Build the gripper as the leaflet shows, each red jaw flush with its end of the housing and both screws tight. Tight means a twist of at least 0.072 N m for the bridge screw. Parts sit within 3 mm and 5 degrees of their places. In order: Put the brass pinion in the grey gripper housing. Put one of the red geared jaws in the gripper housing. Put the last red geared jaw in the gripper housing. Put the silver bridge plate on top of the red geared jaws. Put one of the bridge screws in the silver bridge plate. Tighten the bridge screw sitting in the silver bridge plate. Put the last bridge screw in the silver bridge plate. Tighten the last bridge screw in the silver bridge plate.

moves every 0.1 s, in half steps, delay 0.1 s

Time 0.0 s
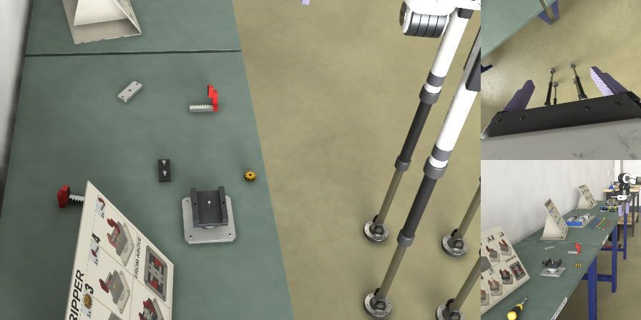C547 R559747635500600500517500599110e628707691

hold
B503502502
B511507509
B522515518
B533523526
B542529533
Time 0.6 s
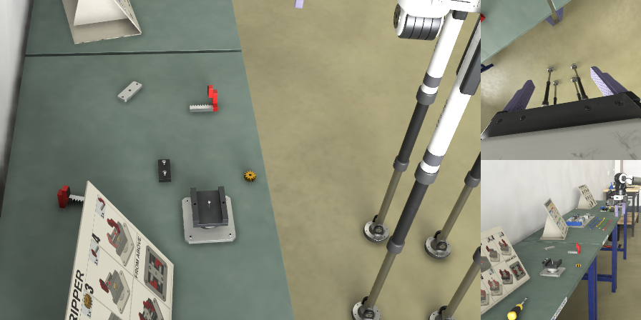C547 R549747626500600500513500599110e615707684

B548534538
B552537542
B554538543
B553537542
B549535539
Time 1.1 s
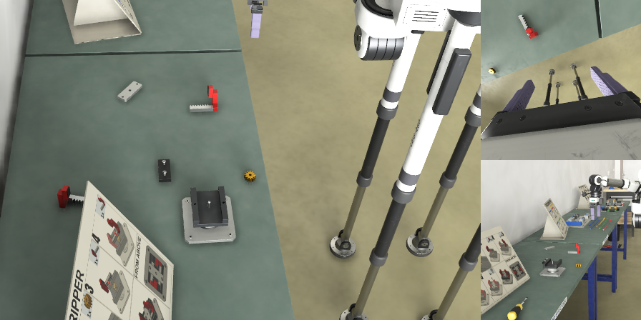C547 R518747590500600500498500600110e574707658

B543531535
B536525529
B526518522
B516511513
hold
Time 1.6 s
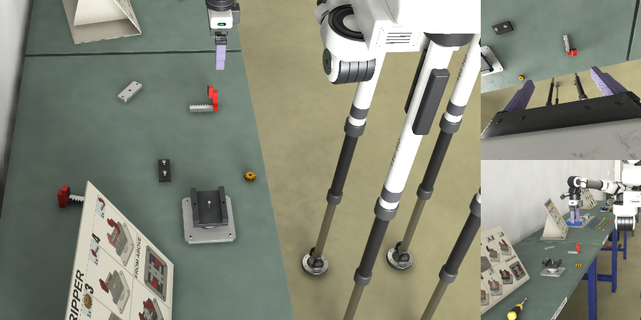C547 R500747564500600500489500599110e551707637

hold
hold
hold
hold
hold
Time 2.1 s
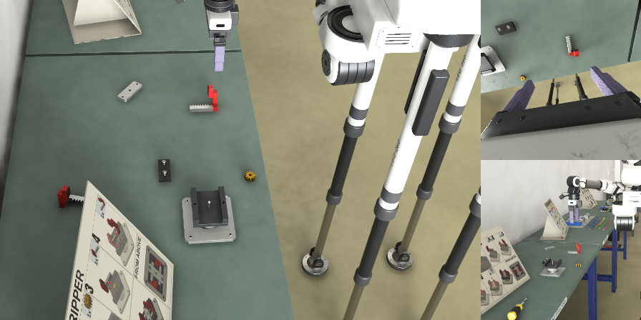C547 R501747564500600500489500599110e551707637

hold
R506506487500502500460
R513516472500506500460
R523528454500510500460
R532538438500514500460e462496483
R539546426500516500460e440510478
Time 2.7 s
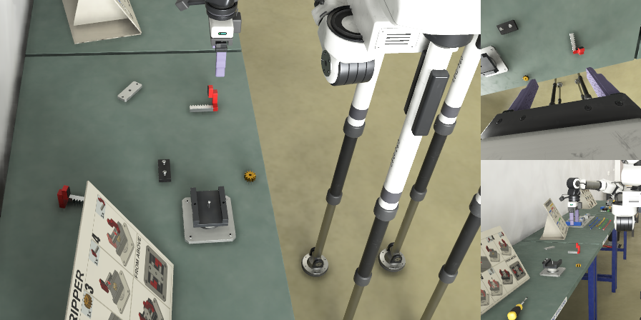C547 R504751557500600500494500600080e546706635

R543552418500516500471e420524471
R541552417500518500500e417514462
R540552416498518499500e411514451
R541550414498518499500e403520439
R545552412497518500500e403520426
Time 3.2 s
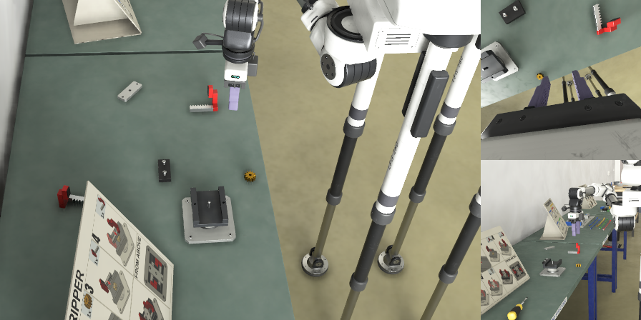C547 R514764536500600501509499600044e523710623

R543558416499518502500e406522416
R539566423500516500500e413528411
R529574441500512500500e433524428
R517576462498508499500
R507562482
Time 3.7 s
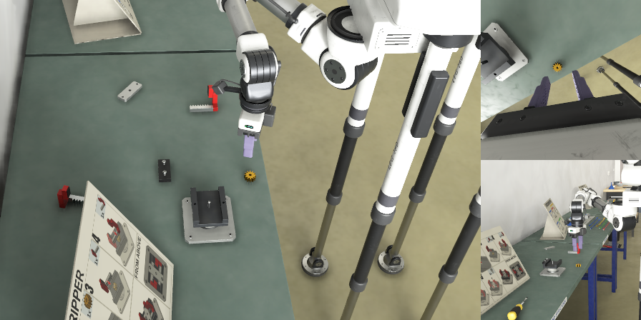C547 R523782517500600501523499597044e504715604

R502544494
R500524500499500502500
hold
hold
hold
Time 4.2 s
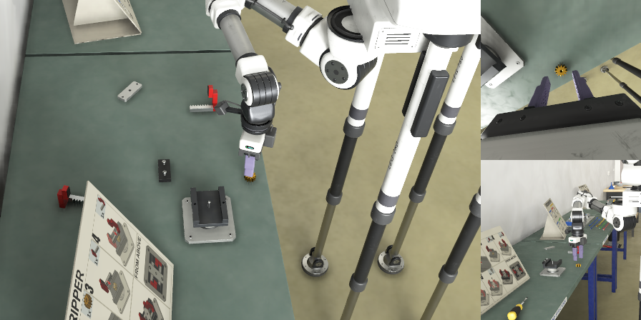C547 R524790516500600500524500597044e502717602

R500510500
R500524500
R497536500
R494540500
R497534500
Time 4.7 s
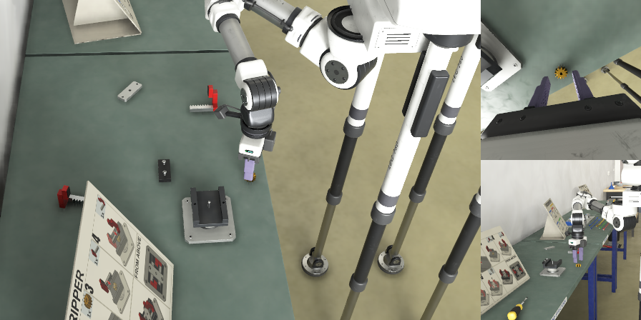C547 R523795516500600500524500597044e501720601

R500524500
R500512500
hold
hold
hold
hold
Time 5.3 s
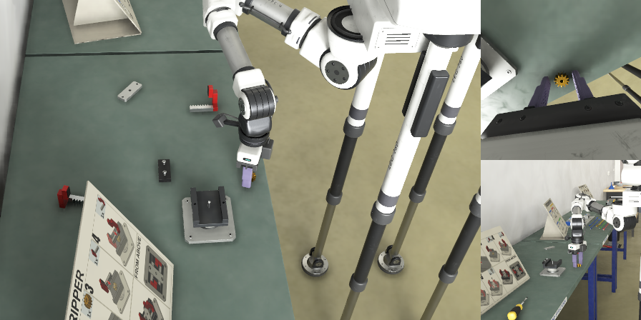C547 R523799516500600500524500597044e500722601

R500500500501500498460
R500502500501500498460
R500502500500500500460
hold
R502498501500500500470
hold
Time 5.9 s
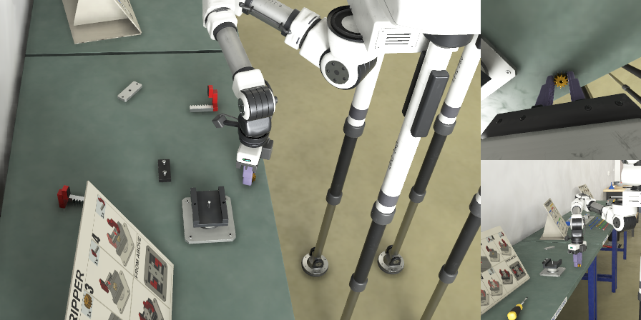C547 R523800516500600500524500597026e500722601

R500498500
R500484500
R500464500
R498438499499500502500
R491420489499498502500
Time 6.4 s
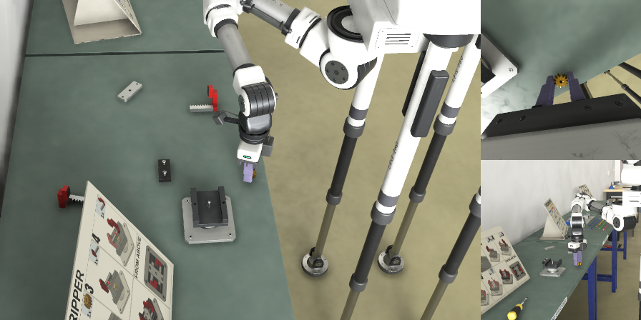C547 R523794516500600500524500597026e502718602

R473420464500496500500
R458434435501494498500
R445458417500494500500
R440480410500494500500
R437496413500494500500
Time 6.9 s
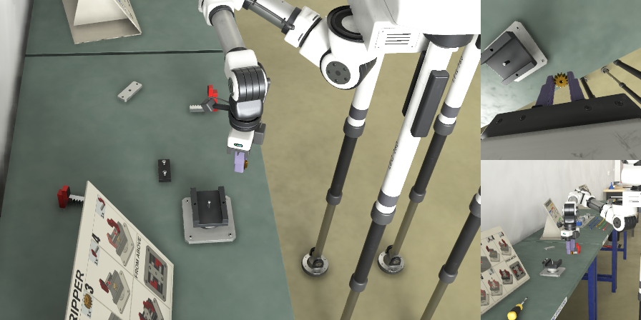C547 R514778502500600500520500598026e497713589

R439502417499494502500
R449504431499494502500
R460508448499496502500
R475514468499498502500
R486518483499498502500
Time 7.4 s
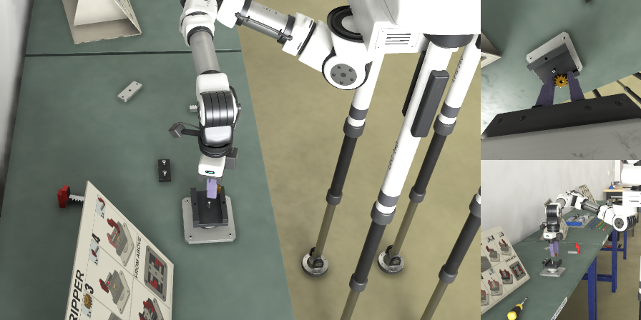C547 R500779485500600500515499599026e492716574

R495514493
hold
R500500500
hold
R500500500
R500504500
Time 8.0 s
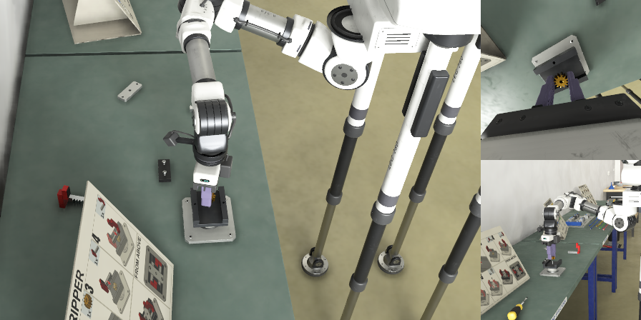C547 R499781483500600500515500599026e491717573

R502508501
R502510501
R502510501
R500512500
R500512500
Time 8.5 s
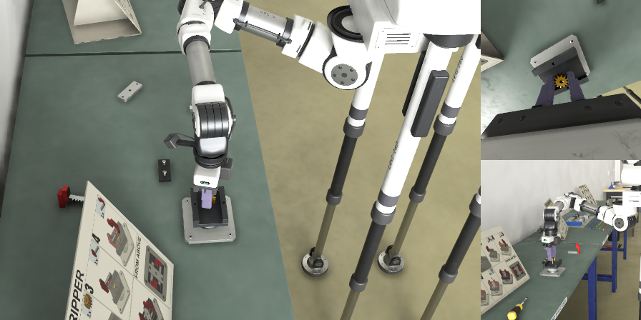C547 R500784483500600500515500599026e491718573

R501512498
R501512498
R500512500
R500510500
R500510500
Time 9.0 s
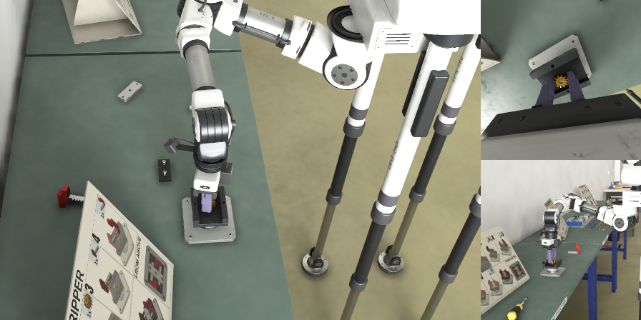C547 R500787483500600500515500599026e491719573

R500508500
hold
hold
R500500500500500500514
R500500500500500500510
hold
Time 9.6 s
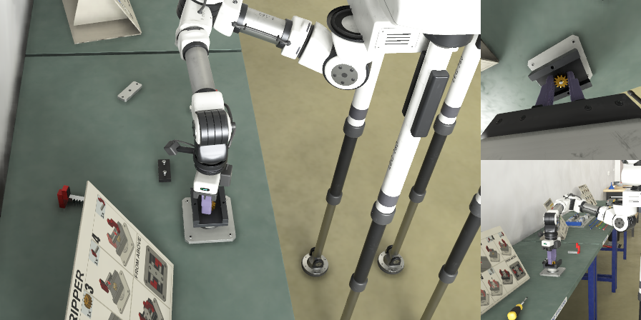C547 R500788483500600500515500599026e491720573

hold
hold
R502492501
R502476501
R492456501
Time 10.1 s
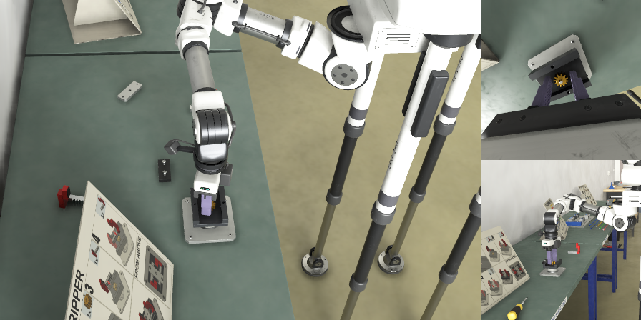C547 R500786484500600500514500599036e491719573

R476438501
R451440503
R420454505
R399472509
R391486508500502500500
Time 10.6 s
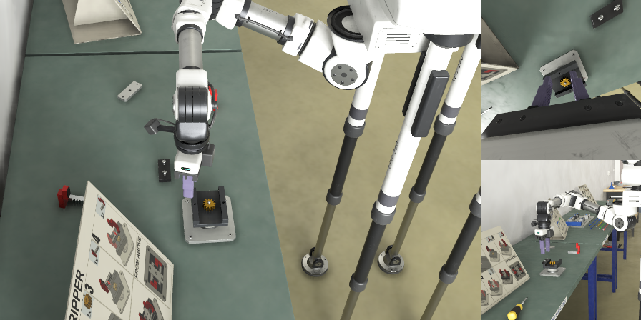C547 R484773485500600500515500599036e492715575

R391494508500502500500
R390496506
R390498506
R390498506
R393494506
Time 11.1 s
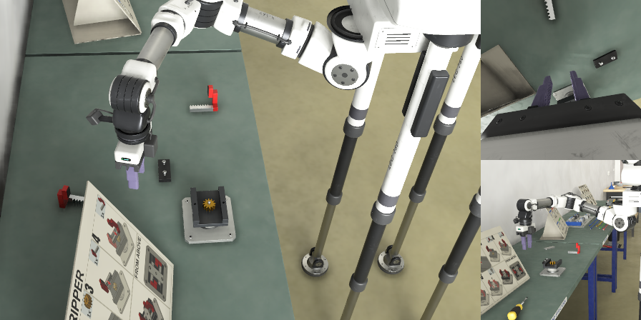C547 R456772487501600500515500599036e490719571

R391494508500502503500
R391496508
R390500509
R400514507
R417536506500502500500
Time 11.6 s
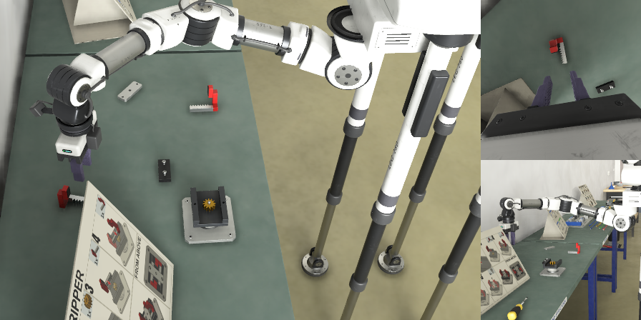C547 R429772490501600500516500599036e488723557

R445546500
R473544501
R493530499
R498514499500500503500
hold
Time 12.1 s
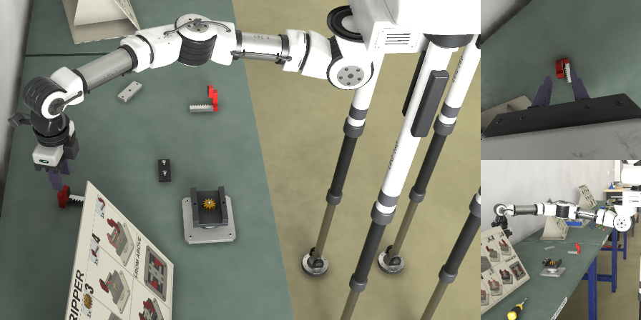C547 R421780490501600500517500599036e488728551

hold
hold
R500508500
R501520498
R501538498
R501548498
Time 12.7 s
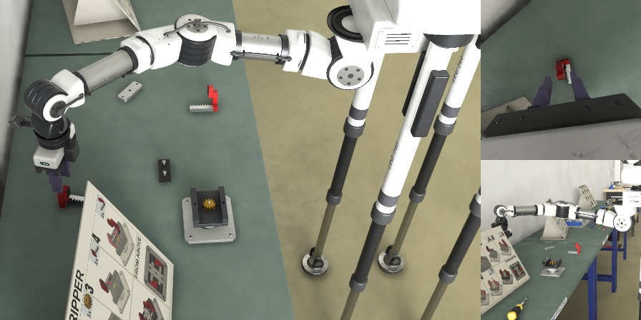C547 R421783490500600500517500599036e487730551

R501546498
R501538498
R498528499
R498520499
R500510500
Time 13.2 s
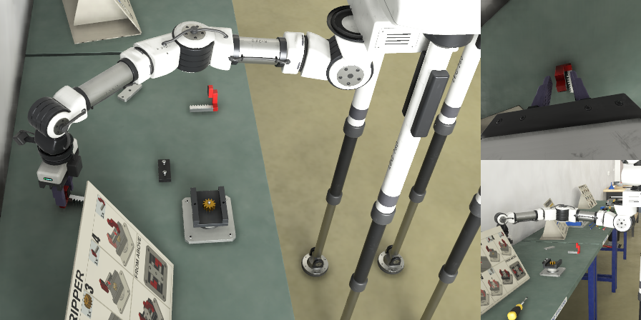C547 R421793490500600500517500599036e487735552

hold
hold
hold
R500500500500500500464
hold
hold
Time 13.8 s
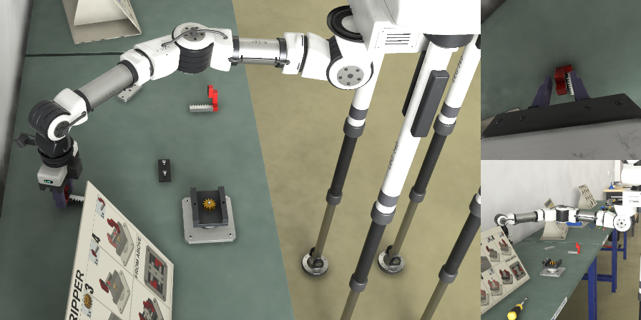C547 R422794490500600500517500599034e487735552

hold
hold
hold
R500498500
R500484500
R501462498
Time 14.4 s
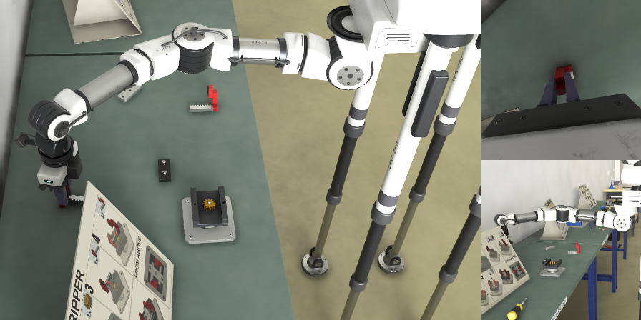C547 R422793490500600500517500599016e487734552

R503430500
R511406499503506500500
R538406501504520498500
R570422501507534498500
R597452506508546496500
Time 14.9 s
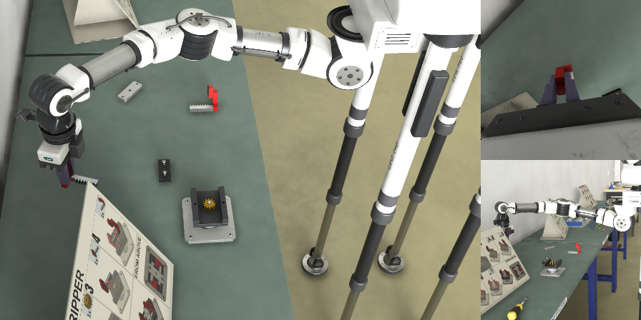C547 R429773490501600503530497595016e488723555

R615476506510554495500
R623494507511558493500
R623498507509558492500e511472546
R623500507508558491500e512472542
R623500507508558491500
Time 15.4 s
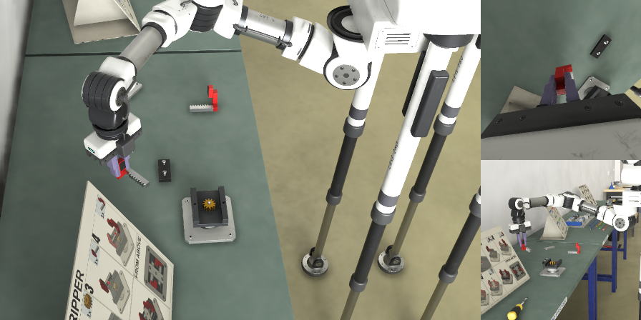C547 R459770491508599508571489569016e491715568

R625500506506560490500
R627500505505560488500
R625502506505558488500e509496536
R617506504505554488500e503512534
R590520502502544488500e499518526
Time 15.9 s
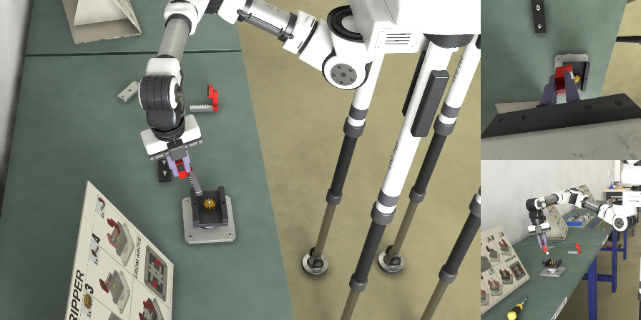C547 R491770492520598506595479525016e494712578

R562534498499530492500e499516517
R533538499501516496500
R511530499
R503516500
R500506500
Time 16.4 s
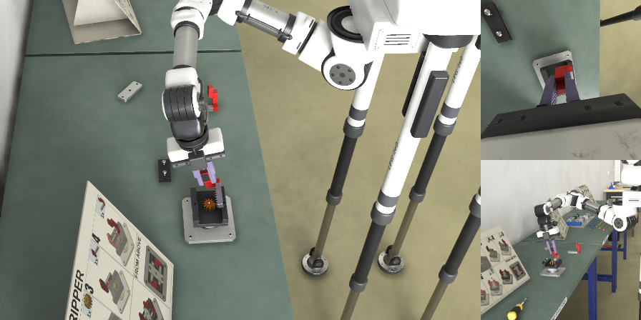C547 R499778492524597504596476511016e493715579

hold
hold
R500500500498500499500
R500504500
R497508500497500500500
R497510500
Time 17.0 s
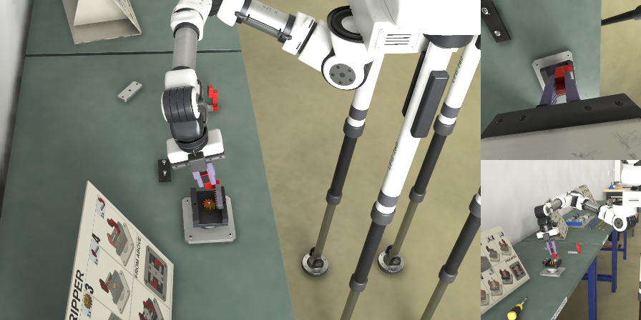C547 R499779492524597503596476512016e493716580

R497510500
R497508500
R496504499499500504500
R496500499498500509500
R497498500498500514500
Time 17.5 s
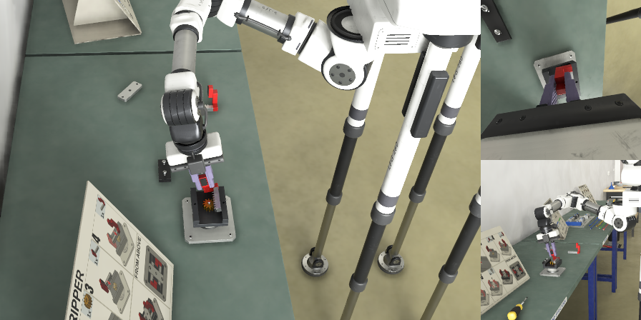C547 R498781492521598502597479512016e493716581

R500498500497500519500
R502502501498500521500e505488507
R502504501498500521500e501502508
R502508501497500519500e498512506
R502510501498502514500e499508502
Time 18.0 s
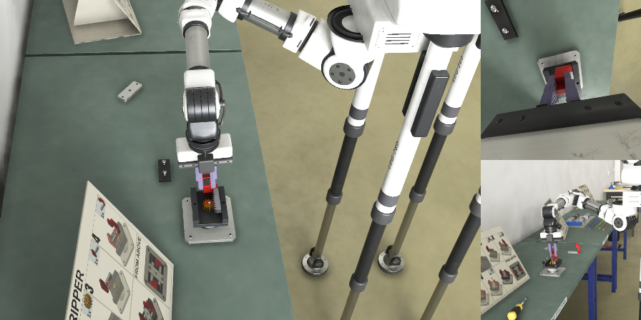C547 R499781492504600500599496513016e494715582

R503508500499502510500
hold
hold
hold
R500500500500500500520
hold
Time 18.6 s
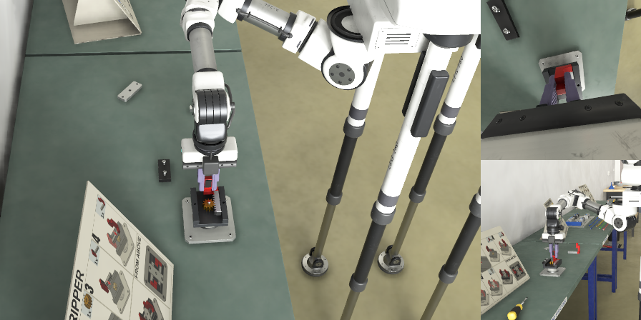C547 R499782492500600500599500512016e494715582

hold
hold
hold
hold
R500496500
R500480500
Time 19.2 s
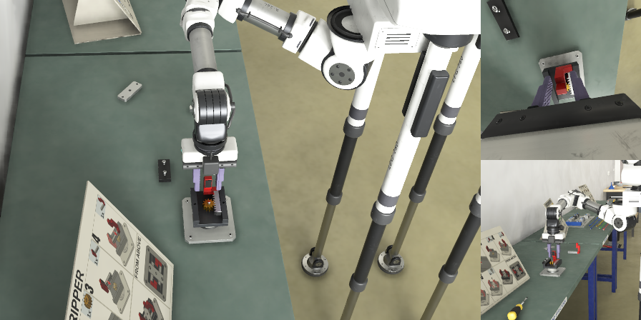C547 R499782492500600500599500512036e494715582

R499460502
R499434504500498500500e506488508
R498426521500488500500e503510521
R498440558500470500500e510524556
R498466592501454498500e524524586
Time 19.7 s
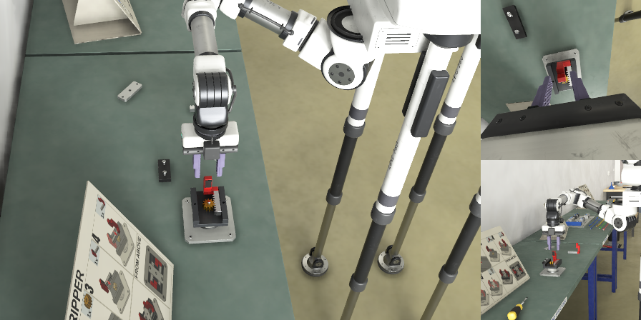C547 R499769495500600499598500518036e496715588

R501488608500446500500e541514603
R502502609500442500500
R501506611503442500500
R499508612503442500500
R498508614501442498500e575528600
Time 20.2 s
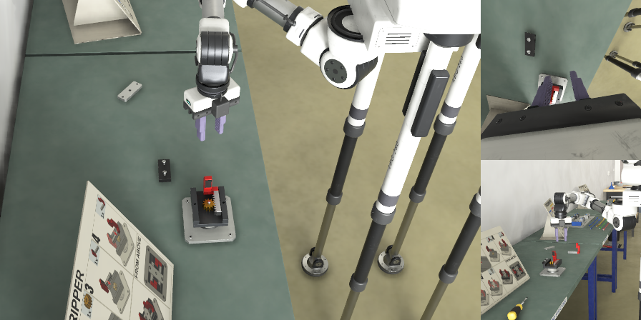C547 R499766522500600500579501562036e508723614

R500508615500442500500e595506598
R499506612500442500500e601500588
R501508611503442500500e600506577
R499512609503442500500e608498568
R499514609500442500500e609512560
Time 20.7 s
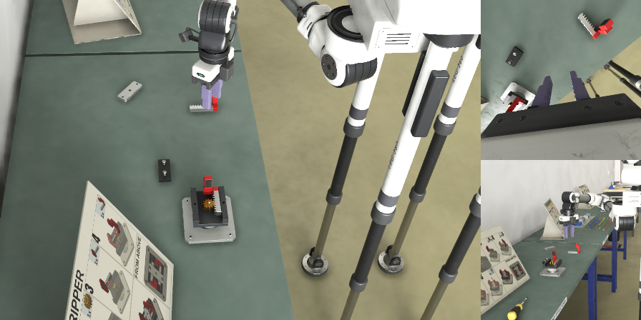C547 R499768551500600500537500593036e535725636

R496516607500442500500e603512548
R497524600501446498500e593518539
R499538585503454500500
R504548564502466501500
R504546532502482501500
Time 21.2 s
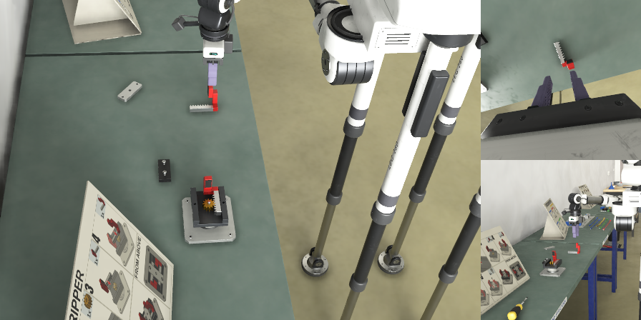C547 R499775576500600499492501600036e557733646

R502534510
hold
R500504500500500500500
hold
hold
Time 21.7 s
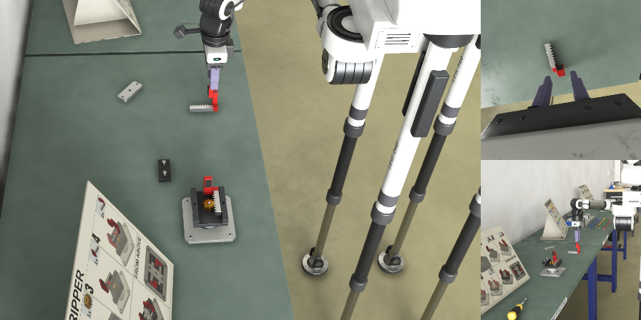C547 R500781579500600500487500599036e559736646

R501516498
R501532498
R503546500
R503550500
R503542500
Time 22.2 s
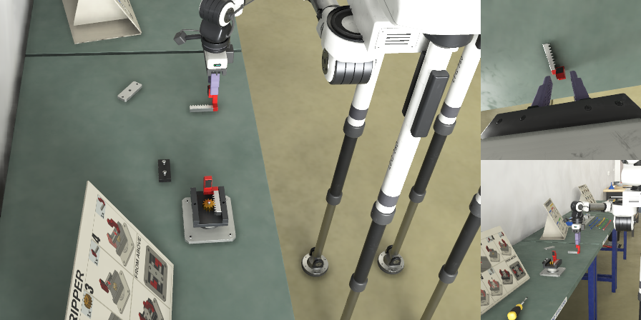C547 R500788579500600500487500599036e559740647

R500528500
R500514500
R500506500
hold
hold
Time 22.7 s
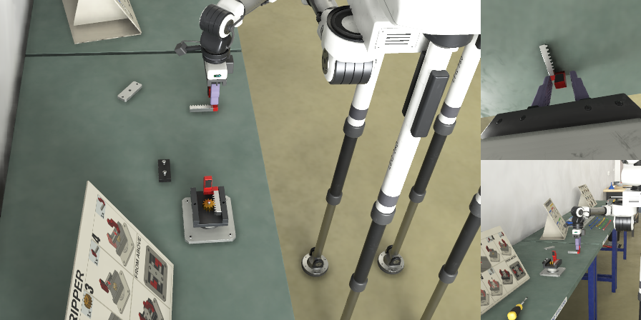C547 R501794579500600500487500599036e560742647

R500500500500500500464
hold
hold
hold
hold
hold
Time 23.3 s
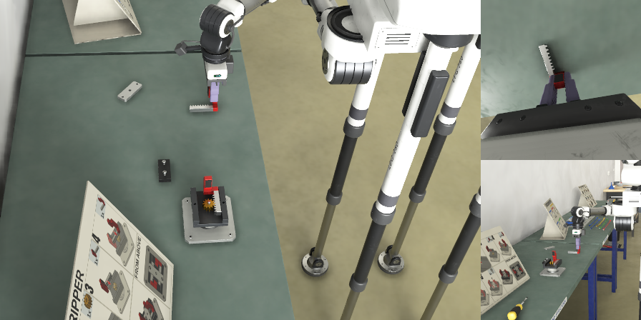C547 R501794579500600500487500599016e560742647

R500490500
R499476502
R499452502
R500424500
R500402497
R501392493500502500500e502408488
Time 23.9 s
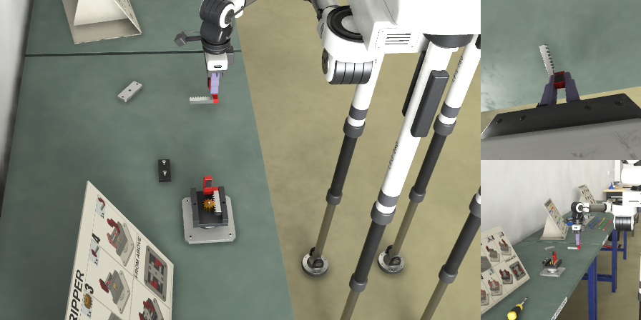C547 R500782579500600500487500599016e559734646

R501398474498510499500e494400482
R501412446496522499500e475412474
R502438418493534499500e452438470
R503466400493544499500e435454466
R504486390492548501500
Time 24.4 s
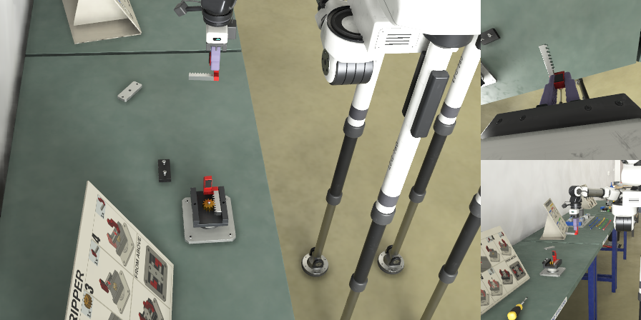C547 R501760566500600497506503600016e550714640

R506496387493548502500e424468457
R506498387493548502500e411486451
R502498389492548504500e402504446
R499498387490550505500e404500437
R500498385490550505500e401504425
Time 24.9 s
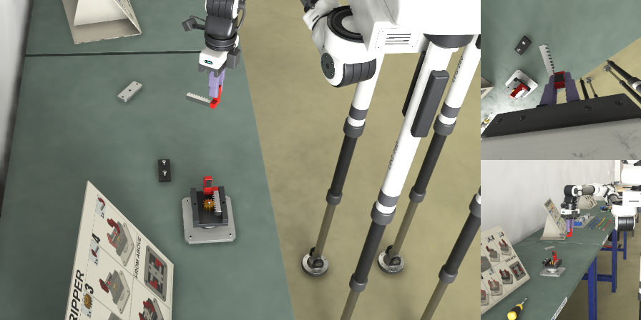C547 R501758537496600492547509588016e527709626

R500496385493550505500e400504410
R500494385493548505500e406502400
R500494385495548506500e410508390
R502494386494548508500e422506382
R502496386494550508500e433506375
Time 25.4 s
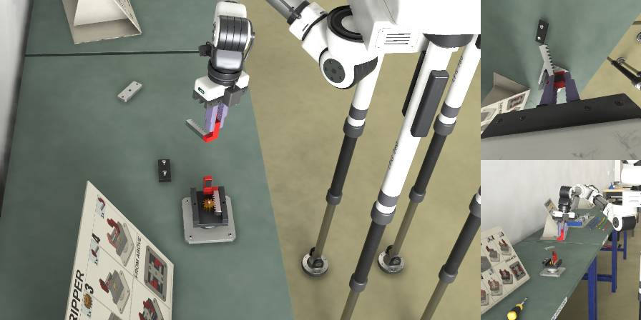C547 R501757507487599491579516559016e503710599

R502496389496550507500e451490372
R501500391496550507500e459498369
R499508392496548507500e474492373
R501532412496540507500e486496396
R501564446498526506500
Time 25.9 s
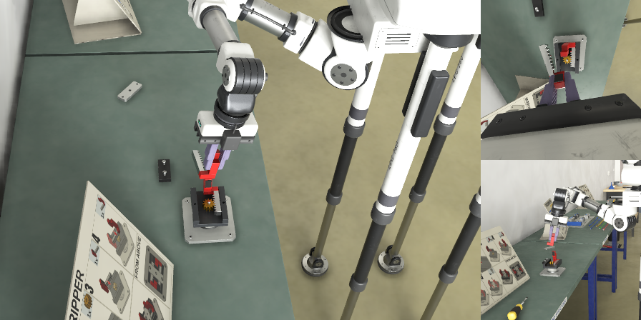C547 R501758479478598496596522520016e493709567

R501578477499514504500
R500572494
R500554500
R503538503
R502524504
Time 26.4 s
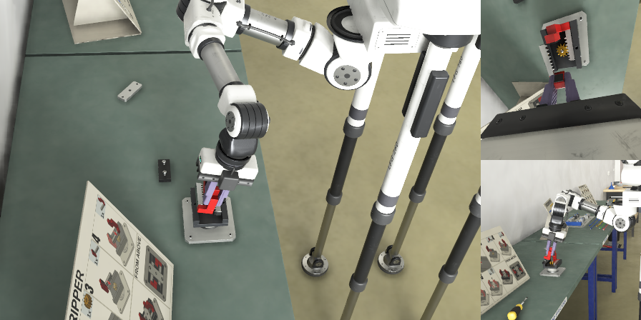C547 R501775474476597497596524511016e491714562

hold
hold
hold
hold
R503504500
R503510500
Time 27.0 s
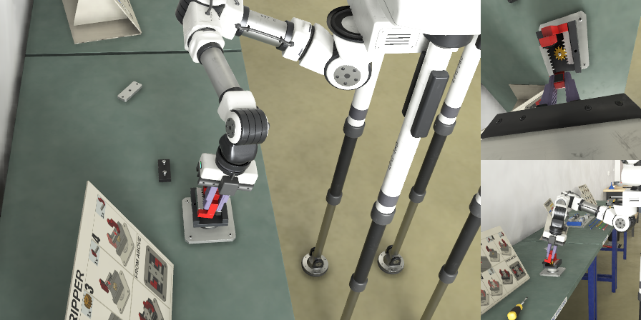C547 R502777474476597497596524511016e491715563

R503512500
R503510503
R502510501
R502508501501500498500
R504502498501500493500
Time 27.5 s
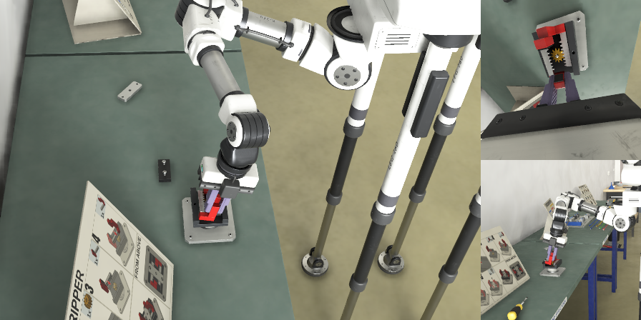C547 R502780474476597497596524511016e490716562

R506498500502500488500
R502498501501500483500
R499500502501500480500
R497502500502500479500
R498506499504500480500
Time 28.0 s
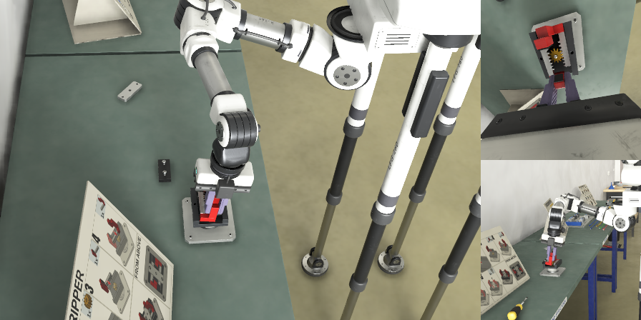C547 R502780474488599498599512512016e489720564

R498508499503500484500
R498510499500502487500
R499508502501502490500
R500504500501500496500
hold
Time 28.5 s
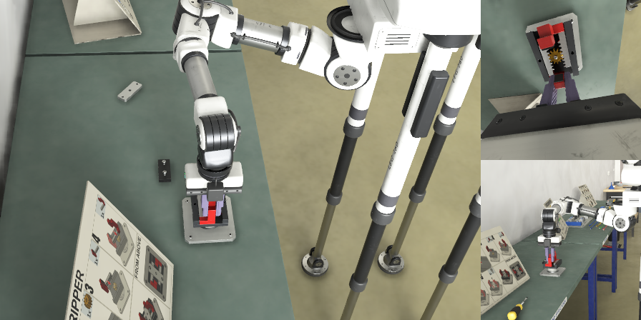C547 R501782474500600500599500511016e489724564

hold
R500500500500500500540
R500502500500500500540
R500502500500500500540
R500502500500500500540
R500502500500500500540
R500500500500500500540
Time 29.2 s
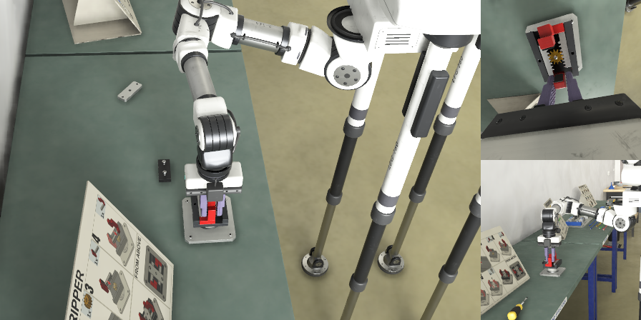C547 R502782474500600500599500512036e488724564

R500500500500500500540
R500500500500500500536
hold
hold
hold
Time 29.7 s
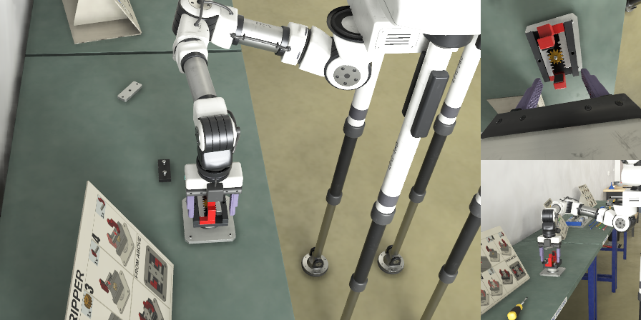C547 R502782474500600500599500512090e488724564

hold
hold
R500488500
R500472500
R496446505
R494422513500498500500
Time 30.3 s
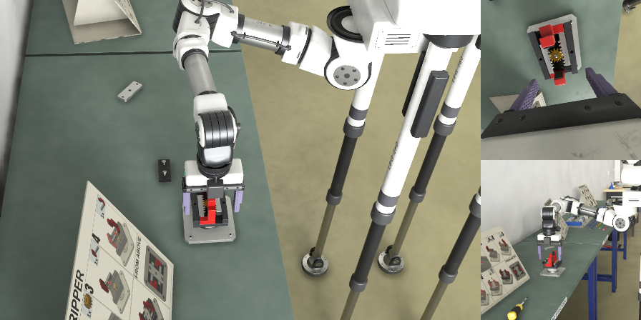C547 R501777474500600500599500512092e489721564

R481424539500492500500
R463448571500484500500
R451476595501478498500
R449492601501474498500
R449500604500474500500e520532598
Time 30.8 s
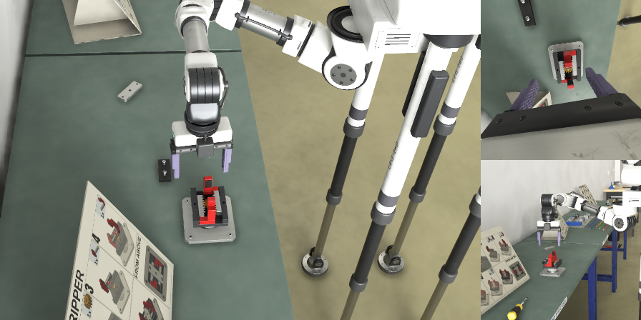C547 R492765493500600500596500526092e493719582

R448506605500476500500e527528599
R447508607500476500500e541500597
R446508604500476500500e546494588
R446506604502474501500
R448504605503474500500
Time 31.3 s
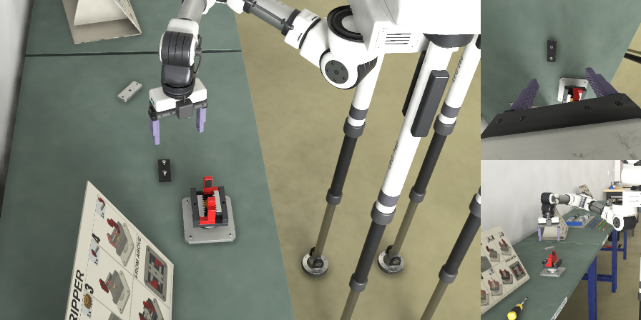C547 R479767520500600499588500547092e503723606

R447504607501476498500e551494569
R448504605500476500500e554490564
R448504605502476501500
R448508605502474501500
R446506604500474500500e538516542
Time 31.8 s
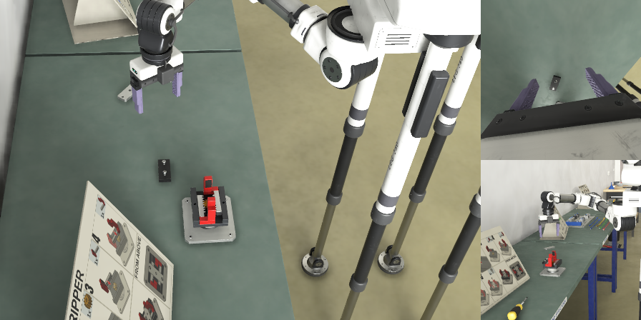C547 R466768548500600500575500566092e515725622

R446504604500476500500e540490534
R446504604500476500500e536486528
R447508607502476501500
R448520602502476501500
R451536598502476501500
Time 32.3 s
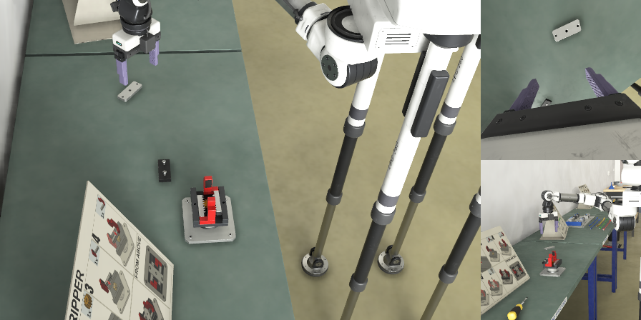C547 R452770575500600500559500581092e523726629

R462558576500480500500
R476580550500488500500
R488580527502494501500
R494562510
R499536502
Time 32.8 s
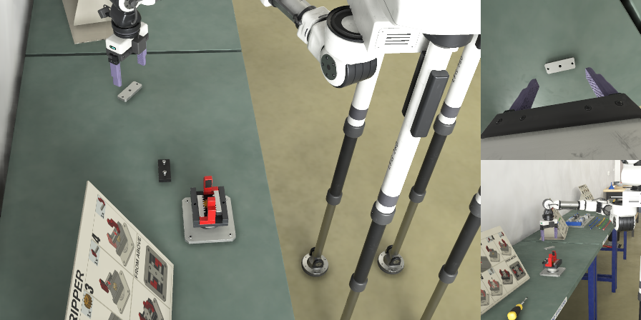C547 R447787587500600500551500586092e525735632

hold
hold
R500500500
hold
R500510500
R498522499
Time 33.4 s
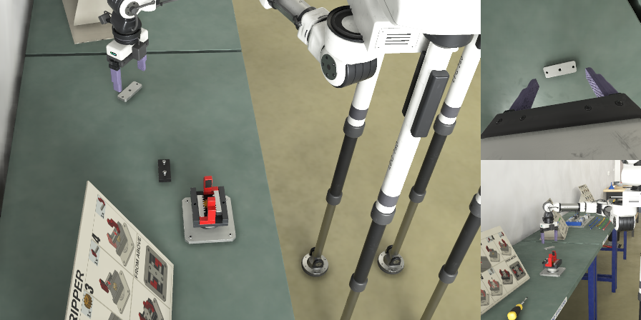C547 R447789587500600500551500586092e525736632

R497534497
R497544497
R498540499
R500532500
R500518500
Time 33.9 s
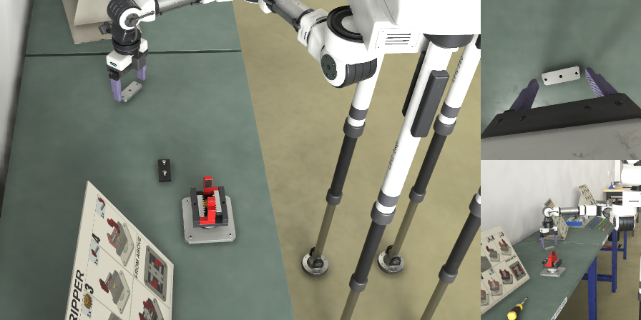C547 R446798587500600500551500586092e525741632

hold
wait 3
R500500500500500500460
R500500500500500500460
R500500500500500500460
hold
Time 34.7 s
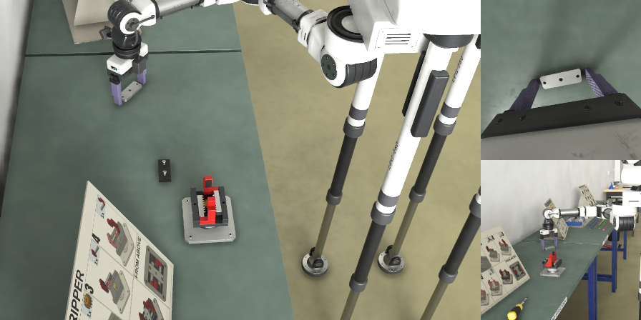C547 R446800587500600500551500586087e525741632

R500500500500500500460
R500500500500500500460
R500496500500500500490
R500482500500500500490
R500464500500500500490
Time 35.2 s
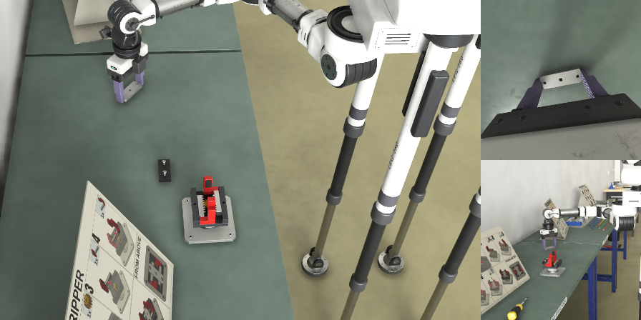C547 R446799587500600500551500586073e525741632

R500438497
R500416497
R501398496
R506394490500502500500
R517404467500508500500
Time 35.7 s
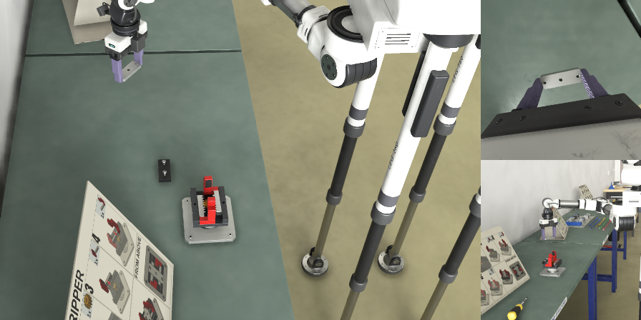C547 R447777586500600500551500586073e525729631

R529420444500516497500
R542448420500520497500
R547472407500524500500
R551490402500524500500
R551496402498524499500
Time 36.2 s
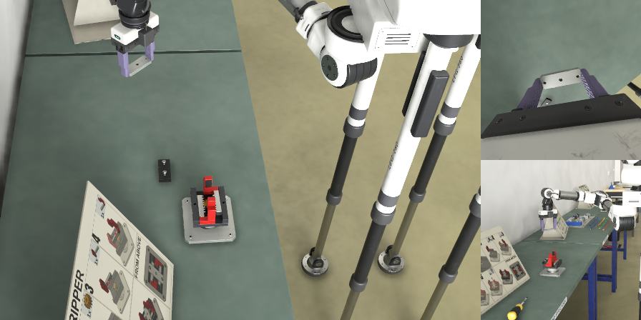C547 R457764566500600500566500575073e522721626

R551500402498526499500
R550500404500526500500
R550496404500526500500
R553494403498526499500
R554494402498526499500
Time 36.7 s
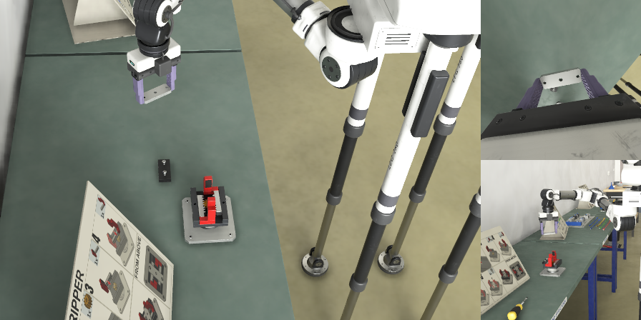C547 R470764540500600500581500558073e515715618

R554494402500524500500
R554494402500524500500
R554496402500526500500e456496437
R554498402498526499500e452510433
R553498403498526499500e458498428
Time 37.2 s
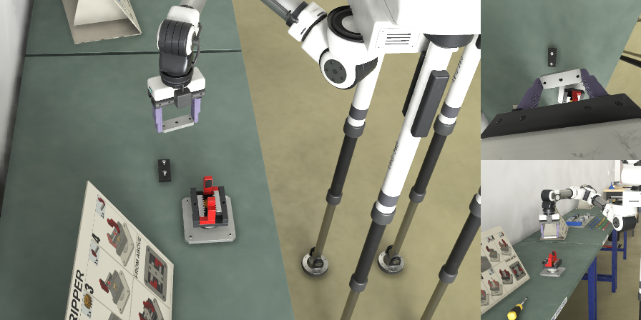C547 R484763514501600500592499538073e504711602

R554496402499526502500e461498420
R554498402499526502500e460508414
R553506403500524500500e466504411
R548520409498522499500
R538550430500518500500
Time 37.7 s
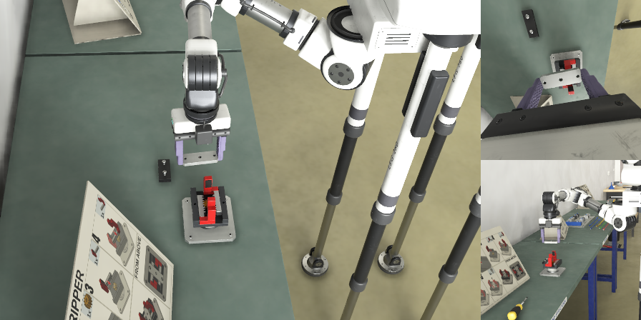C547 R497764489500600500599500517073e495710579

R523574457500512500500
R510574482
R502560494
R500542500
R500530500
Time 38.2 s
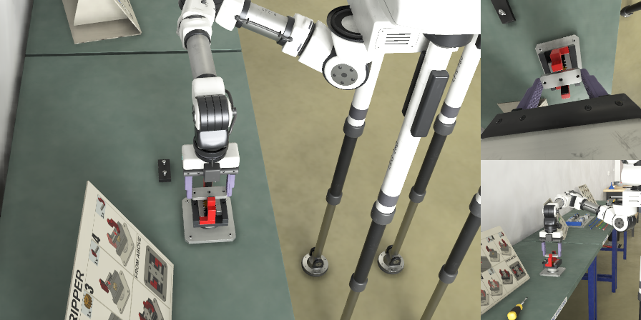C547 R500780483501600500599499512073e492716573

hold
R502504501
hold
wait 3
R501502498
R501508496
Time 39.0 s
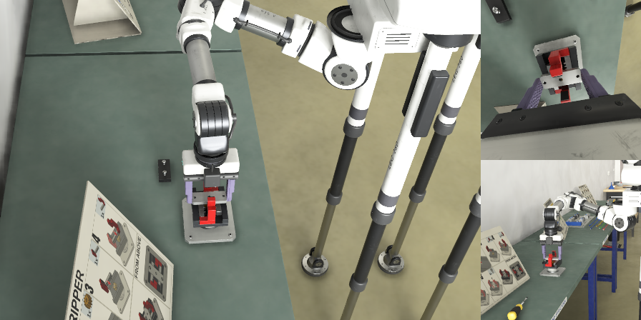C547 R500782484500600500599500512073e491717573

R501510496
R501510498
R500508500
R500510500
R501508498
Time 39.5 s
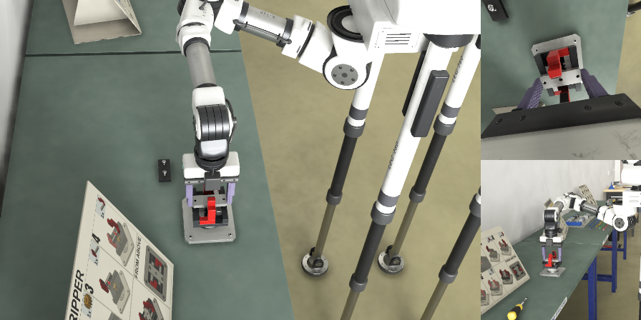C547 R500784483500600500599500512073e491718572

hold
hold
R500500497497500500514
R500500497497500500511
hold
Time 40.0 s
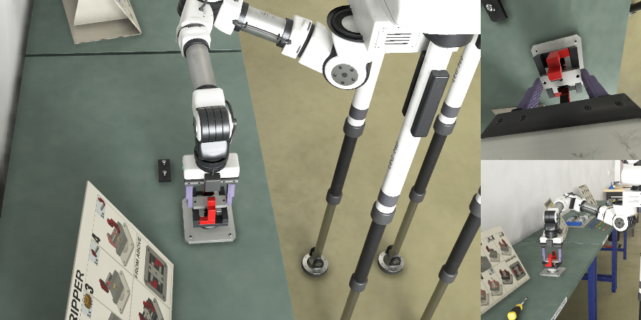C547 R500785483500600500599500512073e491718573

hold
hold
R502486501
R502470501
R500444500
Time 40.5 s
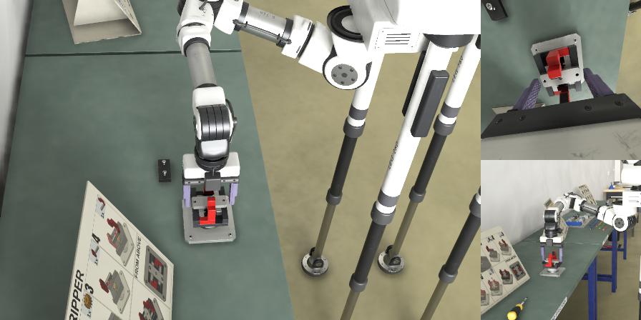C547 R500782483500600499599500512084e491717573

R496426502
R480424520500486500500
R460440545500468500500
R444470566501452498500
R435496576503446500500
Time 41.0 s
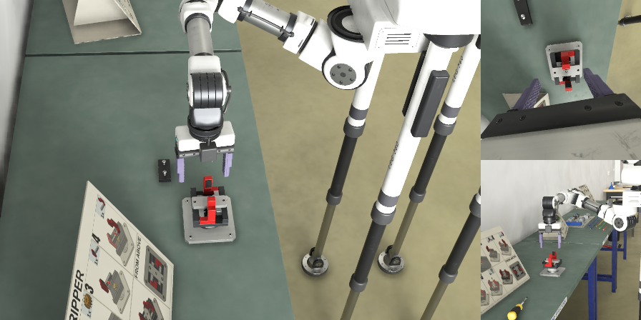C547 R493767491500600499595500531084e494713582

R431514578502444501500
R433524577500444500500
R439540569500448500500
R447558560500456500500
R462576541502470501500
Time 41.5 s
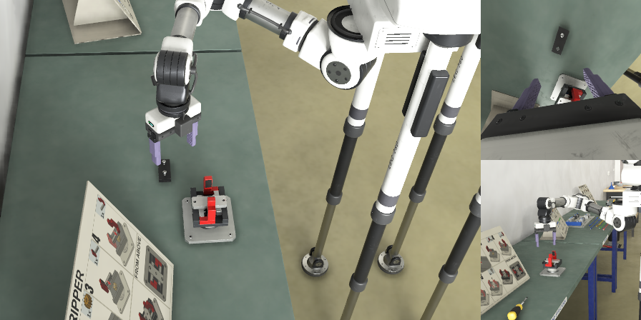C547 R478775510501600499571500571084e497725598

R477582525502482501500
R491568511
R498546506
R502524501
hold
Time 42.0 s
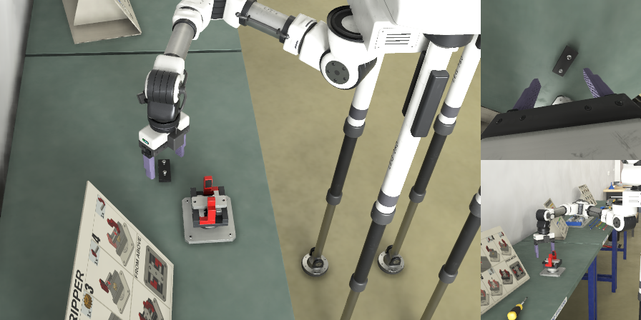C547 R475790513500600500565500576084e498733601

hold
hold
R497506503500500500460
R495516503500500500460
R495522503500500500460
R497522503
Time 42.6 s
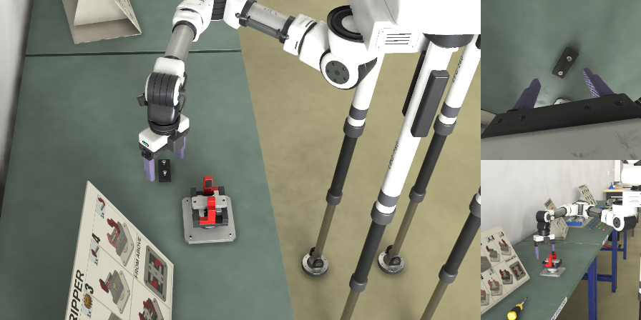C547 R474792514500600500565500576084e498734601

R499520502500500500460
R499516502500500500460
R500508500500500500470
R500502500
hold
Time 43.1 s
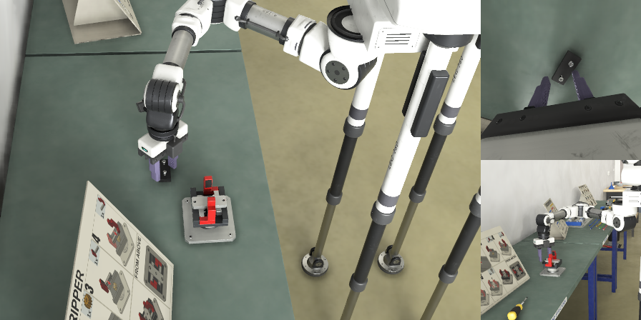C547 R474796514500600500565500576036e497735601

hold
hold
hold
R500500500499500502480
hold
hold
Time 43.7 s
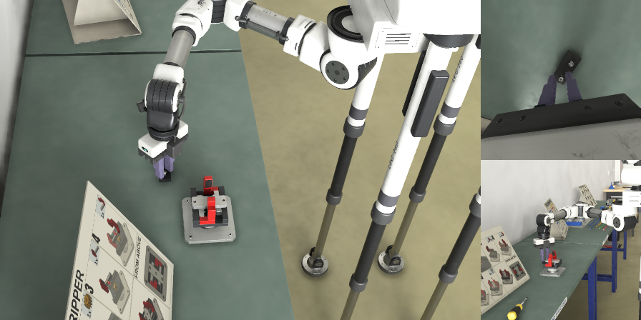C547 R474796514500600500565501576020e498736601

hold
hold
hold
R500490500
R499474502
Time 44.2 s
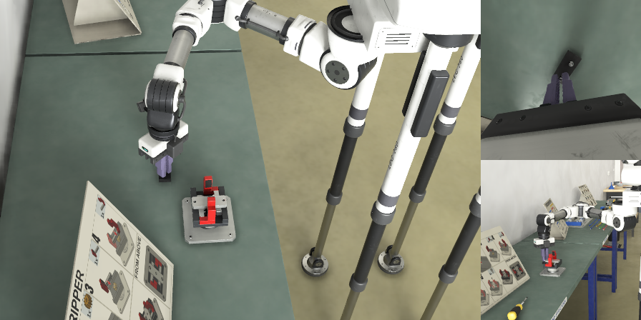C547 R474795514500600500565500576008e498735601

R499450502
R500424503
R503404500501494498500
R505392494501486498500
R512402479500464500500
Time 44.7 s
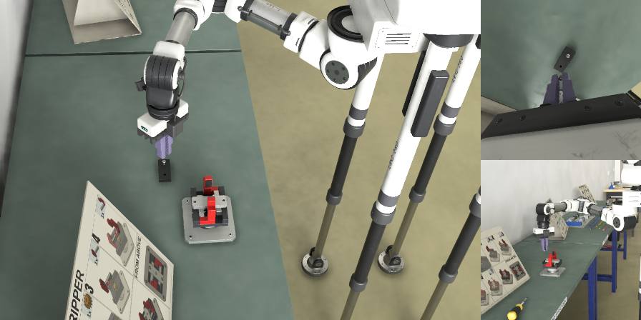C547 R474775514500600500561500579008e499725600

R520428464500434500500
R527460455500412500500
R529484451501406498500e485486459
R530498449500406500500e487488460
R529500451500406500500
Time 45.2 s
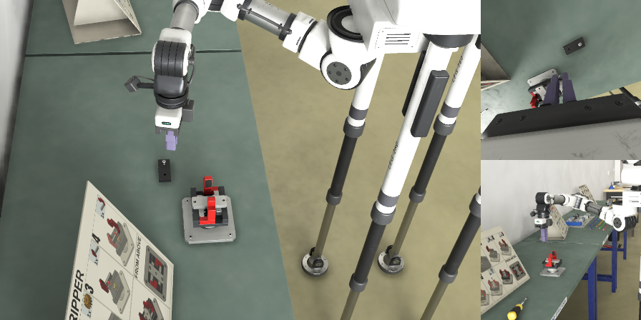C547 R480765503500600500494500600008e495720591

R530502452500406500500
R529500451500406500500e485502456
R529500451500406500500e492482457
R529498451500406500500
R529508451500406500500
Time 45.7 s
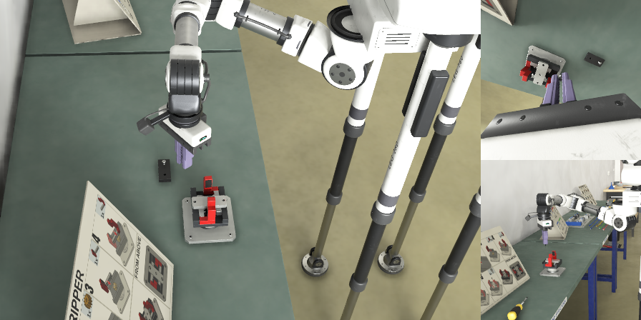C547 R488765490500600500421500561008e492720579

R529526454500410500500
R523546464500428500500
R512556479499458502500
R504552493497482500500
R500540497
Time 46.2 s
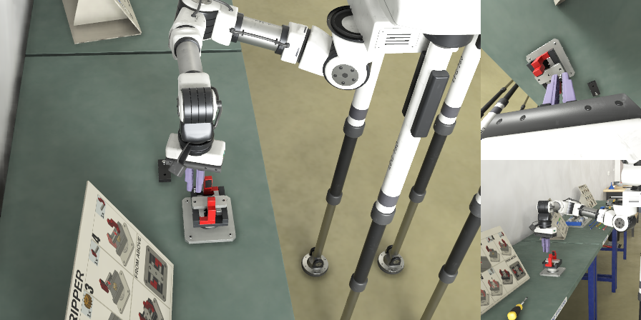C547 R492775482500600500401500513008e488729572

R499524502500500500500
R500512500
hold
R500500500
hold
R502500501
R503504503
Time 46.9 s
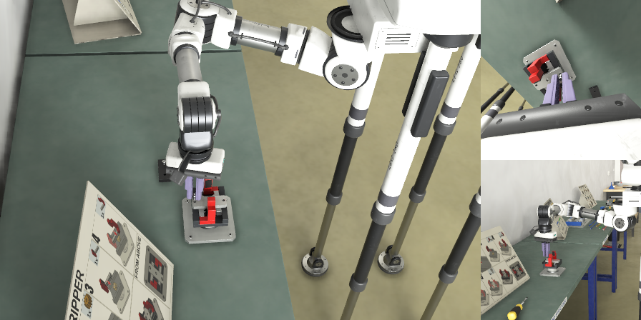C547 R492779482500600500401500513008e488730572

R503508503
R501510498
R500508497
R501506496
R501506498
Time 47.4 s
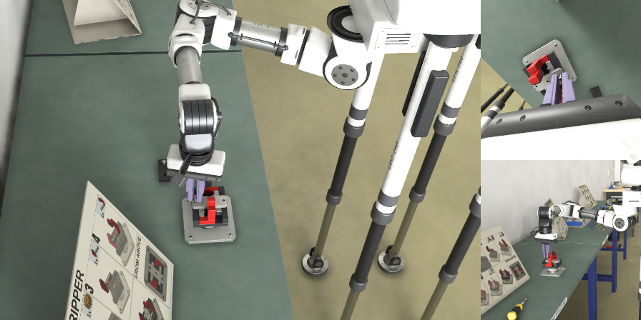C547 R493781482500600500401500513008e488731572

R500508500
R499508502
R499508502
R499506502
R500504500
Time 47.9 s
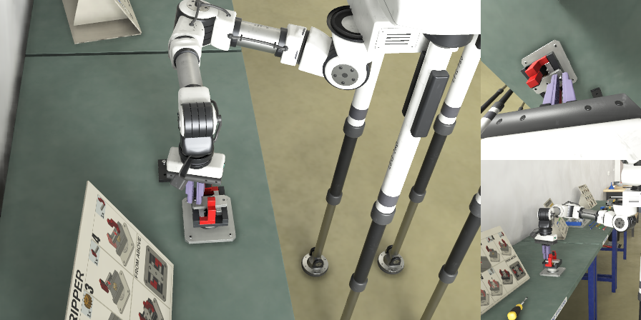C547 R492782482500600500401500513008e488732572

hold
hold
R500502500501514498500
R500502500501536498500
R500502500500572500500
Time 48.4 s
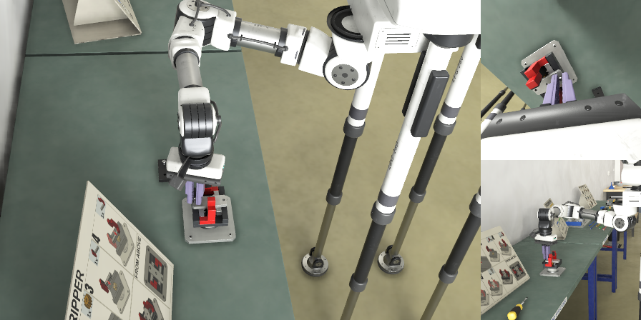C547 R492782482500600500403500524008e488732572

R499502502500602500500
R499502502500616500500
R500502503500620500500
R500502503500622500500
R502502501501622498500
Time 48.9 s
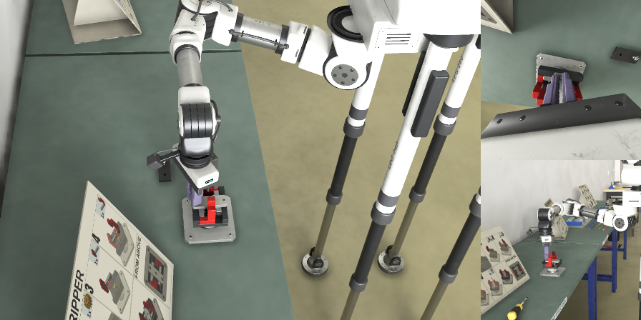C547 R492782482500600500468500595008e489727573

R502502501501620498500
R502502501500620500500
R503502503500620500500
R503502503500622500500
R503502503500622500500
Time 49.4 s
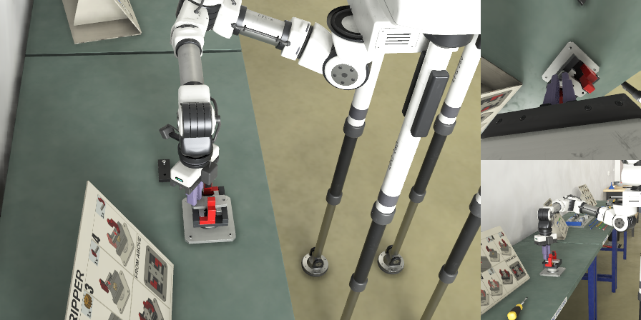C547 R492783483500600500569500573008e490720573

R503502503500620500500
R503502503501620498500
R504502501501622498500
R503502500500622500500e500498500
R503502500500620500500
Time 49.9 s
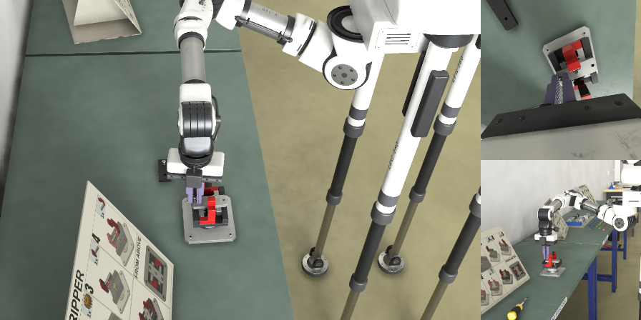C547 R493783483500600500596500473008e492714573

R503502500500620500500e501496498
R503502500501622498500e498506499
R503502500501622498500
R504502498500620500500e501494498
R504502498500620500500e497508497
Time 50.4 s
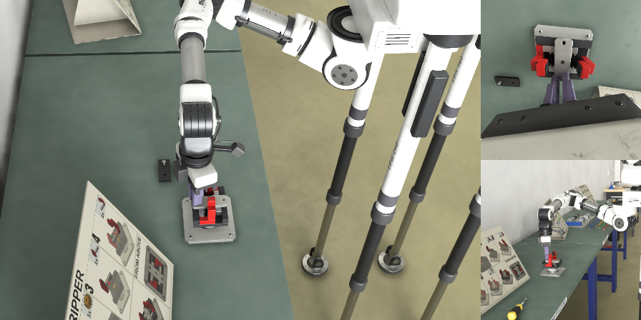C547 R493783483500600500521500402008e493713572

R504500498501620498500
R503500500500620497500e497510497
R501502498500622500500e496512499
R501502498500622500500
R501502498501612498500
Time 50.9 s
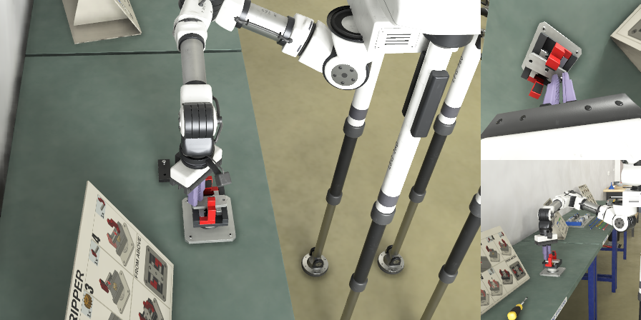C547 R493783482499600500424500436008e492714572

R503502500501572498500
hold
R503502500498506499500
hold
hold
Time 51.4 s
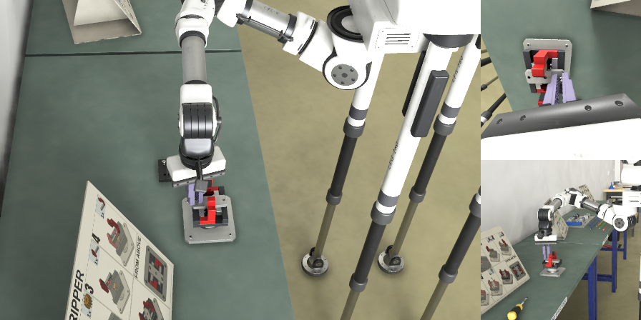C547 R493783482500600500407500464008e493711572

R500500500500500500500
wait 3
R502500501500492500515
R502500501501478498506
R503502503501440498500
R503502503500402500500
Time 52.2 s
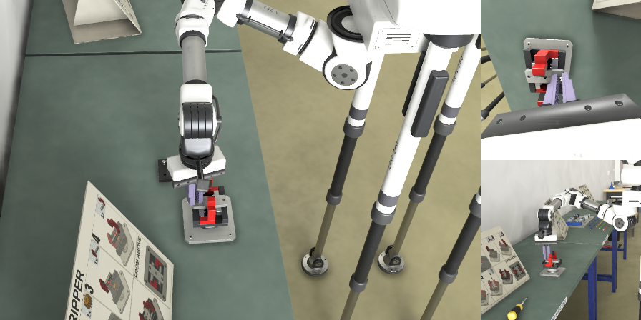C547 R493783482500600500411500454009e493712572

R500500500500382500500
R498500499500378500500
R498500499500376500500
R500500500500376500500
R500500500500378500500e492534501
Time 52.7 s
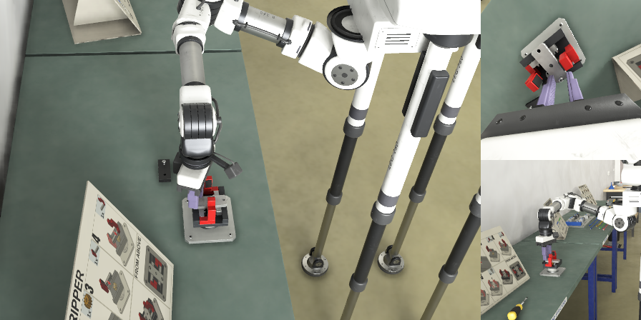C547 R493783482500600500496500400014e490720573

R500500500500378500500
R500500500500376500500
R500500500500376500500
R500500500498378499500
R500500500498378499500
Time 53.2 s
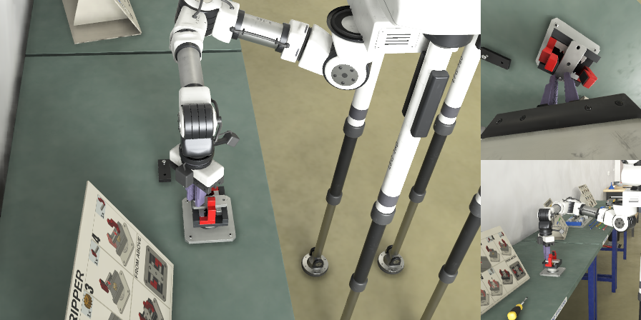C547 R493783482500600500587500451014e489727573

R499500502500378500500
R500500500500376500500
R498500499500376500500
R500500500500378500500
R502500501500378500500e497522497
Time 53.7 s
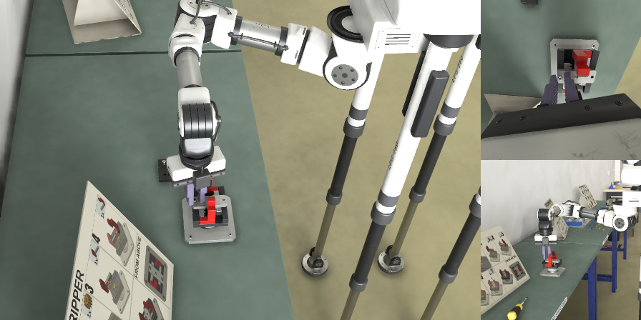C547 R493783482500600500583500556014e488732572

R502500501498376499500
R500500500498376499500
R500502500500378500500
R500502500500378500500
R500500500500376500500
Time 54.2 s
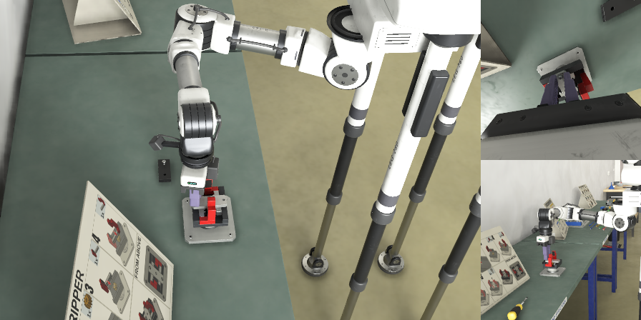C547 R493783483500600500488500599014e488736572

R499498502500376500500
R500498500500378500500e498518499
R500500500500378500500
R500502500500384500500
R500500500500426500500
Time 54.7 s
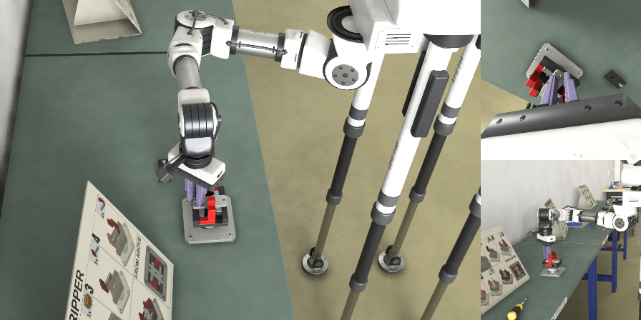C547 R493783483500600500406500535014e487740571

R500500500500470500500
hold
hold
R500500500500504500486
R500500500500506500500
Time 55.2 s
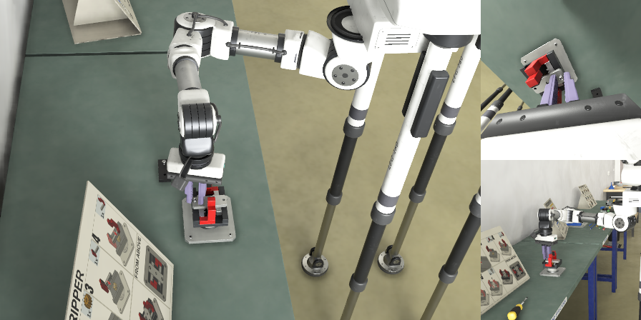C547 R493783483500600500401500512014e487740571

R500500500500508500500
R500500500500520500500
R500500500500558500500
R503500500500596500500
R503500500500618500500
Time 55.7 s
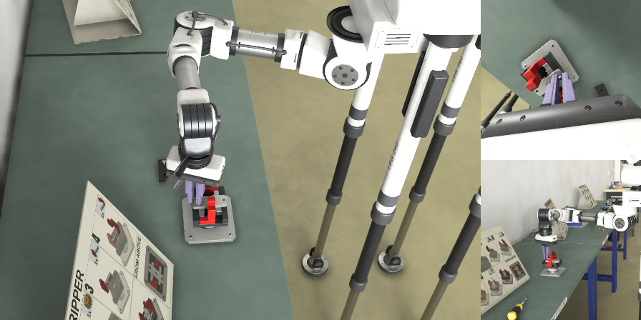C547 R493783483500600500409500541008e487739572

R503500500500622500500e500496503
R502500501500622500500
R500500500500622500500
R500500500500622500500
R500500500500622500500
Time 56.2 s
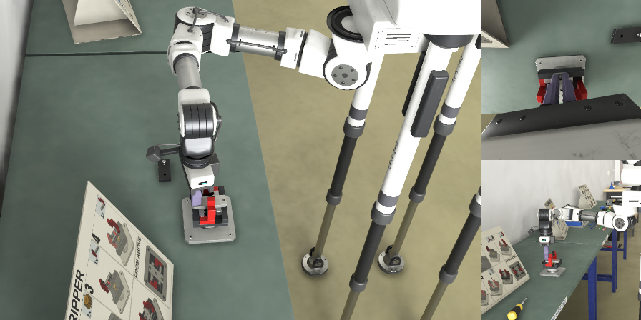C547 R493783483500600500494500600008e488736572

R502500501500624500500
R502500501500624500500
R502500501500622500500
R502500501500622500500
R502500501500622500500e502488501
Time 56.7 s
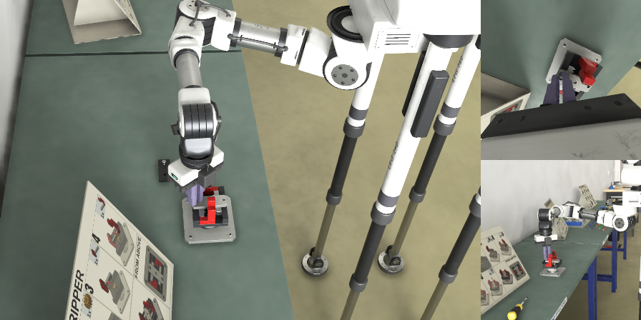C547 R493783482500600500586500551008e488731573

R502500501501622498500
R502500501501622498500
R502500501500622500500
R503500503500622500500
R503500503500624500500
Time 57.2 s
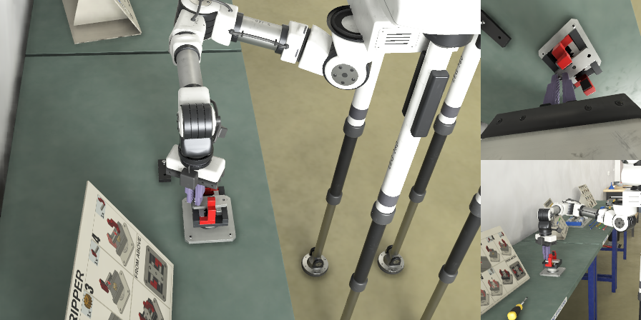C547 R492783482500600500585500447008e489726573

R503498503501624498500
R504498501501622498500
R504498501501622498500e506476500
R504498501501622498500
R503500503501622498500
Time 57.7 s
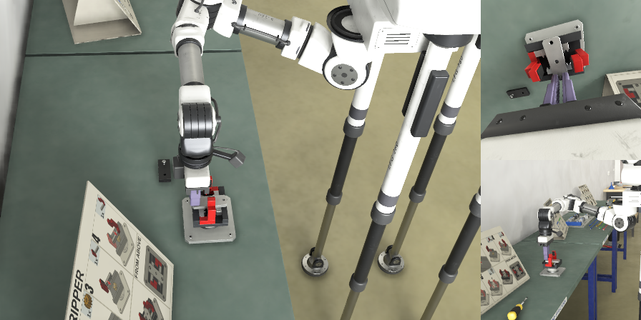C547 R492783483500600500490500400008e491719573

R502500501501622498500
R503500500501622498500
R503500500500614500500e508474496
R503500500500574500500
hold
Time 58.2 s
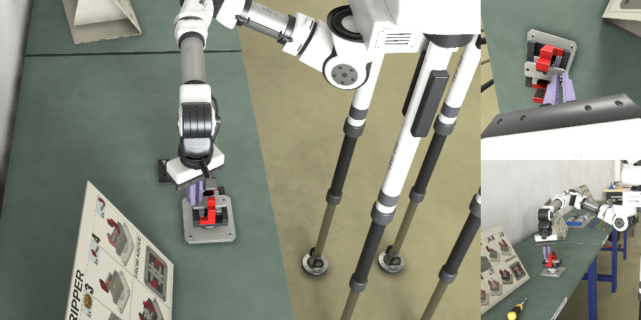C547 R492783483500600500409500458008e493712572

hold
hold
R503500500500494500514
R503500500500482500506
R503500500501442498500
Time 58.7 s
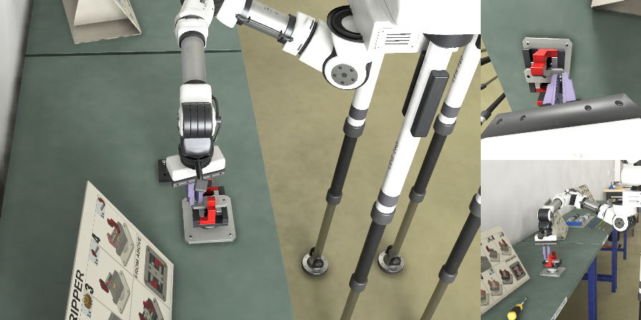C547 R492783483500600500408500461008e493712572

R503500500501400498500
R502500501498378499500
R500500500498376499500
R500500500500378500500
R498500499499378502500
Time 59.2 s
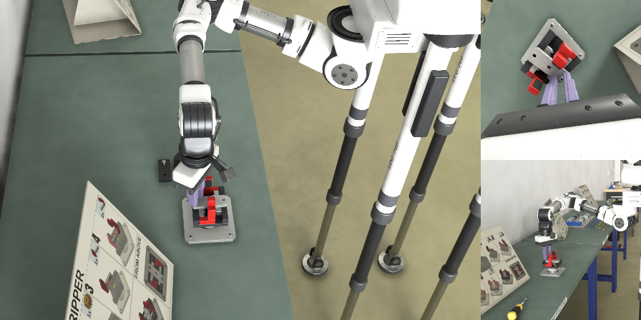C547 R493783483501600500474500403014e491719573

R500500500499378502500e492536501
R500502500500378500500
R501502498500376500500
R500500500500376500500
R500500500500378500500
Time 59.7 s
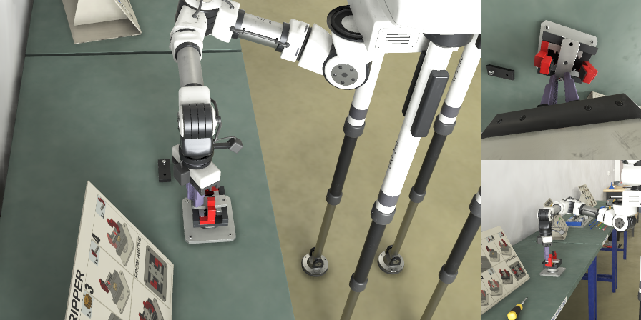C547 R493783483500600500575500433014e489727573

R498500499500378500500
R500500500500378500500
R500500500500376500500
R500500500500376500500
R500500500500378500500
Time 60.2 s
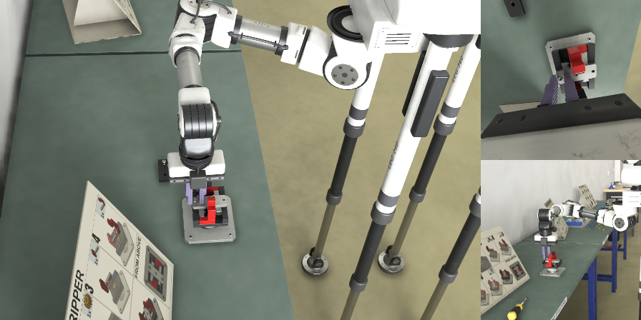C547 R493783483500600500593500536014e488731572

R500500500498378499500e497526500
R498500499498378499500
R497500500500378500500
R500500500500376500500
R500502500500376500500
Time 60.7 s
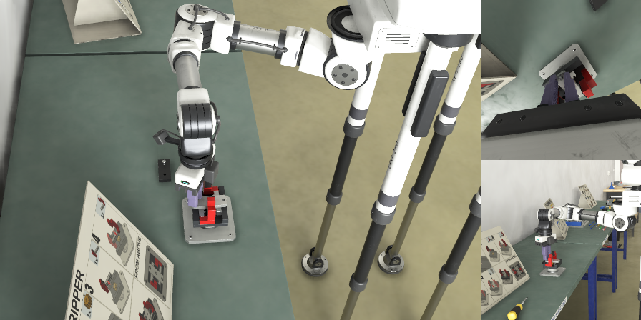C547 R492783483500600500511500599014e488736572

R500502500500378500500
R500500500500378500500
R500500500500378500500
R500500500500376500500e498518499
R500500500500384500500
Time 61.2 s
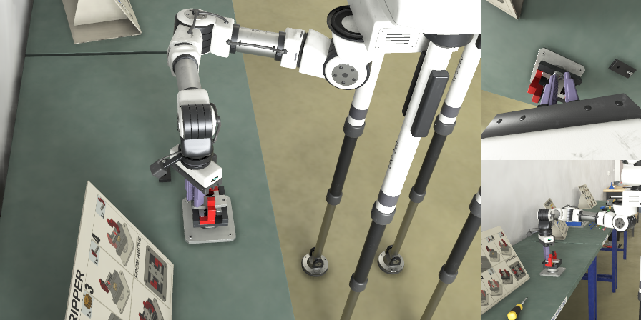C547 R493783483500600500416500555014e487739572

R500500500500426500500
R500500500500472500500
hold
R500500500500500500500
hold
R500500500500500500486
R500500500500502500500
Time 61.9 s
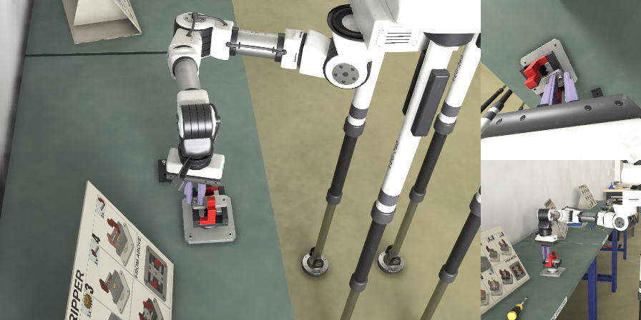C547 R493783483500600500401500513014e487740571

R500500500500504500500
R500500500500510500500
R500500500500520500500
R500500500500556500500
R500500500500596500500
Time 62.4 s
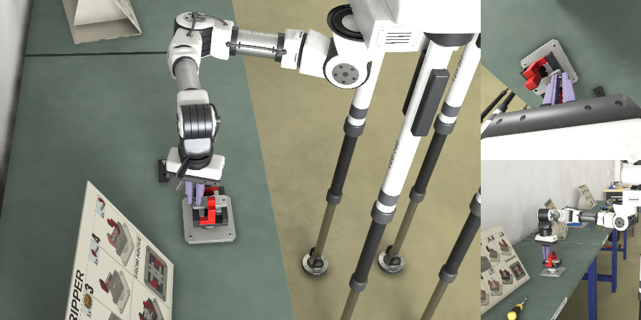C547 R493783483500600500403500525008e487740571

R500500500500618500500
R500500500500622500500
R500500500500622500500e501492498
R500500500500622500500
R500500500500622500500
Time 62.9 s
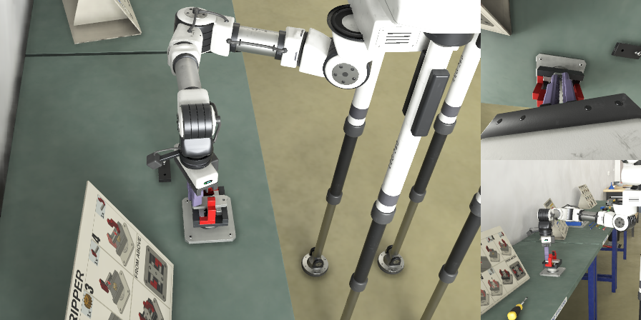C547 R493783483500600500473500596008e488737572

R500500500500622500500
R500500500500622500500
R500500500500622500500e501486498
R500500500501622498500
R500500500501624498500
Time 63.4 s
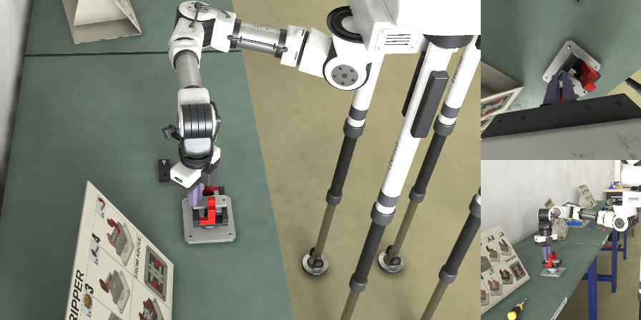C547 R493783482500600500573500568008e488733573

R500500500502624501500
R502500501502622501500
R502500501500622500500e503484500
R502500501500622500500
R502500501500622500500
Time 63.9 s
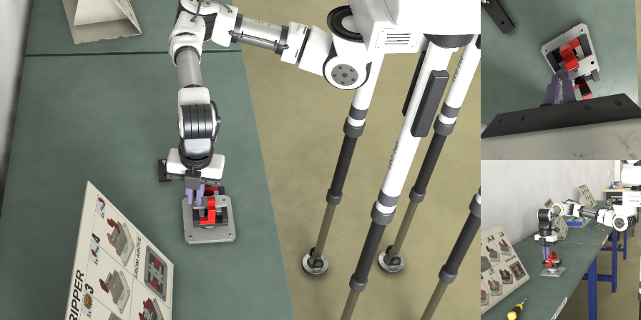C547 R492783482500600500594500466008e489728573

R502500501501622498500
R502500501501622498500
R502500501501622498500e505476497
R500500500500622500500
R500500500500622500500
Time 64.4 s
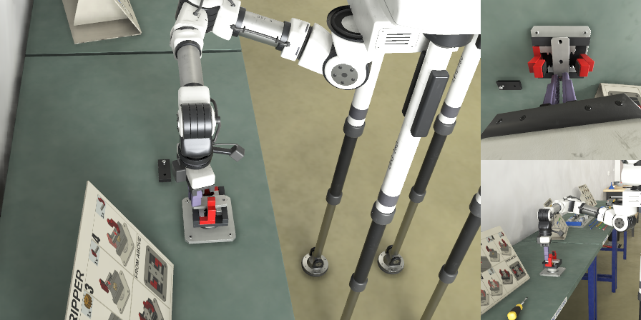C547 R492783483500600500513500401008e490721573

R500500500503622500500e505474497
R500500500501622498500
R500500500500622500500
R500500500500614500500
R500500500500574500500
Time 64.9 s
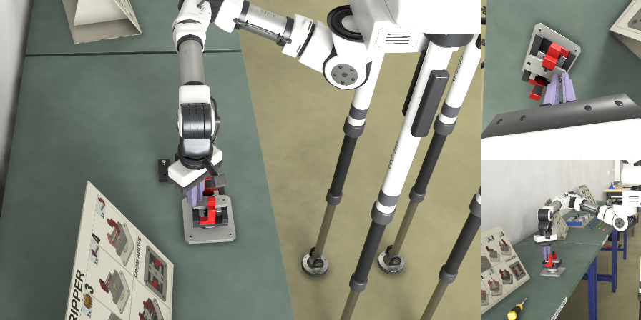C547 R492783483500600500418500443008e492714573

R500500500500530500500
hold
hold
R500498500500494500514
R500498500500482500506
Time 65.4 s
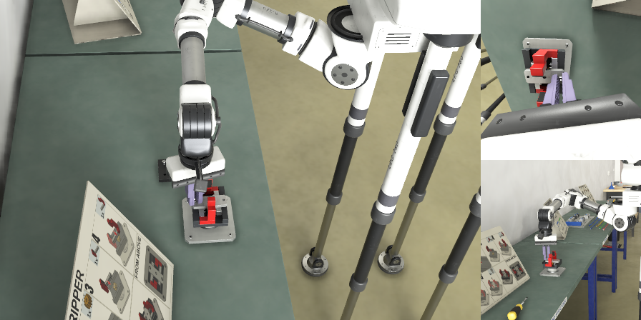C547 R492783483500600500407500462008e493713572

R500498500500442500500
R500500500500402500500e490532499
R498500499500382500500
R500500500500378500500
R500500500500378500500
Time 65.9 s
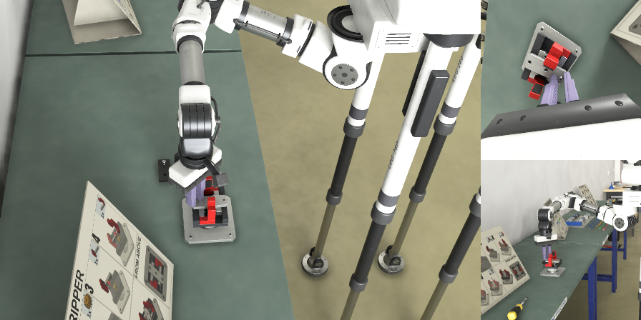C547 R492783483500600500454500411014e491719573

R502500501500378500500
R500502500500376500500
R500502500499376502500e493534502
R500500500500378500500
R500500500500378500500
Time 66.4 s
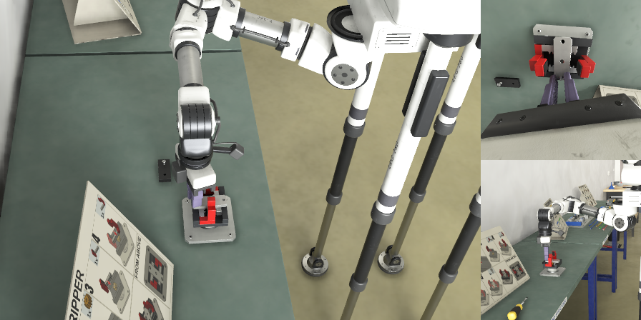C547 R492783483500600500558500419014e489726573

R498500499500378500500
R500502500500376500500
R500500500500376500500
R500500500498378499500
R500500500498378499500
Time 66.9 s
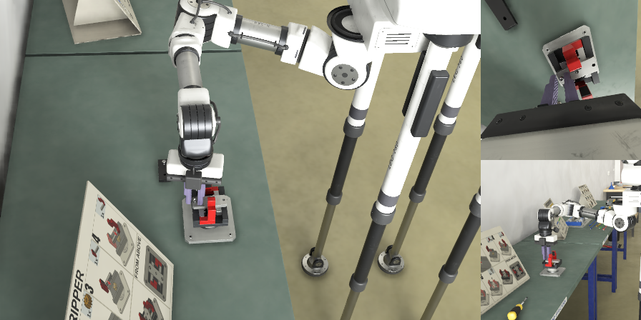C547 R492783482500600500599500515014e488731573

R500500500500378500500
R500500500500378500500e497520500
R500500500500378500500
R500500500500376500500
R500500500500376500500
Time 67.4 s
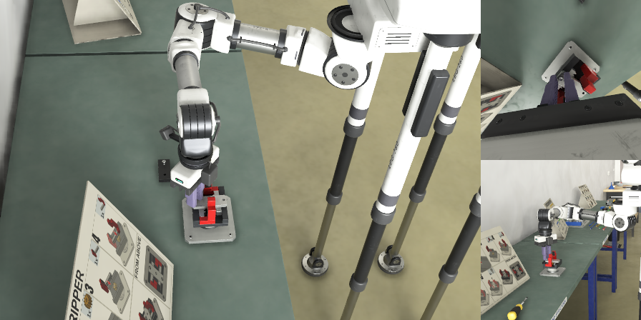C547 R492783483500600500532500595014e488735572

R500500500500378500500
R500500500500378500500e498520499
R500500500500378500500
R500502500500378500500
R500500500500376500500
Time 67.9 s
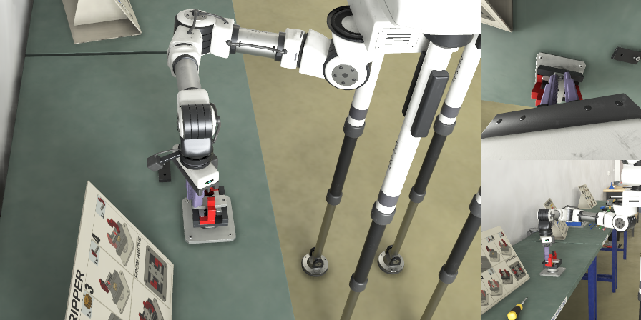C547 R492783483500600500430500572014e487739572

R502500501500384500500
R500500500500426500500
R500500500500472500500
R500500500
R500500500500500500500
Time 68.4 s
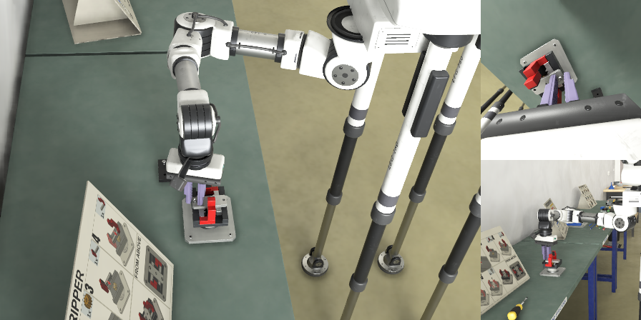C547 R493783483500600500401500513014e487740571

hold
R500500500500500500486
R500500500500502500500
R500500500500504500500
R500500500500510500500
R500500500500520500500
R500500500500556500500
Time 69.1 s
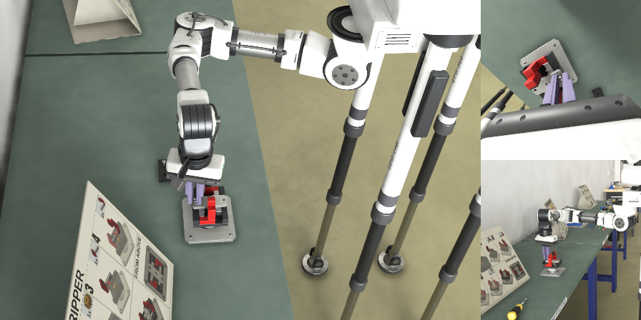C547 R493783483500600500402500518008e487740572

R500500500500596500500
R499500502500618500500e500494506
R499500502500622500500
R499498502500622500500
R499498502502622501500
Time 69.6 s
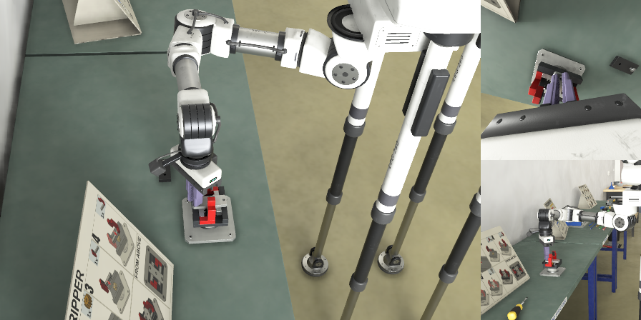C547 R493783483500600500453500588008e487738572

R499498502502622501500
R499498502500624500500
R499498502500624500500e502490501
R499498502500622500500
R499498502500622500500
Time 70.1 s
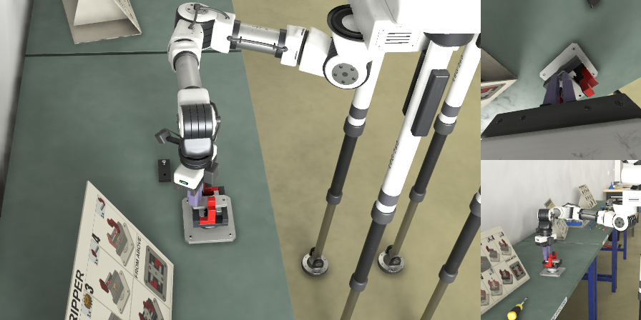C547 R493783482500600500557500582008e488734573

R499498502502622501500
R499498502503622500500
R499498502501622498500
R499498502500624500500
R499498502502624501500e503482500
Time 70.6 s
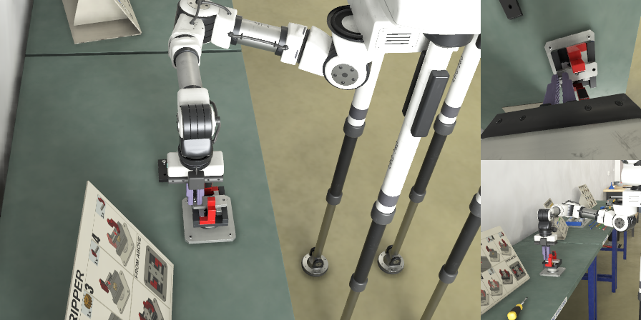C547 R492783482501600500599499487008e489729573

R499498502502622501500
R499498502502622501500
R499498502502622501500
R499498502500622500500
R500498500500622500500
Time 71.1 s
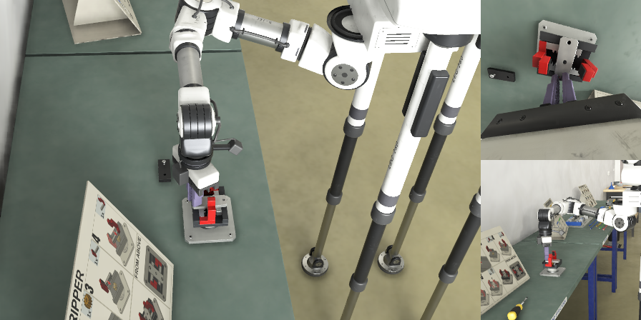C547 R492783483500600500534500406008e490723573

R500498500501622498500
R500498500503622500500e505476497
R500498500502622501500
R500498500502622501500
R500498500500614500500
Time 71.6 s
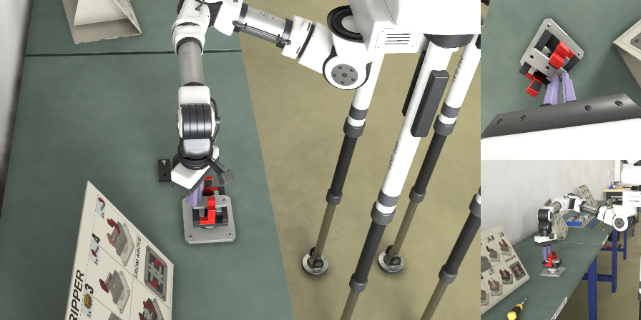C547 R492783483500600500432500427008e491716573

R500498500500574500500
R500498500500530500500
hold
hold
hold
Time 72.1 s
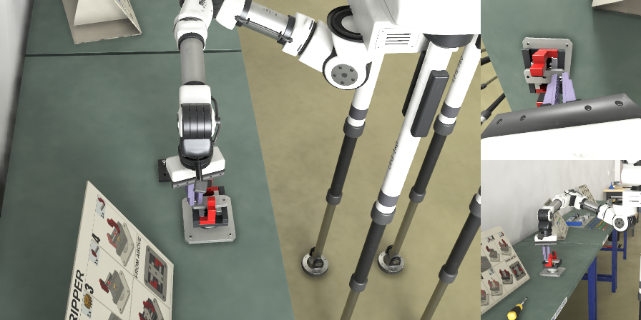C547 R492783483500600500407500463008e492713572

hold
R500496500
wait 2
R500496500500494500514
R500496500500482500506
R500496500500442500500
R500496500500402500500
R500500500500382500500
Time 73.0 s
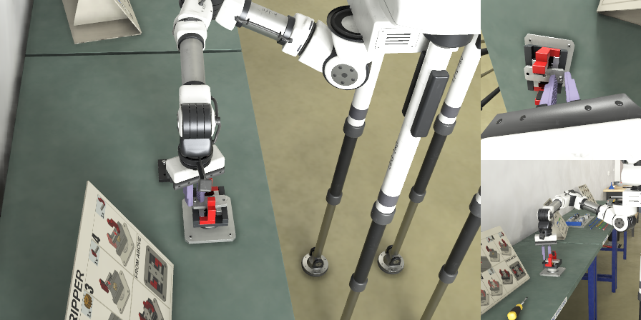C547 R492783483500600500421500438014e492716572

R500502500500378500500
R500500500500378500500e490536502
R500500500500378500500
R500502500500378500500
R501500498500376500500
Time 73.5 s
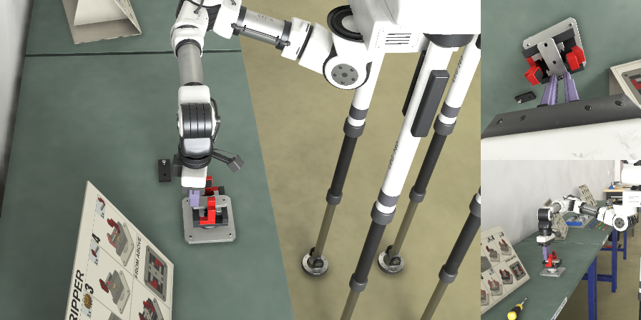C547 R492783483500600500518500402014e489724573

R501500498498376499500
R500500500498378499500
R499500502500378500500
R500500500500378500500
R500500500500378500500e496528499
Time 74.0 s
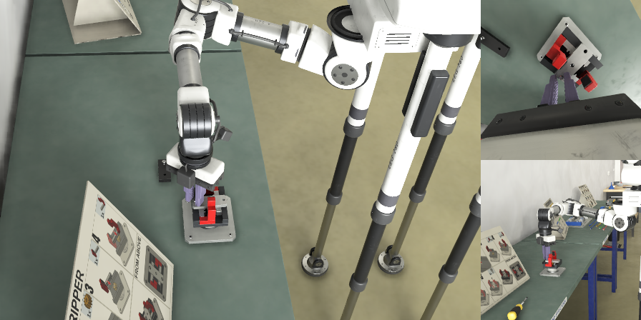C547 R492783483500600500596500472014e488729573

R500500500500378500500
R500500500500376500500
R500500500500376500500
R500500500500378500500
R500502500498378499500
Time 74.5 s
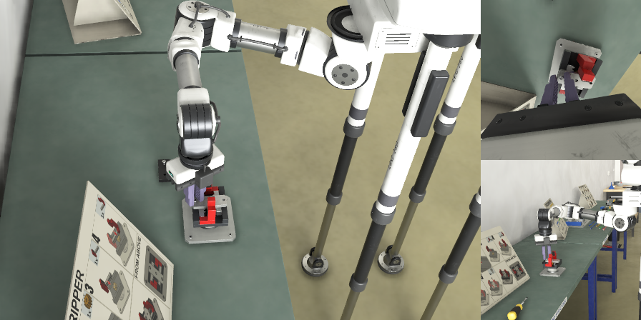C547 R492783482500600500569500572014e488734572

R500500500498378499500
R500500500500376500500
R500500500500376500500
R500500500500378500500e498520496
R500500500500378500500
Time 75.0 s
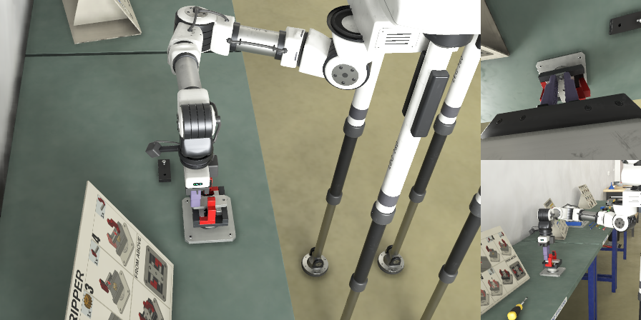C547 R492783483501600500467500594014e487738572

R500500500500378500500e502484501
R500500500500378500500
R500500500500386500500
R500500500500424500500
hold
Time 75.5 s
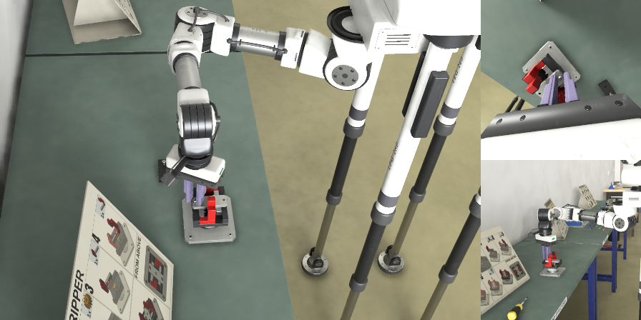C547 R493783483500600500402500519014e487737572

hold
hold
hold
hold
R500502500
hold
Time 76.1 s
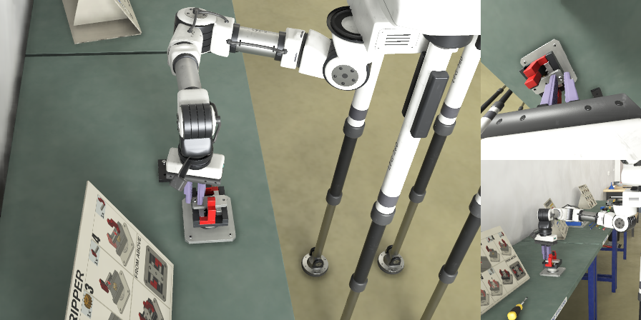C547 R492783483500600500401500514014e488737572

hold
hold
R500500500500502500486
R500502500500504500500
R500502500500508500500
R500500500500520500500
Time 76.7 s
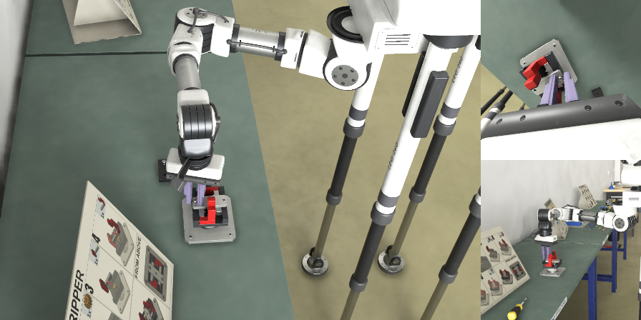C547 R492783483500600500401500517014e487737572

R500500500500556500500
R500500500500596500500
R500500500500618500500
R500500500500622500500
R500498500500622500500
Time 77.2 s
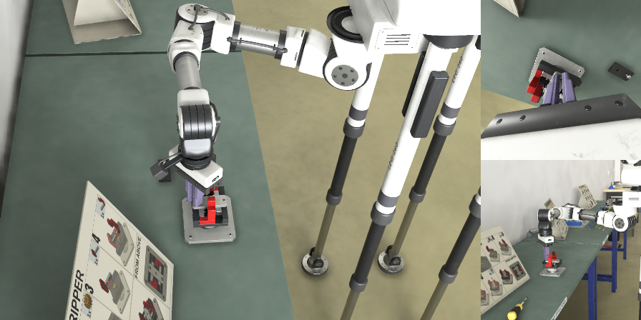C547 R492783483500600500443500582008e488734572

R500498500500622500500
R500498500500622500500
R500498500500622500500
R500498500500622500500
R500498500500624500500
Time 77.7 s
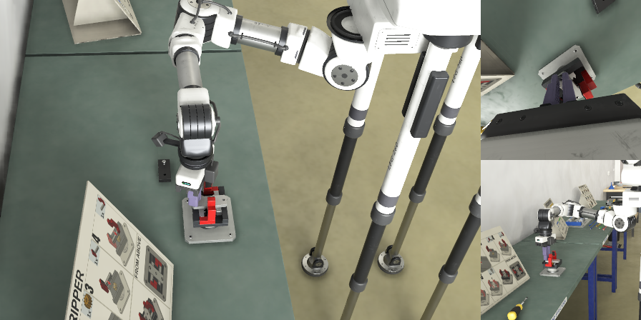C547 R492783483501600500547500588008e489729573

R500498500500624500500
R500498500502622501500
R500498500502622501500
R500498500500622500500
R500498500500622500500
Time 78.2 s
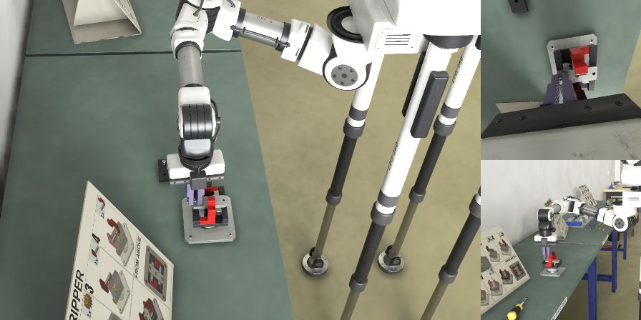C547 R492783483500600500600500498008e490722573

R500498500500622500500e504480501
R500498500500622500500
R498498499500622500500
R498498499500624500500
R500498500502624501500e508474496
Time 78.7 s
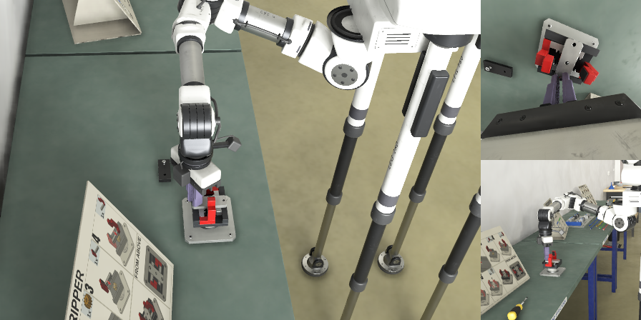C547 R492783483501600500544499410008e492715573

R499498502502622501500e501496498
R499498502500622500500
R500498500500622500500e500498500
R499498502500622500500e498504499
R499498502500622500500
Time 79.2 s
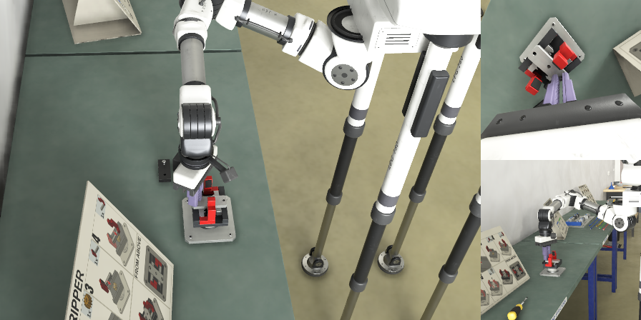C547 R492783483500600500441500420008e492715573

R499498502501616498500
R499498502501576498500e505484497
hold
hold
R499498502502500501500
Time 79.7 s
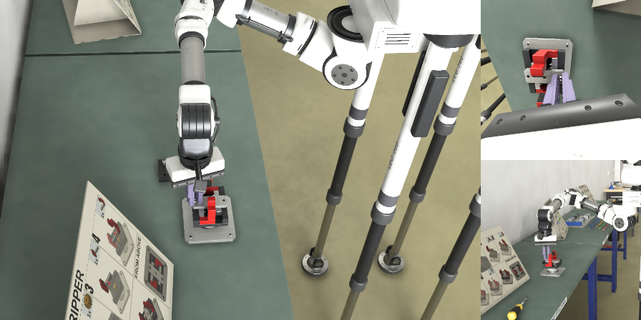C547 R492783483501600500407501463008e493712572

hold
hold
R499498502500494500514
R499498502500480500506
R500498500500442500500
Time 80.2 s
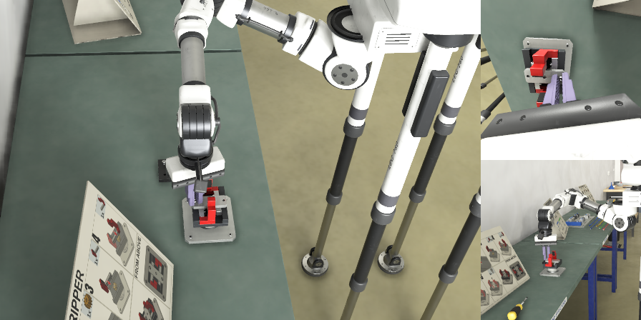C547 R492783483501600500409501458008e493712572

R500498500500402500500
R500498500500380500500
R500500500499376502500
R502502501499378502500
R500502503500378500500e492534504
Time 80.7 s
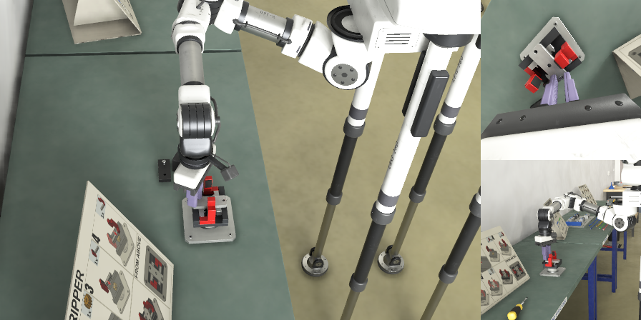C547 R492783483500600500485500401014e491719573

R500500500500378500500
R500500500500378500500
R500498500500376500500
R502500501500376500500
R501500498500378500500
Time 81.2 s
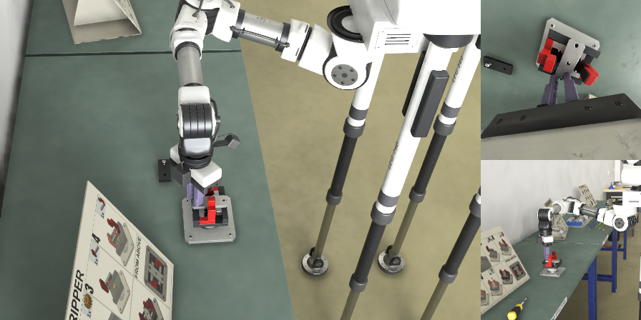C547 R492783483500600500581500442014e489726573

R501500498500378500500
R498500499500378500500
R500502500500378500500e496528499
R500502500498378499500
R502500501498376499500
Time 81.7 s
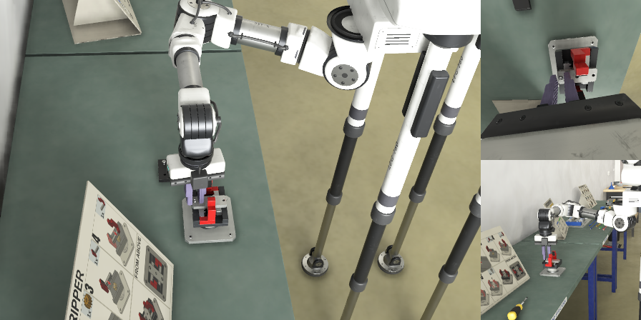C547 R493783483500600500589500546014e488732573

R499500502500376500500
R500500500500378500500
R500500500500378500500
R500502500500378500500
R500502500500378500500
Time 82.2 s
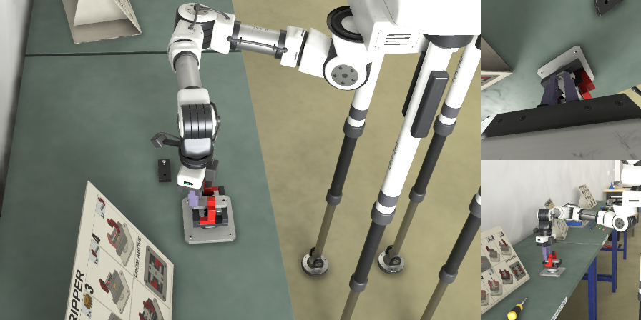C547 R493783483500600500500500600014e488736572

R500502500500378500500
R500502500500376500500
R500502500500376500500
R500502500500378500500e498520499
R500504500500386500500
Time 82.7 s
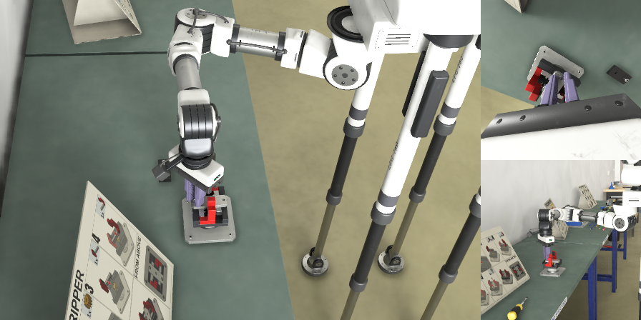C547 R493783483500600500411500545014e487739572

R500504500500426500500
R500504500500470500500
hold
hold
R500504500500502500486
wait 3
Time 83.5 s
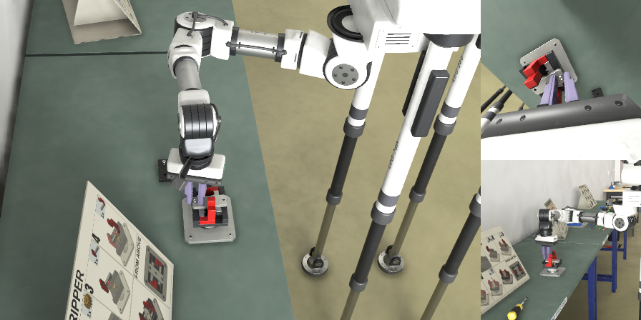C547 R493783483500600500401500514014e487740572

hold
hold
hold
R500504500501512498500
R500504500501530498500
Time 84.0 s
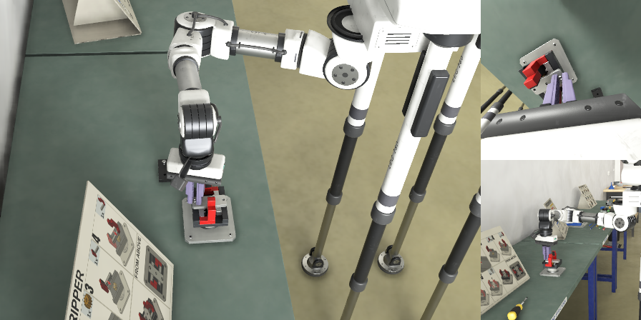C547 R493783483500600500401500516008e487740572

R500502500500566500500
R500502500500600500500
R500502500500620500500
R500502500500624500500
R498502499500622500500e500494506
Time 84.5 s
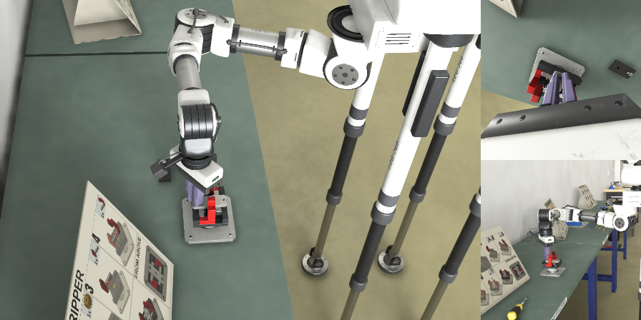C547 R493783483500600500446500584008e488737572

R497502500500622500500
R497502500500622500500
R497502500500622500500
R499502502502622501500
R499502502502622501500
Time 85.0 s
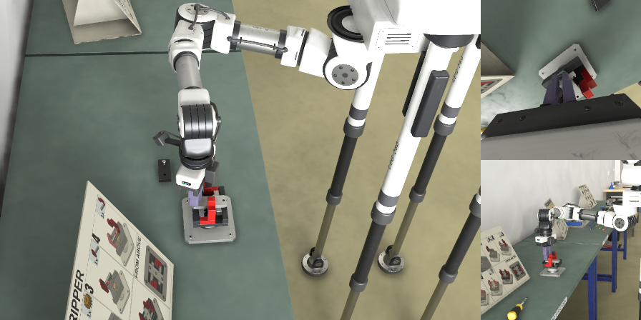C547 R493783482500600500550500587008e488734572

R497502503503622500500e502488501
R499502504501622498500
R499502504500622500500
R500502503502622501500
R502502504503622500500
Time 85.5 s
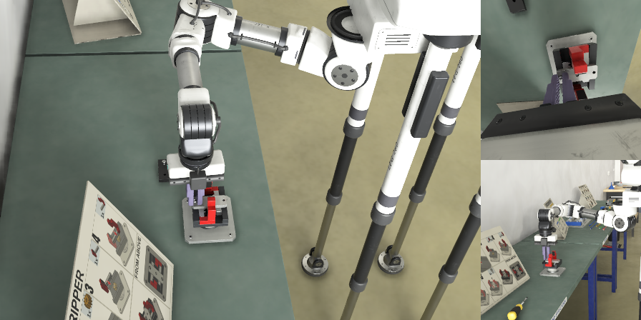C547 R492783482500600499600500496008e488730573

R502502504501622498500e503482500
R502502504501622498500
R503504503501622498500
R502504501503622500500
R502504501503622500500
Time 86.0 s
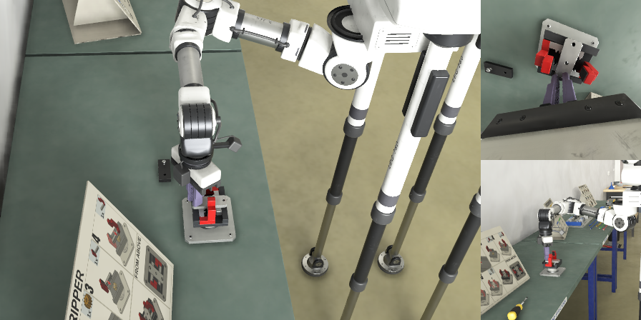C547 R493783483500600500543500410008e490724573

R500504500500622500500e504482501
R500504500500622500500
R499504502501622498500
R500504503501622498500
R500504503500622500500
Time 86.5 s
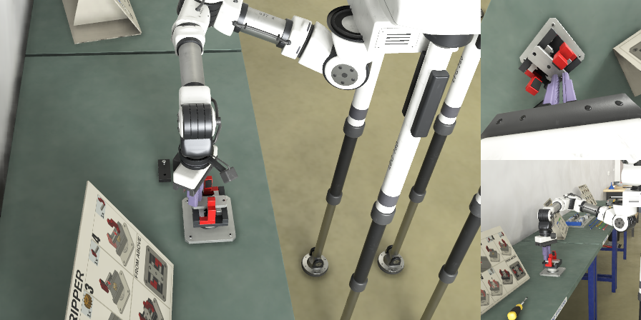C547 R492783483500600500440500420008e491717573

R500504503501614498500
R502504501501574498500
R502504501501532498500
R502504501500506500500
hold
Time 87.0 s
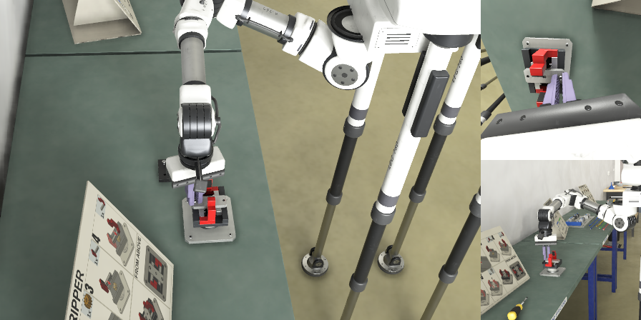C547 R492783483500600500407500463008e493713572

R500500500500500500500
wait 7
R500500500500500500514
R500500500500500500508
hold
hold
hold
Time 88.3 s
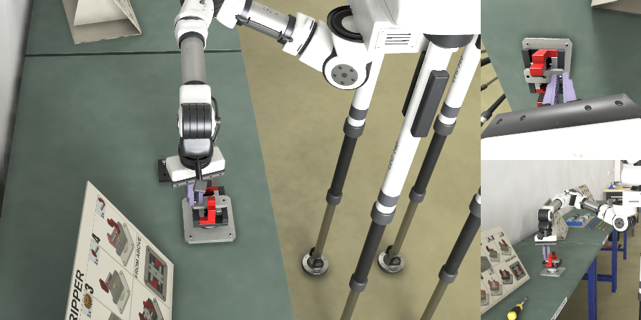C547 R492783483500600500407500464021e493713572

hold
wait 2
R502486501500498500504
R502466501
R500440500
R496422502500494500500
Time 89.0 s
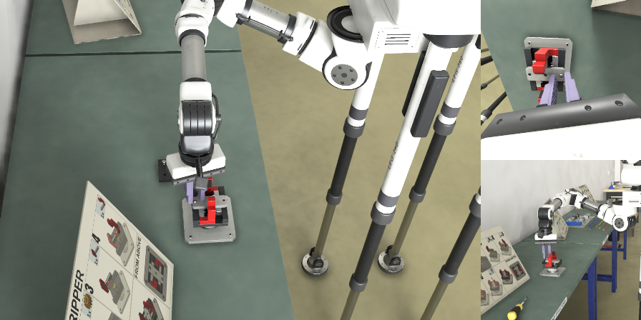C547 R493779483500600500407500463016e494710573

R490426515500464500500e500508518
R483446530500434500500e491538529
R479474540500416500500e490546536
R479492543500410500500e496538536
R481504541500410500500e502522535
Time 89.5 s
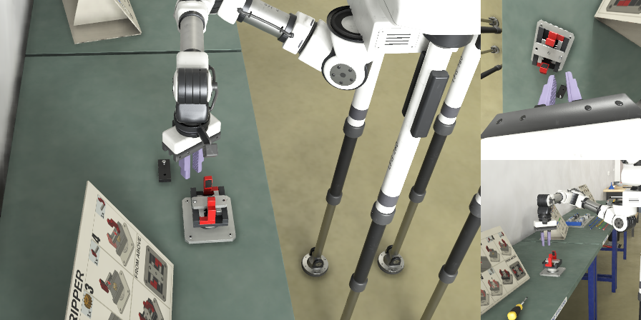C547 R489765489500600499434500424020e493715580

R478508542502410501500
R478506539500408500500
R479506540500408500500
R481508541500408500500
R481508541500408500500
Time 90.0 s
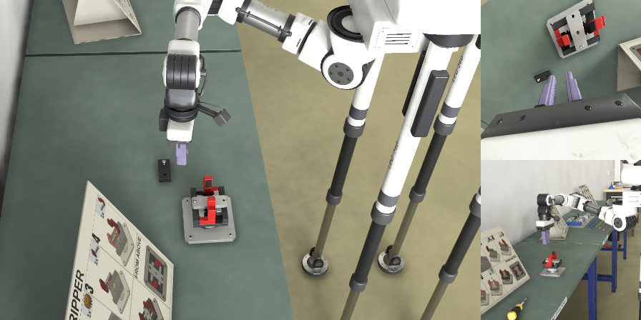C547 R484766500500600500510500401020e494722590

R481506541500410500500e510516535
R478504544500410500500e520486538
R478504544502408501500e520488538
R479506543500408500500
R481508541500408500500e516506534
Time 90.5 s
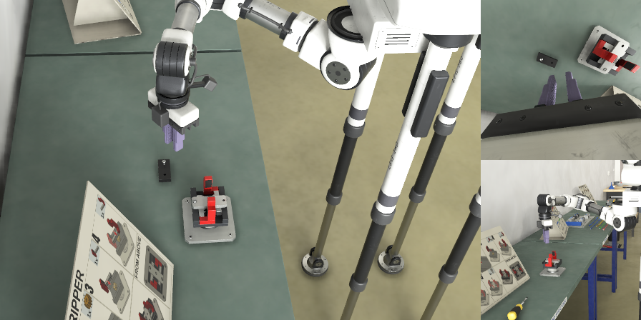C547 R479768511500600500580500440020e498724599

R478512542500410500500e519500537
R478530542500412500500e514520533
R481556539500418500500
R487578528500440500500
R493584515500466500500
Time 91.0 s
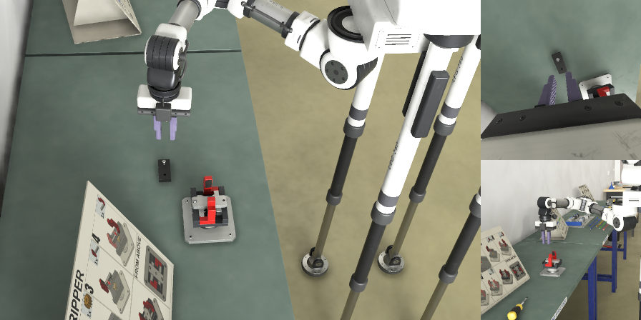C547 R474777521500600500599500512020e502732607

R499570507
R502548501
R502524501500500500500
hold
hold
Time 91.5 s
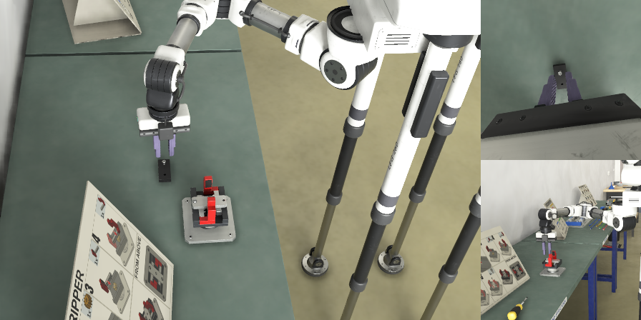C547 R473790523501600500598499521020e502737608

hold
R500508497
R498516496
R498524496
R497526497499500502500
R498522499
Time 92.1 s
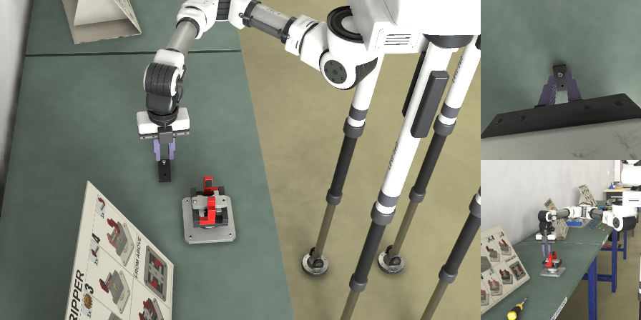C547 R473794522501600500598499521020e501739608

R500514500
R500508500
hold
R500500500
hold
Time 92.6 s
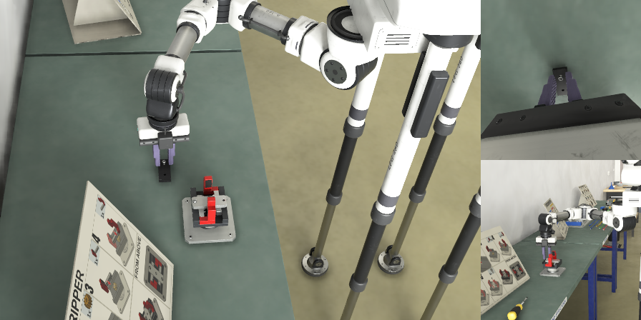C547 R473796522500600500598500521020e501740608

R500498500500500500480
hold
R500500500
hold
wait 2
R500498500
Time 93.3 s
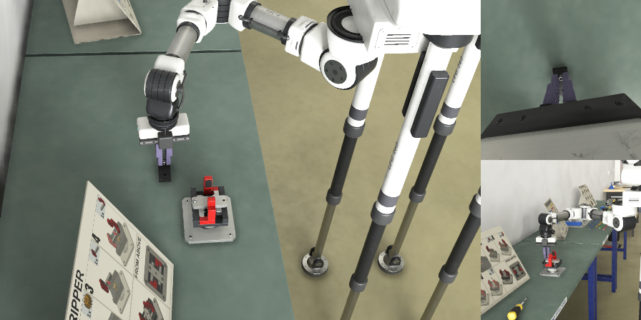C547 R473796522500600500598500521008e501740608

R501486498
R501466498
R501440498
R501420498
R503404497500494500500
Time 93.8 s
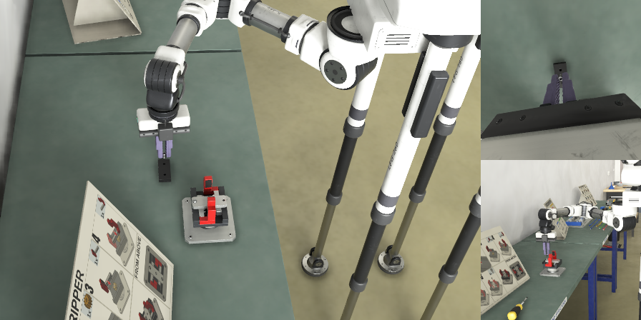C547 R473785522500600500598500521008e502734608

R505398494500482500500
R517410483501456498500e501436483
R527432471501430498500e495448472
R535462462500414500500e489474470
R538486459500410500500e491478474
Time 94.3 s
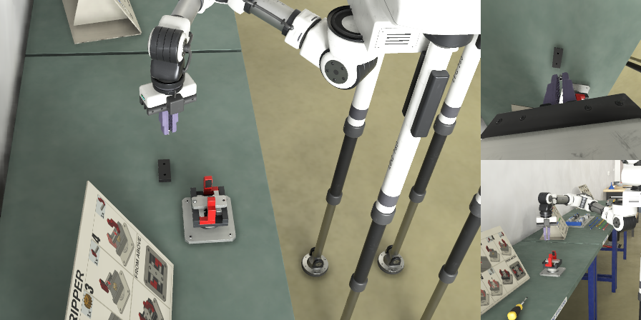C547 R478765516500600500579500562008e501722603

R536496460500410500500e489484473
R536498460500410500500
R538500461500410500500
R536502460500410500500e486498467
R536500460500410500500e490484468
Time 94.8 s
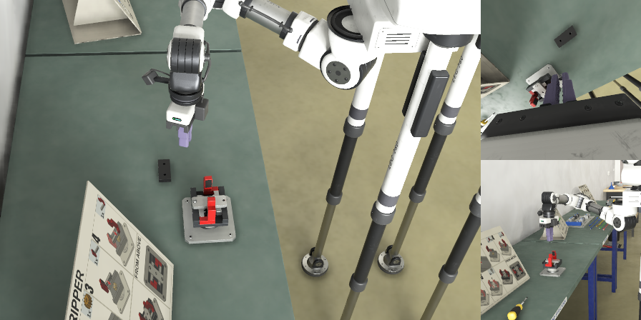C547 R488765506500600500509500600008e497721595

R538500461500410500500e487494463
R539500460500410500500
R538502459500410500500
R538500459500408500500e488496458
R536500460500408500500e492484459
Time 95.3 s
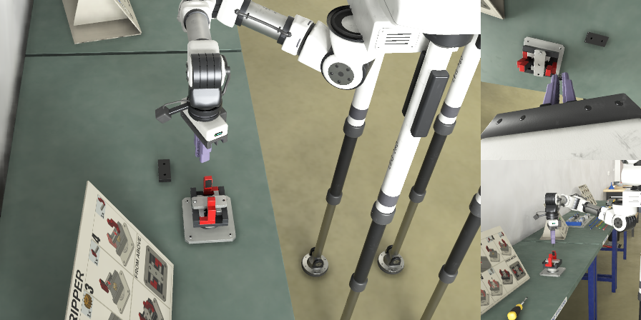C547 R497765495500600500434500575008e493722584

R538500461500410500500e489498457
R538504461500410500500e485518453
R538522464500414500500e485528453
R536538467500422500500
R524550478500448500500
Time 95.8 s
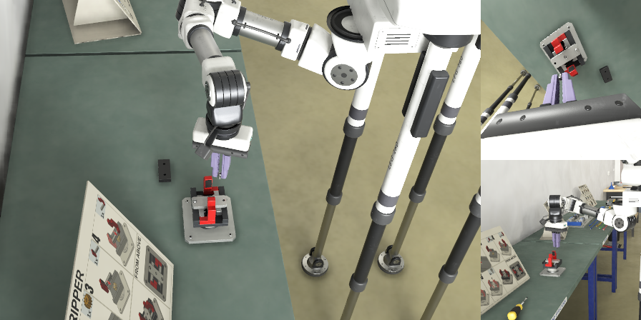C547 R507769486500600500400500507008e489725573

R511552491500476500500
R501544498
R500532500
R499518502
hold
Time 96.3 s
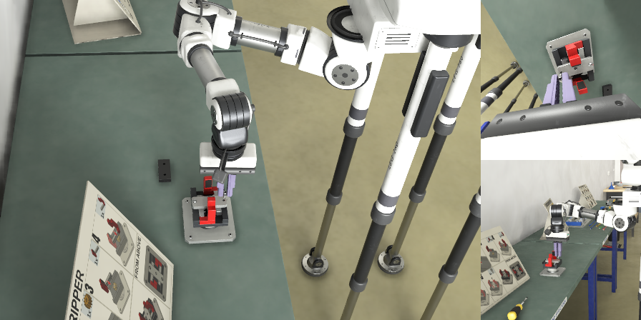C547 R508778484500600500400500496008e488731572

hold
hold
R500502500
R499506502
R497508503
R497508500
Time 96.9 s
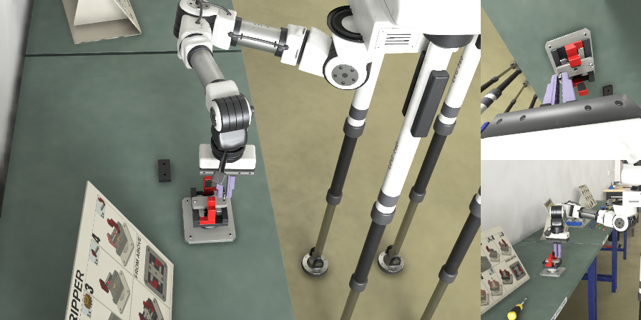C547 R508779485500600500400500496008e488731572

R500506497
R501506496
R501508498
R500508500
R499512502
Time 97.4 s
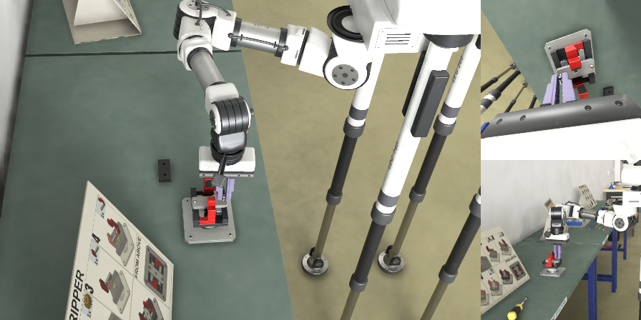C547 R508781484499600500400499496008e488732572

R500500500
hold
hold
hold
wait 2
R500496500
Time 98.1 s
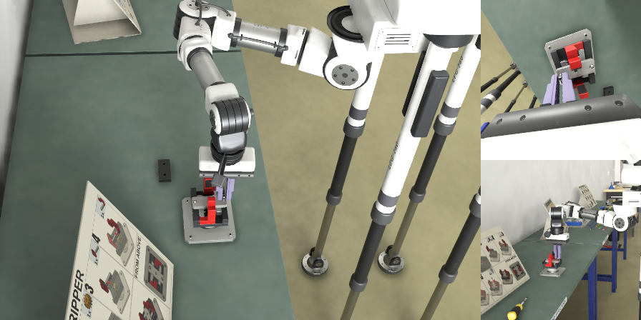C547 R508781484500600500400500496008e488732572

R500494500
R500494500
hold
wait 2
R500500503
R499502507
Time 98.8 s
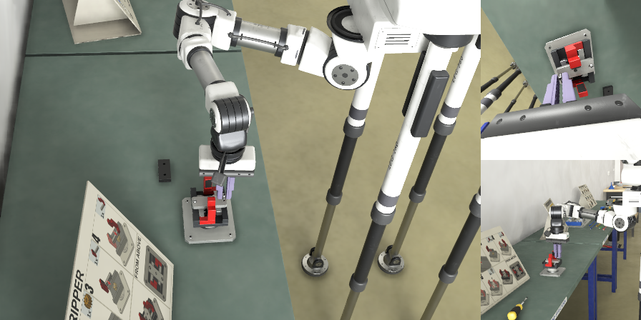C547 R508780484500600500400500496008e488731572

hold
R499504502
R500506497
R500508497
R498508499
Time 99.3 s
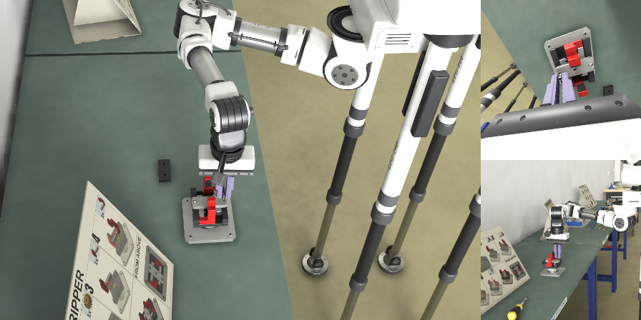C547 R508781485500600500400500496008e488732572

R500508500
R499510502
R499510502
R499508502
hold
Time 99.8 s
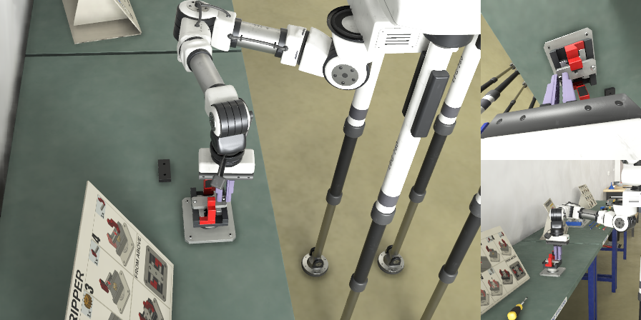C547 R508783485500600500400500496008e488733573

hold
R499506502500514500500
R499506502500536500500
R499506502501572498500
R499506502501602498500
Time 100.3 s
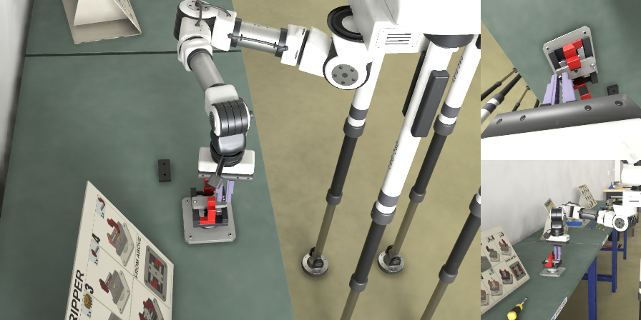C547 R508783485500600499401500513008e488732573

R499506502503618500500
R499506502503622500500
R499506502500622500500
R499506502500622500500
R499506502501622498500
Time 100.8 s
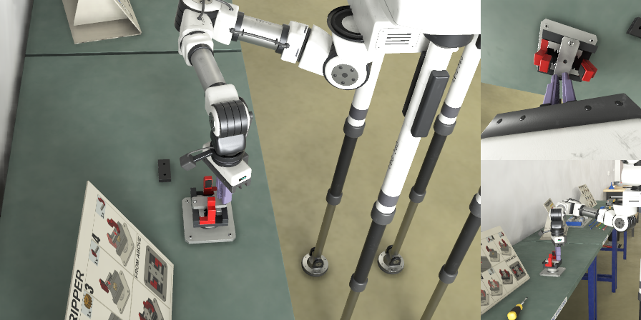C547 R508783484500600499461501592008e489725573

R496506502501622498500
R497506503503622500500
R497506503502624501500
R497506503502624501500
R497506503503622500500
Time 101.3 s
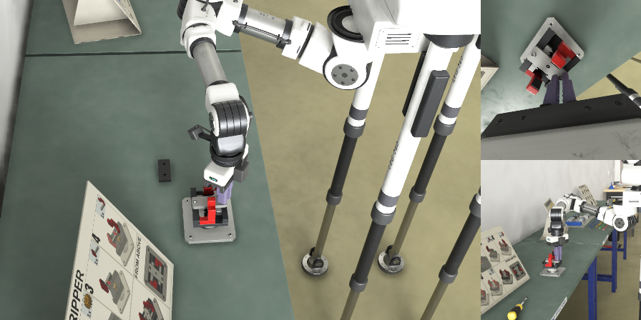C547 R508783484500600499564501577008e491717573

R497506503503622500500
R497506503503624500500e500496500
R499504504500624500500e499506502
R499504504500622500500e502500501
R499504504503622500500e499504502
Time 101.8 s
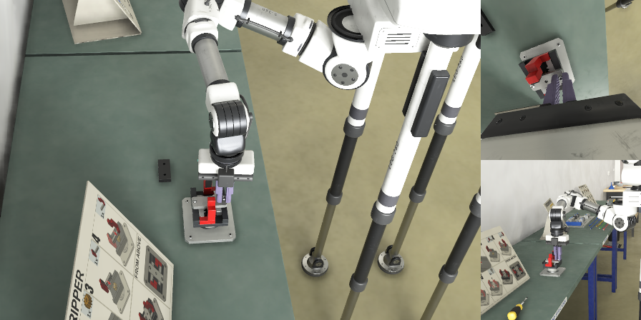C547 R508783484500600499598500480008e492714573

R499504504503622500500
R499504504501622498500e498506499
R500504503501622498500e497508500
R500504503501624498500e501498498
R500504503503624500500e498504499
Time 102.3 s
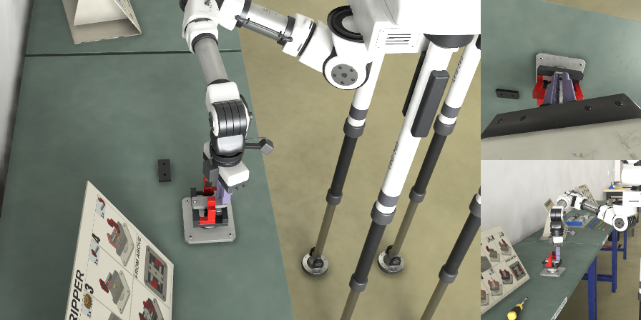C547 R508783484500600499529499404008e492714573

R500504503503622500500
R500504503501622498500e506482500
R500504503500622500500
R500504503501614498500e507480498
R500502503501574498500e501496498
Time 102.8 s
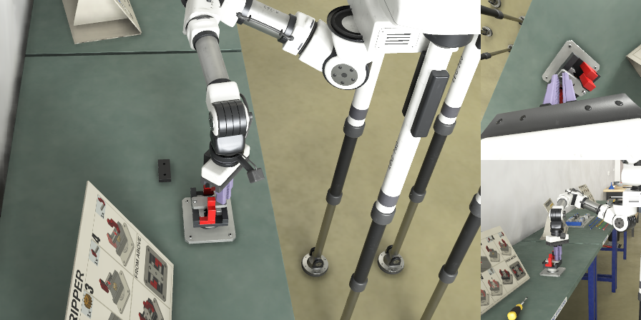C547 R508783485500600499429499430008e494710573

R500502503501532498500
hold
hold
R500500500500500500500
hold
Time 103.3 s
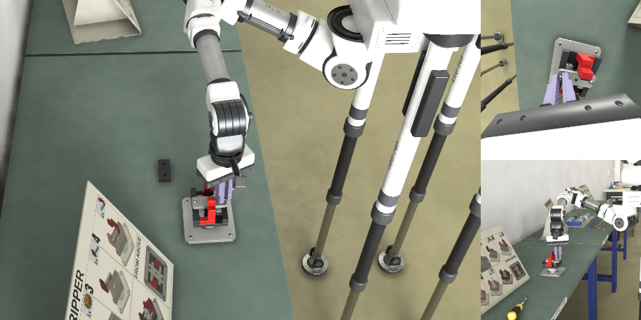C547 R508783485500600499415500448008e494710573

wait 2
R499502502500494500515
R500502503502480501506
R500504503502442501500
R500504503500404500500
R500504503500382500500
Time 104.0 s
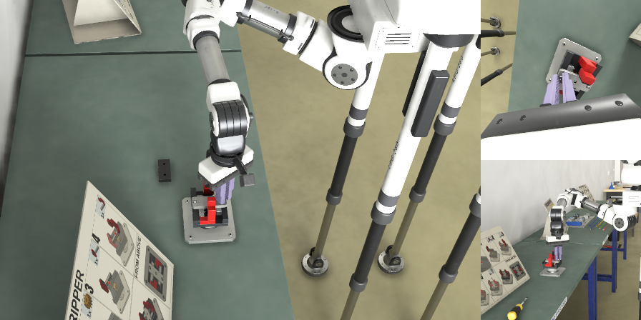C547 R508783485500600499440500420008e493713573

R500504503500376500500
R500504503502376501500e487542500
R500504503502376501500
R500502500500376500500
R500500500500378500500
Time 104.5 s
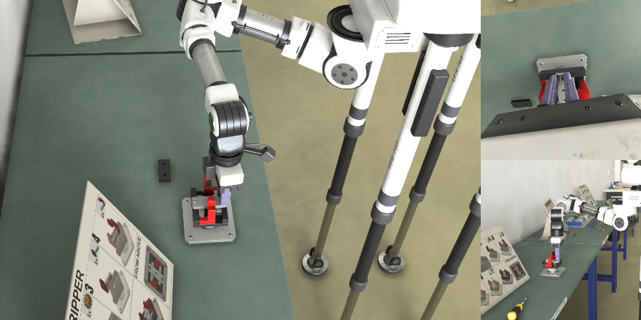C547 R508783485500600500544500410014e490722574

R500500500500378500500
R500500500500378500500
R500500500500378500500e494532498
R500500500500378500500
R500500500500376500500
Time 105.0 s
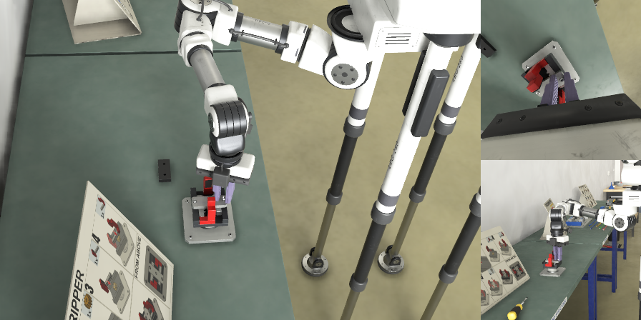C547 R508783485500600500600500498014e488730573

R501500498500376500500
R501500498500378500500
R500500500500378500500
R500500500500378500500
R500500500500378500500e497528497
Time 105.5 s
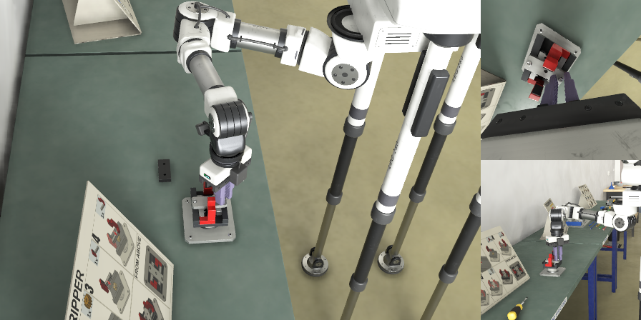C547 R508783485500600500547500588014e488735572

R500500500500378500500
R500502500500378500500
R500500500500378500500e502484501
R500500500500376500500
R500500500500376500500
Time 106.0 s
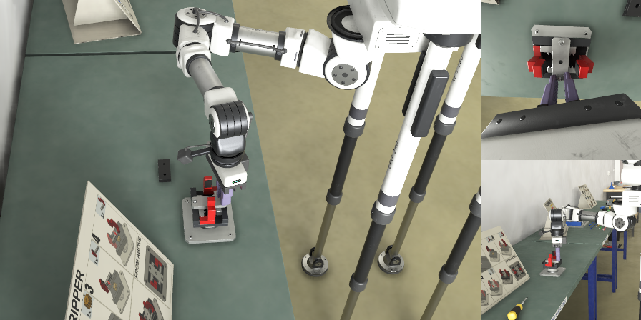C547 R508783485500600500443500582014e488736572

R500502500500378500500
R500500500500378500500
R500500500500386500500
R500500500500426500500
R500500500500470500500
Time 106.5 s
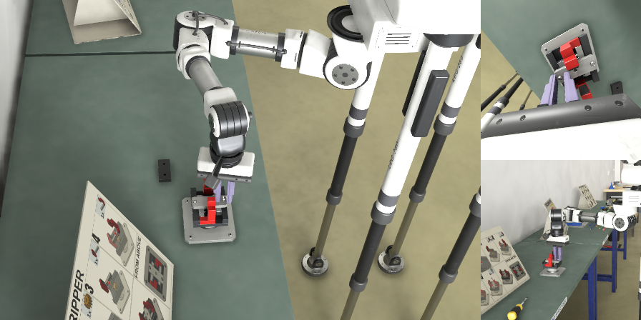C547 R508783485500600500400500500014e487740572

hold
hold
R500500500500504500486
R500500500500506500500
R500500500500510500500
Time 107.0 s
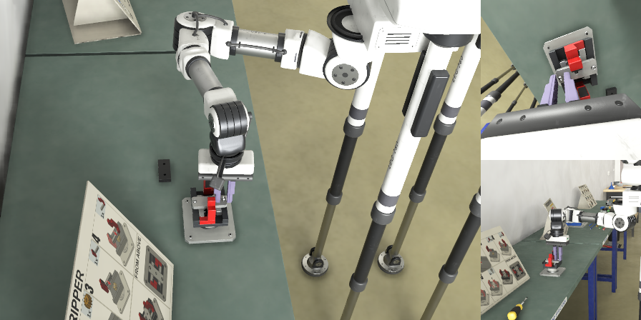C547 R508783485500600500400500499014e487740572

R500500500500518500500
R500500500500556500500
R497500500500596500500
R497500500500618500500
R497500500500622500500
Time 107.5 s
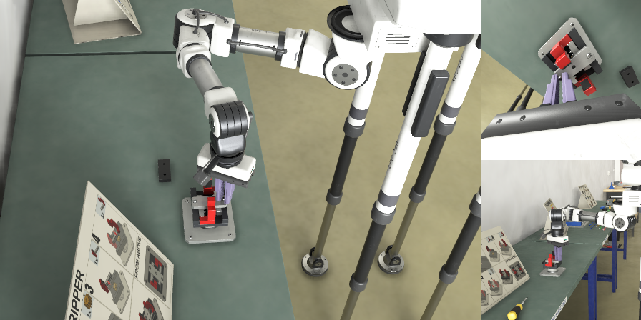C547 R508783485500600500417501555008e488737572

R497500500500624500500
R497500500502624501500
R496500502502624501500
R496500502500622500500
R496500502500622500500
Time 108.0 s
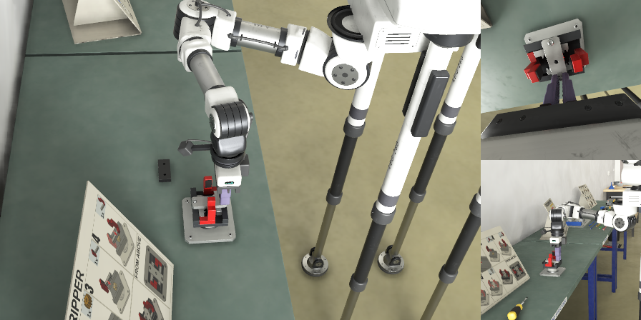C547 R508783484501600499511500599008e488731573

R496500502502622501500e503478503
R495500503503624500500
R496500505503624500500
R496500505502624501500
R497498503502622501500
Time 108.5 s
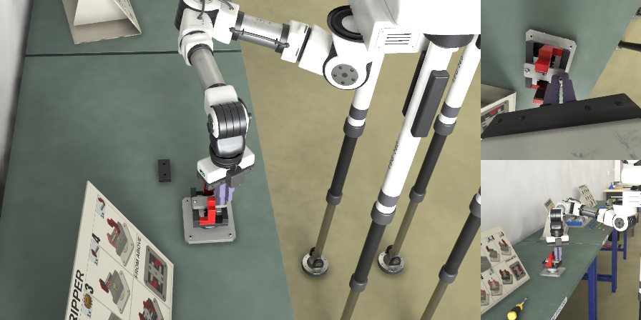C547 R508783484501600499594500535008e489725573

R497498503503622500500
R499498504503622500500
R499498504503622500500e508468499
R499498504503624500500
R499498504503624500500
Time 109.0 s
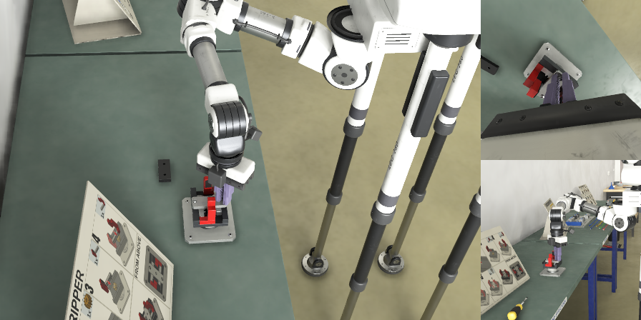C547 R508783484501600499574499433008e491717573

R500498503503622500500e507476498
R500498503503622500500e500500500
R502498504500622500500
R500498503500622500500e499504502
R500498503501622498500e498504499
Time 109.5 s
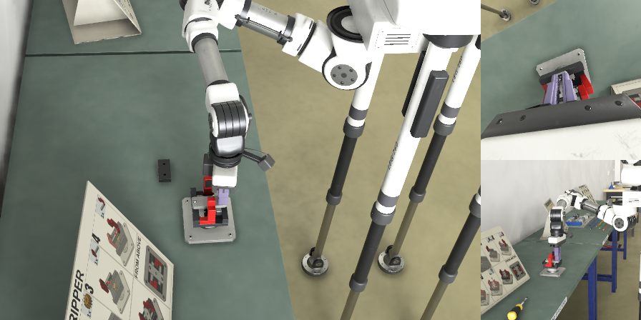C547 R508783484500600499475499403008e492714573

R500498503501622498500
R502498501501614498500e510472498
R502498501502574501500
R502498501500530500500
hold
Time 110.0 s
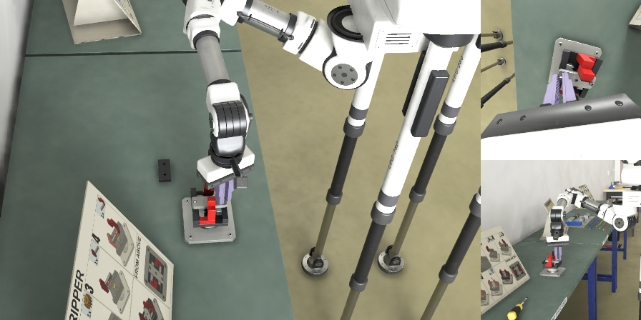C547 R508783485500600500415500448008e494710573

hold
R502498501501494498515
R502500501501482498506
R502498501500442500500
R500498500499402502500
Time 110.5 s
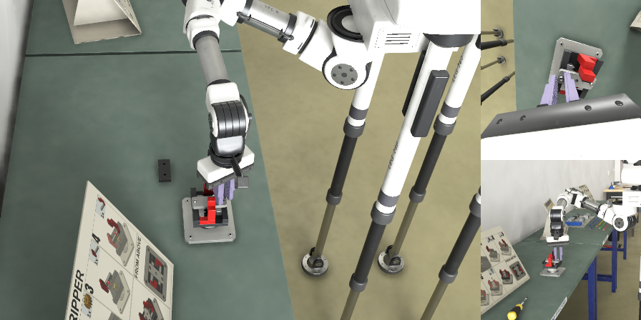C547 R508783485500600500425500433023e493712573

R498500499500382500500
R498502499502378501500e487540497
R498500499500376500500
R500500500500376500500
R500500500500378500500
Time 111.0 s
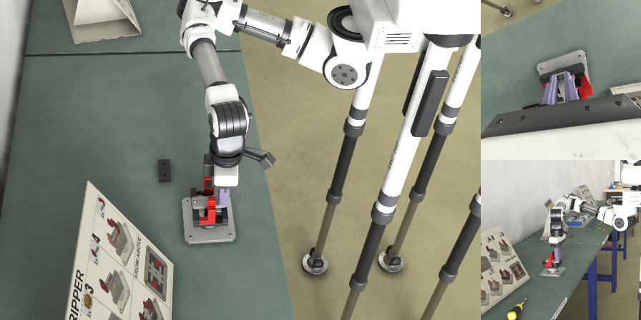C547 R508783485500600500524500403014e490721573

R501500498499378502500
R500500500500378500500
R500500500500378500500e493534499
R500500500500378500500
R500500500500376500500
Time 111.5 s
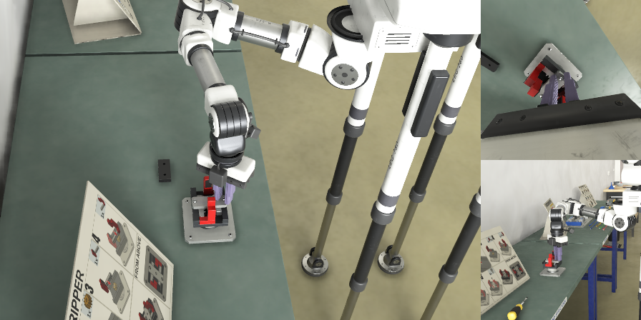C547 R508783485500600500597500476014e489729573

R501500498500376500500
R501498498498378499500
R500500500500378500500
R500500500500378500500
R501500498500376500500e497526495
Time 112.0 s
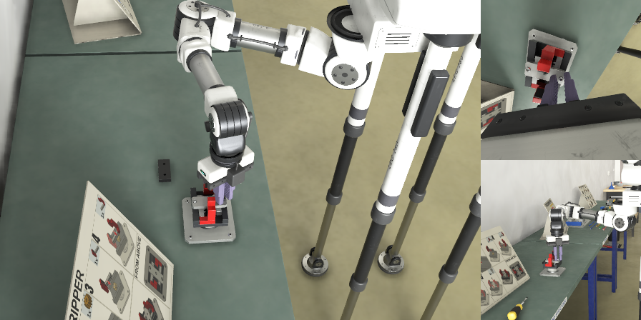C547 R508783484500600500565500576014e488734572

R500500500500378500500
R500500500500378500500
R500500500500378500500
R500500500500376500500e502484501
R500500500500376500500
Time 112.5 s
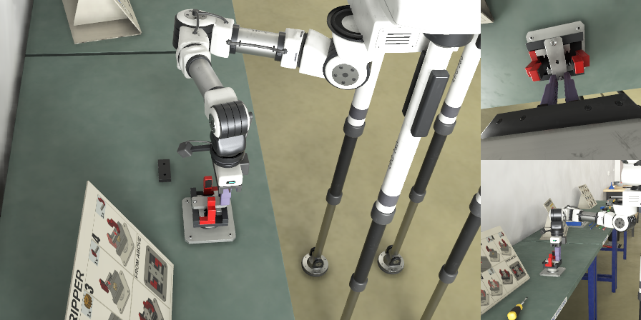C547 R508783484500600500462500592014e487737571

R500500500500378500500
R500500500500378500500
R498500499500378500500
R501500498500386500500
R501500498500426500500
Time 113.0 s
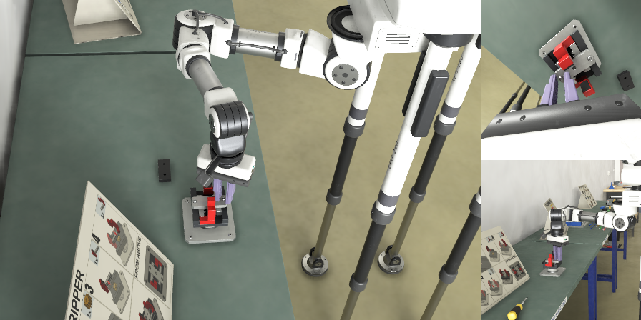C547 R508783484500600500401500510014e487739571

R500500500500470500500
hold
hold
R500500500500502500486
R500500500500504500500
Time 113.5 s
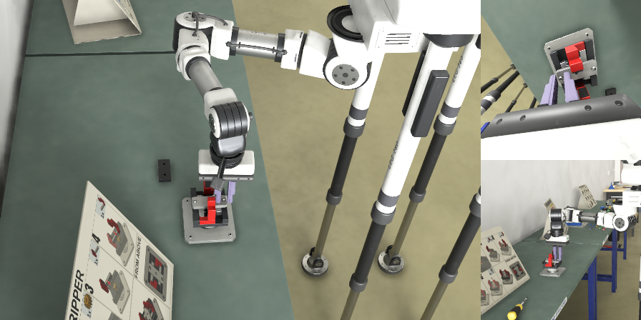C547 R508783484500600500400500497014e487740571

R500500500500510500500
R500500500500520500500
R500500500500556500500
R500500500500596500500
R500500500500618500500
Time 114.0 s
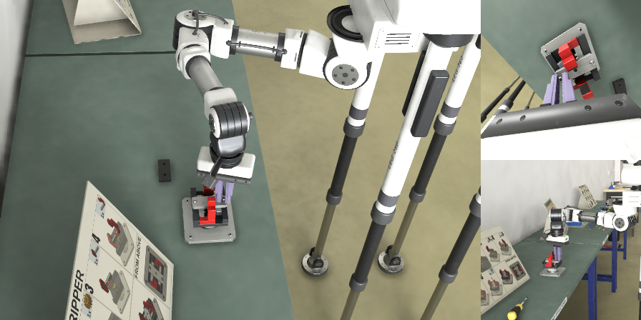C547 R508783484500600500407500536008e487738571

R500500500500622500500
R500500500500622500500
R500500500500622500500e502488501
R500500500500622500500
R501500498500622500500
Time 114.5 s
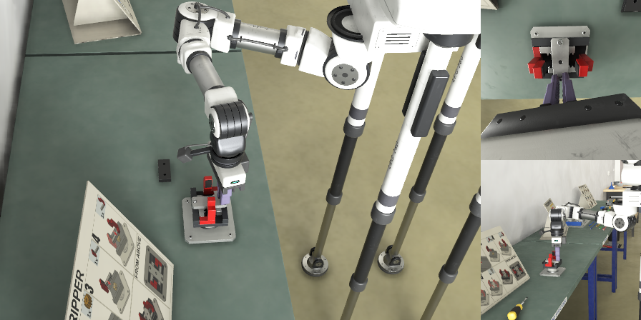C547 R508783484500600500489500599008e488733572

R501500498500622500500
R501500498498622499500
R501500498498622499500
R501500498500622500500
R501500498500622500500
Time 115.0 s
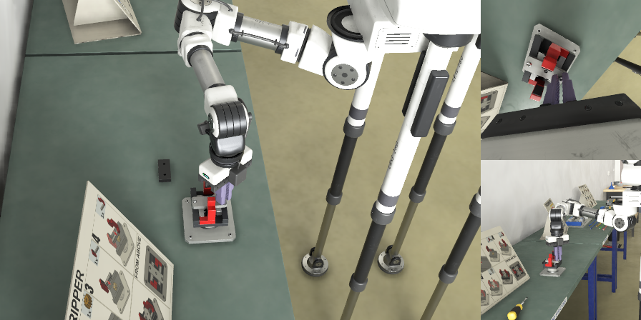C547 R508783484501600500583499556008e489726573

R501500498500622500500
R501500498500622500500
R501500498500622500500e506476500
R501498498500622500500
R500498497500622500500
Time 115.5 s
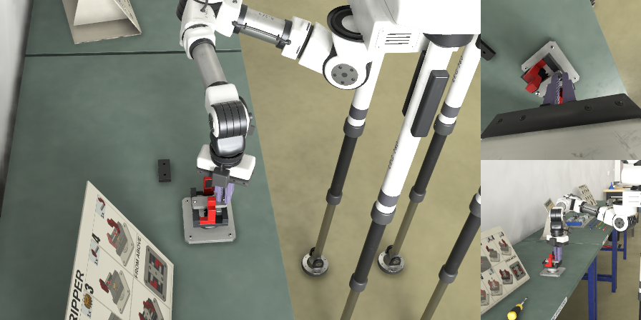C547 R508783484501600500588499452008e491719573

R501498498500622500500
R500498500500622500500e508474499
R500498500500622500500e501498498
R498498499500622500500
R500498500500622500500e498504499
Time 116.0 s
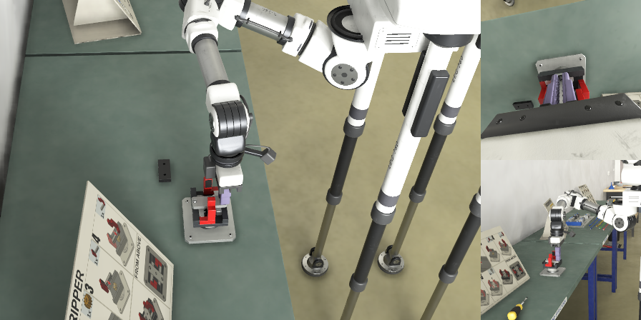C547 R508783484500600500497500400008e492714573

R500498500502622501500e498504499
R500498500501622498500
R500498500501616498500
R500498500500574500500
R500498500500530500500
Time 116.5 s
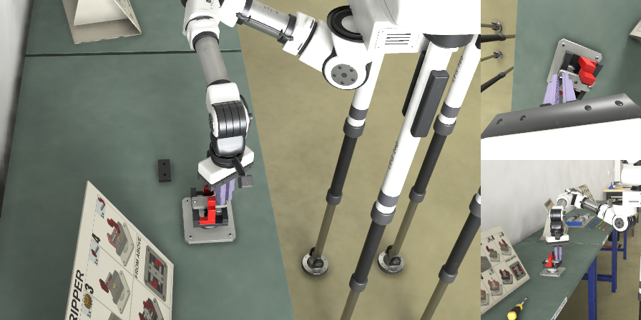C547 R508783484500600500416500445008e493710573

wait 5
R502496501
hold
hold
R502496501502494501515
R502496501500480500506
R502496501500442500500e490526502
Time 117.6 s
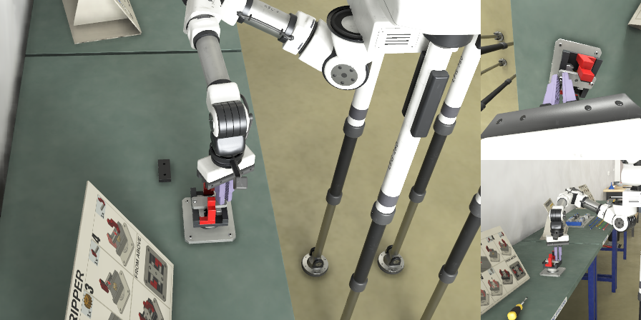C547 R508783484500600500417500445008e493711573

R502496501500404500500
R500500500500382500500
R498502499500378500500
R500502500500378500500
R500500500500378500500
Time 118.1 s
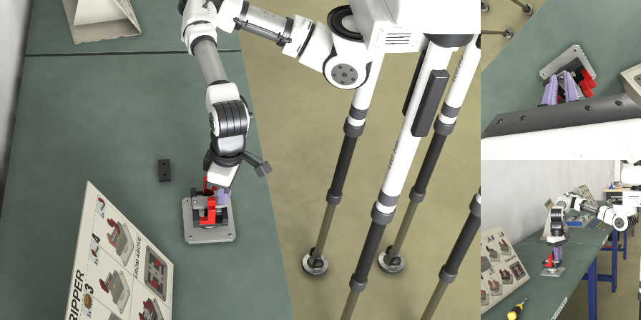C547 R508783484500600500491500400014e491719573

R500500500500376500500
R500500500500376500500e492534501
R500500500499378502500
R500500500499378502500
R500500500500378500500
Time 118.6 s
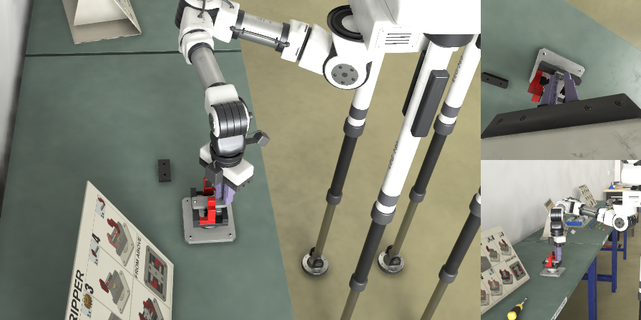C547 R508783484500600500585500447014e489727573

R500500500500378500500
R500500500500378500500e495530496
R500500500500378500500
R499500502500376500500
R499500502500376500500
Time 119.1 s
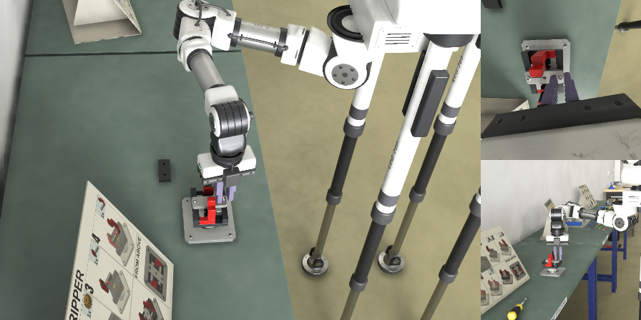C547 R508783484500600500586500551014e488734572

R500500500500378500500
R501500498500378500500
R498500499500378500500
R499500502500378500500e501494498
R500500500500378500500e500488506
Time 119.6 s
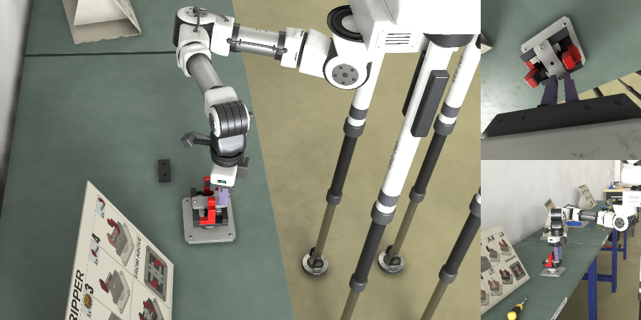C547 R508783484500600500494500600014e488737572

R500500500500378500500
R500500500500378500500
R500500500500376500500
R500500500500376500500
R500500500500386500500
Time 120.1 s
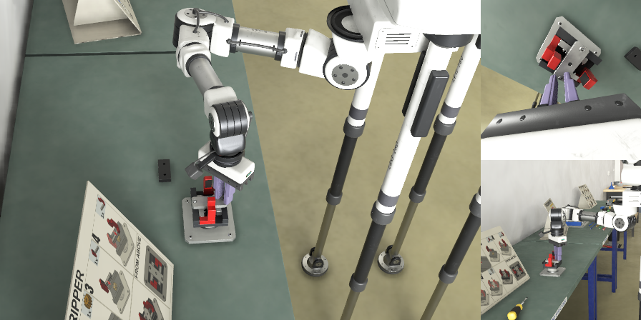C547 R508783485500600500408500540014e487739571

R500500500500426500500
hold
hold
hold
R500500500500500500500
R500500500500500500486
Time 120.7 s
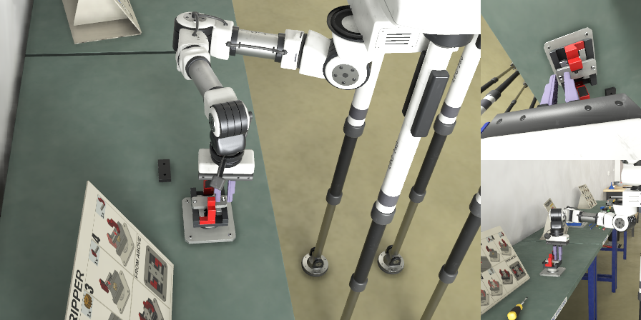C547 R508783485500600500400500497014e487740571

R500502500500502500500
R500504500500504500500
R500502500500508500500
R499502502500520500500
R499502502500558500500
R499502502500598500500
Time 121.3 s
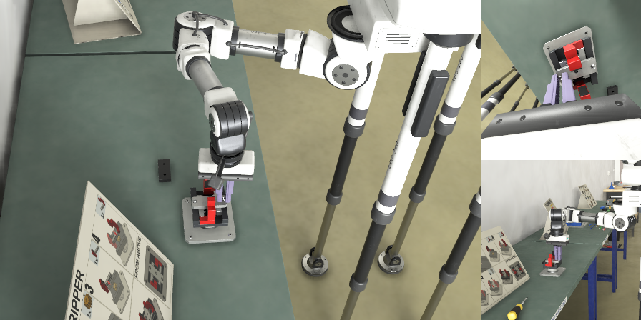C547 R508783485500600500400500508007e487739571

R499504502500618500500
R499504502500622500500e502490501
R499504502501622498500
R499504502501622498500
R499502502500624500500
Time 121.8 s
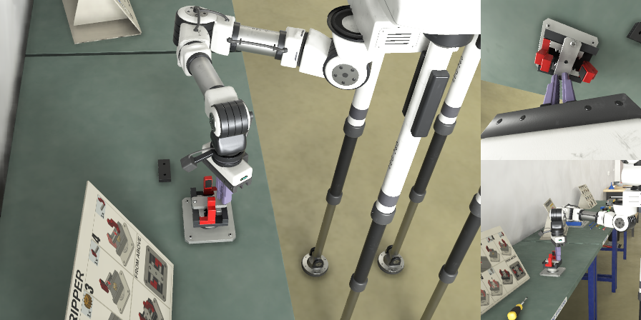C547 R508783484501600500457500590007e488735572

R499502502500624500500
R499504502500622500500
R499504502501622498500
R499504502503624500500
R499504502503624500500e503476503
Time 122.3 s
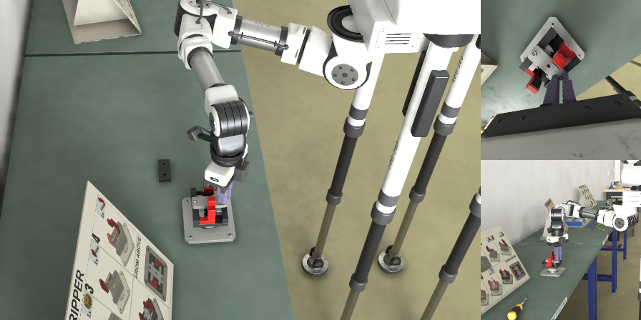C547 R508783484501600499560500580008e489728573

R500504503502622501500
R500502503500622500500
R500502503501622498500
R500502503501624498500
R500502503503624500500e507472498
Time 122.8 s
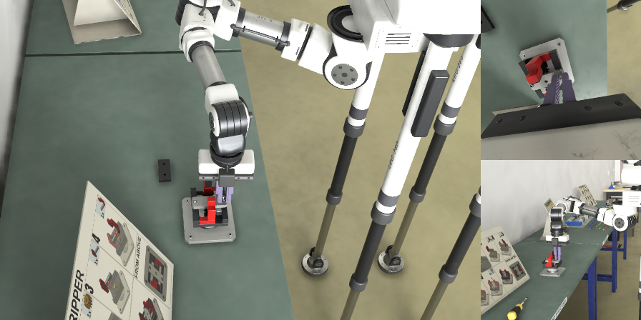C547 R508783484501600499599499483008e490721573

R500502503503622500500
R500502503503622500500
R500502503500622500500
R500502503500624500500e506482500
R500502503501624498500e500502497
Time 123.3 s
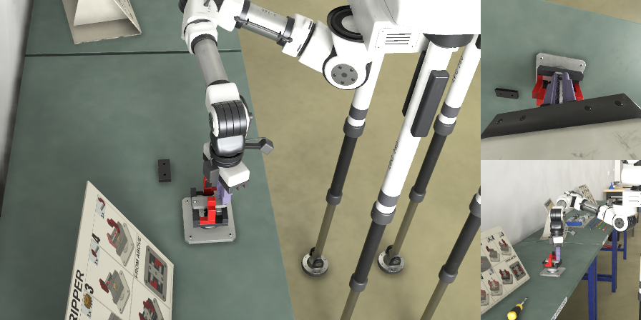C547 R508783484500600499530499405008e492714573

R500500503501622498500
R502500501501622498500e501498498
R500500503503622500500e498504499
R499500502501614498500
R499500502501574498500
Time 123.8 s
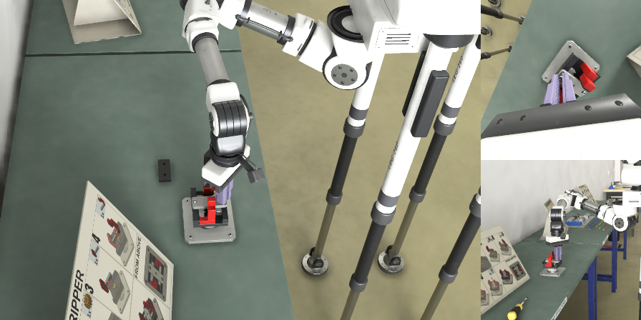C547 R508783484500600500429500429008e493713573

hold
hold
hold
R500500500502494501514
R500500500502482501506
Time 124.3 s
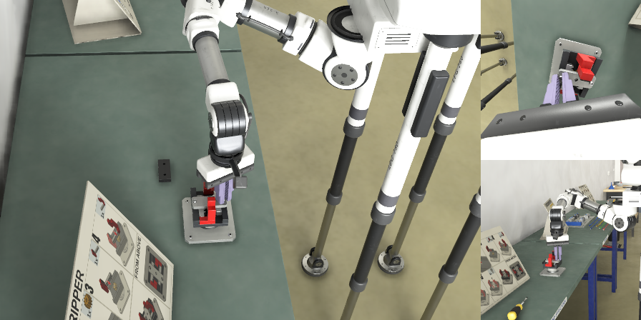C547 R508783484501600500415500447008e493712573

R502502501500442500500
R502502501500402500500e488536505
R500502503500382500500
R500502503500378500500
R502502501500376500500
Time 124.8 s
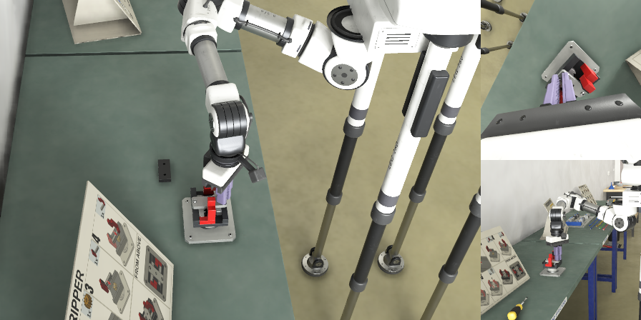C547 R508783485500600500470500405014e491719573

R501500498500378500500
R501500498500378500500
R500500500498378499500e493534499
R500500500498376499500
R500500500500378500500
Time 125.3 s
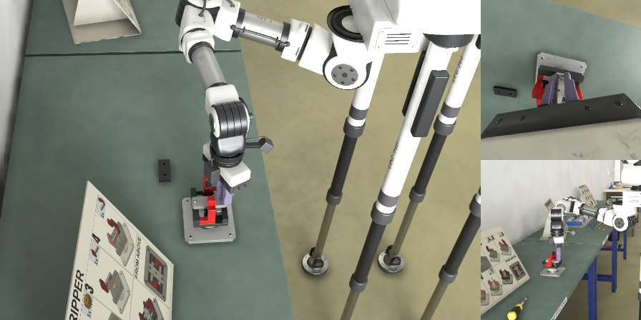C547 R508783485501600500571499430014e489727573

R500502500499378502500
R500502500500378500500
R500500500500378500500e495532496
R500500500500378500500
R500500500500378500500
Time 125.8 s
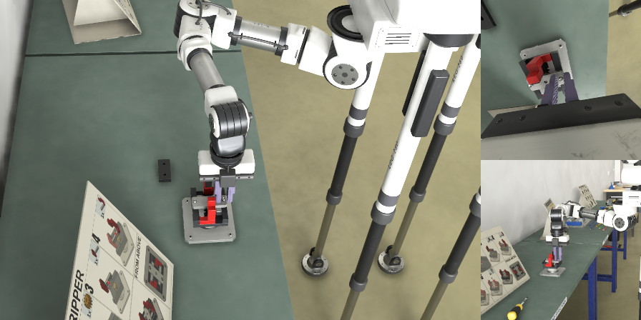C547 R508783485500600500595500531014e488734572

R500500500500376500500
R500500500498376499500
R500500500500378500500
R499500502500378500500
R500500500500378500500e502484501
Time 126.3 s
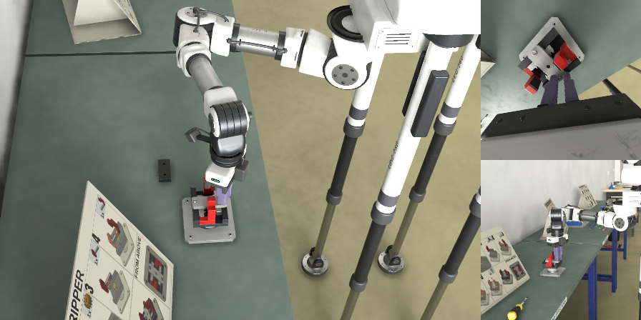C547 R508783485500600500516500599014e487738572

R500502500500378500500
R498500499500378500500
R500500497498378499500
R500500500500378500500
R500500500499378502500
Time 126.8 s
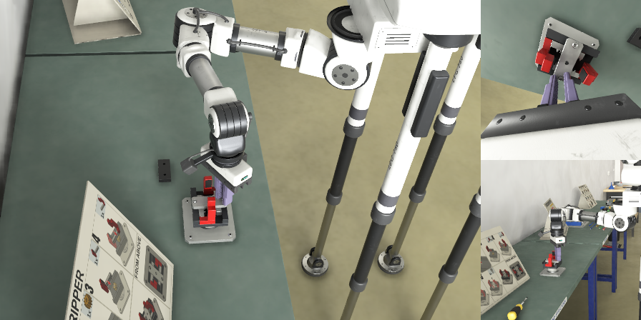C547 R508783485501600500419501559014e487739572

R501500498500386500500
R500500500500426500500
R500500500500470500500
hold
hold
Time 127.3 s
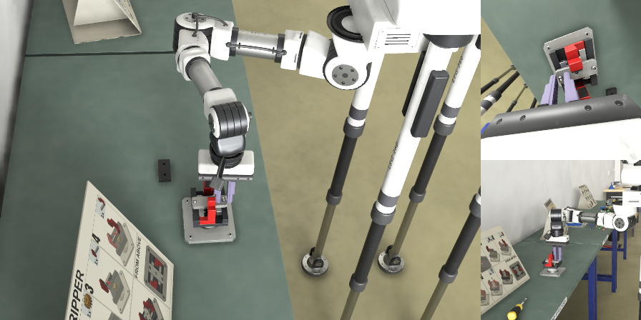C547 R508783485500600500400500497014e487740571

hold
hold
hold
R500502500
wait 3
R500502500500502500487
R500502500500504500500
R500502500500508500500
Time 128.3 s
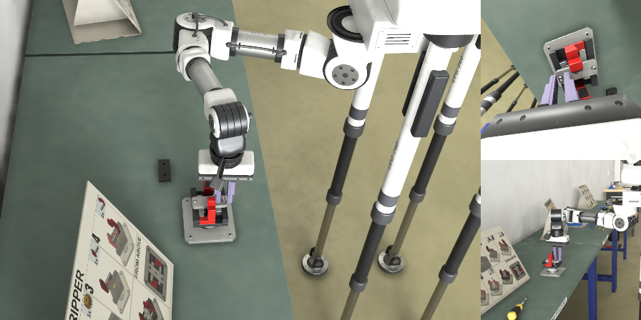C547 R508783484500600500400500499014e487740571

R500502500500520500500
R500502500500558500500
R500502500500596500500
R500502500501616498500
R500502500501622498500e500490503
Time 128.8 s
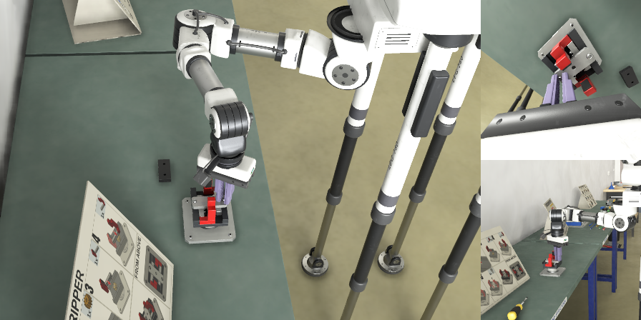C547 R508783484500600500417500555008e487738572

R499502502500622500500
R499502502500622500500
R499502502500622500500
R499502502500622500500
R500502503500624500500
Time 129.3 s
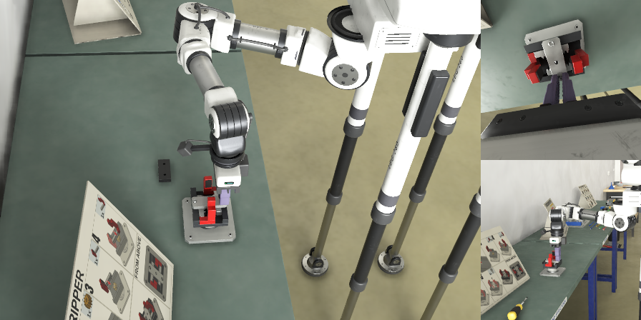C547 R508783484500600500511500599008e488733572

R500500503500624500500
R500500503501622498500e503482503
R499502502501622498500
R499502502503622500500
R499502502503622500500
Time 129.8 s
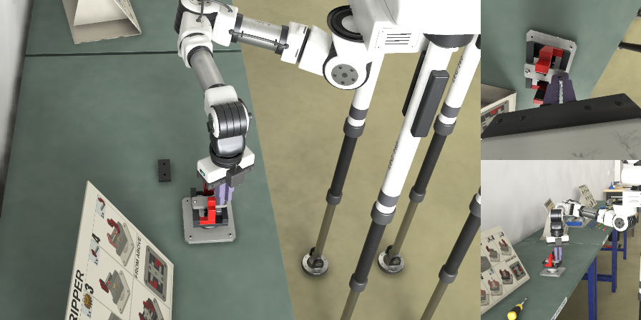C547 R508783484500600500593500536008e489727573

R499502502500622500500
R499502502500622500500
R499502502502622501500
R499502502503622500500e507470498
R499502502501622498500
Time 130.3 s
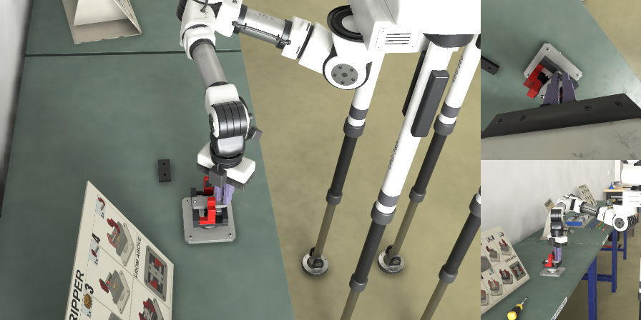C547 R508783484500600500575500434008e491719573

R499502502500622500500
R499502502502622501500
R499502502503624500500e503490497
R499502502501624498500e497506500
R499502502500622500500
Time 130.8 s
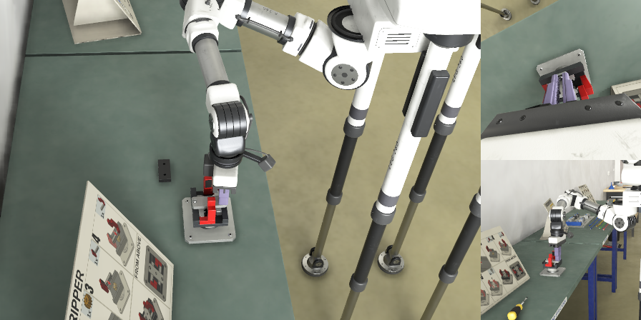C547 R508783484500600500475500403008e492714573

R499502502500622500500
R499500502500614500500e513468498
R499500502501574498500
hold
hold
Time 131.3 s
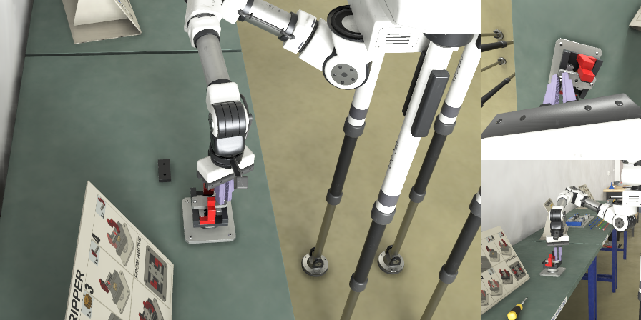C547 R508783484501600500415500447008e494709573

R499500502502500501500
hold
hold
R499500502500494500514
R499500502500480500506
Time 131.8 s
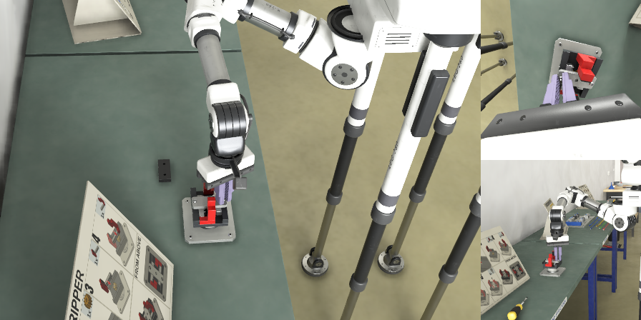C547 R508783484500600500416500446008e494709573

R500500500500442500500
R500500500500402500500
R500502500500380500500
R500502500499376502500
R500500500499378502500e489540501
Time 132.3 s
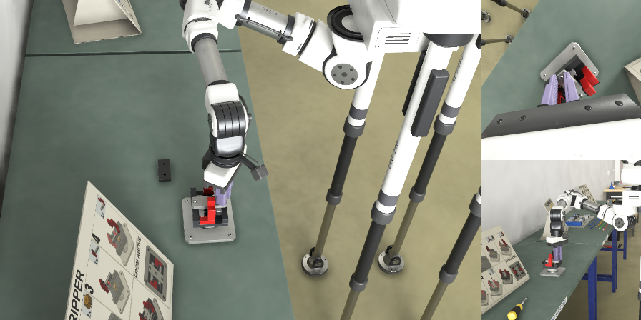C547 R508783485500600500481500402014e492715573

R500500500500378500500
R498502499500378500500
R500502500500378500500
R500502500500378500500
R500500500500378500500
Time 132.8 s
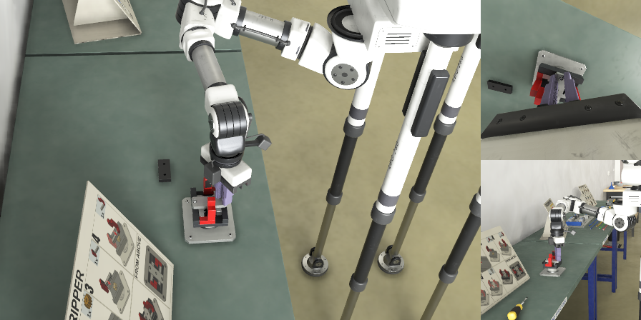C547 R508783485500600500578500438014e489724573

R500500500500378500500
R501502498498376499500e494534498
R501500498498376499500
R500500500500378500500
R500502500499378502500
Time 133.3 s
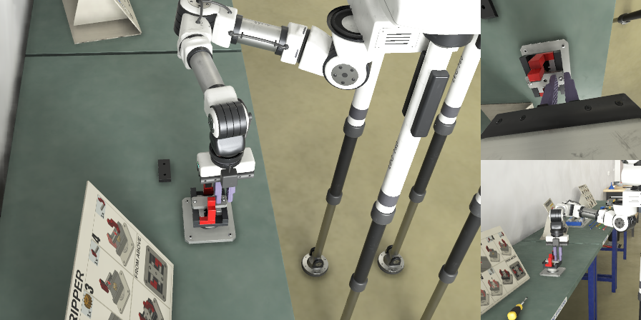C547 R508783485500600500591499541014e488731573

R501500498500378500500
R500500500500378500500
R500502500500378500500
R502502501500378500500e497528497
R500502500500378500500
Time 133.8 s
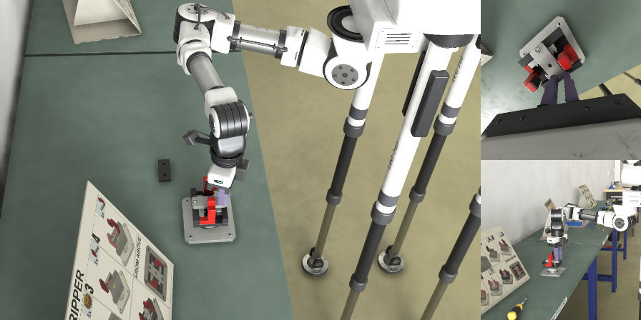C547 R508783485500600500505500600014e488736572

R498502499500378500500
R500502500500378500500e500496503
R500502500500378500500e502480504
R498504499500378500500
R498504499500376500500
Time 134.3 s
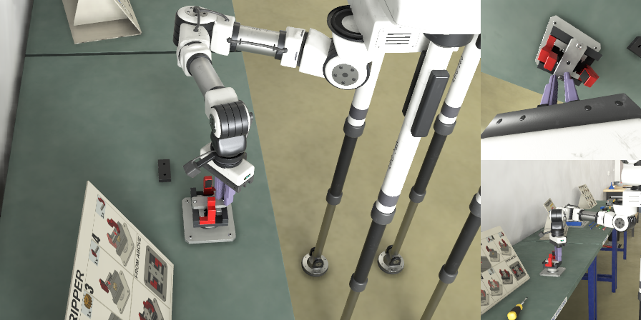C547 R508783485500600500414500551014e488736572

R500504500500384500500
R498504499500426500500
hold
R500504500500496500500
hold
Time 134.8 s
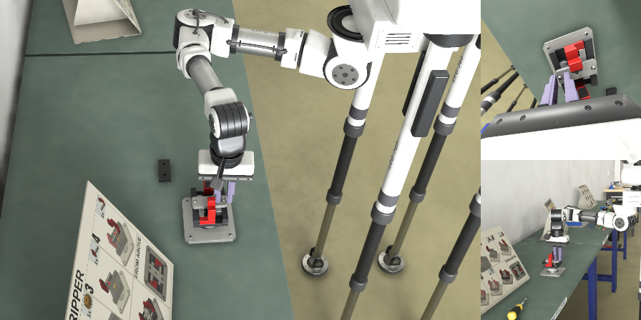C547 R508783485500600500400500498014e487738572

R500504500500500500486
hold
hold
hold
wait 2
R500504500500504500500
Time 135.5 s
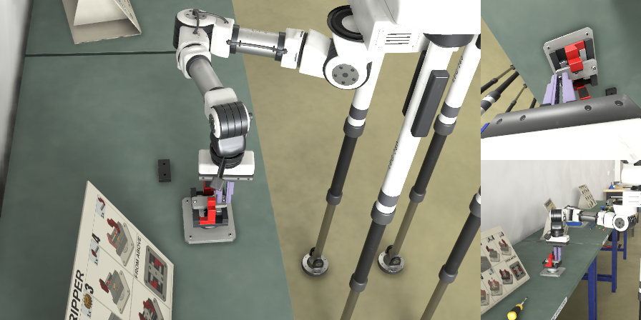C547 R508783485500600500400500497008e487738572

R500504500500512500500
R500504500500528500500
R500504500500564500500
R500504500500598500500
R500504500500616500500
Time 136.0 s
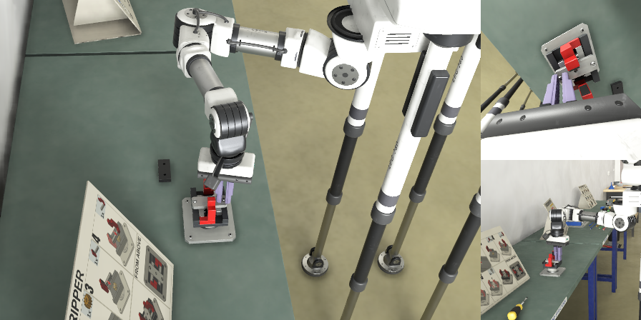C547 R508783485500600500404500528008e488736572

R500502500500620500500
R500504500500620500500
R500504500500618500500
R499504502500618500500e502488504
R499504502500618500500
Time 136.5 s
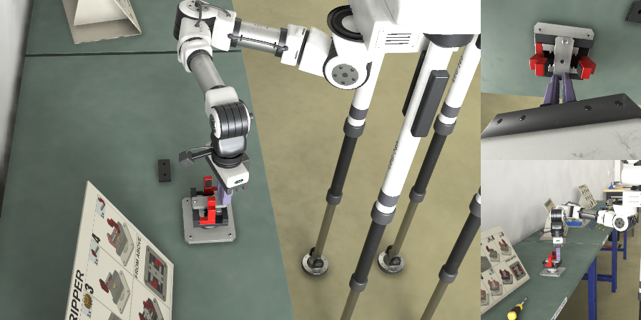C547 R508783484500600500476500597008e488731572

R499504502500620500500
R499504502500620500500
R499504502501618498500
R500504503501618498500
R500504503500618500500
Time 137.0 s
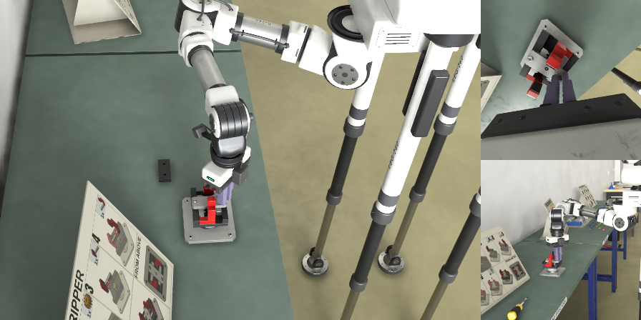C547 R508783484501600500572500570008e489726573

R500504503502620501500
R500504503501620498500
R499504504501618498500
R499504504501618498500
R499504504503618500500e507474501
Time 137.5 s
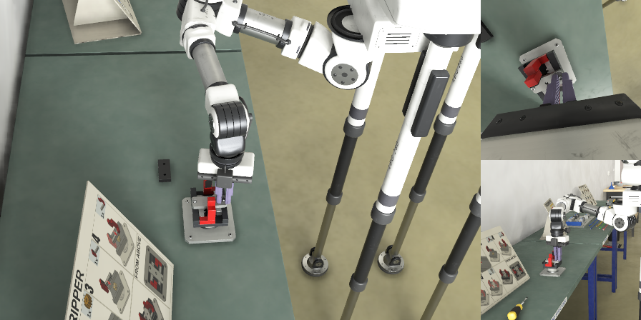C547 R508783484500600499596499474008e491718573

R500504503503618500500
R502504504503620500500e507478498
R502504504501620498500e500500500
R502504504501618498500
R502504504501618498500e503492500
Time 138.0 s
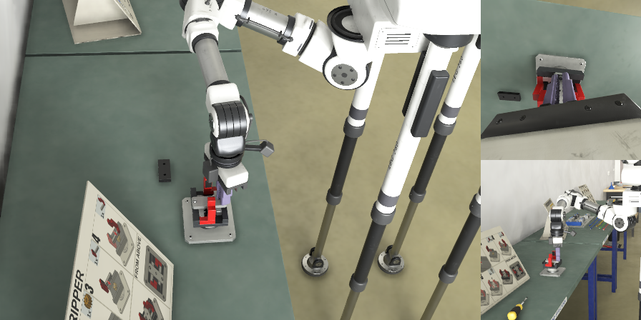C547 R508783484500600499525499403008e492714573

R502504504501618498500e498508499
R500504503501618498500
R500504503501612498500e505484497
R502504501503574500500
R502504501
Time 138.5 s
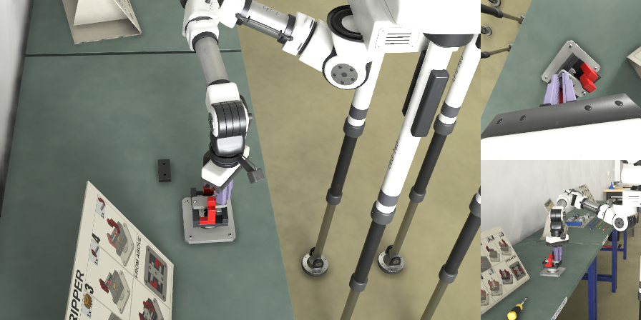C547 R508783485500600499433499426008e493711573

hold
hold
R500500500500500500500
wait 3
R500500500500500500514
R500500500500500500508
hold
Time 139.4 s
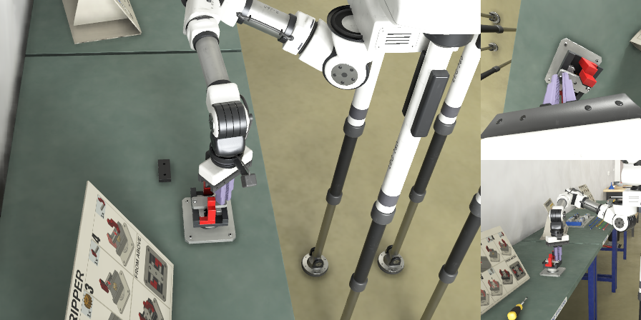C547 R508783485500600500429500429016e493711573

hold
hold
hold
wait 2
R500502500500496500500
R502504501500484500500
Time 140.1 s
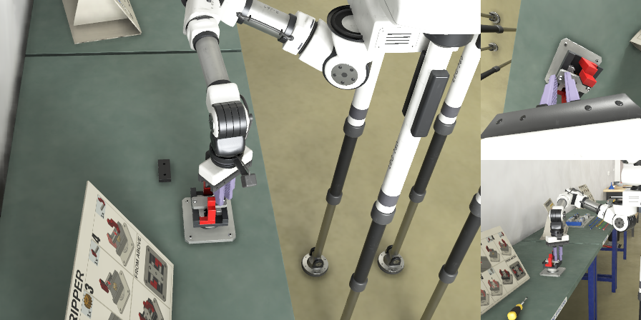C547 R508783485500600500429500429016e493711573

R503504500500448500503
R500504500500410500500
R500504500500390500500
R499504502500386500495
R499504502500384500500e490538499
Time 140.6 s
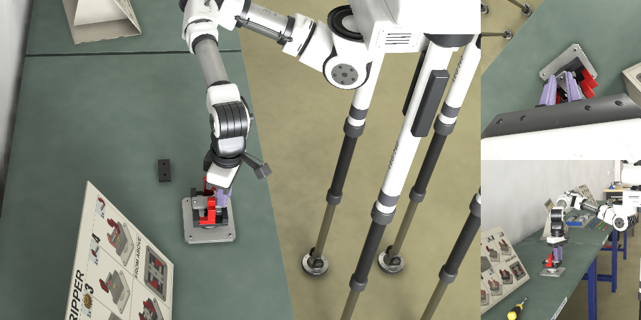C547 R508783485500600500487500401019e491717573

R498504499500384500500
R501504498500384500500
R501504498500386500500
R501504498500386500500
R500504500500384500500
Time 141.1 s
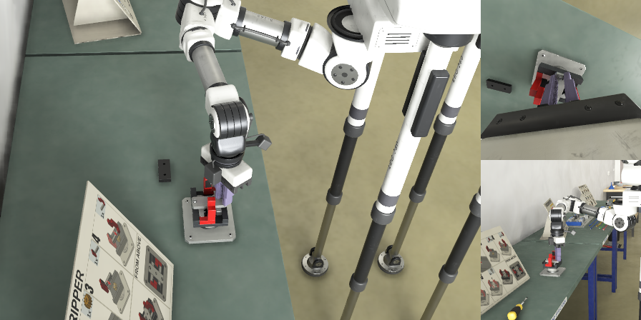C547 R508783485500600500578500437014e489725573

R500504500500384500500e493534502
R500504500500386500500
R501504498500386500500
R500504500500384500500
R501504498498384499500
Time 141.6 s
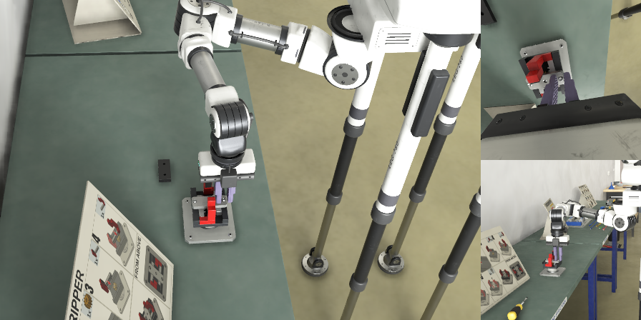C547 R508783484500600500594500534014e488731572

R498504499500386500500
R497504500500386500500
R497504500500392500500
R497504500500430500500e498518499
hold
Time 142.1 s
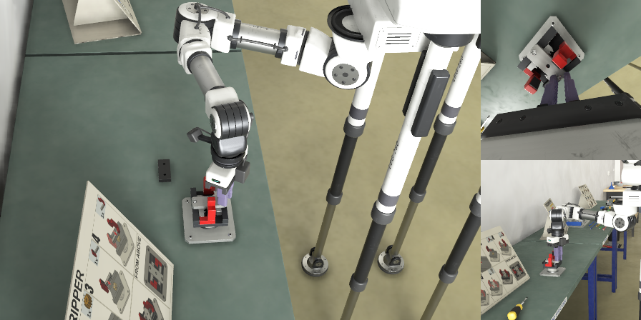C547 R508783485500600500524500597014e488735572

R500504500500496500500
hold
R500504500500500500486
hold
hold
hold
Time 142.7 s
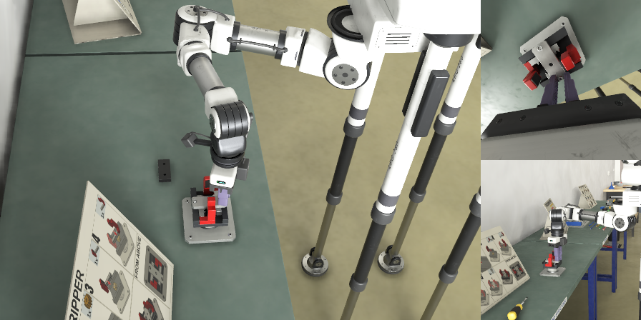C547 R508783484500600500518500598009e488736572

hold
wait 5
R502504501501516498500
R502504501501538498500
R502504501500572500500
R502504501500604500500
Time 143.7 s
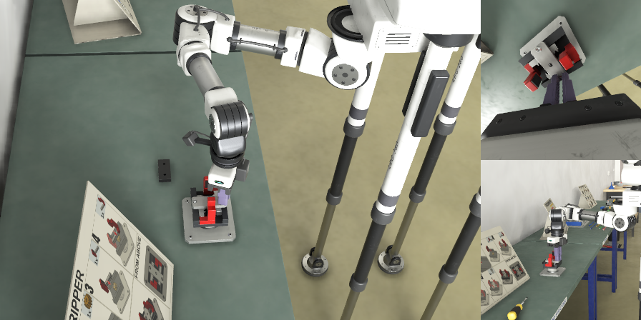C547 R508783484500600500535500594008e488734572

R502504501501620498500
R502504501501624498500e502482504
R502504501500624500500
R502504501500622500500
R502504501500622500500
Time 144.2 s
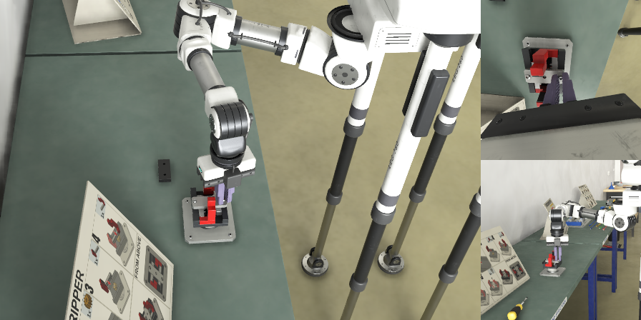C547 R508783484500600500598500518008e488729572

R502504501500624497500
R503504500500624497500e504482501
R501504498500624500500
R500504500500624500500
R502504501501624498500
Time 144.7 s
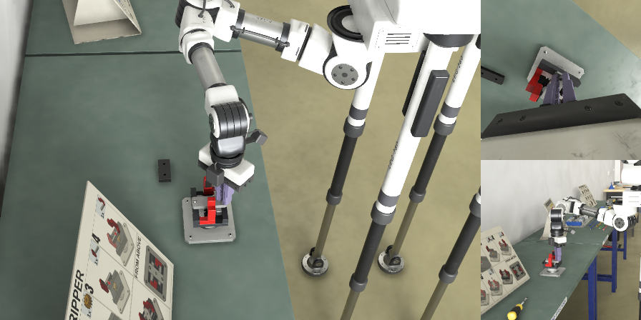C547 R508783484500600500562500422008e490722573

R503504500501622498500
R503504500500622500500e507472498
R503504500500624500500
R500504500501624498500
R500504500501622498500
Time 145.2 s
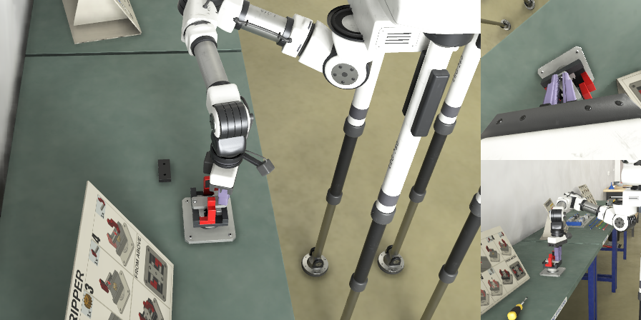C547 R508783484500600500460500408008e492714573

R500504500500614500500
R500504500500574500500
R500504500500532500500
hold
hold
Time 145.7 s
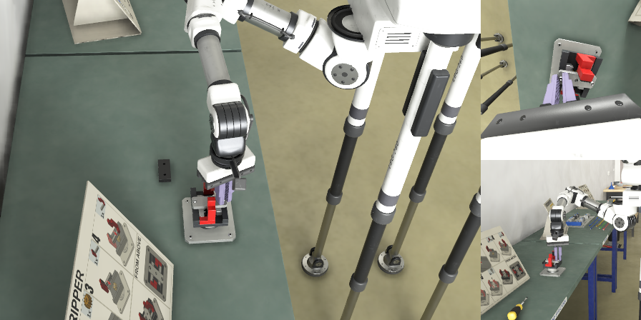C547 R508783484500600500413500451008e494708572

R500500500500500500500
hold
hold
hold
R500500500500500500514
R500500500500500500508
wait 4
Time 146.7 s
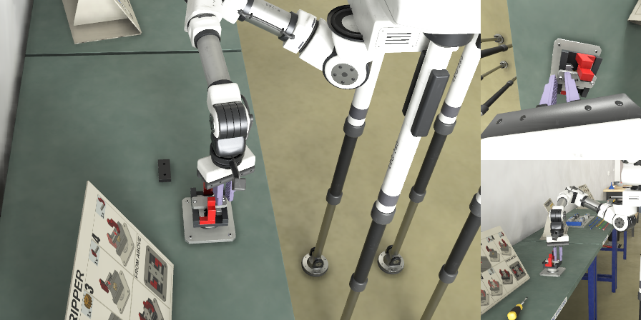C547 R508783484500600500413500451016e494708572

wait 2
R500488500
R500470503e504496508
R500442503e498508512
R500422506e501502514
R501416524e513484532
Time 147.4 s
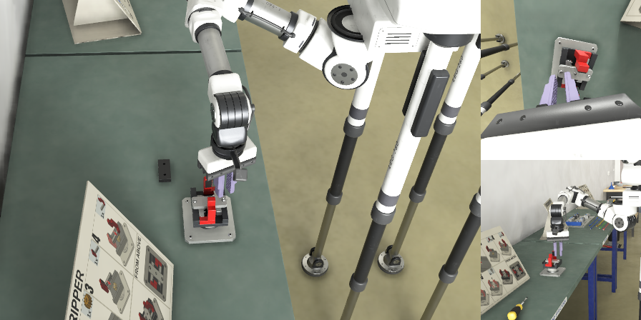C547 R508773485500600500413500451016e494708574

R503420549e523474553
R502438578e529482580
R501456595e534496597
R504472598
R505478588501502498500
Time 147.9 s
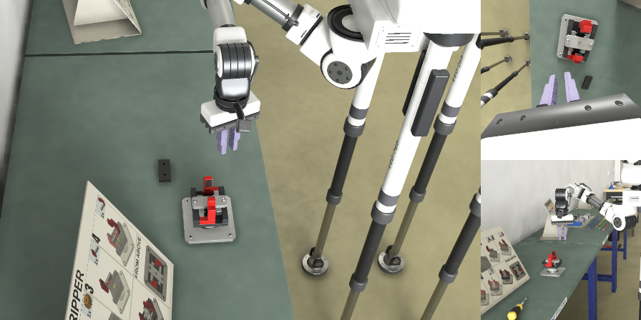C547 R509758504499600499413499451016e503705594

R504484566
R504488545501500498500
R503494521
hold
hold
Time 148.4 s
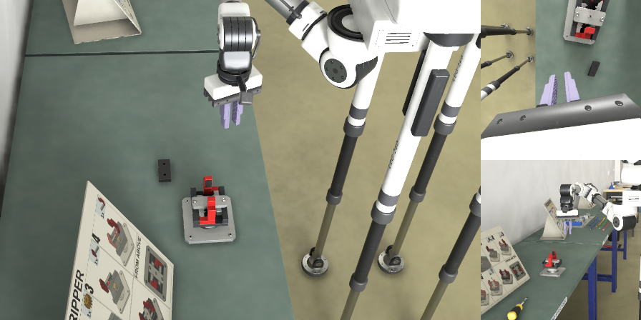C547 R510755514500600500413500451016e508706604

hold
R499500502
hold
hold
hold
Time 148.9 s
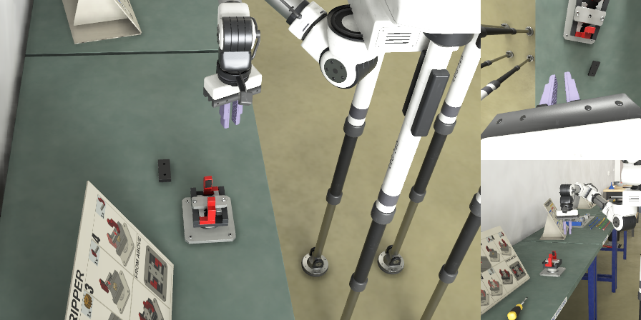C547 R510755514500600500413500451016e508706604

hold
hold
hold
hold
hold
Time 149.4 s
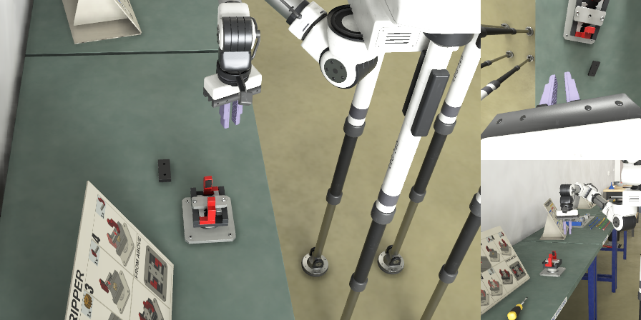C547 R510755514500600500413500451016e508706604

done
